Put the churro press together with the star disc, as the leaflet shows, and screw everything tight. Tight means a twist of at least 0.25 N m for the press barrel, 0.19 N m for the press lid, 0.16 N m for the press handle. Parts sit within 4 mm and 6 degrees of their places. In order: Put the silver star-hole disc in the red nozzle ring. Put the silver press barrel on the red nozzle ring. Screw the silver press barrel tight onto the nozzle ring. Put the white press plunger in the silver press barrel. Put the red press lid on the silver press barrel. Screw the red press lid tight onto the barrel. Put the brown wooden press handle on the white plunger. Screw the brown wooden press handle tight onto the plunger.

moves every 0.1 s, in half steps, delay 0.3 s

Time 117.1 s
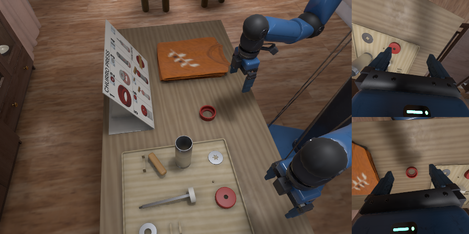C555 R557666411500600499530499405094e622632451 L567659301501600500530500405094e633624338

hold
B502503496
B506510486
B511520472
B517530458
B522538447
B526543438
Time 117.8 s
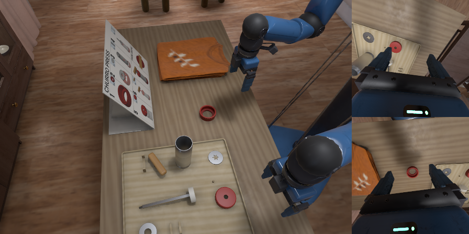C555 R557665412500600498527498404094e622632450 L563659302500600500527500404094e631624337

B529547432
B531549428
B531549428
B530547430
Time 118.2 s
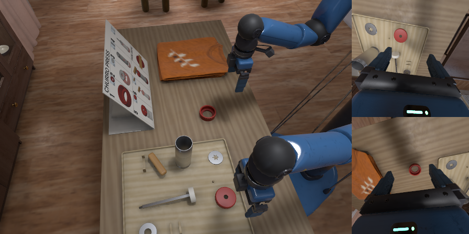C555 R553665411500600499510499401094e624632440 L540659302500600500511500401094e615624326

B527544436
B523539444
B518532455
B513523467
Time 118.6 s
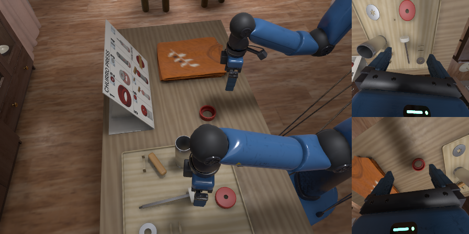C555 R547666413500600499488499401094e623632426 L510659309501600500489500401094e590624317

B508513481
hold
hold
hold
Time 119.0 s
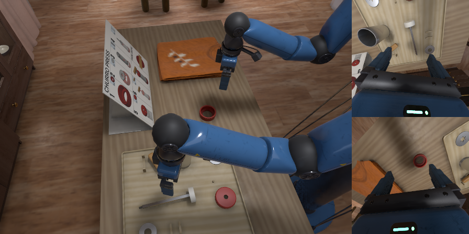C555 R544666414500600499476499403094e620632417 L494660315501600500477500403094e572624313

hold
hold
L497502497
hold
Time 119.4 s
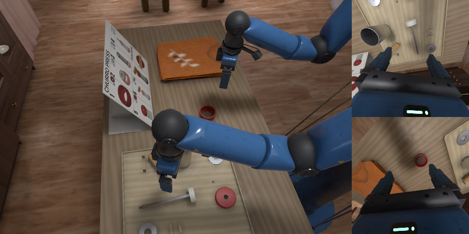C555 R544665416500600499476498403094e620632416 L495659317501600500476500403094e571624313

hold
hold
hold
R502506499498514507500 L517508514500504500500
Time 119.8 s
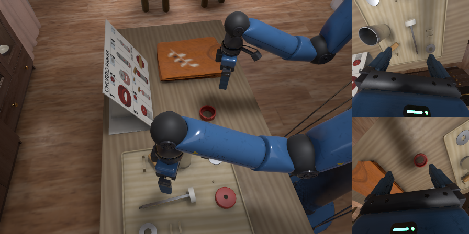C555 R544666415500600499476499403094e620632416 L494659316501600500476500403094e571624313

R501516496494532514500 L532520530500506500500
R501526496489548520500 L552532547500510500500
R504532499485562525500 L570540558500514500482
R506534498477568528500 L581546568500516500500
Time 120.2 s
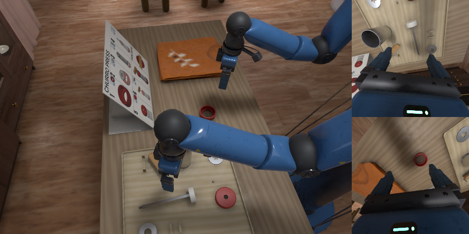C555 R544667415496600498468496405094e621632416 L497661319501600500474500403094e572624314

R505534496473570529500 L581548570500516500500
R505534496470568526500 L579554568500514500500
R505534496466566525500 L574560566502512499500
R503534495461566524500 L566568562502510499500
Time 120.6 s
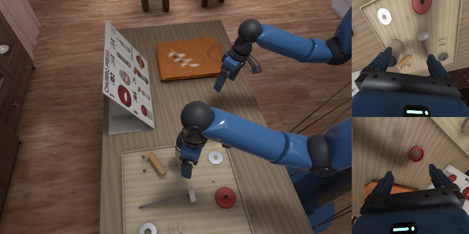C555 R544674414475596490432475431094e635634416 L512670332500600499464500407094e586630316

R503534497456564521500 L560572553502508499500
R503534497452560521500 L549568544502506499500
R505532496450558521500 L537560533502504499500
R505532496447554518500 L526546524
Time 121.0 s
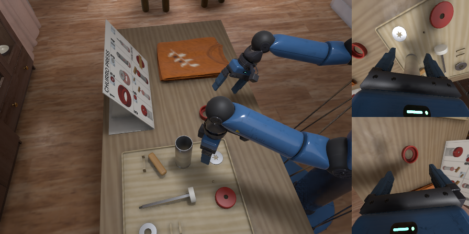C555 R545681414452586484415450483094e651633415 L528684346501600499456499410076e600633316

R506532498443552517500 L517530514
R506532498440548516500 L508514506500502500500
R508532498438544515500
R508530498439540514500
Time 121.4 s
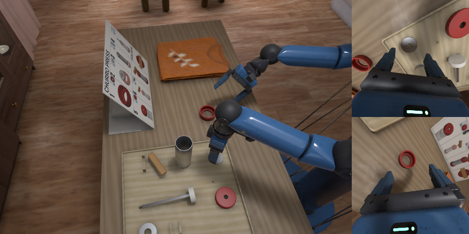C555 R546689413432570478428443540094e662630412 L535696353501600500454500411076e605633315

R508528498441534511500
R507524496445528510500
R505520496448522509500
R504514499459516508500
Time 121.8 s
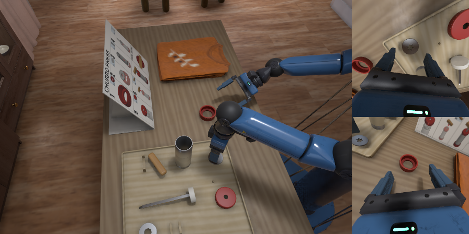C555 R548696413418551474453467582094e664629409 L536697353501600499453500412076e606633315

R501508502472512504500
R500504500484506503500
hold
hold
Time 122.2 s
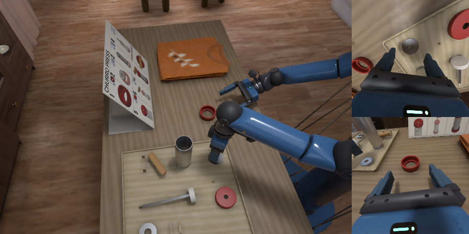C555 R549700413411536472469495595094e661630408 L536697353501600500453500412076e606633315

hold
hold
L500522500
L500544500
L500552500502498499500
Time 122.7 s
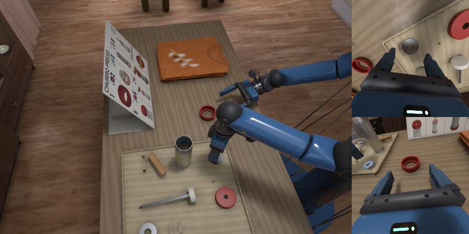C555 R549701413410534472470500595094e660631408 L536697353501600500453500412076e606633315

L498550501
L498542501
L500532500
L502518499
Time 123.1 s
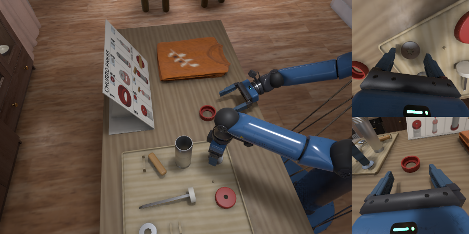C555 R549701413410534472470499595094e660631408 L536706353501600500454501411076e605633316

R502500499
hold
R500500500 L500500500500500500460
L500500500500500500460
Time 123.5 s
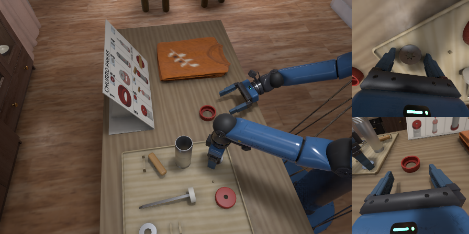C555 R549701413410534472470499595094e660630408 L535712353501600500454501411076e603633316

L500500500500500500460
hold
L500500500500500500460
L500500500500500500490
L501498502500500500490
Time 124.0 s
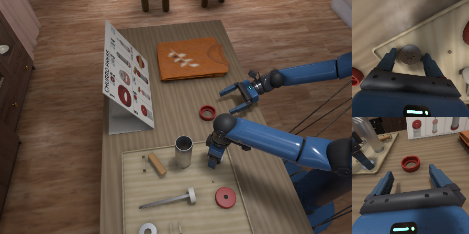C555 R549701413410534472470499595094e660631408 L535712353501600500454500411065e603633316

L501484502500500500490
L500468500
L499458498
L499452498
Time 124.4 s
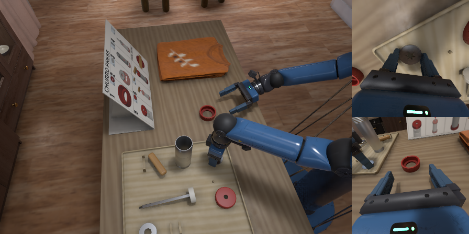C555 R549701413410534472470499595094e660631408 L536712353501600500454500411058e603633316

L498460501
L498474501
L498486501
hold
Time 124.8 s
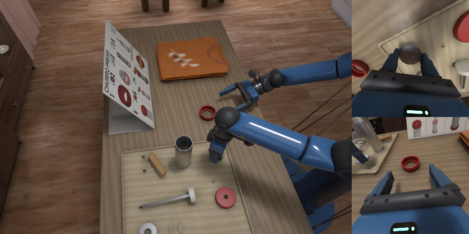C555 R549701413410534472470499595094e660631408 L535703353501600500454500411058e605633315

hold
hold
L501500523500498500500
L498500549500494500500
L494500577500490500500
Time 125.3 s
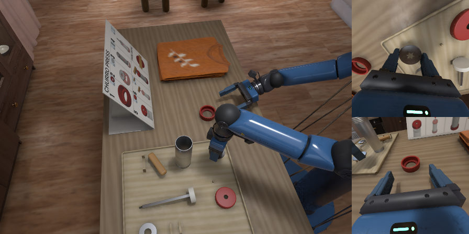C555 R549701413410534472470499595094e660631408 L535700353501600500454500411058e605633315

L492500598500486500500
L493500611500484500500
L492500613502484499500
L492500611502484499500
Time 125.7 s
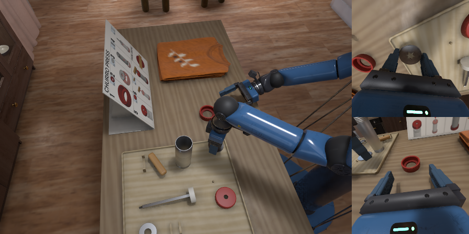C555 R549701413410534472470499595094e660631408 L535700363501600500458500409058e601633319

L493498609502484501500
L495500593501488502500
L496502576500490500500
L496510549502492499500
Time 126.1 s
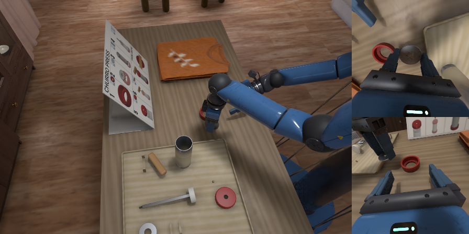C555 R549701413410534472470499595094e660630408 L533701388501600500470500405058e589628333

L497516526
L498512509
hold
hold
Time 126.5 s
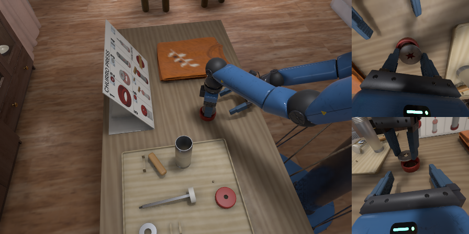C555 R549701413410534472470499595094e660630408 L532702405501600500477500403058e582621346

hold
hold
L500510500
L500518500
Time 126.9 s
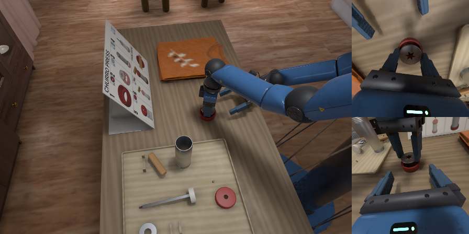C555 R549701413410534472470499595094e660631408 L531703406500600500478500403058e581620348

L500516500
L500512500
hold
L500502500
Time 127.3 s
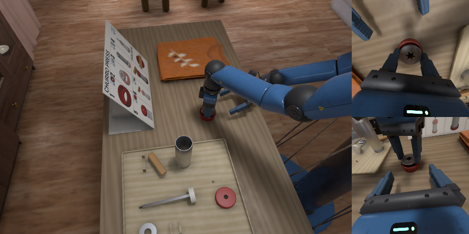C555 R549701413410534472470499595094e660631408 L532706406501600500478500403058e581620349

hold
hold
L502500499500500500515
L502500499500500500511
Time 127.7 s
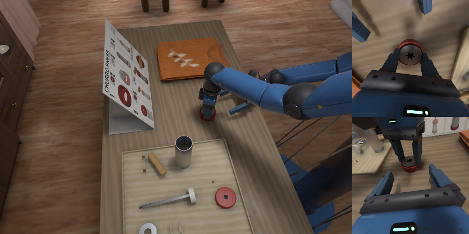C555 R549701413410534472470499595094e660631408 L531707406501600500478500403058e580619349

hold
hold
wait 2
L499496498
L498476499
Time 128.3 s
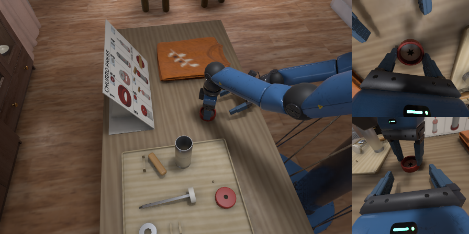C555 R549701413410534472470499595094e660631408 L532707406500600500478500403069e580619349

R498500499 L496452495500498500500
R483506493 L488430474500496500500
R465512488 L477416451500494500500
R451516483 L468412434500492500500
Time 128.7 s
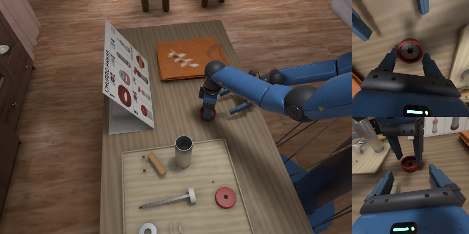C555 R549701413410534472470499595094e660631408 L531704405500600500478500402069e581620348

R442520480 L464416427499490498518
R441522478499500498500 L460420422498488499500
R446522481 L457424419498488501500
R461516487 L457436413498488501500
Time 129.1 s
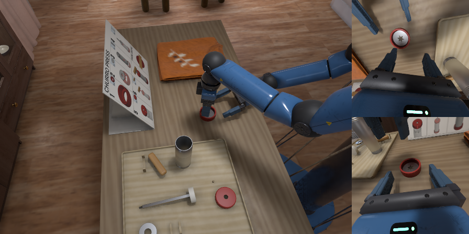C555 R541704410410534472470499595094e654632412 L526685394500600501483501402069e584624340

R474510491 L457448404498488499500
R488506493 L453466399499486498500
L451482398500486500500
R500500500 L456492409498488501500
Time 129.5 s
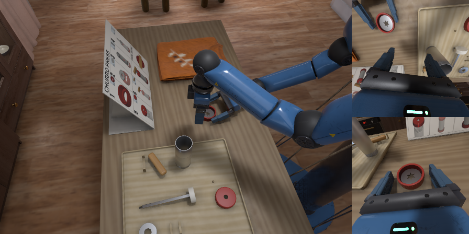C555 R531708406410534472470500595094e642634416 L518672379500600500490500400081e583626333

L462498424498490501500
L474500447498492501500
L484500467
L491498484500498500500
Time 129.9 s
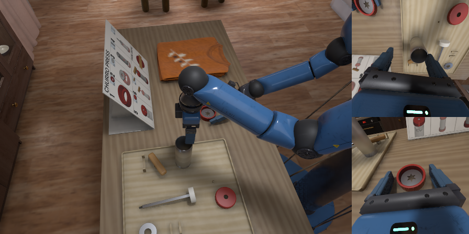C555 R529708405410534472470500595094e640634416 L508667357501600501500501400087e579626326

hold
hold
hold
L499524498498500501500
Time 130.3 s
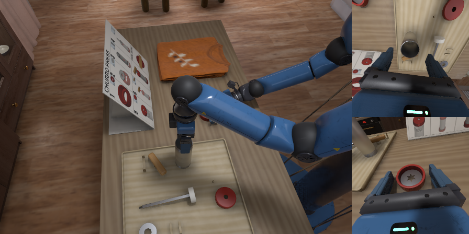C555 R529708406410534472470500595094e639634416 L504667349501600501504501400087e578626323

L498546499
L498552499
L498546499
L499540498
L502532499
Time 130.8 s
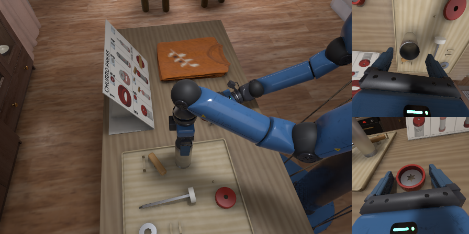C555 R529708406410534472470500595094e639634416 L504672349501600500504500400087e578626323

L502516499
L500504500
hold
L500500500500500500460
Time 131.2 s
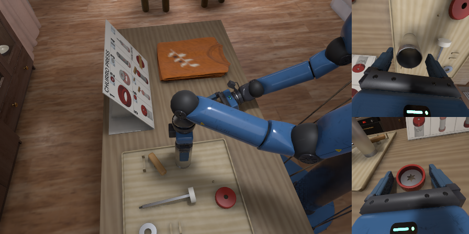C555 R529708406410534472470500595094e640634416 L503681348501600500504500400087e579627323

L500498500500500500460
L500498500500500500460
L500500500500500500460
L502500499500500500460
L502500499500500500490
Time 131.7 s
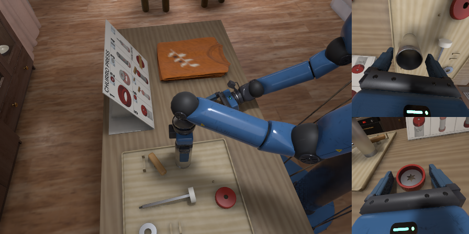C555 R529708406410534472470500595094e640634416 L503682348501600500504500400080e579627323

L500492500500500500490
L499476498498500501490
L500458500
L501448502
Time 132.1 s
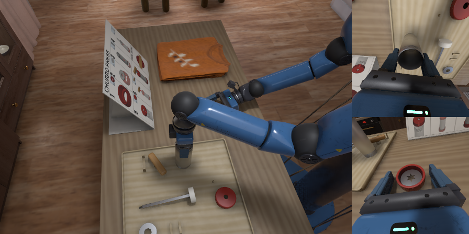C555 R529708406410534472470500595094e640634416 L503681349501600500504500400060e579627323

L500452500
L500464500
L500478500
L500490500
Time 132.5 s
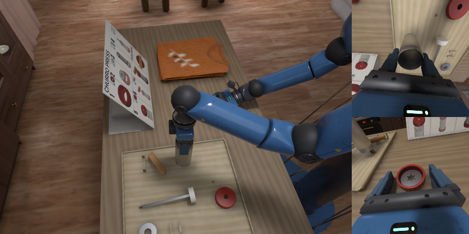C555 R529708406410534472470500595094e639634416 L503674348500600499504499400060e579626323

hold
hold
hold
R502498501500500500460 L508498514500486500500
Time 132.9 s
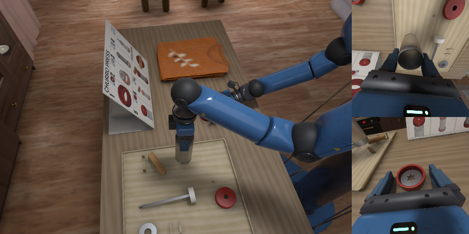C555 R529708406410534472470500595094e640634416 L503669348500600499504499400060e578626324

R502496501501500502460 L516498531502470499500
R502498501501500502460 L525500549501452502500
L532500564501438502500
R502498499500500500460 L535500569502432499500
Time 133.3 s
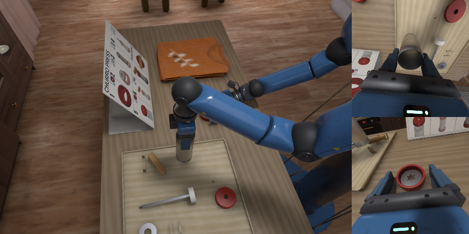C555 R529708406410534472470500595094e640634416 L504669351501600499512499401060e578626324

R500498500500500500460 L536500571502430499500
R500500500500500500490 L536500571500428500500
R500500500500500500490 L536500571500428500500
R502498499500500500490 L536500571502428501500
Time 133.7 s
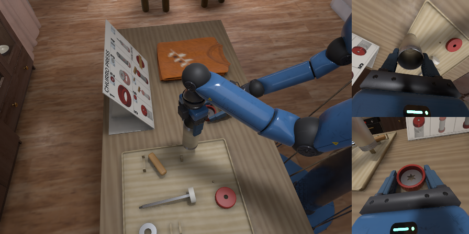C555 R529708406410534472470499595070e640634416 L510669362500600500550500413060e581626327

L536500571502428501500
L538500570502428499500
L536500573500428500500
L536500571500428500500
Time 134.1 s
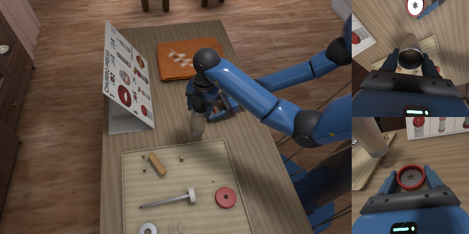C555 R529708406410534472470499595070e640634416 L519670380499600500591501459060e582626333

L535500567502430499500
L530502558502440499500
L524504547500452500500
L517510530500468500500
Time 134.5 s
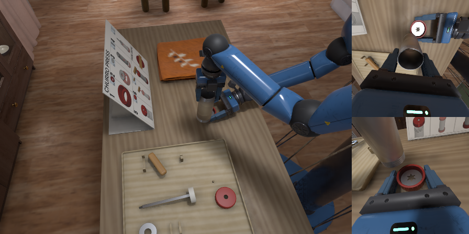C555 R529708406410534472470500595070e640634416 L526671394499600500600501505060e583624340

L509514516502482501500
L504510505502492501500
L502502501500498500500
hold
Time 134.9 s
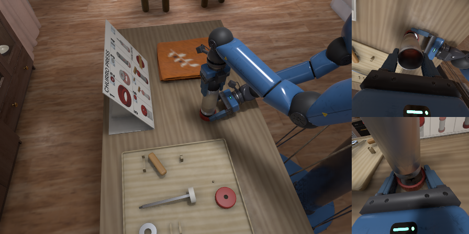C555 R530708406410534472470500595070e640634416 L532673405500600500591500543060e583622345

hold
hold
R500500500
hold
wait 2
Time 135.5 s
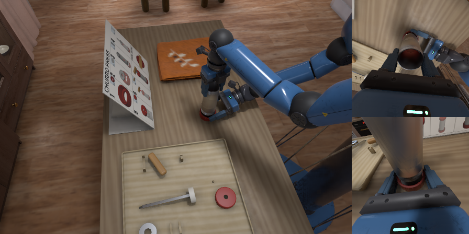C555 R529708406410534472470500595070e640634416 L532674406499600500590500544060e584622345

L502508499
L504518499
L502520499
L500514500
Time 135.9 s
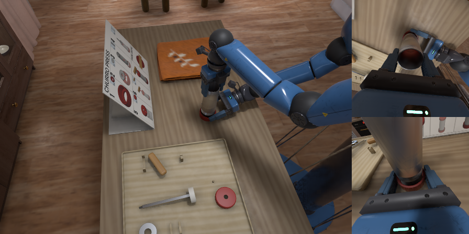C555 R529708406410534472470499595070e640634416 L532674406499600500590500544060e584622345

L502506499
L502506499500506500500
R500498500500500500500 L502506499500544500500
L499508498500586500500
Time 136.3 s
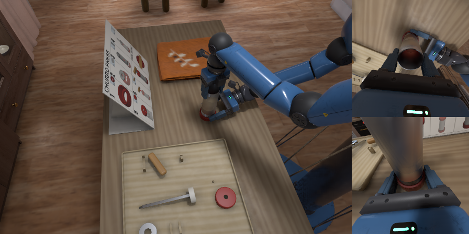C555 R529708406410534472470499595070e640634416 L532677406500600501590500544060e584622345

L499508498500604500500
L499508498501608502500
L499508498501608502500
L499508498500608500500
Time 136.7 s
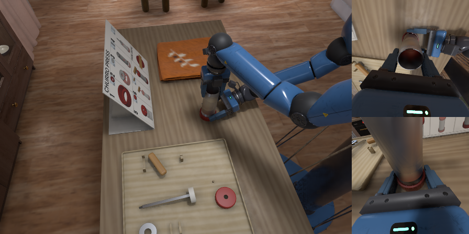C555 R530708406410534472470499595070e640634416 L532677406500600501599500513060e584622345

L499508498500606500500
L500508500500608500500
L500508500500608500500
L500508500500608500500
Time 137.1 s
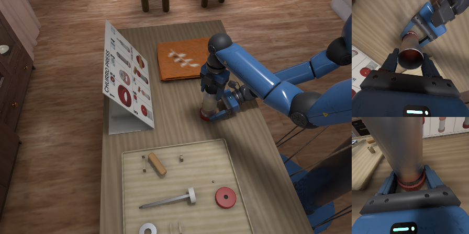C555 R530708406410534472470499595070e640634416 L532678405500600501571500430060e584622345

L500508500502608499500
L502508499502608499500
L502508499500608500500
L502508499500606500500
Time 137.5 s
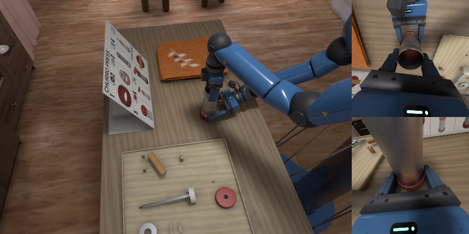C555 R530708406410535472470499595070e640634416 L531678406501600500497500400060e583622345

L502508499500608500500
L502508499500608500500
L502508499499608498500
L504508499499608498500
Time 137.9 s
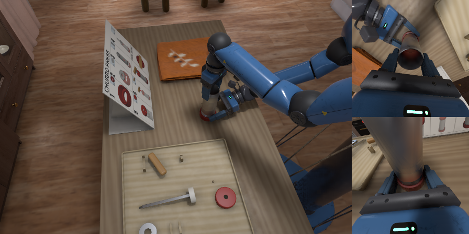C555 R530708406410535472470499595070e640634416 L531678406500600500426500433060e583622346

L504508499500606500500
L504508499499608498500
L503508497499608498500
L503508497500606500500
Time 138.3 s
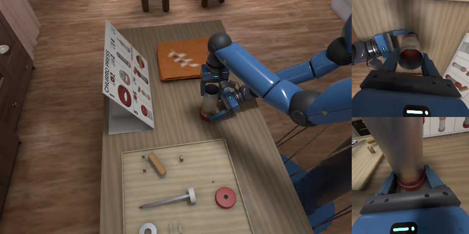C555 R529708406410535472470499595070e640634416 L532678407500600499400500508060e583622346

L503508497500606500500
L501508498499608498500
L501508498500608500500
L501508498500608500500
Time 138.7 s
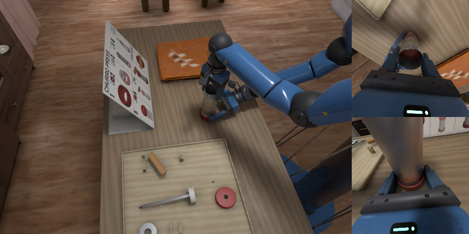C555 R529708406410534472470499595070e640634416 L532678407499600500437500578060e584622345

L501508498500608500500
L501508498500604500500
L501508498500576500500
L501510498500544500514
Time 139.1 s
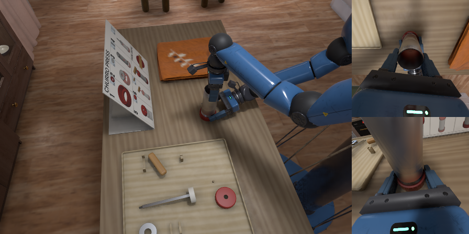C555 R529708406410534472470500596070e640634416 L532678406499600500503500600060e584622345

L501510498500522500513
hold
hold
hold
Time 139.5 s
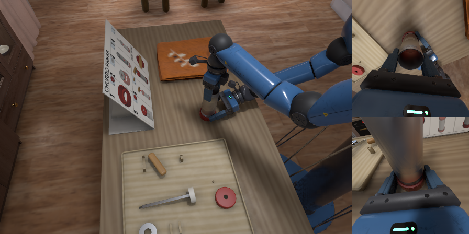C555 R530708406410534472470499596070e640634416 L532678406499600500558500581060e584622345

hold
L502498499500492500500
L501498502500456500500
L499498502498416501500
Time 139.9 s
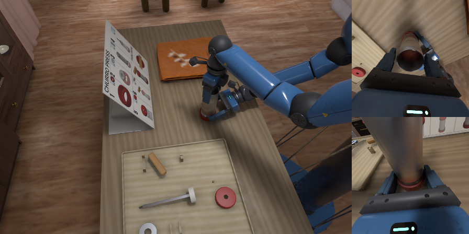C555 R529708406410534472470499595070e640634416 L532680406500600500559500580074e584623345

L498500501498398501500
L498500501500394500500
L500500500500392500500
L500498500500394500500
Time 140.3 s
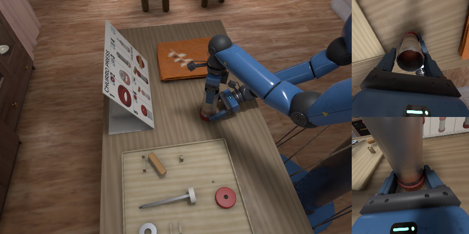C555 R529708406410534472470499595070e640634416 L532680406500600499520501598073e584622345

L502498499500394500500
L500500500500394500500
L499500498500394500500
L499498498500392500500
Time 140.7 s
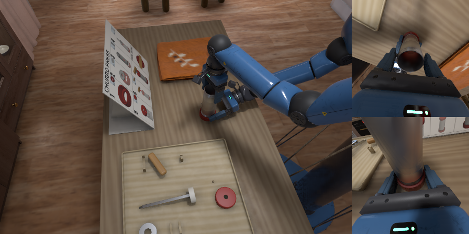C555 R529708406410534472470499595070e640634416 L532680406500600499442501582073e583622345

L502500499500394500500
L502500499500394500500
L500500500500394500500
L500498500500394500500
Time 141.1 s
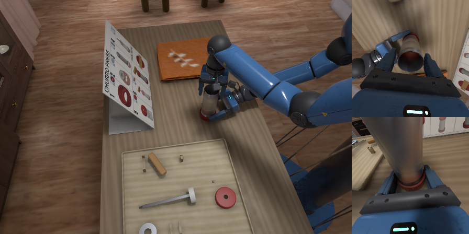C555 R529708406410534472470499595070e640634416 L532680406501600500401501514073e583622345

L500498500500394500500
L500500500500394500500
L500500500500394500500
L502500499500394500500
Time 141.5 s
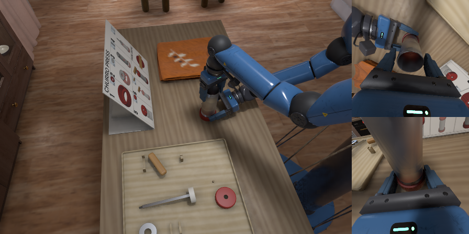C555 R529708406410534472470499595070e640634416 L532679406501600500422501438073e584622345

L502500499500394500500
L500500500500394500500
L500498500500394500500
L500498500500394500500
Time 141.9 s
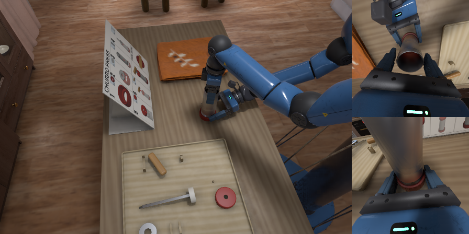C555 R529708406410534472470499595070e640634416 L532680406501600500491500400073e584622345

L502500499500392500500
L502500499500392500500
L500500500500394500500
L500498500500394500500
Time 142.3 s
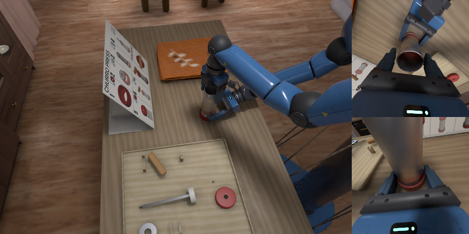C555 R529708406410534472470499595070e640634416 L532680406500600500567500426073e584622345

L500498500501394502500
L502500499501400502500
L502500499500426500500
L500498500500456500460
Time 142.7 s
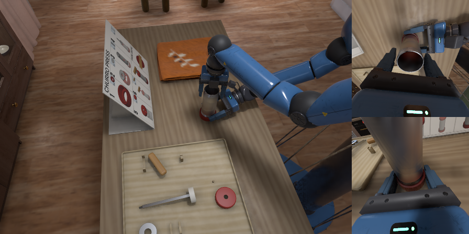C555 R529708406410534472470499595070e640634416 L532680406500600500600500498073e584622345

L500498500500480500460
L500500500500494500460
L500500500500500500460
L500500500500500500490
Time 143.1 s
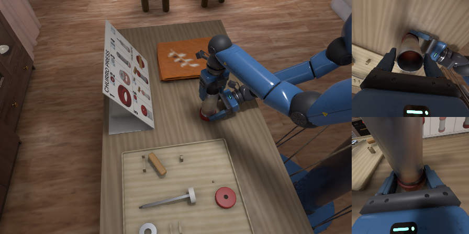C555 R529708406410534472470499595070e640634416 L532680406499600500589501545073e584622345

L502500499500500500490
L502500499500500500490
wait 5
L500500500500546500500
L500500500500592500500
L500500500500606500500
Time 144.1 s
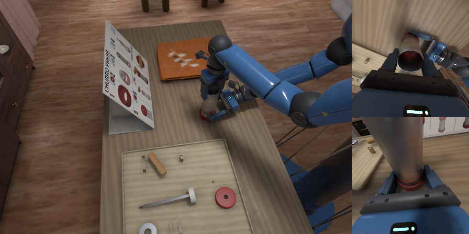C555 R529708406410534472470499595070e640634416 L532680406499600500589501546060e584622345

L502500499500606500500
L502500499500606500500
L502500499500606500500
L500500500500606500500
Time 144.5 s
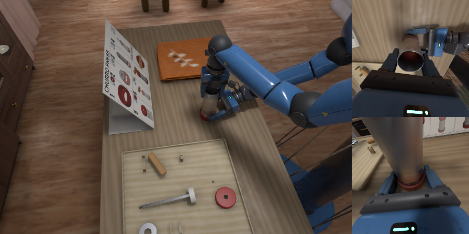C555 R529708406410534472470499595070e640634416 L532680406499600500600501493060e584622345

L500500500499606498500
L500500500499606498500
L502500499500606500500
L502500499500606500500
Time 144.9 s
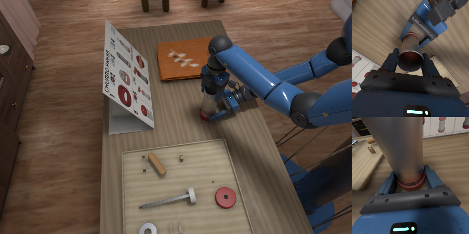C555 R529708406410534472470499595070e640634416 L532680406500600501571501429060e584622345

L502500499499606498500
L502500499499606498500
L502500499499606498500
L502500499499608498500
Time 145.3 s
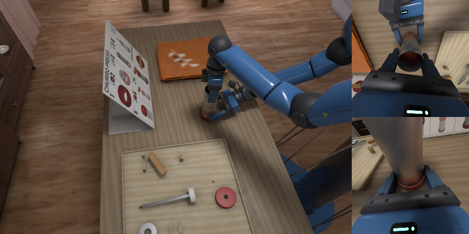C555 R529708406410534472470499595070e640634416 L532680406500600500487500401060e584622345

L502500499499608498500
L501500498500606500500
L501500498500606500500
L501500498499606498500
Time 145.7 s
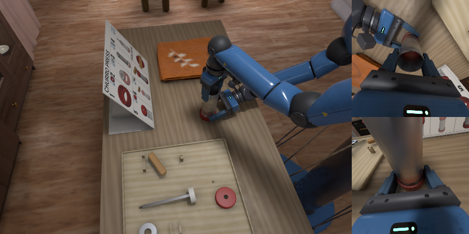C555 R529708406410534472470499595070e640634416 L532680406500600500419500441060e584622345

L502500499498606499500
L502500499498606501500
L501500498500606500500
L499500498499606498500
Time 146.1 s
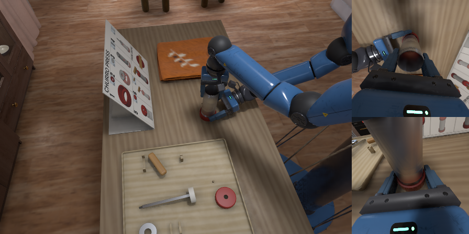C555 R529708406410534472470499595070e640634416 L532680406500600500400500509060e584622345

L499502498498608499500
L502500499498608501500
L502500499500606500500
L501502498500606500500
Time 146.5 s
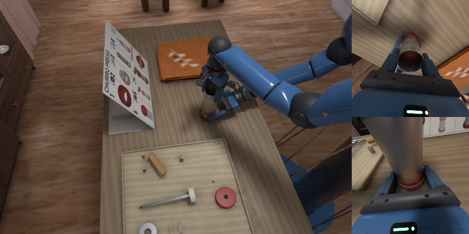C555 R529708406410535472470499595070e640634416 L532680406500600500446500584060e584622345

L501502498500600500500
L502502499500574500500
L500500500498544501514
L500500500500522500512
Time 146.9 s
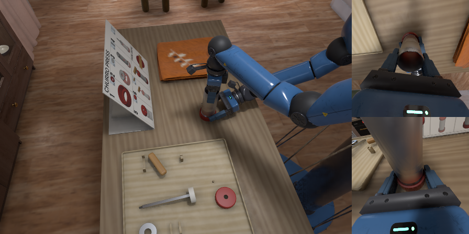C555 R529708406410534472470499595070e640634416 L532680406499600500524500597060e584622345

L499500498500506500500
hold
L500500500500492500500
L501498502500454500500
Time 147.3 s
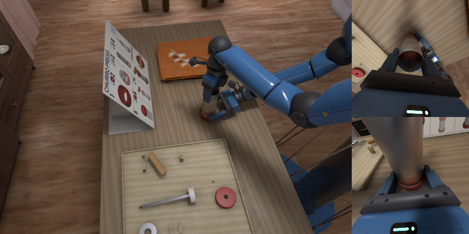C555 R529708406410534472470499595070e640634416 L532681406499600500560500580061e584622345

L501498502500414500500
L502498499500398500500
L502500499500394500500
L502500499500394500500
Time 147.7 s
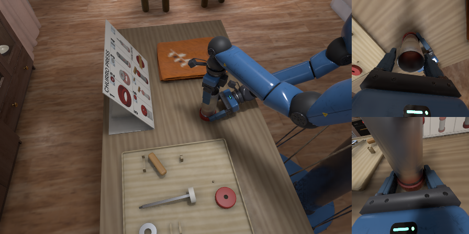C555 R529708406410534472470499595070e640634416 L532681406499600500547501588072e584622345

L500500500500394500500
L500500500500394500500
L500498500500394500500
L500498500500394500500
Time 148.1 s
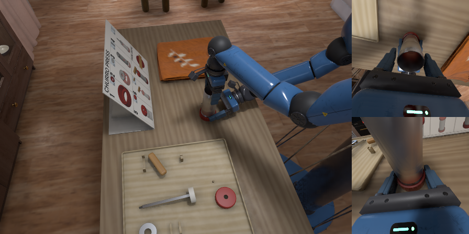C555 R529708406410534472470499595070e640634416 L532681406500600499469500595072e584622345

L500500500500394500500
L502500499500394500500
L502498499500394500500
L502498499500394500500
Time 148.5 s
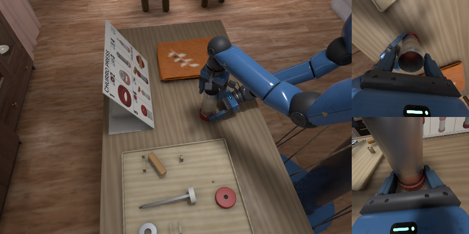C555 R529708406410534472470499595070e640634416 L532681406500600499415500552072e584622345

L500500500500392500500
L500500500500392500500
L500498500500394500500
L500498500500394500500
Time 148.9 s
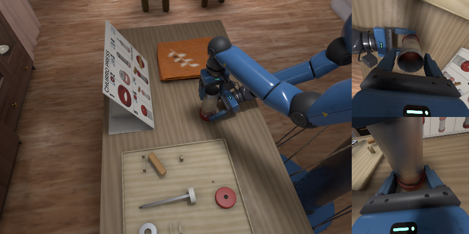C555 R529708406410534472470499595070e640634416 L532681406501600499407500464072e584622345

L500500500500394500500
L500500500500394500500
L502498499500394500500
L502498499500394500500
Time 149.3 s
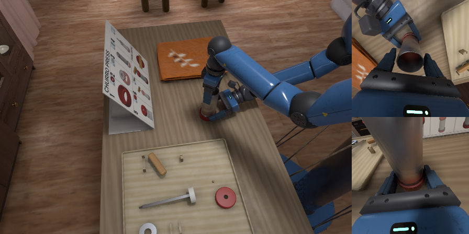C555 R529708406410534472470499595070e640634416 L532681406501600500462500407072e584622345

L500500500500394500500
L500500500501394502500
L500498500501394502500
L502500499500394500500
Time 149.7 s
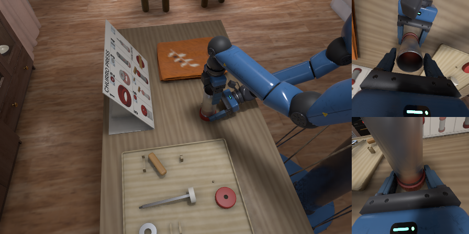C555 R529708406410534472470499595070e640634416 L532681406501600500532500405072e584622345

L500500500500394500500
L500498500500394500500
L500498500500398500500
L502500499500426500500
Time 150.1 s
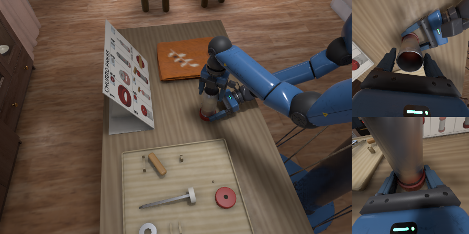C555 R529708406410534472470499595070e640634416 L532681406500600501595500468072e584622345

L502500499500456500460
L500500500500480500460
L500498500500494500460
hold
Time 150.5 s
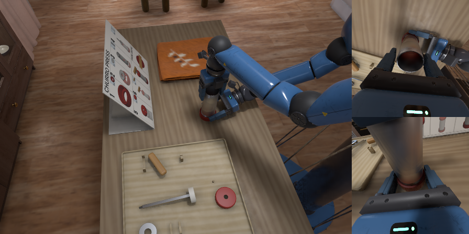C555 R529708406410534472470499595070e640634416 L532681406500600500594500533072e584622345

hold
L502500499500500500460
L502500499500500500490
L500500500500502500490
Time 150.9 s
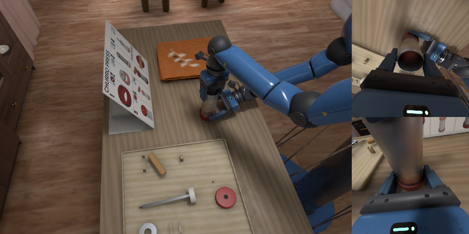C555 R529708406410534472470499595070e640634416 L532681406500600500589500546061e584622345

L500500500500502500490
hold
hold
hold
hold
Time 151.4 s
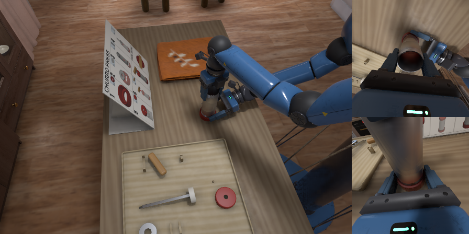C555 R529708406410534472470499595070e640634416 L532681406500600500589500545061e584622345

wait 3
L502500499500544500500
L502502499500590500500
L500502500500606500500
L500502500500606500500
L500502500502606499500
L500502500502606499500
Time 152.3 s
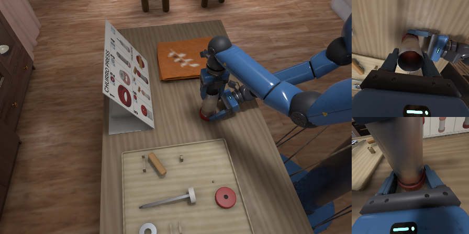C555 R529708406410534472470499595070e640634416 L532681406500600500599500513061e584622345

L502502499500606500500
L502502499500606500500
L502502499502606499500
L502502499502606499500
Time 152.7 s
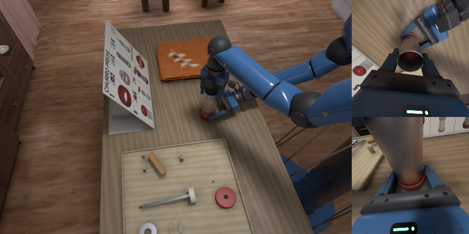C555 R529708406410534472470499595070e640634416 L532681406500600501578500437061e584622345

L502502499500606500500
L500502500500606500500
L500502500499608498500
L502502499499606498500
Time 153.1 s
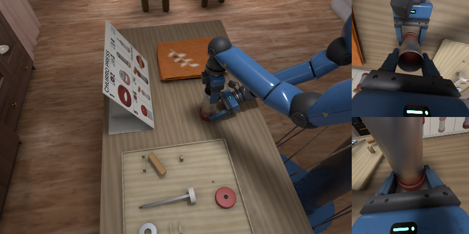C555 R529708406410534472470499595070e640634416 L532681406500600500518500402061e584622345

L502502499502606499500
L502502499501606498500
L502502499499606498500
L502502499499608498500
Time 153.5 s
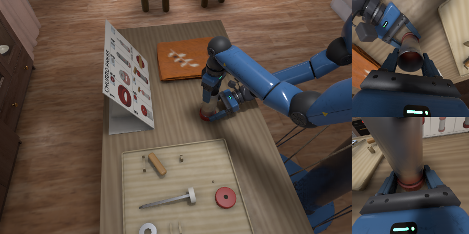C555 R529708406410535472470499595070e640634416 L532681406500600499433500426061e584622345

L501502498499606498500
L501502498499606498500
L501502498499606498500
L501502498498606499500
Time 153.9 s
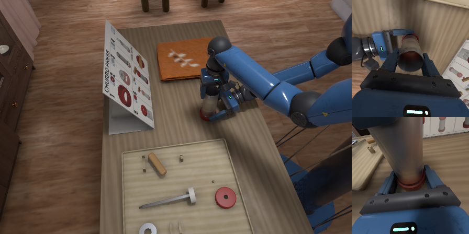C555 R530708406410535472470499595070e640634416 L532681406500600500400500499061e584622345

L501502498498606501500
L501502498498606501500
L499502498498606501500
L499502498498606501500
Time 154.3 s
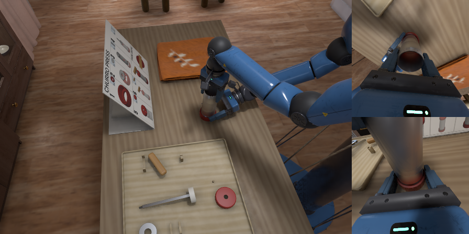C555 R529708406410535472470499595070e640634416 L532681406500600500430500571061e584622345

L499502498498608501500
L500502500498602501500
L500502500498574501500
L499502498500544500514
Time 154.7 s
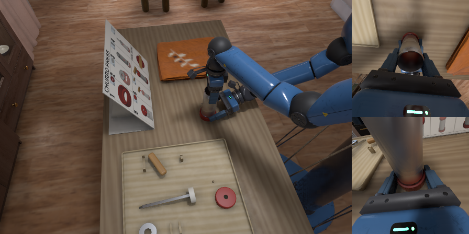C555 R529708406410534472470499595070e640634416 L532681406499600500504500600061e584622345

L499502498500520500512
hold
hold
hold
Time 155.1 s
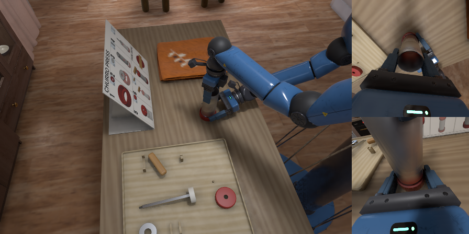C555 R529708406410534472470499595070e640634416 L532681406500600500558500582061e584622345

hold
L500498500500492500500
L500498500500456500500
L502498499500416500500
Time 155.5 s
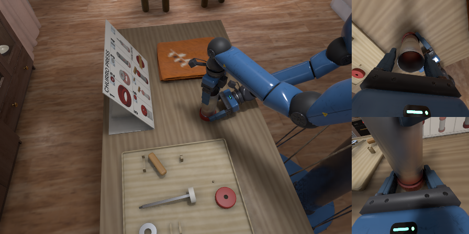C555 R529708406410534472470499595070e640634416 L532682406500600500559500580073e584622345

L502498499500396500500
L500500500500394500500
L500500500498394501500
L502500499498394501500
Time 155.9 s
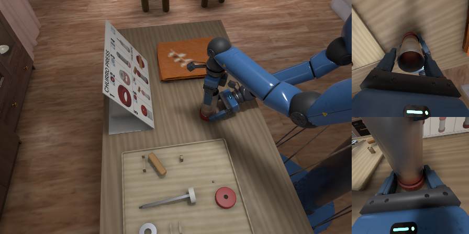C555 R529708406410534472470499595070e640634416 L532682406500600500530500595073e584622345

L502500501500394500500
L500500500500394500500
L500498500500394500500
L500498500500394500500
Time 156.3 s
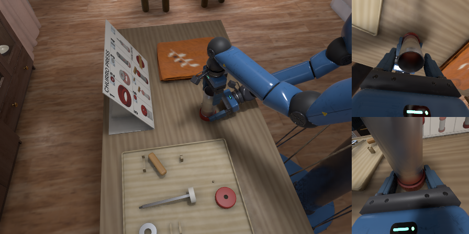C555 R529708406410534472470499595070e640634416 L532682406500600499451501587073e584622345

L502500499500394500500
L502500499500398500500
L500498500500426500500
L500498500500456500460
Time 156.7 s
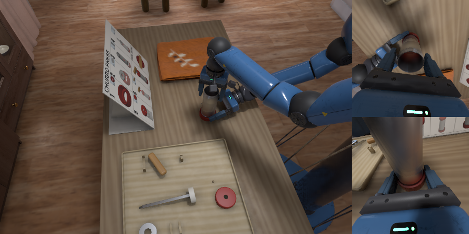C555 R529708406410534472470499595070e640634416 L532682406501600499403501524073e583622345

L500500500500480500460
L502500499500494500460
hold
L500500500500500500460
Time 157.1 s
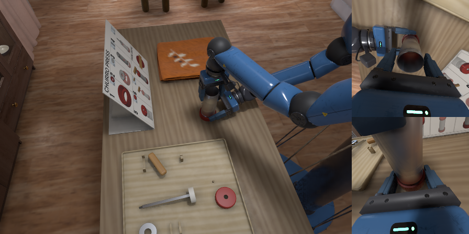C555 R529708406410534472470499595070e640634416 L532682406501600500405501468073e584622345

L500500500500502500490
L502500499500508500490
L502500499500546500490
L500500500500588500500
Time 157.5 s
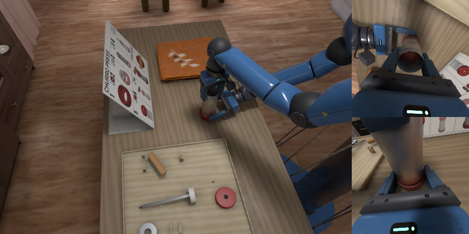C555 R529708406410534472470499595070e640634416 L532682406501600500406501465060e584622345

L500500500500604500500
L500500500500606500500
L502500499500608500500
L502500499500604500500
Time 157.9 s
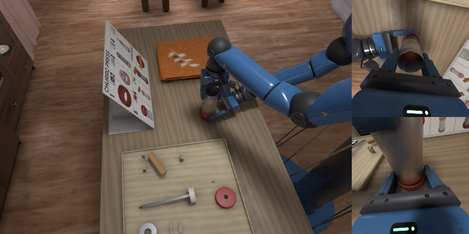C555 R529708406410534472470499595070e640634416 L532682406500600499400500500060e583622345

L502500499502578499500
L502500499502550499500
L500500500499538498500
L500500500499536498500
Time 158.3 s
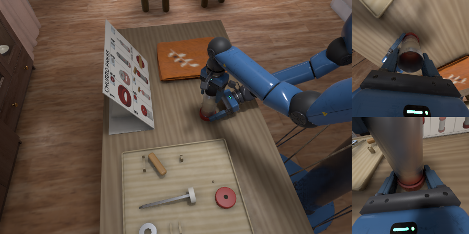C555 R529708406410534472470499595070e640634416 L532682406499600499431500572060e584622345

L500500500502536499500
L501500498500536500500
L501500498500526500500
hold
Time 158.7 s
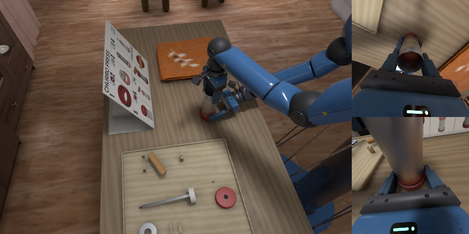C555 R529708406410535473471499596070e640634416 L532682406499600499458501591060e583622345

hold
R499498496498492501524 L501500498499508498521
hold
hold
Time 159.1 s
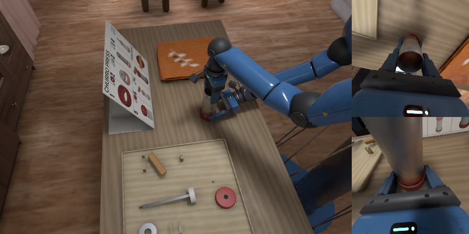C555 R530708406410535476474499596070e641634416 L531682406499600500471500596060e584622345

hold
hold
R503502497
R501498498499498502500 L500494500
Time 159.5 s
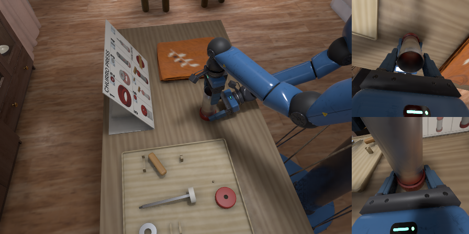C555 R529708406410535475472499596072e641634416 L532682406499600500472500596072e584622345

R499478498497498509500 L500472500
R496454499494498516500 L498452494500496500500
R496434499492496523500 L483444470499474498500
R495422497490496528500 L466450441499448498500
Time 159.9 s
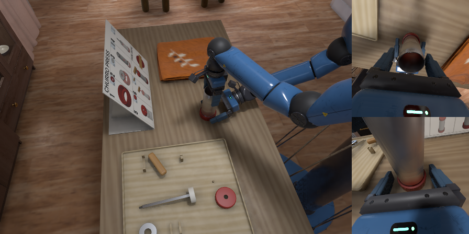C555 R529708406410534473470499596094e640634416 L532682406500600500474500597081e584622345

R496420495490498528500 L455466426499434496500
R496426495492498528500 L450482417499428496500
R495442497492498523500 L448490417499428496500
R498460501494498516500 L450490417499428496482
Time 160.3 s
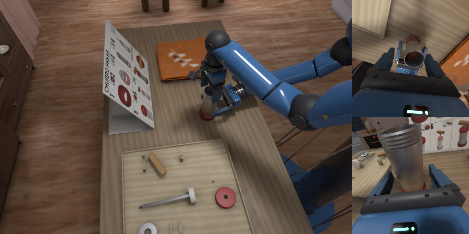C555 R528695406407517469468500595094e644633415 L528671399500600500455500589081e582623342

R500478500 L450488417499428496500
L452488416497428497500
L451488419496426495500
L449490419496426495500
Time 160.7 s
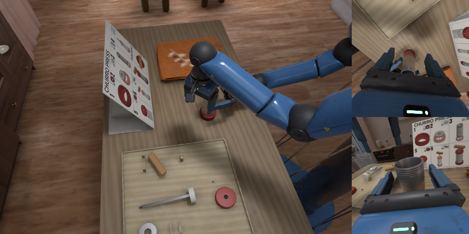C555 R528682405406500467467499594094e646633415 L517667381504600501415503552081e579624335

L448490417494428495500
L450490417494428495500
L450490417494428495500
L453490418494428495500
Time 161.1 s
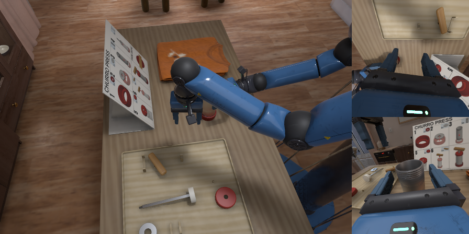C555 R528681405406499467467499594094e646633415 L506665363507600502400507498063e573623329

L453486418493428496500
L452486416493428496500
L449488415493428496500
L450490417493428496500
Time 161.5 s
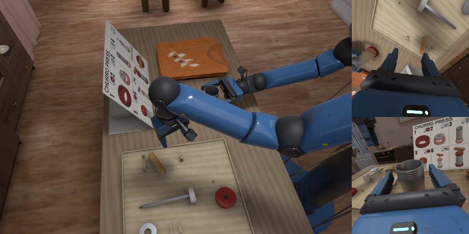C555 R528681405406499467467499594094e646633415 L496663346509600503413509451063e565620323

L450488417493428496500
L451488419493430496500
L457490427493436496500
L465492439493448496500
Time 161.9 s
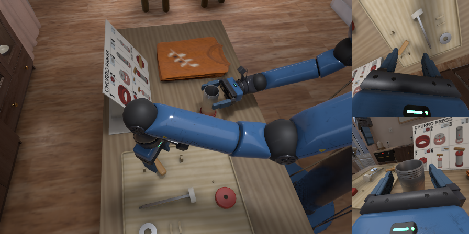C555 R528681405406499467467499594094e646633415 L484660326512599503459508409063e556614317

L474494456493462498500
L481494472496476499500
L492496488498488501500
hold
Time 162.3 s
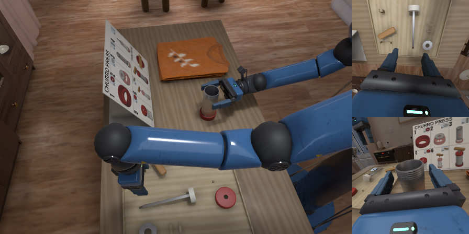C555 R528681405406499467467499594094e646633415 L474659309514599504506503400063e546605310

hold
hold
L500500500
R500498500 L500502500
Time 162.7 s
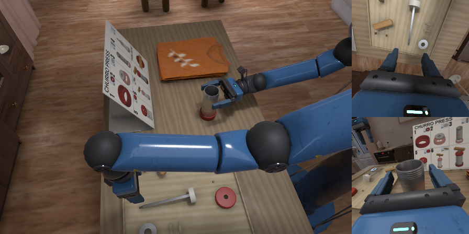C555 R528681405406499467467499594094e646633415 L472658306514599504518501402063e544603308

Re504508499 L500506500e500506500
Re508514500 L500512500e500514500
Re512518498 L500518500e500520500
Re514522498 L500520500e500522500
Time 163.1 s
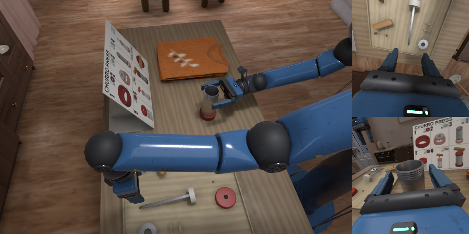C555 R528681405406499467467499594094e646633415 L472658306513599504518501402063e544603308

R500498500e516526497 L500526500e500528500
Re518530497 L500530500e500532500
Re518532497 L502534499e500536500
Re518534497 L502536499e500538500
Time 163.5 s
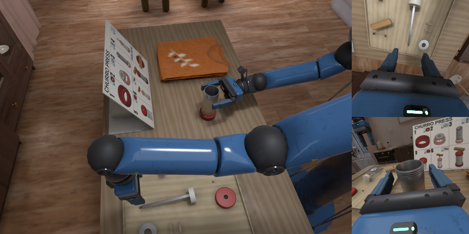C555 R528681405406499467467499594094e649637415 L472663306513599504518501402063e544607308

Re518536497 L500538500e500538500
Re518538497 L500540500e498538501
Re516538497 L500540500e500540500
Re514538498 L500542500e500540500
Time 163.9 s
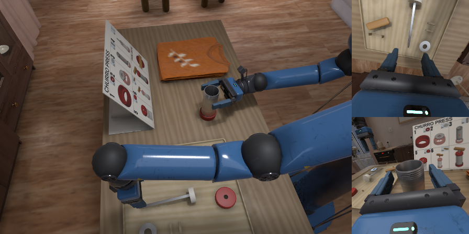C555 R528681405406499467467499594094e653644414 L472671306514599504518501402063e544614308

Re514538498 L500542500e500540500
Re512538498 L500540500e500540500
Re512538498 L500540500e500540500
Re510538499 L500538500e500540500
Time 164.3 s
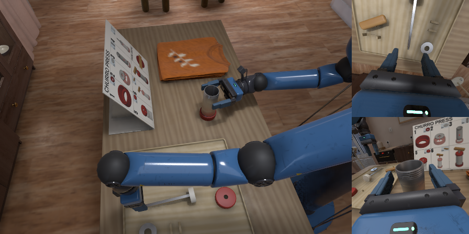C555 R528681405406499467467499594094e656652413 L472680306513599504518501402063e544623308

Re508538500 L502534499e500540500
R500500500e508536498 L502530499e500538500
Re506532498 L500528500e500532500
Re504524499 L500524500e500524500
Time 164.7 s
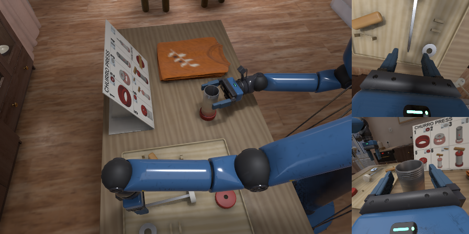C555 R528681405406499467467499594094e659660413 L472688306513599504518501402063e544632308

Re502518499 L500518500e500518500
R500500500 L500514500e500514500
L500510500e500510500
hold
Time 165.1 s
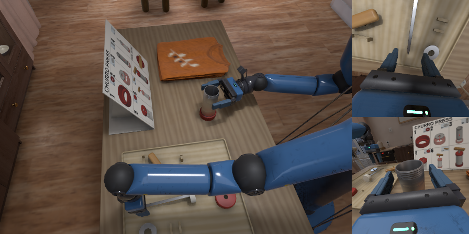C555 R528681405406499467467499594094e661667413 L472695306514599504518501402063e544639308

hold
hold
L506516505500498500478
L509532508499498498500
L509538508
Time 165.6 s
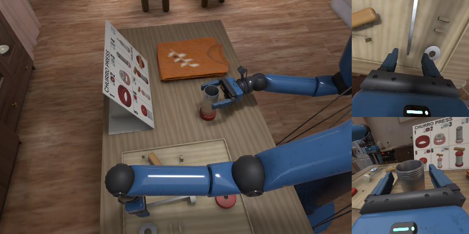C555 R528681405406499467467499594094e661669413 L472697306513599504518501402063e544641308

L506536505498498499500
L507534502
L505532503
L504530501
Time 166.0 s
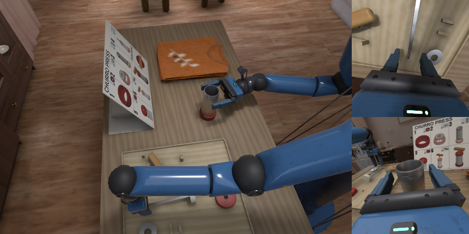C555 R528681405406499467467499594094e661669413 L473702307514599504519501402047e545642309

L504524501
L504514499
L502504499
hold
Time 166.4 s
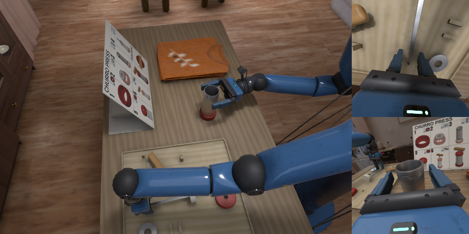C555 R528681405406499467467499594094e661669413 L474709307515599503520500402041e545643309

L500498500501500502460
hold
hold
hold
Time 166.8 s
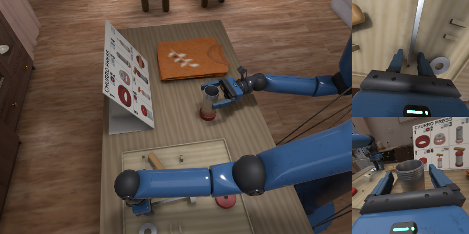C555 R528681405406499467467499594094e661669413 L474711307515599503520500402041e545643309

hold
L500500500
L500498500
L500484500
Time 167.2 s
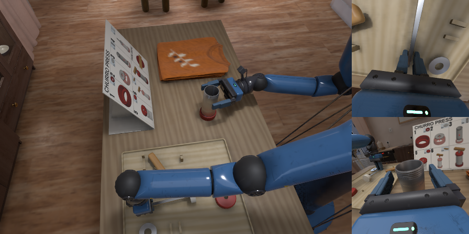C555 R528681405406499467467499594094e661669413 L474711307514599503520500402011e546644309

L500466500
L501454502
L501450502
L502458499
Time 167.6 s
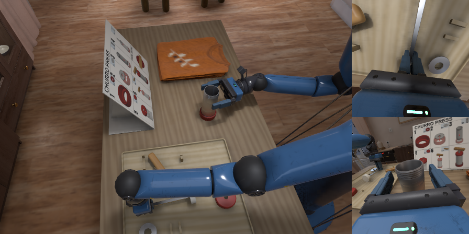C555 R528681405406499467467499594094e661669413 L474710307513599503520500402010e546644309

L502472499
L500486500
hold
hold
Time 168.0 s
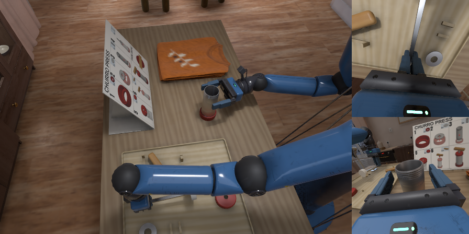C555 R528681405406499467467499594094e661669413 L474701307513599503520500402010e547644309

hold
R503500503500504500460 L504484507509508503500
R504502507499508498460 L507466517519516509500
R504500505499504498460 L510446526529524519500
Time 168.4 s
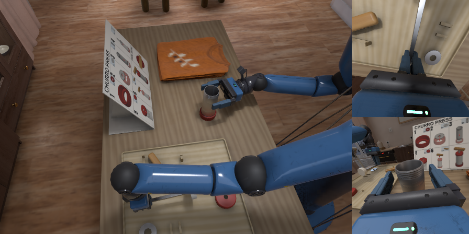C555 R528681405406499467467499594094e661669413 L474699307513599503520500402010e546644309

R502500501500502500460 L512430534537530526500
R502500499498500501460 L513422536540532530500
R502500499500500500460 L513418538539534534500
R500500500500500500490 L513416538536534537500
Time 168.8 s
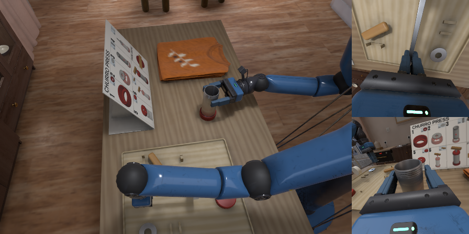C555 R528681406405500470470500595065e662669413 L475690312504598518504518402010e550648308

R501500502500500500490 L513414538535532540500
R501500502498500501490 L513414536535530542500
L515414535534528544500
L515414537531526547500
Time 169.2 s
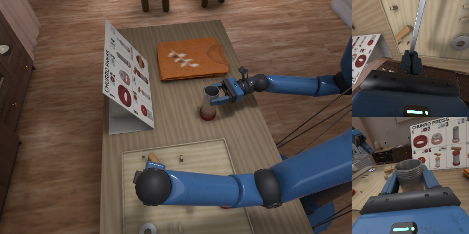C555 R528681406405500470470500595059e662669413 L478672320486588546472540413010e558654304

R500500500500500500500 L515412537529524548500
L516412539529520550500
L518414540528518552500
L528420552526514551500
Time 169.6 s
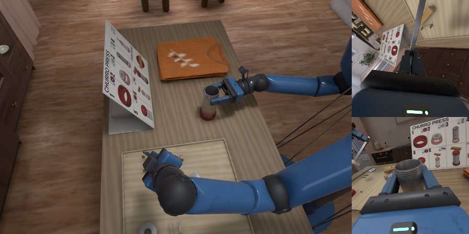C555 R528681406405500470470500595059e662669413 L482653328470566569440543432010e564658302

L538426566523512548500
L552446583518508539500
L562466594512504528500
L566482601510502520500
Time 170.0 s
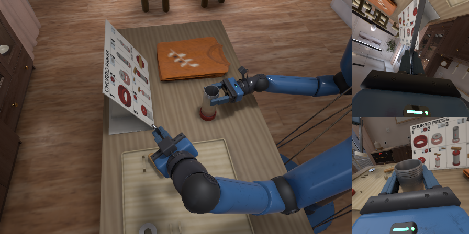C555 R528681406405500470470500595059e662669413 L487635339459537584419527448010e571662302

L566492603507502515500
L568496603505502511500
L568496603505502511500
L566498603505502511500
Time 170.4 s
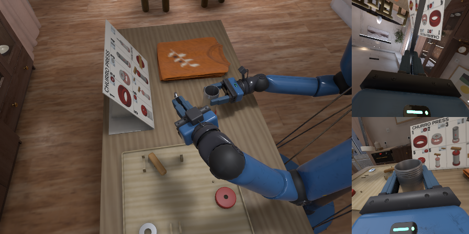C555 R528681406405500470470500595059e662669413 L500628360456520587413514453010e585668310

L566500603505502511500
L566498601503500511500
L565496598503500511500
L557500587505500509500
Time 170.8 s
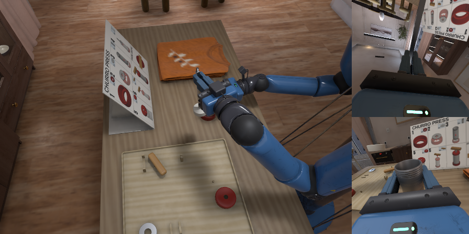C555 R528681406405500470470500595059e662669413 L515627383455512588412508454010e599671314

L547504572504500507500
L531512547502502506500
L516518525
L505514509
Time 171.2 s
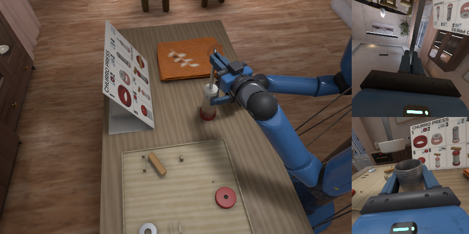C555 R528681406405499470470500595059e662669413 L528627403454505589411502454010e607672315

hold
hold
hold
hold
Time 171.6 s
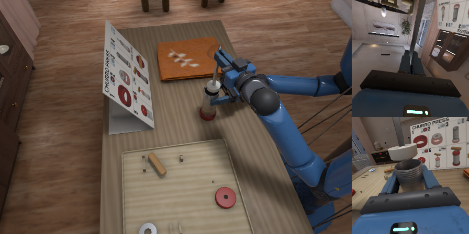C555 R528681406405500470470500595059e662669413 L532629408455504589411500454010e610672314

L500500500
L500500500501500502500
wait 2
L499508502
L497518505
L497520503
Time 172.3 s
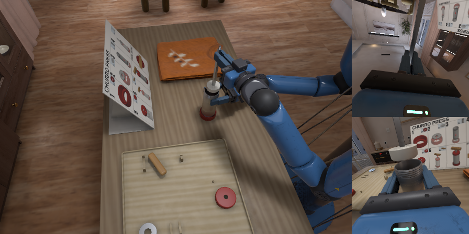C555 R528681406405500470470500595059e662669413 L531629408455504589411500454010e610672314

L498516501
L500514500
L502514499
hold
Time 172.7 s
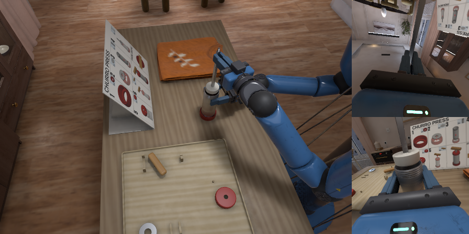C555 R528681406405500470470500595059e662669413 L531632408455504589411500455010e611672313

hold
hold
hold
L500522500
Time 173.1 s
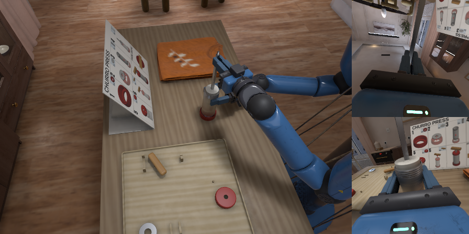C555 R528681406405500470470500595059e662669413 L531635408455504589411500454010e612672312

L498548501
L498568501
L500578500
L500582500
L500582500
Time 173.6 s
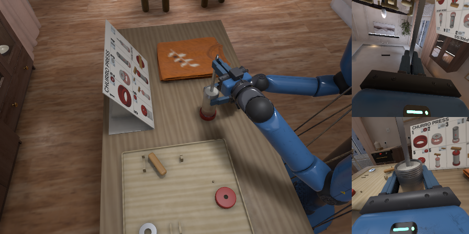C555 R528681406405500470470500595059e662669413 L531641408455504589411500455010e614672310

L500574500
L500562500
L500544500
L500528500
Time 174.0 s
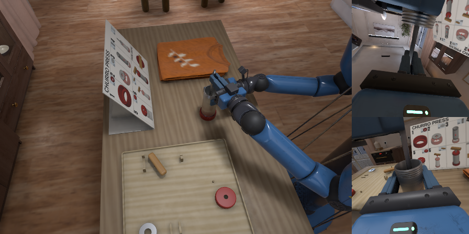C555 R528681406405500470470500595059e662669413 L531656408455504589411500454010e619672306

L500514500
hold
hold
L500498500
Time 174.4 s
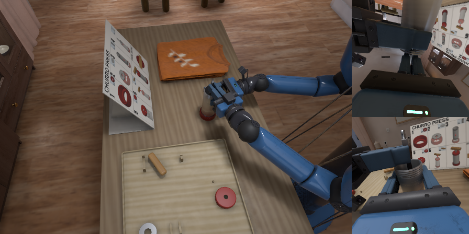C555 R528681406405500470470500595059e662669413 L531669408454504589411500454010e620672306

hold
hold
hold
L501496502
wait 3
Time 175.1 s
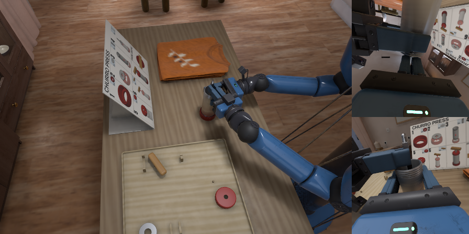C555 R528681406405500470470500595059e662669413 L531670408455504589411500454010e620672306

L500500500500500500514
L500500500500500500513
hold
hold
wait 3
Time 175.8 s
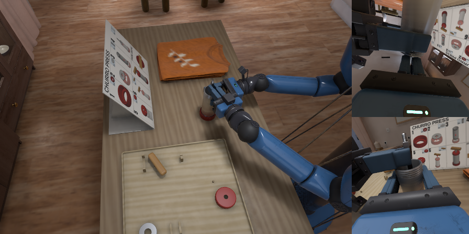C555 R528681406405500470470500595059e662669413 L531669409455504589411500455010e619672306

hold
hold
hold
hold
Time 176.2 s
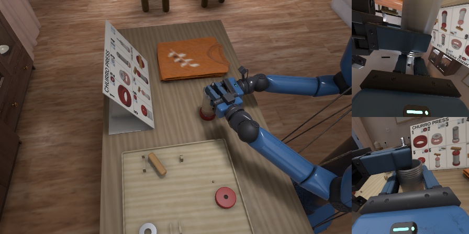C555 R528681406405500470470500595059e662669413 L531669409455504589411500454023e619672306

L501500498
hold
L500500500
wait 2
L500498500
R500502500 L500494500
Re498488501 L500488500e500488500
Re498482501 L500484500e500480500
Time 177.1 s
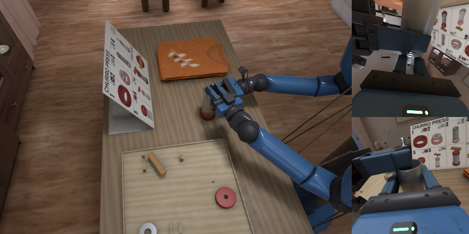C555 R528681406405500470470500595059e662669413 L531669408455504589411500455023e620672306

Re498480501 L500482500e500478500
Re496478501 L500478500e500478500
Re496474501 L500474500e500474500
Re494472502 L500470500e500470500
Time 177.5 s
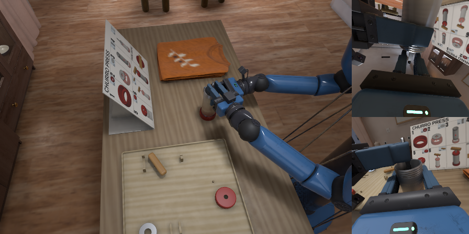C555 R528681406405499470470500595059e662667413 L531667408455504589411500455023e620670306

Re492468502 L500468500e500468500
Re492466502 L500464500e500464500
Re490464501 L498462501e500462500
Re488462502 L498460501e500460500
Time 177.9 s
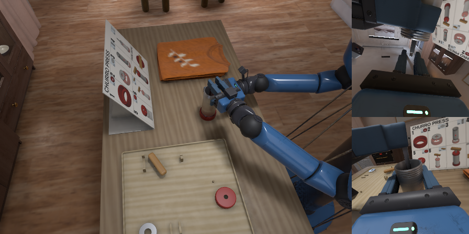C555 R528681406405499470470500595059e660662413 L531660408455504589411500454023e620664306

Re488462502 L500460500e500458500
Re486462502 L500458500e502458499
Re486462502 L500456500e500460500
Re484462503 L500454500e500460500
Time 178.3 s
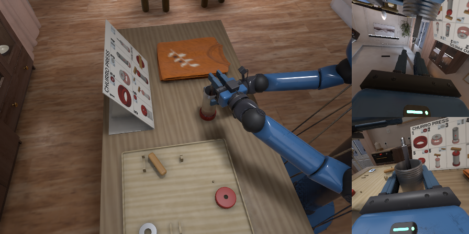C555 R528681406405499470470500595059e658654413 L531653408455504589411500454023e619656306

Re484462503 L500456500e500460500
Re482462503 L500456500e500460500
Re482462503 L500456500e500460500
Re480462504 L498458501e500460500
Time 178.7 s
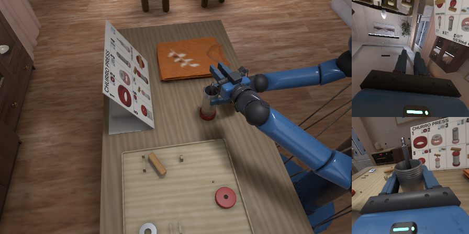C555 R528681406405498470470500595059e654645414 L531642408455504589411500454023e620646306

Re478462504 L498462501e500460500
Re478462502 L500464500e500460500
Re476462503 L500464500e502460499
Re474462504 L500466500e502460499
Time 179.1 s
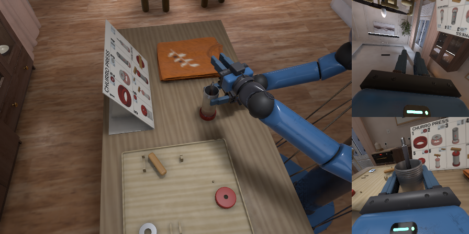C555 R528681406405498470470500595059e649637415 L531632408455504589411500455023e619637306

Re476466503 L500470500e500464500
Re480472504 L500474500e500472500
Re484478503 L500478500e500478500
Re488482502 L500482500e500482500
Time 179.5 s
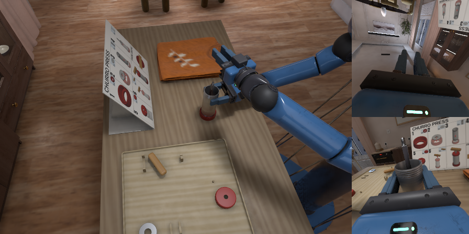C555 R528681406405498470470500595059e643629416 L531625408455504589411500454023e620629306

R502500499e492486500 L500486500e500486500
Re496490501 L498490501e500490500
L500494500
hold
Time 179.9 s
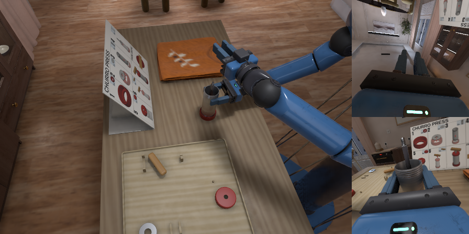C555 R528681406405498470470500595059e638624416 L531620408455504589411500454023e620623305

hold
L500498500
hold
hold
L501516481495498491500
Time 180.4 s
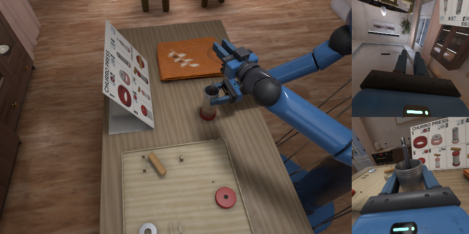C555 R528681406405499470470500595059e637622416 L531620408455504589411500455023e620622305

L504536457488498481500
L505558434478498469500
L506576415473496460500
L507584406470492457500
L509586403468490455500
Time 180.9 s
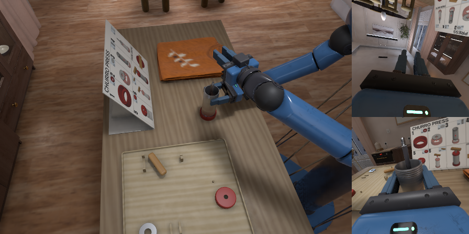C555 R528681406405499470470500595059e637622416 L531625402455514588412506454023e622622304

L510586401468486455500
L509586399468484457500
L509584399467484460500
L509584397465482460540
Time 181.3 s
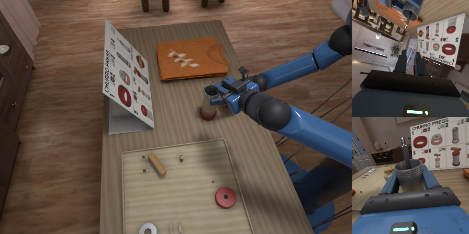C555 R528681406405499470470500595059e637622416 L533644381460548578420523445023e630620304

L509584397463480461540
L508582395464478463540
L508582395462476465540
L510582395461476466540
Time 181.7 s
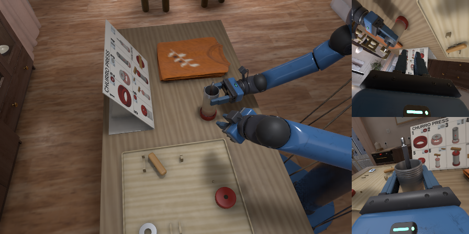C555 R528681406405499470470500595059e637622416 L535662359470576558437530429023e632620307

L510580395461476468540
L509578397460476472540
L508568410464478477528
L509554424470480482500
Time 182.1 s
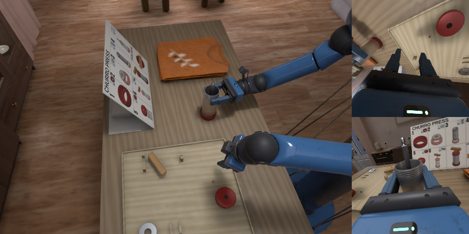C555 R528681406405499470470500595059e637622416 L537680335485594531458522412057e627621310

L506538444475486487500
L501524462483492493500
L501512481491496497500
hold
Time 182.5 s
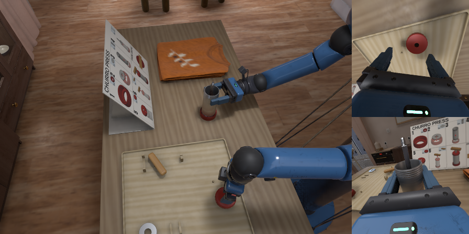C555 R528681406405499470470500595059e637622416 L539693318497600508474507404091e621622311

hold
hold
hold
L501522502
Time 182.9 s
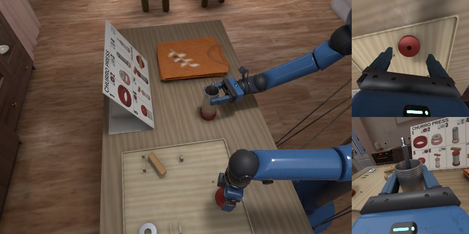C555 R528681406405499470470500595059e637622416 L540696313500600500478500402091e618622311

L504544505
L503552503
L502550501
L502542499
L500532500
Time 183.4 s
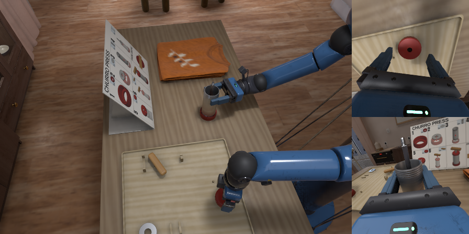C555 R528681406405499470470500595059e637622416 L540701314501600500478500402091e617622311

L500518500
L500504500502500499500
hold
L500500500500500500460
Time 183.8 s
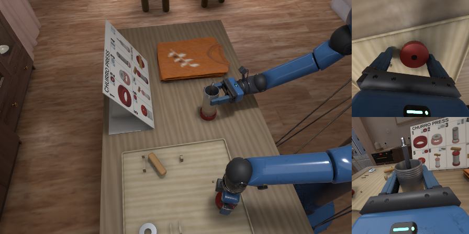C555 R528681406405499470470500595059e637622416 L540711314500600500478500402091e615622311

L502500501500500500460
L501498502500500500460
hold
L500500500500500500460
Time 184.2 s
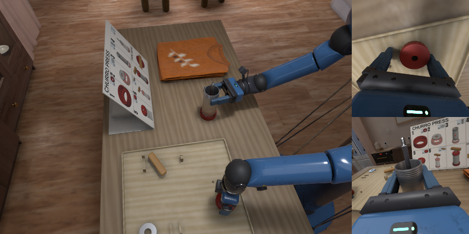C555 R528681406405499470470500595059e637622416 L540712314501600500478500402091e614622312

L500500500500500500490
L500498500500500500490
L500484500500500500490
L500466500
L502454499
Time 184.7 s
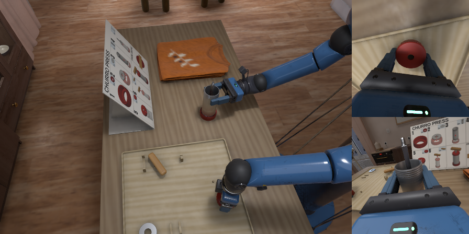C555 R528681406405499470470500595059e637622416 L540712314501600500478500402071e614622312

L502452499
L500462500
L500474500
L500486500
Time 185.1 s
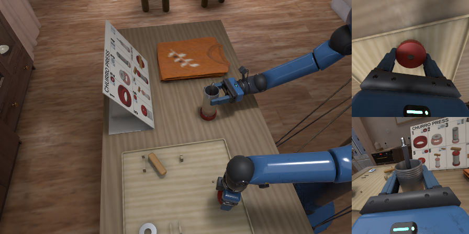C555 R528681406405499470470500595059e637622416 L540705314500600500478500402071e617622311

hold
hold
L499488517500488500500
L496476537500474500500
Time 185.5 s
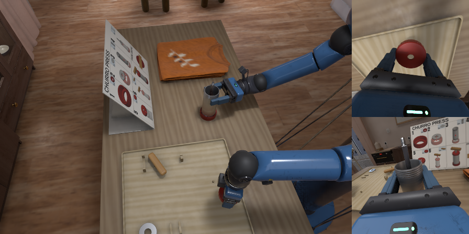C555 R528681406405499470470500595059e637622416 L540699314501600500478500402071e618622311

L494464558500460500500
L493454575500446500500
L492446584500440500500
L490444586502440499500
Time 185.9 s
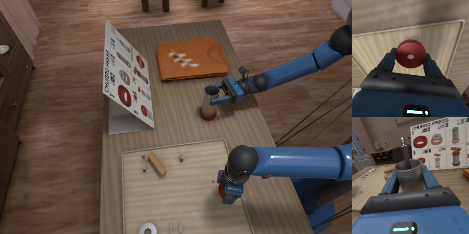C555 R528681406405499470470500595059e637622416 L540696318501600500488500401071e618622311

L490446586502438499500
L493446588502438499500
L493446588502438499500
L492446586502438499500
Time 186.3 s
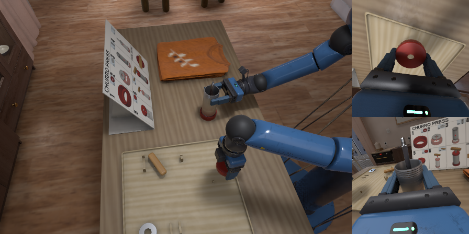C555 R528681406405499470470500595059e637622416 L539687333500600499525499403071e614622311

L491444588502438499500
L491444588502438499500
L493446588500438500500
L493450588500438500500
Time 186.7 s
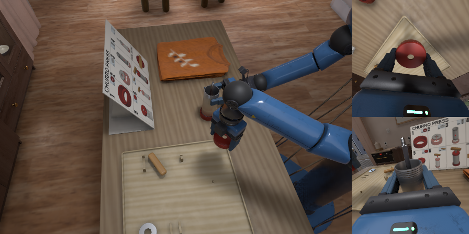C555 R528681406405499470470500595059e637622416 L537675352500600500567500425071e606622315

L492456590502436499500
L490464591502434499500
L490476591500434500500
L491486588500438500500
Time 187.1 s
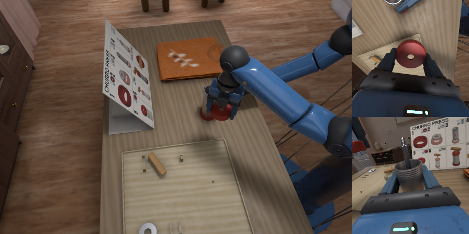C555 R528681406405499470470500595059e637622416 L535662374500600500595500470071e596620325

L494494579502444499500
L496502564502454499500
L498510542502468501500
L499512523502482501500
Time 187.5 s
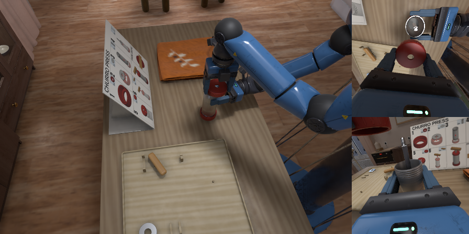C555 R528681406405499470470500595059e637622416 L533657392500600500599500513071e587615338

L500508508500492500500
L501502502
hold
hold
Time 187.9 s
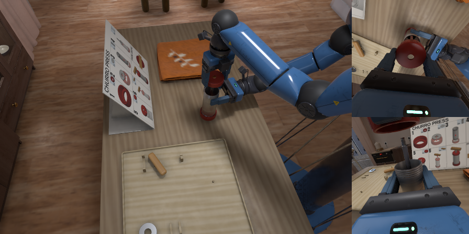C555 R528681406405499470470500595059e637622416 L532658405500600501590500543071e584611345

hold
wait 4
L501518502
L501536504
L503544503
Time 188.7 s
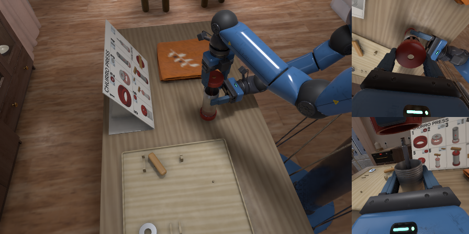C555 R528681406405499470470500595059e637622416 L532659405500600500590500544071e584611345

L501546502
L500542500
L500530500
L500516500
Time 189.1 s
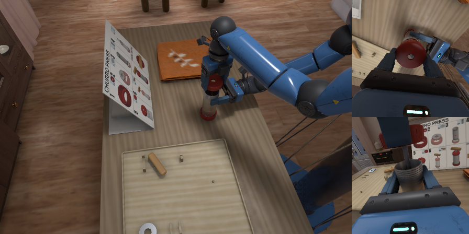C555 R528681406405499470470500595059e637622416 L532664405500600500590500544071e584611345

hold
hold
hold
L502506501
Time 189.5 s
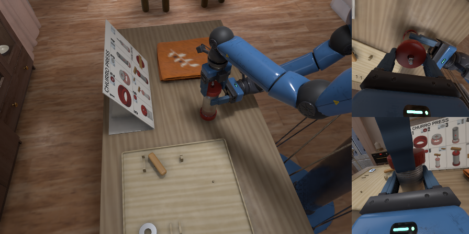C555 R528681406405499470470500595059e637622416 L532672405500600500590500544071e584611345

L503512503
L503508503
L501504504502508499500
L499504502502546499500
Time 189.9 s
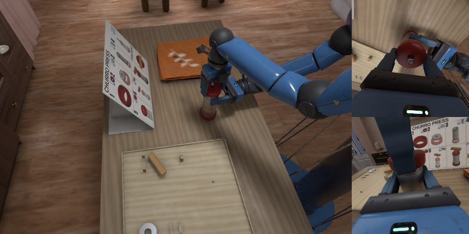C555 R528681406405499470470500595059e637622416 L533673406500600500590500544071e584611345

L499504502502586499500
L497504503502604499500
L497504503502608499500
L497504505499606498500
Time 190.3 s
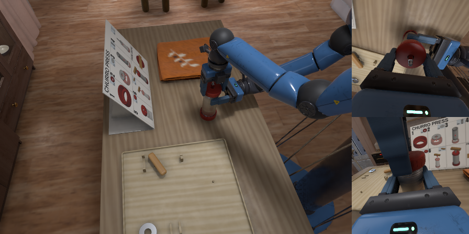C555 R528681406405499470470500595059e637622416 L532674406499600500595501530071e584611345

L497504505500606500500
L499504504500608500500
L500504506500608500500
L500504506500608500500
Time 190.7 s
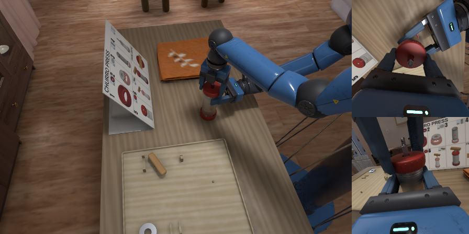C555 R528681406405499470470501595059e637622416 L531674406500600500584500445071e583611345

L502504506500608500500
L504504505500608500500
L504504505500608500500
L504504505498608501500
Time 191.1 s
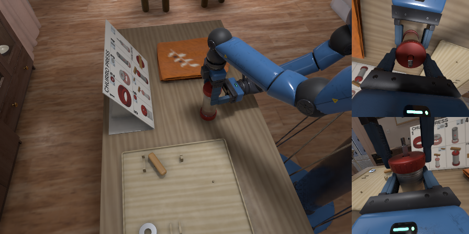C555 R528681406405499470470500595059e637622416 L531674406500600500527500404071e583610346

R498500499 L506504505498608501500
L506504505498608501500
L505504503498608501500
L507504502500608500500
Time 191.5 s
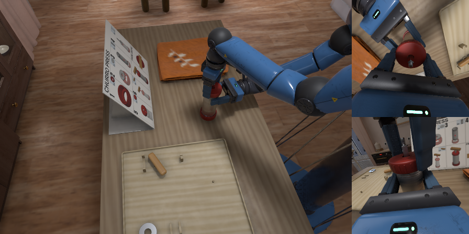C555 R529681406405498470470500595059e637622416 L531674408501600500440501420071e583610346

L506504500501606502500
L506504500501608502500
L506504498499608502500
L506504498501608502500
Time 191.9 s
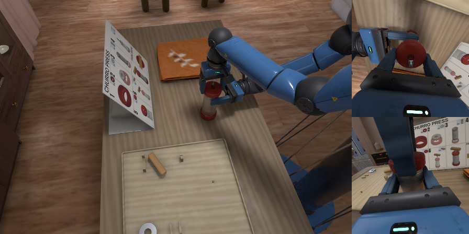C555 R529681406405499470470500595059e637622416 L532674408501600500401501488071e583610347

L504504499501608502500
L503504497501608502500
L503504497502608501500
R498500499 L501504498502608501500
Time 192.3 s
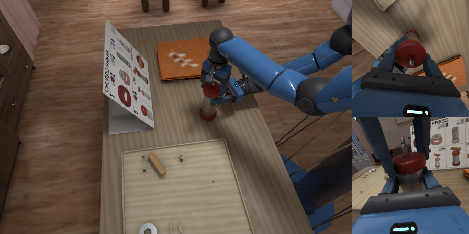C555 R529681406405499470470500595059e637622416 L533674408500600499423501564071e583610346

L499504496502608499500
L499504496502608499500
L499504498502602499500
L499504498502576499500
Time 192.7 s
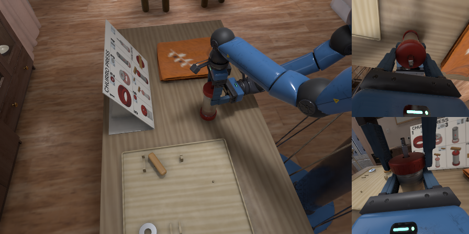C555 R528681406405499470470500595059e637622416 L533674407499600499494501600071e584611346

L498504501502546499514
L500504500502522499513
hold
hold
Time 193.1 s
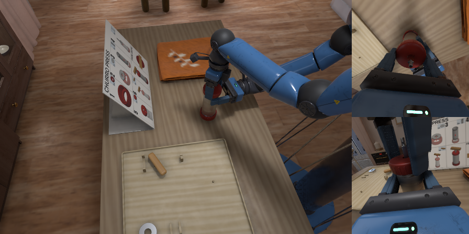C555 R528681406405499470470500595059e638622416 L533675406499600500552501585071e584611345

L498500501500494500500
L499500502500456500500
L499500504500414500500
L499500502500396500500
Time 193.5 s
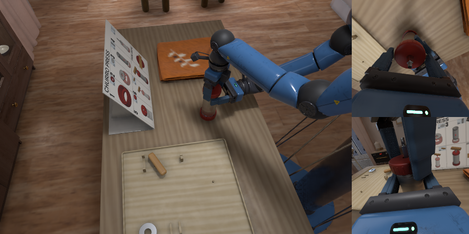C555 R528681406405499470470500595059e638622416 L533675406499600500560500580084e584611345

L499500502500394500500
L498500501500394500500
L498500501500394500500
L498500501500394500500
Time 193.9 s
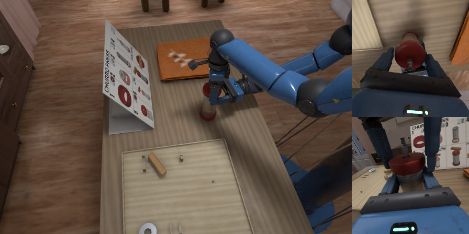C555 R528681406405499470470500595059e637622416 L533675407499600500500500600084e584611346

L498498501500394500500
L499498498500394500500
L499500498500392500500
L500500500500394500500
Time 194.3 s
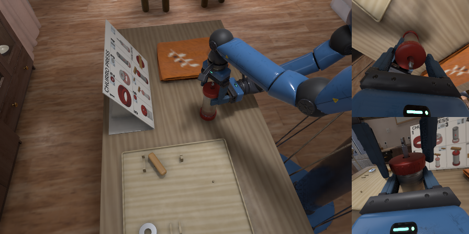C555 R528681406405499470470500595059e637622416 L532675407500600499435500576084e584611346

L500500500500394500500
L500500500500394500500
L499500498500394500500
L499500498500394500500
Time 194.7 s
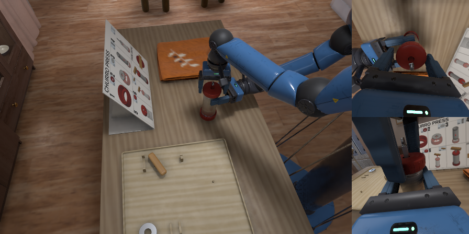C555 R528681406405499470470500595059e637622416 L532675407500600499400500495084e583611346

L499500498500394500500
L500500500500394500500
L500500500500394500500
L500500500500394500500
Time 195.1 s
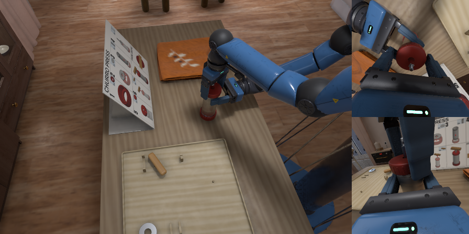C555 R528681406405499470470500595059e637622416 L532675407500600500435500424084e584611346

L500498500500394500500
L500498500500394500500
L500500500500394500500
L500500500500394500500
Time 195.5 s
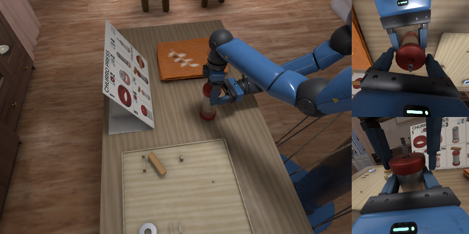C555 R528681406405499470470500595059e637622416 L532675407501600500511500401084e583611346

L500500500501394502500
L500500500501392502500
L500500500500394500500
L500500500500394500500
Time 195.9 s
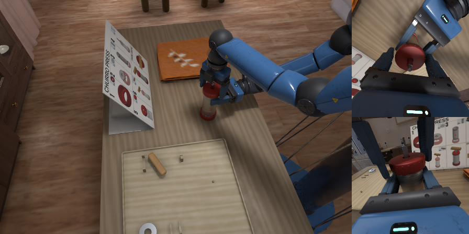C555 R528681406405499470470500595059e637622416 L532675407500600500580500440084e583611346

L500500500500398500500
L500500500500426500500
L499498498500456500460
L499498498500480500460
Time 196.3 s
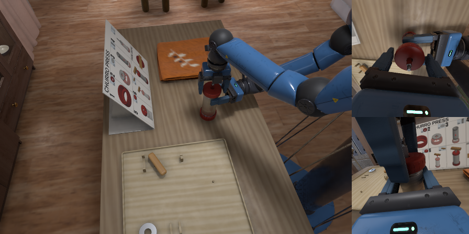C555 R528681406405499470470500595059e637622416 L532675407500600500599500516084e583611346

L500500500500494500460
hold
L502500501502502499460
L502500501502502499490
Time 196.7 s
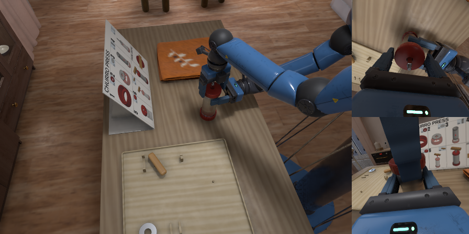C555 R528681406405499470470500595059e637622416 L532675407500600500589500545076e583611346

L502500501500500500490
L502500501500500500490
hold
hold
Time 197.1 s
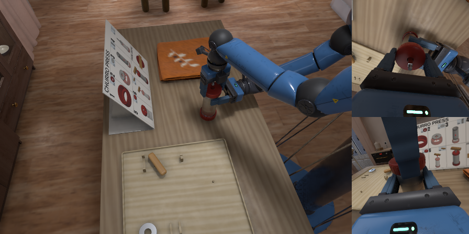C555 R528681406405499470470500595059e638622416 L532675407499600500589500545071e583611346

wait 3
L502500501500546500500
L502500501500592500500
L502500501500608500500
L502502501500608500500
L502502501500608500500
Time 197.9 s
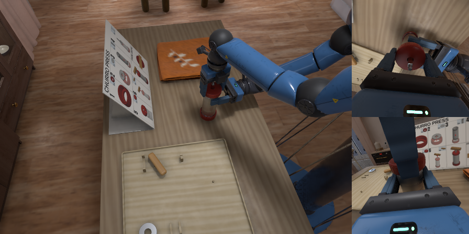C555 R528681406405499470470500595059e638622416 L532675407499600500591500541071e583611346

L501500502500608500500
L501500502499608498500
L501502502500608500500
L502502501500608500500
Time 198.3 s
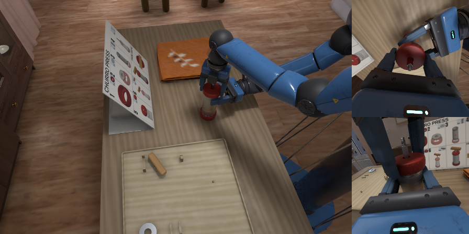C555 R528681406405499470470500595059e638622416 L532675407500600500589500454071e584611346

L502502501500610500500
L501502502500610500500
L501502502500608500500
L501502502500608500500
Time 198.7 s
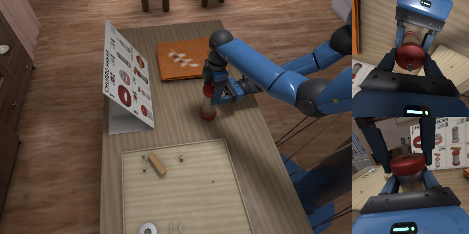C555 R528681406405499470470500595059e637622416 L532675407500600500528500404071e584611346

L501502502500608500500
L501502502500608500500
L501502502500610500500
L501502502500610500500
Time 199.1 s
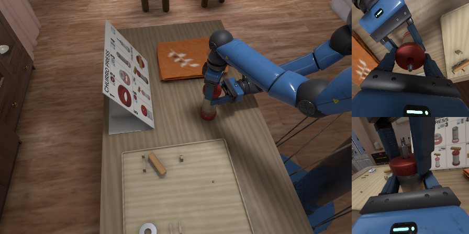C555 R528681406405499470470500595059e637622416 L532675407500600500449500414071e584611346

L501502502500608500500
L502502501500608500500
L502502501500608500500
L503502503500608500500
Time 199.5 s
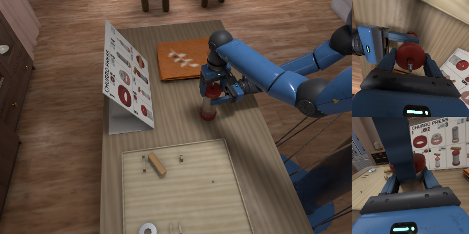C555 R528681406405499470470500595059e638622416 L532676407500600500402500479071e583611346

L503502503500608500500
L503502503500610500500
L502502501500610500500
L502502501500608500500
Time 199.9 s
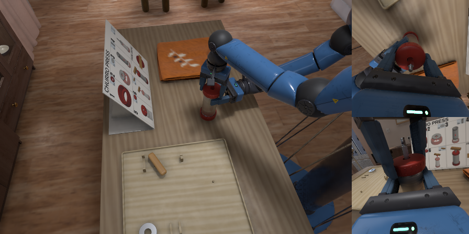C555 R528681406405499470470500595059e638622416 L532676407500600499417500556071e583611346

L502502501500608500500
L502502501500610500500
L502502501500604500500
L502502501500576500500
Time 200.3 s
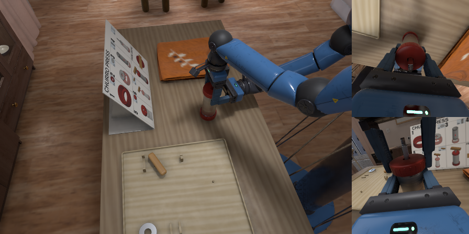C555 R528681406405499470470500595059e638622416 L532676407499600500483500599071e583611346

L502502501500546500514
L502502501500522500513
hold
hold
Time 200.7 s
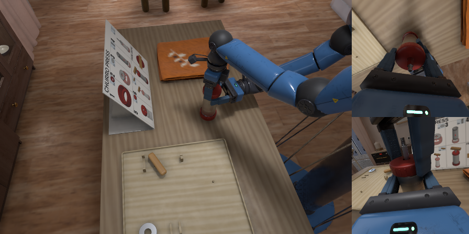C555 R528681406405499470470500595059e638622416 L532676407499600500552500585071e583611346

L502500501500502500500
hold
L499500498500494500500
L499500498500458500500
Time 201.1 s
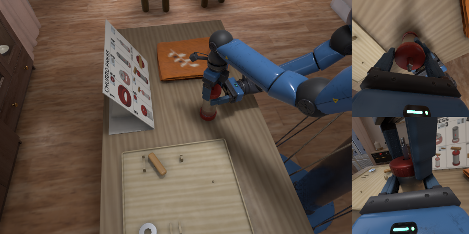C555 R528681406405500470470500595059e638622416 L532676407499600500560500580084e584611346

L500500500500418500500
L498500501500402500500
L498500501500400500500
L500500500500400500500
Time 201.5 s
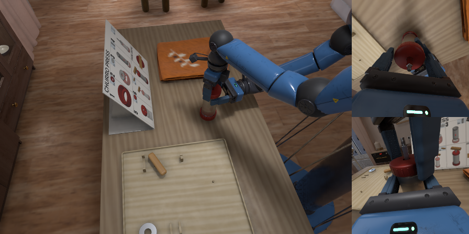C555 R528681406405499470470500595059e638622416 L533676407499600500549500587084e584611346

L500500500500400500500
L500500500500398500500
L500500500500398500500
L500500500500400500500
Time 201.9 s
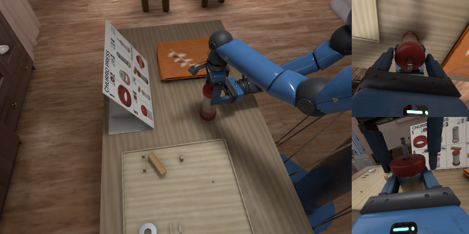C555 R528681406405499470470500595059e638622416 L532676407499600499484500599084e583611346

L500500500500400500500
L500498500500398500500
L500498500500398500500
L501500498500400500500
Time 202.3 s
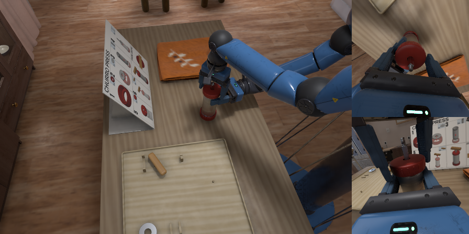C555 R528681406405499470470500595059e638622416 L532676407500600499415500552084e583611346

L501500498500400500500
L500500500500400500500
L500500500500400500500
L500500500500398500500
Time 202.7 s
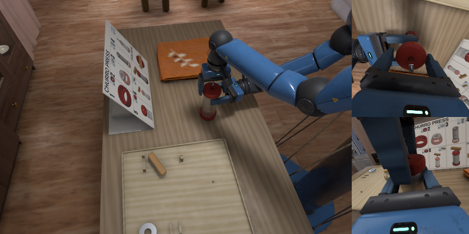C555 R528681406405499470470500595059e638622416 L532676407500600499403500477084e583611346

L500500500500398500500
L498500501500398500500
L500500500500400500500
L499500498500400500500
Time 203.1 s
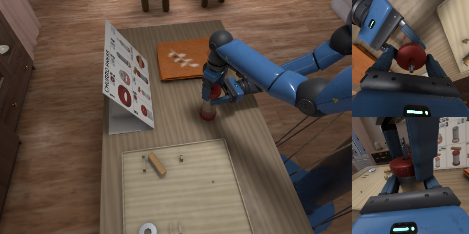C555 R528681406405499470470500595059e638622416 L532676407501600500446500416084e584611346

L499500498500400500500
L500498500500400500500
L500498500500400500500
L500500500500398500500
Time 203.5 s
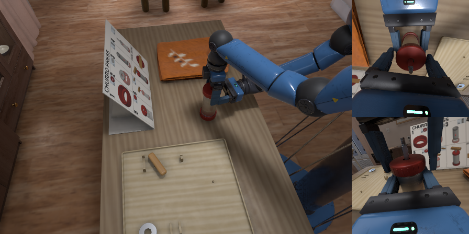C555 R528681406405499470470500595059e638622416 L532676407501600500511500401084e583611346

L500500500500404500500
L500500500501428502500
L500500500501456502460
L500500500500480500460
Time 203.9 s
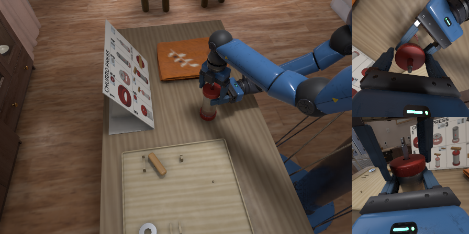C555 R528681406405499470470500595059e638622416 L532676407501600500583500444084e583611346

L500500500500496500460
L500500500500500500500
L500500500500500500460
L502498499500500500460
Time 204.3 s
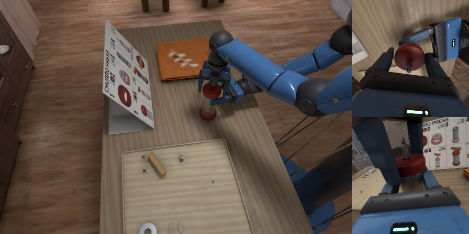C555 R528681406405499470470500595059e637622416 L533676407500600501598500479084e583611346

L502498499500500500490
L502498499500500500490
L502498499500502500490
hold
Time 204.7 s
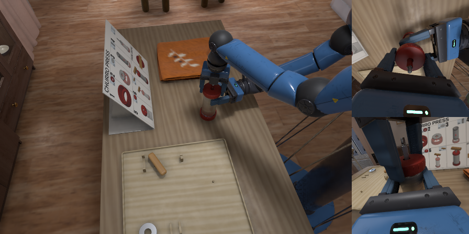C555 R528681406405499470470500595059e638622416 L532676407500600501598500479071e583611346

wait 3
L502498499500542500500
L502498499500584500500
L502500499500598500500
L500500500500600500500
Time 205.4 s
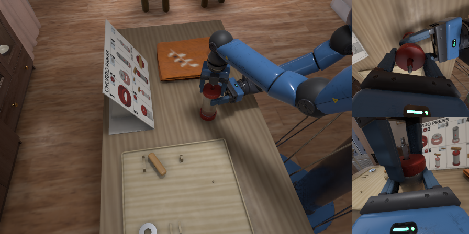C555 R528681406405499470470500595059e638622416 L532676407500600501598500479071e584611346

L500500500500600500500
L500500500500600500500
L498500501500600500500
L498500501500600500500
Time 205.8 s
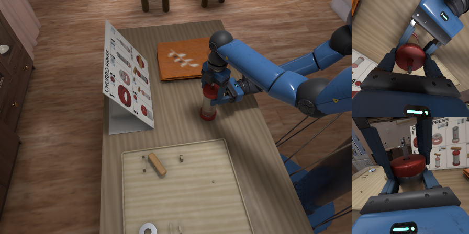C555 R528681406405499470470500595059e638622416 L533676407500600500561500421071e584611346

L499500502500600500500
L499500502500600500500
L499500502500600500500
L499500502500600500500
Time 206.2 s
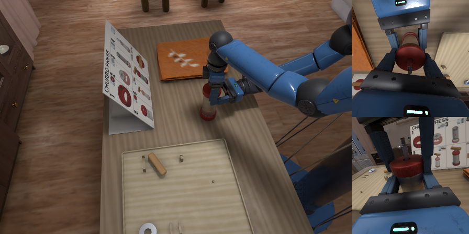C555 R528681406405499470470500595059e637622416 L532677406501600500489500401071e584611346

L499500504500600500500
L501500504500600500500
L501500504500600500500
L501500504502602499500
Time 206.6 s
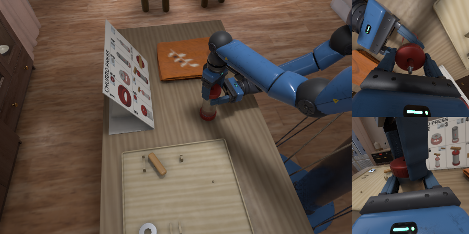C555 R528681406405499470470500595059e637622416 L532677406501600499424500435071e583611346

L501500504502600499500
L503500503500600500500
L504500505500602500500
L504500505500596500500
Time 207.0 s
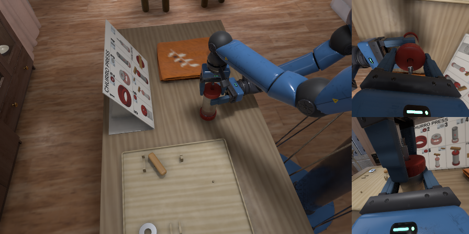C555 R528681406405499470470500595059e637622416 L532677406500600499400500507071e583611346

L503498503502574499500
L503498503502550499500
L503498503500538500500
L503498503500538500500
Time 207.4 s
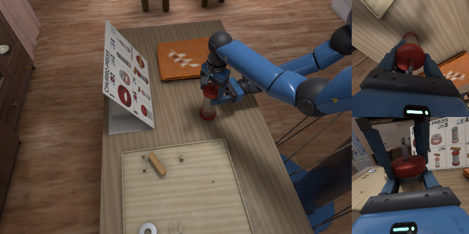C555 R528681406405499470470500595059e638622416 L532677407499600499432500573071e583611346

L505498503502538499500
L504498501502536499500
L504498501499526498500
hold
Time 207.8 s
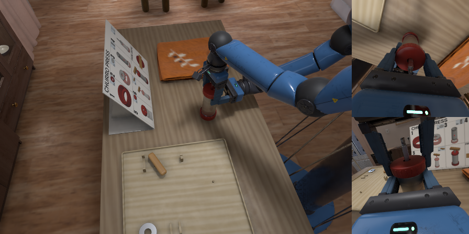C555 R528681406404499471471500596059e638622416 L532677407499600499459500591071e583611346

L504498499500512500500
hold
hold
R496500493500490500535 L504498499500512500517
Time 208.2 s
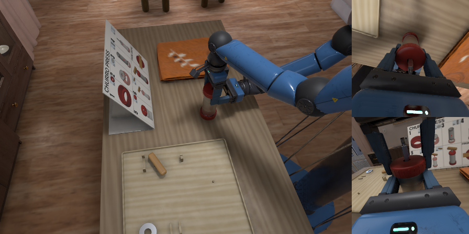C555 R529681407403500474474500597059e639622416 L532677407499600500470500595071e583610346

hold
hold
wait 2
R501500498
L500496500
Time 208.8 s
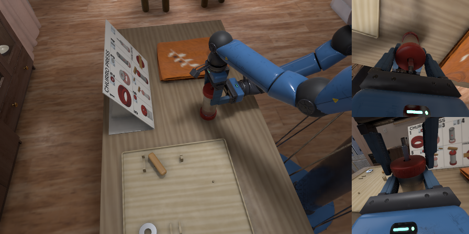C555 R529681406404500474474500596060e638622416 L532677407499600500472500596078e584611346

L500476500
R502496499 L499448498500498500500
R504480501 L493420492500492500500
R506464500500498500500 L484408482499482498500
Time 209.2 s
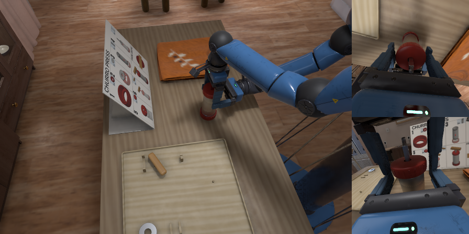C555 R528681406405500470470500595094e637622416 L532676407499600500475500597088e584611346

R508450500498496501500 L465438458499462498500
R510446499500494500500 L447480434500442500500
R508456498500496500500 L437502423500432500500
R504470499500498500500 L435506421499432498500
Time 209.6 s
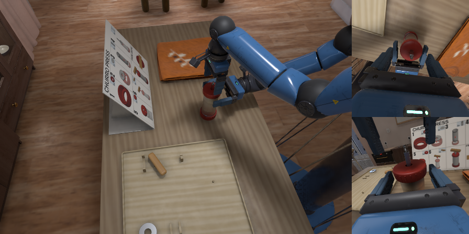C555 R529677406405500469469500595094e642622416 L530661405499600500469500595088e583611345

R500486500 L433508422499432498500
L433508422498432501474
R500498500 L433506424499432502500
L435506423500432500500
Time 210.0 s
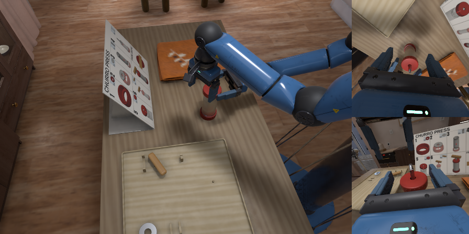C555 R530668406406500467467500594094e650622414 L519659392500600500433500574088e579611339

L437508421500432500500
L435506421498432501500
L435506423498434501500
L436506425500436500500
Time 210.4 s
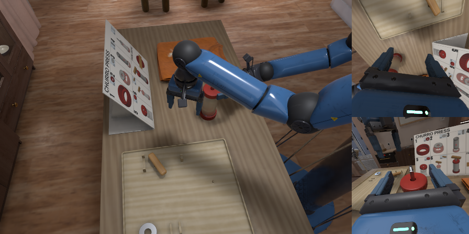C555 R530667406406500466466500594094e650622414 L503661372501600500403501524078e572610333

L443504434500442500500
L452502445499450502500
L468502462499464502500
L480502475500478500500
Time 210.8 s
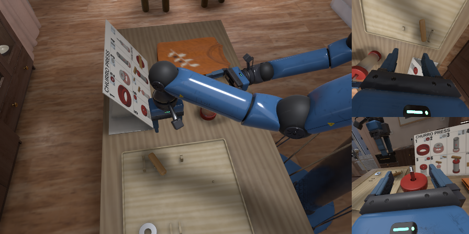C555 R530667406406500466466500594094e650622414 L488662355501600500404501473062e564607328

L490500488500490500500
hold
hold
hold
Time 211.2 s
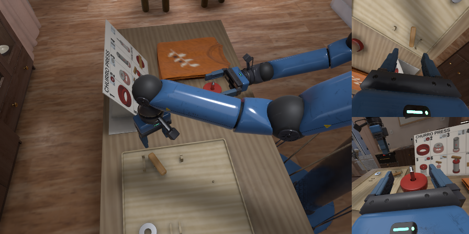C555 R530667406406500466466500594094e650622414 L481663346501600500415501447062e558603326

L500500500
L500504500
R500498500e506512498 L500512500e500512500
Re512520498 L500518500e500522500
Re516524497 L500522500e500528500
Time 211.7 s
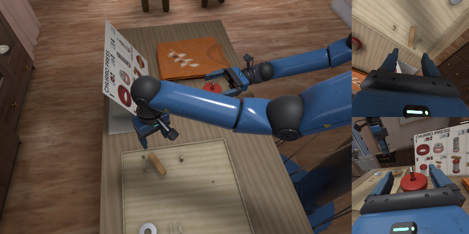C555 R530667406406500466466500594094e650622414 L480663345500600500416500446062e558603325

Re516526497 L500526500e500530500
Re518530497 L500532500e500534500
Re518534497 L502536499e500538500
Re518536497 L500538500e500540500
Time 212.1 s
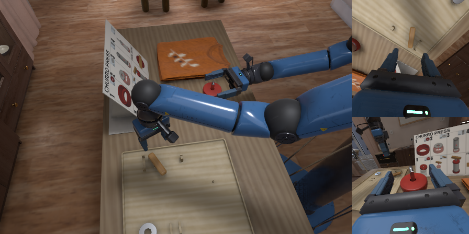C555 R530667406406500466466500594094e652625414 L480667345500600500416500446062e558607325

Re518536497 L500540500e500540500
Re516536497 L500540500e500540500
Re514536498 L500540500e500540500
Re512536498 L500540500e500540500
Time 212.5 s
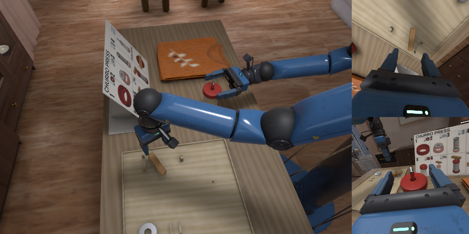C555 R530667406406500466466500594094e656632413 L480675345500600500416500446062e558615325

Re511536497 L500536500e500540500
Re510536497 L502534499e500538500
Re508530498 L502530499e500534500
R500500500e506524498 L500524500e500526500
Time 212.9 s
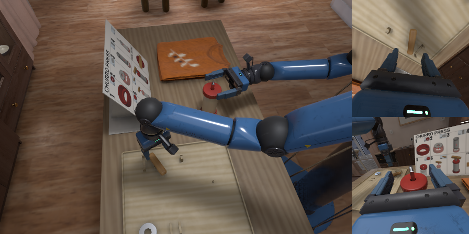C555 R530667406406500466466500594094e660640412 L480684345500600500416500446062e558624325

Re504518499 L500518500e500520500
L500514500e500514500
L500508500e500508500
hold
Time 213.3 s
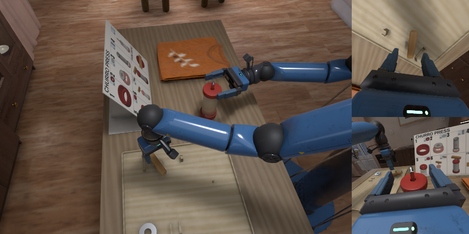C555 R530667406406500466466500594094e662647412 L480691345500600500416500446062e558631325

hold
L499518496500496500480
L498536494498492501500
L498542494498492501500
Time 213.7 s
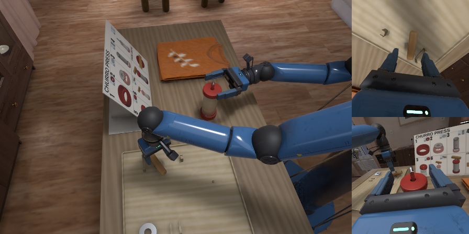C555 R530667406406500466466500594094e662649412 L480693345500600500416500446062e558633325

L499538496500494500500
L499534496
L499532498
L498530501
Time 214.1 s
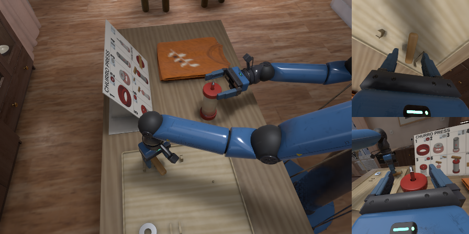C555 R530667406406500466466500594094e662649412 L480699344500600499418500442062e557632325

L501526502
L501514502
hold
L500500500
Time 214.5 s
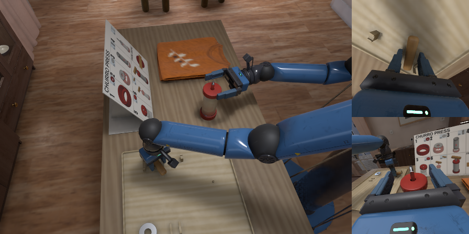C555 R530667406406500466466500594094e662649412 L479707344501600499419500441042e555631326

L502500499500500500460
L502500499500500500460
L500500500500500500460
hold
L500500500500500500470
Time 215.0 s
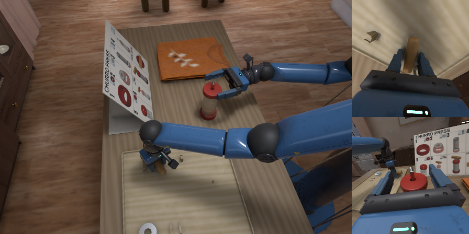C555 R530667406406500466466500594094e662649412 L479709344500600499419500441042e555631326

hold
L500496500
L500482500
L500466500
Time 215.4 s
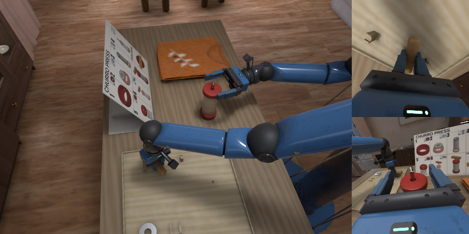C555 R530667406406500466466500594094e662649412 L479709344501600499419500441026e555631326

L502456499
R502500499 L502452499
L500460500
L500474500
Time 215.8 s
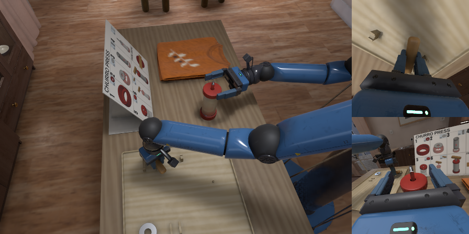C555 R530667406406500466466500594094e662649412 L479704344500600499419500441026e556632325

L500486500
hold
hold
hold
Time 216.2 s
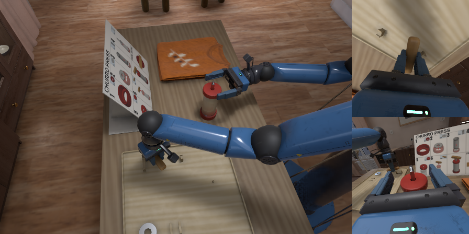C555 R530667406406500466466500594094e662649412 L479696344500600499419500441026e557633325

R500500500 L500496500
Re496492501 L500490500e500490500
R500500500e494484500 L500484500e500482500
Re494478500 L500478500e500476500
Re492476500 L500474500e500474500
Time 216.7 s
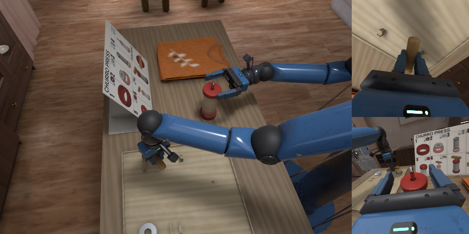C555 R530667406406500466466500594094e662649412 L479696344501600499419500441026e557633325

Re490472501 L500468500e500468500
Re488468502 L502464499e500464500
Re486464502 L500462500e500462500
R502502499e486464502 L500460500e500460500
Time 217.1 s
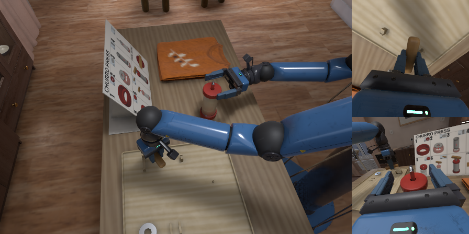C555 R530667406406500466466500594094e661645412 L479691344500600499419500441026e557628325

Re484464503 L500458500e500460500
R500500500e482464503 L502458499e500460500
Re482464503 L502458499e500460500
Re480464504 L500460500e500460500
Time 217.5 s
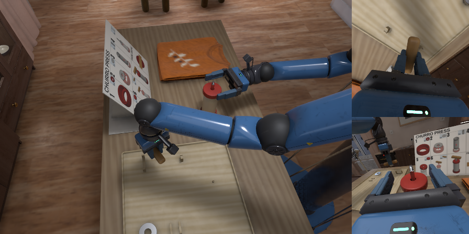C555 R530667406406500466466500594094e658637413 L479682344500600499419500441026e557619325

Re480464504 L500464500e500460500
Re482468503 L500468500e500466500
R500498500e484474503 L500470500e500472500
Re488480502 L500476500e500478500
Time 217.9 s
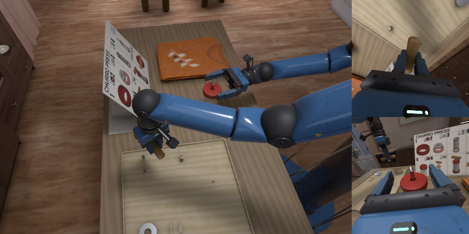C555 R530667406406500466466500594094e654629413 L479673344500600499419500441026e557611325

Re490484501 L500482500e500484500
L500488500e500490500
L500492500e500496500
Le500498500
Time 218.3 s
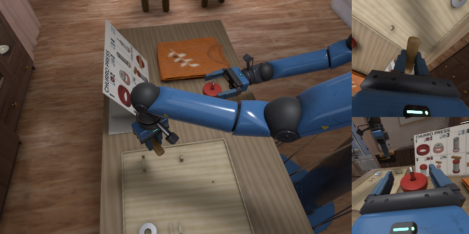C555 R530667406406500466466500594094e651623414 L479668344500600499419500441026e557604325

hold
hold
hold
R501498504500504500460 L518494518500502500500
R502500508500506500460 L535492540500506500500
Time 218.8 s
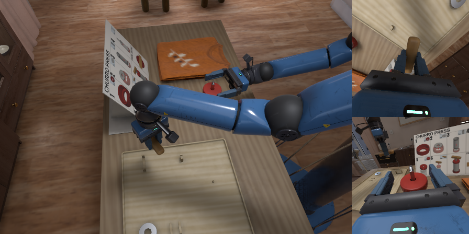C555 R530667406406500466466500594094e650622414 L479666344501600499419500441026e557602325

R502500508500506500460 L554488561500508500500
L568482580500510500500
R502498501498500501460 L575482590500512500500
R502498499500500500460 L577482590500514500500
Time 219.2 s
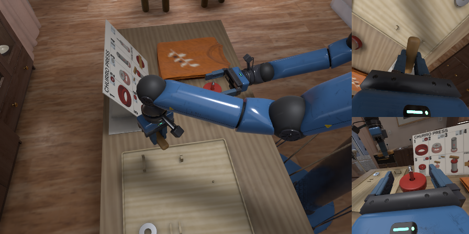C555 R530667407405500469469500595094e651621414 L484665350500600499418500443026e560604326

R500498500500500500460 L579480589499514498500
R499500498500500500460 L579480589501512498500
R500500500500500500460 L577480590502512499500
R500498500500500500460 L577480590500514500500
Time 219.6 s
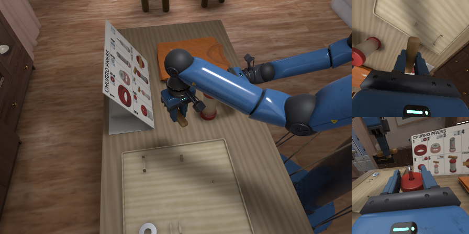C555 R531667407405500470470500595054e651621414 L501661369500600499412499452026e571610332

L575480590500514500500
L572482587501512498500
L563486577501510498500
L550490562500508500500
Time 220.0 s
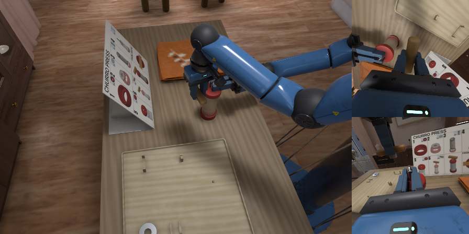C555 R530667407405500470470500595010e651621414 L518657389499600499408499461026e578612338

L533502540500506500500
L519512521502504499500
L509510508
L502504501
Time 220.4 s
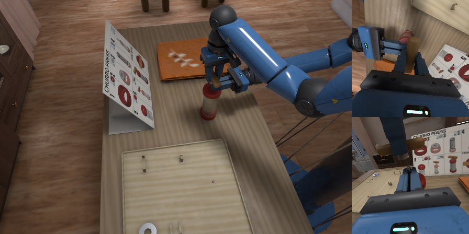C555 R531667407405500470470500595009e651621414 L531655405500600499405499467026e582610345

hold
hold
hold
hold
hold
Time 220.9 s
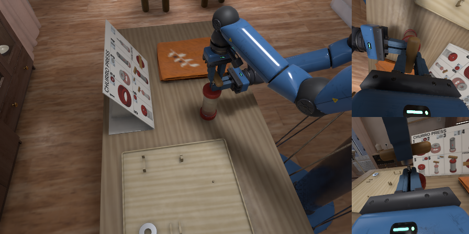C555 R530667407405500470470500595009e651621414 L532657407500600500405500468026e583611346

R500498500
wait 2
L500508500
L498516501
R499498498 L500516500
L500512500
hold
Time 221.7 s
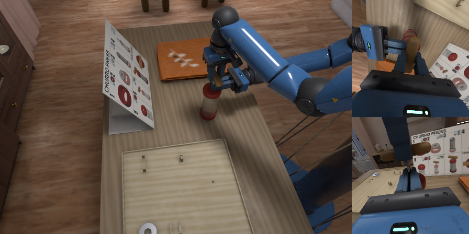C555 R530667407405500470470500595009e651621414 L532657407500600500405500468026e583611346

hold
hold
L500500500500540500500
R500498500 L500500500500580500500
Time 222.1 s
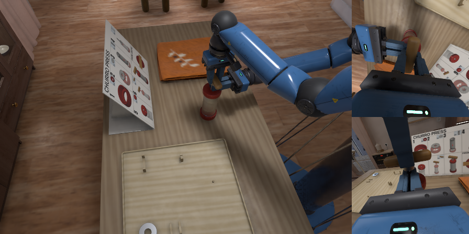C555 R530667407405500470470500595009e651621414 L532660407500600500405500468026e583611346

L500500500500592500500
L500500500500592500500
L500500500500592500500
L500500500500592500500
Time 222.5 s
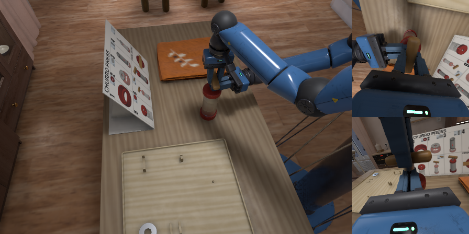C555 R530667407405500470470500595009e651621414 L532660407500600499401500489026e583611346

L500500500500592500500
L500500500500594500500
L500500500500594500500
L500500500500588500500
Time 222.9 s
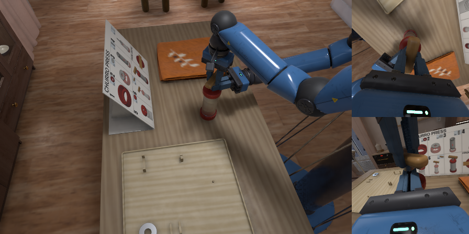C555 R530667407405500470470500595009e651621414 L532660407500600499422500563026e583610346

L500500500500566500500
R502498499500500500514 L500500500500542500500
R502498499500500500509 L500500500500520500500
hold
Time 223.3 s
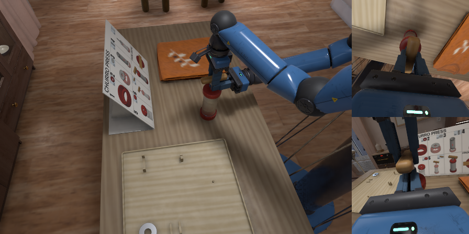C555 R530667407405500470470500595009e651621414 L532660407500600500481500598026e583610346

hold
hold
hold
L500498500
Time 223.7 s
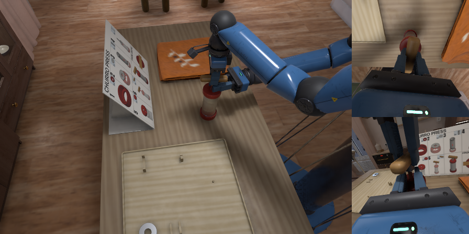C555 R530667407405500470470500595023e651621414 L532660407500600500501500600026e583610346

L500490500
L500484500
L500486500
R500500500500500500482
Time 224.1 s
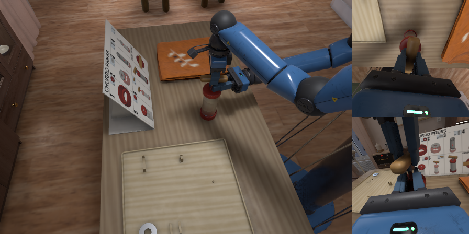C555 R530667407405500470470500595018e651621414 L532660407500600500501500600026e583610346

hold
R500498500
hold
hold
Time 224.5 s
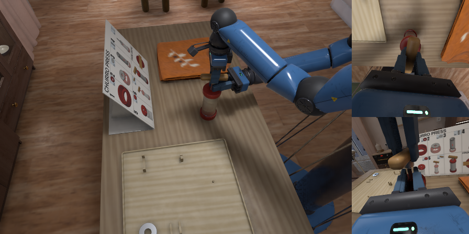C555 R530667407405500470470500595018e651621414 L532658407500600500501500600026e583610346

hold
L500498500500500500540
L500498500500500500540
L500498500501500502540
L500498500501500502540
L502500499500500500540
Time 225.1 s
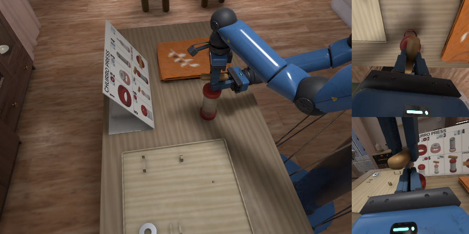C555 R530667407405500470470501595009e651621414 L532658407500600500501500600026e583610347

L502500499500500500540
hold
hold
hold
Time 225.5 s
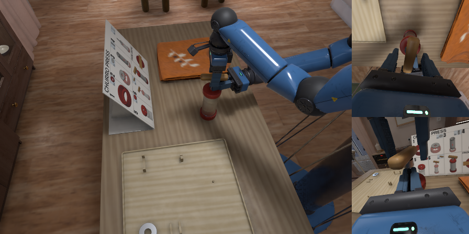C555 R530667407405500470470500595009e651621414 L532658407499600500501500600066e583610346

hold
hold
hold
L480494510499494498500
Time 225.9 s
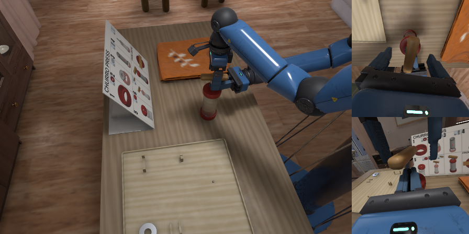C555 R530667407405500470470500595009e651621414 L532658407499600500501500600094e583610346

L459490523499488498500
L451492540500484500500
L457498552500482500500
L470498559500480500500
L487498560501480502500
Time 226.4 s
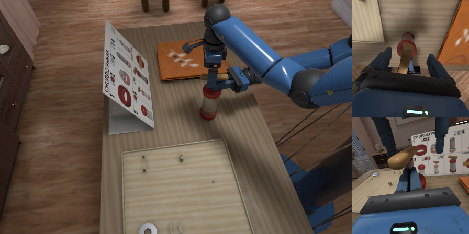C555 R530667407405500470470500595009e651621414 L527657410500600500496500600094e579607350

L508496556501478502500
L526498546502478501500
L540500530502480501500
L549500510500480500500
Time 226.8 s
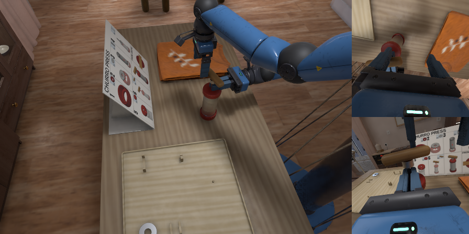C555 R530667407405500470470501595009e651621414 L521657423500600499480501598094e571596361

L550500487500478500500
L545500468500478500500
L531500451500480500500
L515500437499480498500
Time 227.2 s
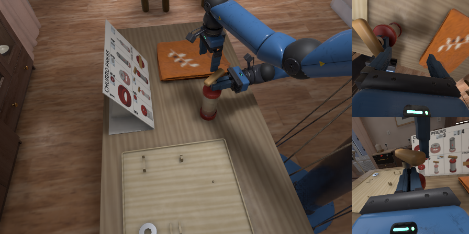C555 R530667407405500470470500595009e651621414 L530657428500600500464500593094e575596364

L491502434499478498500
L469502438500478500500
L452502452500480500500
L440500466499480498500
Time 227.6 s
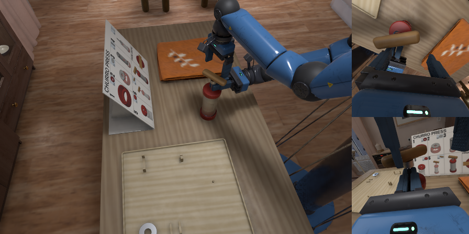C555 R530667407405500470470500595009e651621414 L535657417500600500449500586094e581606354

L434498488498480501500
L435500507498480501500
L445500527500480500500
L458500542501480502500
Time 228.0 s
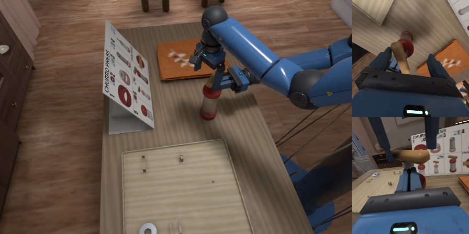C555 R530667407405500470470500595009e651621414 L524657408500600500436500577094e578607349

L479498550501480502500
L503498551501480502500
L524498545501478502500
L539498532500478500500
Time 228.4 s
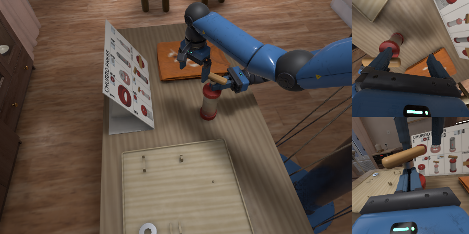C555 R530667407405500470470501595009e651621414 L513658413500600500426501567094e569598356

L552498514500480500500
L557500494500480500500
L552500470502478499500
L544500451502478499500
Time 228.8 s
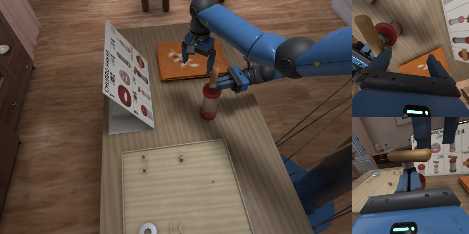C555 R530667407405500470470501595009e651621414 L518657423500600499415500553094e569594362

L525502438500480500500
L505502432498480499500
L482502432499480498500
L464502442500480500500
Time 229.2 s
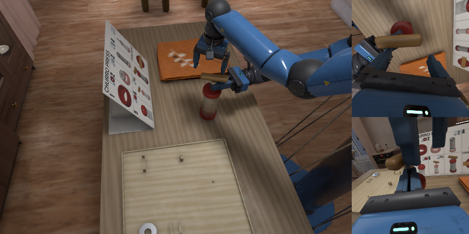C555 R530667407405500470470500595009e651621414 L529657416500600500408499538094e578604355

L449502457500478500500
L441500472498478501500
L439500493498480501500
L444498515500480500500
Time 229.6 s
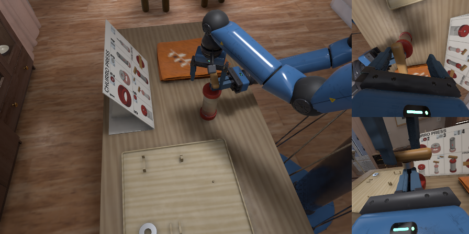C555 R530667407405500470470500595009e651621414 L524658403500600500403500523094e580609346

L460498533500480500500
L476498547501480502500
L498498551501480502500
L520498546500478500500
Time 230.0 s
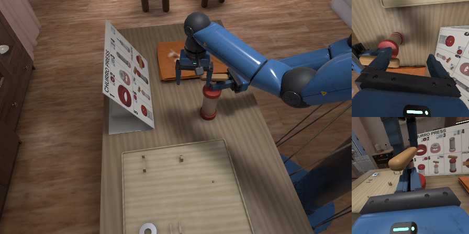C555 R530667407404500470470501596009e651621414 L511658402501600500400501507094e572604348

L539498534500478500500
L552498520500480500500
L560500499500480500500
L561500480502478499500
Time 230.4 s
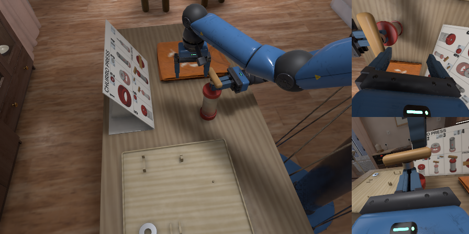C555 R530667407405500470470501595009e651621414 L512658413500600499400500491094e568598355

L553502459502478499500
L539502442500480500500
L519502432498480501500
L500500429499480498500
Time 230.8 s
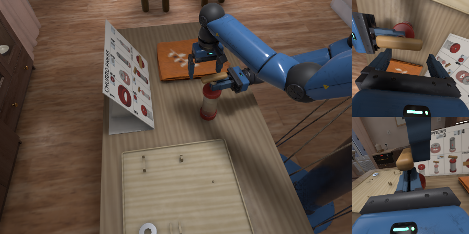C555 R530667407405500470470500595009e651621414 L523658412500600500403500477094e576604352

L480500439499480498500
L462500451498480501500
L449500469498480501500
L444498488500478500500
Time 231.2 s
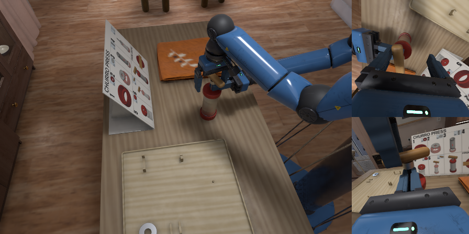C555 R530667407405500470470500595009e651621414 L528658399500600500408500462094e583612342

L448498509500478500500
L459498529500480500500
L475498543501480502500
L497500551501478502500
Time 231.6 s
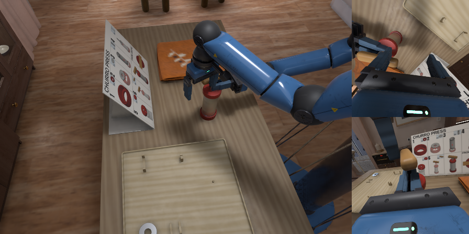C555 R530667407404501470470501596009e651621414 L517658392501600500416500446094e579611340

L519502551501478502500
L538500545500480500500
L557500529500480500500
L566502512500478500500
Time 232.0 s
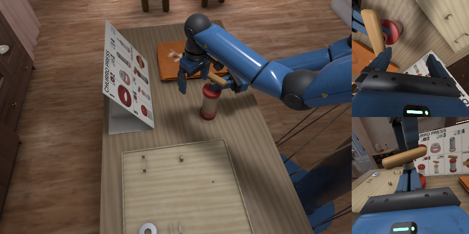C555 R530667407405500470470501595009e651621414 L513658400501600500424500434094e572605347

L567502488500480500500
L562500469502480499500
L548500458502482499500
L531500457500486500500
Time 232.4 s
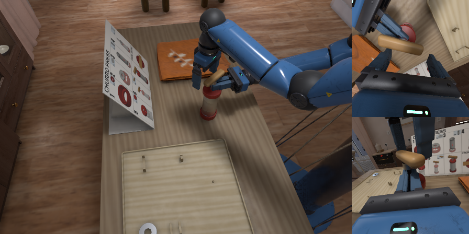C555 R530667407405500470470501595009e651621414 L523658406500600499436500423094e578607348

L517500466498490499500
L506500479499492498500
L496500514
L488500545500500500460
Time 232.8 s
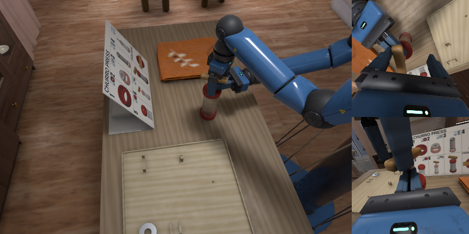C555 R530667407405500470470500595009e651621414 L534658398500600500448500414094e587614340

L486502552498500501460
L488506543500500500460
L493506525
hold
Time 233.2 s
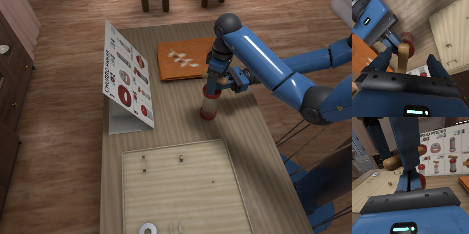C555 R530667407405500470470500595009e651621414 L533659402500600500450500413094e586613342

L502498499500500500472
L501498498500500500460
L500500500500500500460
L500500500500500500460
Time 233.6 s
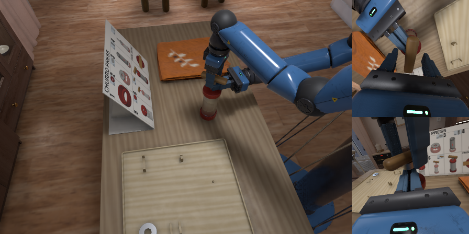C555 R530667407405500470470500595009e651621414 L532660407501600500450500413057e583610346

L500498500500500500460
L502498499500500500468
hold
hold
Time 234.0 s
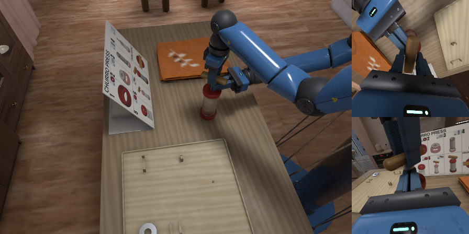C555 R530667407405500470470500595009e651621414 L532660407501600500450500413027e583610346

hold
L500500500
hold
hold
L500498500500528500500
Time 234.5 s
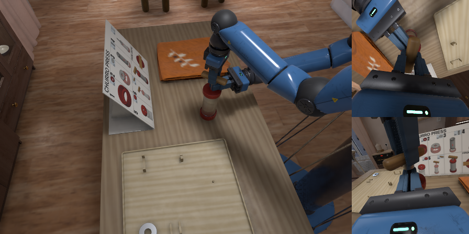C555 R530667407405500470470500595009e651621414 L532660407501600500450500413026e583610346

L500498500500556500500
L500500500500564500500
L500500500500562500500
L500500500501554502500
L500500500501544502500
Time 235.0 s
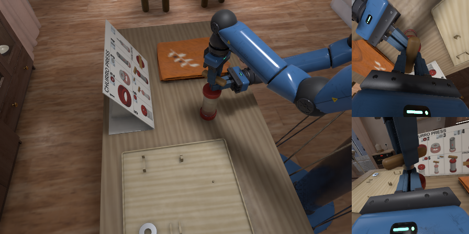C555 R530667407405500470470501595009e651621414 L532659407501600500433500425026e583610346

L500500500500540500500
L500500500500540500500
L500500500500542500500
L500500500501538502500
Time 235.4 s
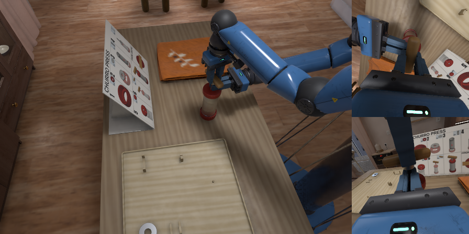C555 R530667407404500471471500596009e651621414 L532660407500600500409500458026e583610346

L500500500501526502500
hold
hold
R501498498499496502540
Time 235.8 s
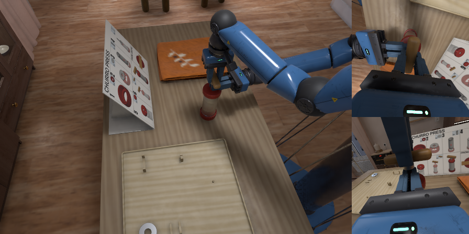C555 R530667407404501472472500596010e652621414 L532660407500600500401500485026e583610346

R501498498499496502540
R501498498500496500540
R501498498500496500540
R502502499500498500537
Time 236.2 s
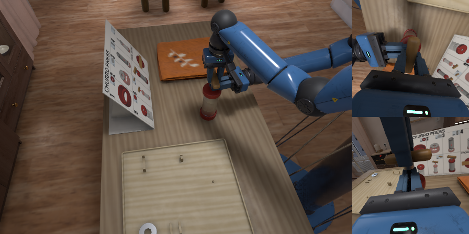C555 R530667407404500471471500596011e651621414 L532660407500600500401500488026e583610346

L500498500500500500500
R500500500
hold
R502498501
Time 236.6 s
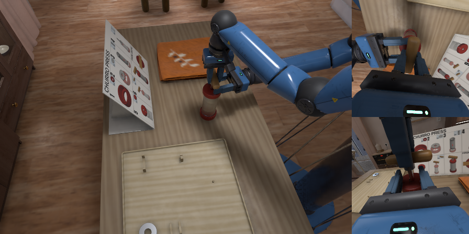C555 R530667407405500470470500595045e651621414 L532660407500600500401500490026e583610346

R518498505 L500506500
R536500510 L500512500
R555500515 L502508499
R565498520
R565498520
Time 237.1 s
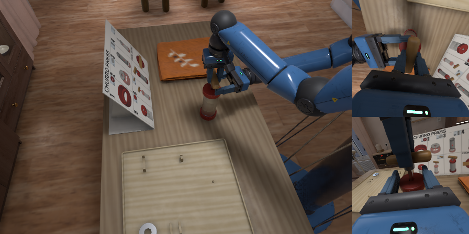C555 R532667408405500470470500595060e652621414 L532661407500600500401500490026e583610346

R558498518 L500500500
R543498512
R528500508 L500500500500500500535
R512500505
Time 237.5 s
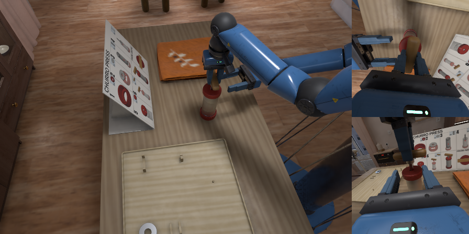C555 R545667412405501470470500595060e661619408 L532662407500600500401500490026e583611346

hold
R500500500
hold
hold
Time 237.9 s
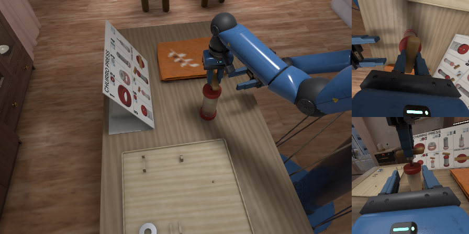C555 R552667413405500470470500595060e664618403 L532662407500600500401500490026e583610346

L500496500
L500476500
L501454498502500501500
L507442489514500512500
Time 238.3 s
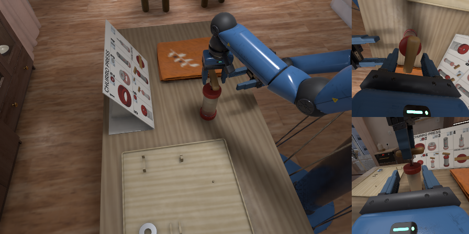C555 R552667414405500470470500595060e664618403 L532662407500600500401500490061e583610346

L516438478528500523500
L523444472534500530500
L523456472534500530500
L520470477528500525500
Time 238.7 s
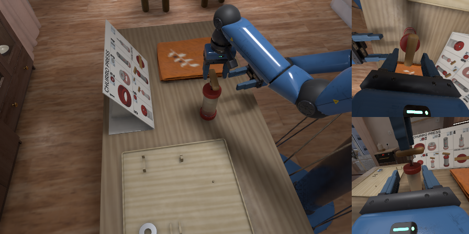C555 R552667414405500470470500595060e664618403 L532653406496600505401496490061e585612344

L512480486520500517500
R499500502 L505490494511500509500
hold
hold
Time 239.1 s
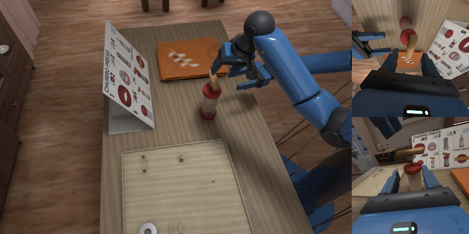C555 R552667413405500470470500595060e664618403 L537643401476593528403479487061e599620328

hold
hold
hold
hold
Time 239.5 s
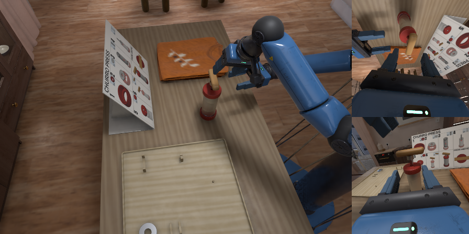C555 R552667414405500470470500595060e664618403 L537642400472590532404475486061e601621324

R502500499
hold
R500500500
hold
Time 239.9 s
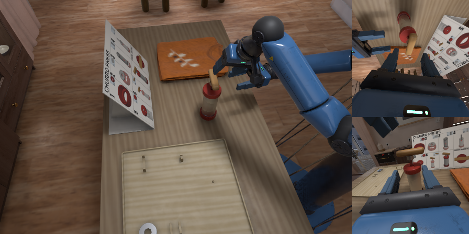C555 R552667414405500470470500595060e664618403 L538642400472590532404475486061e601621324

hold
hold
hold
hold
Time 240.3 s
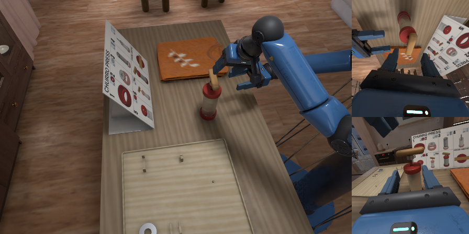C555 R552667414405500470470500595060e664618403 L538642400472590532404475486061e601621324

hold
hold
hold
hold
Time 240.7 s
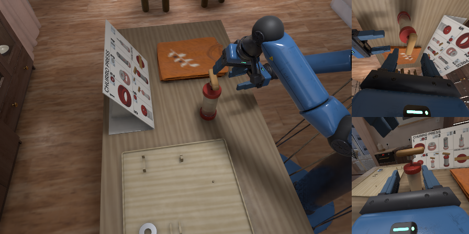C555 R552667413405500470470500595060e664618403 L538642400472590532404475486061e601621324

hold
hold
hold
hold
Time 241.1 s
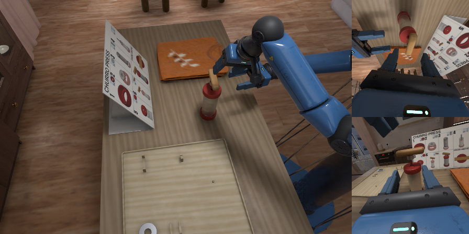C555 R552667413405500470470500595060e664618403 L538642400472590532404475486061e601621324

done
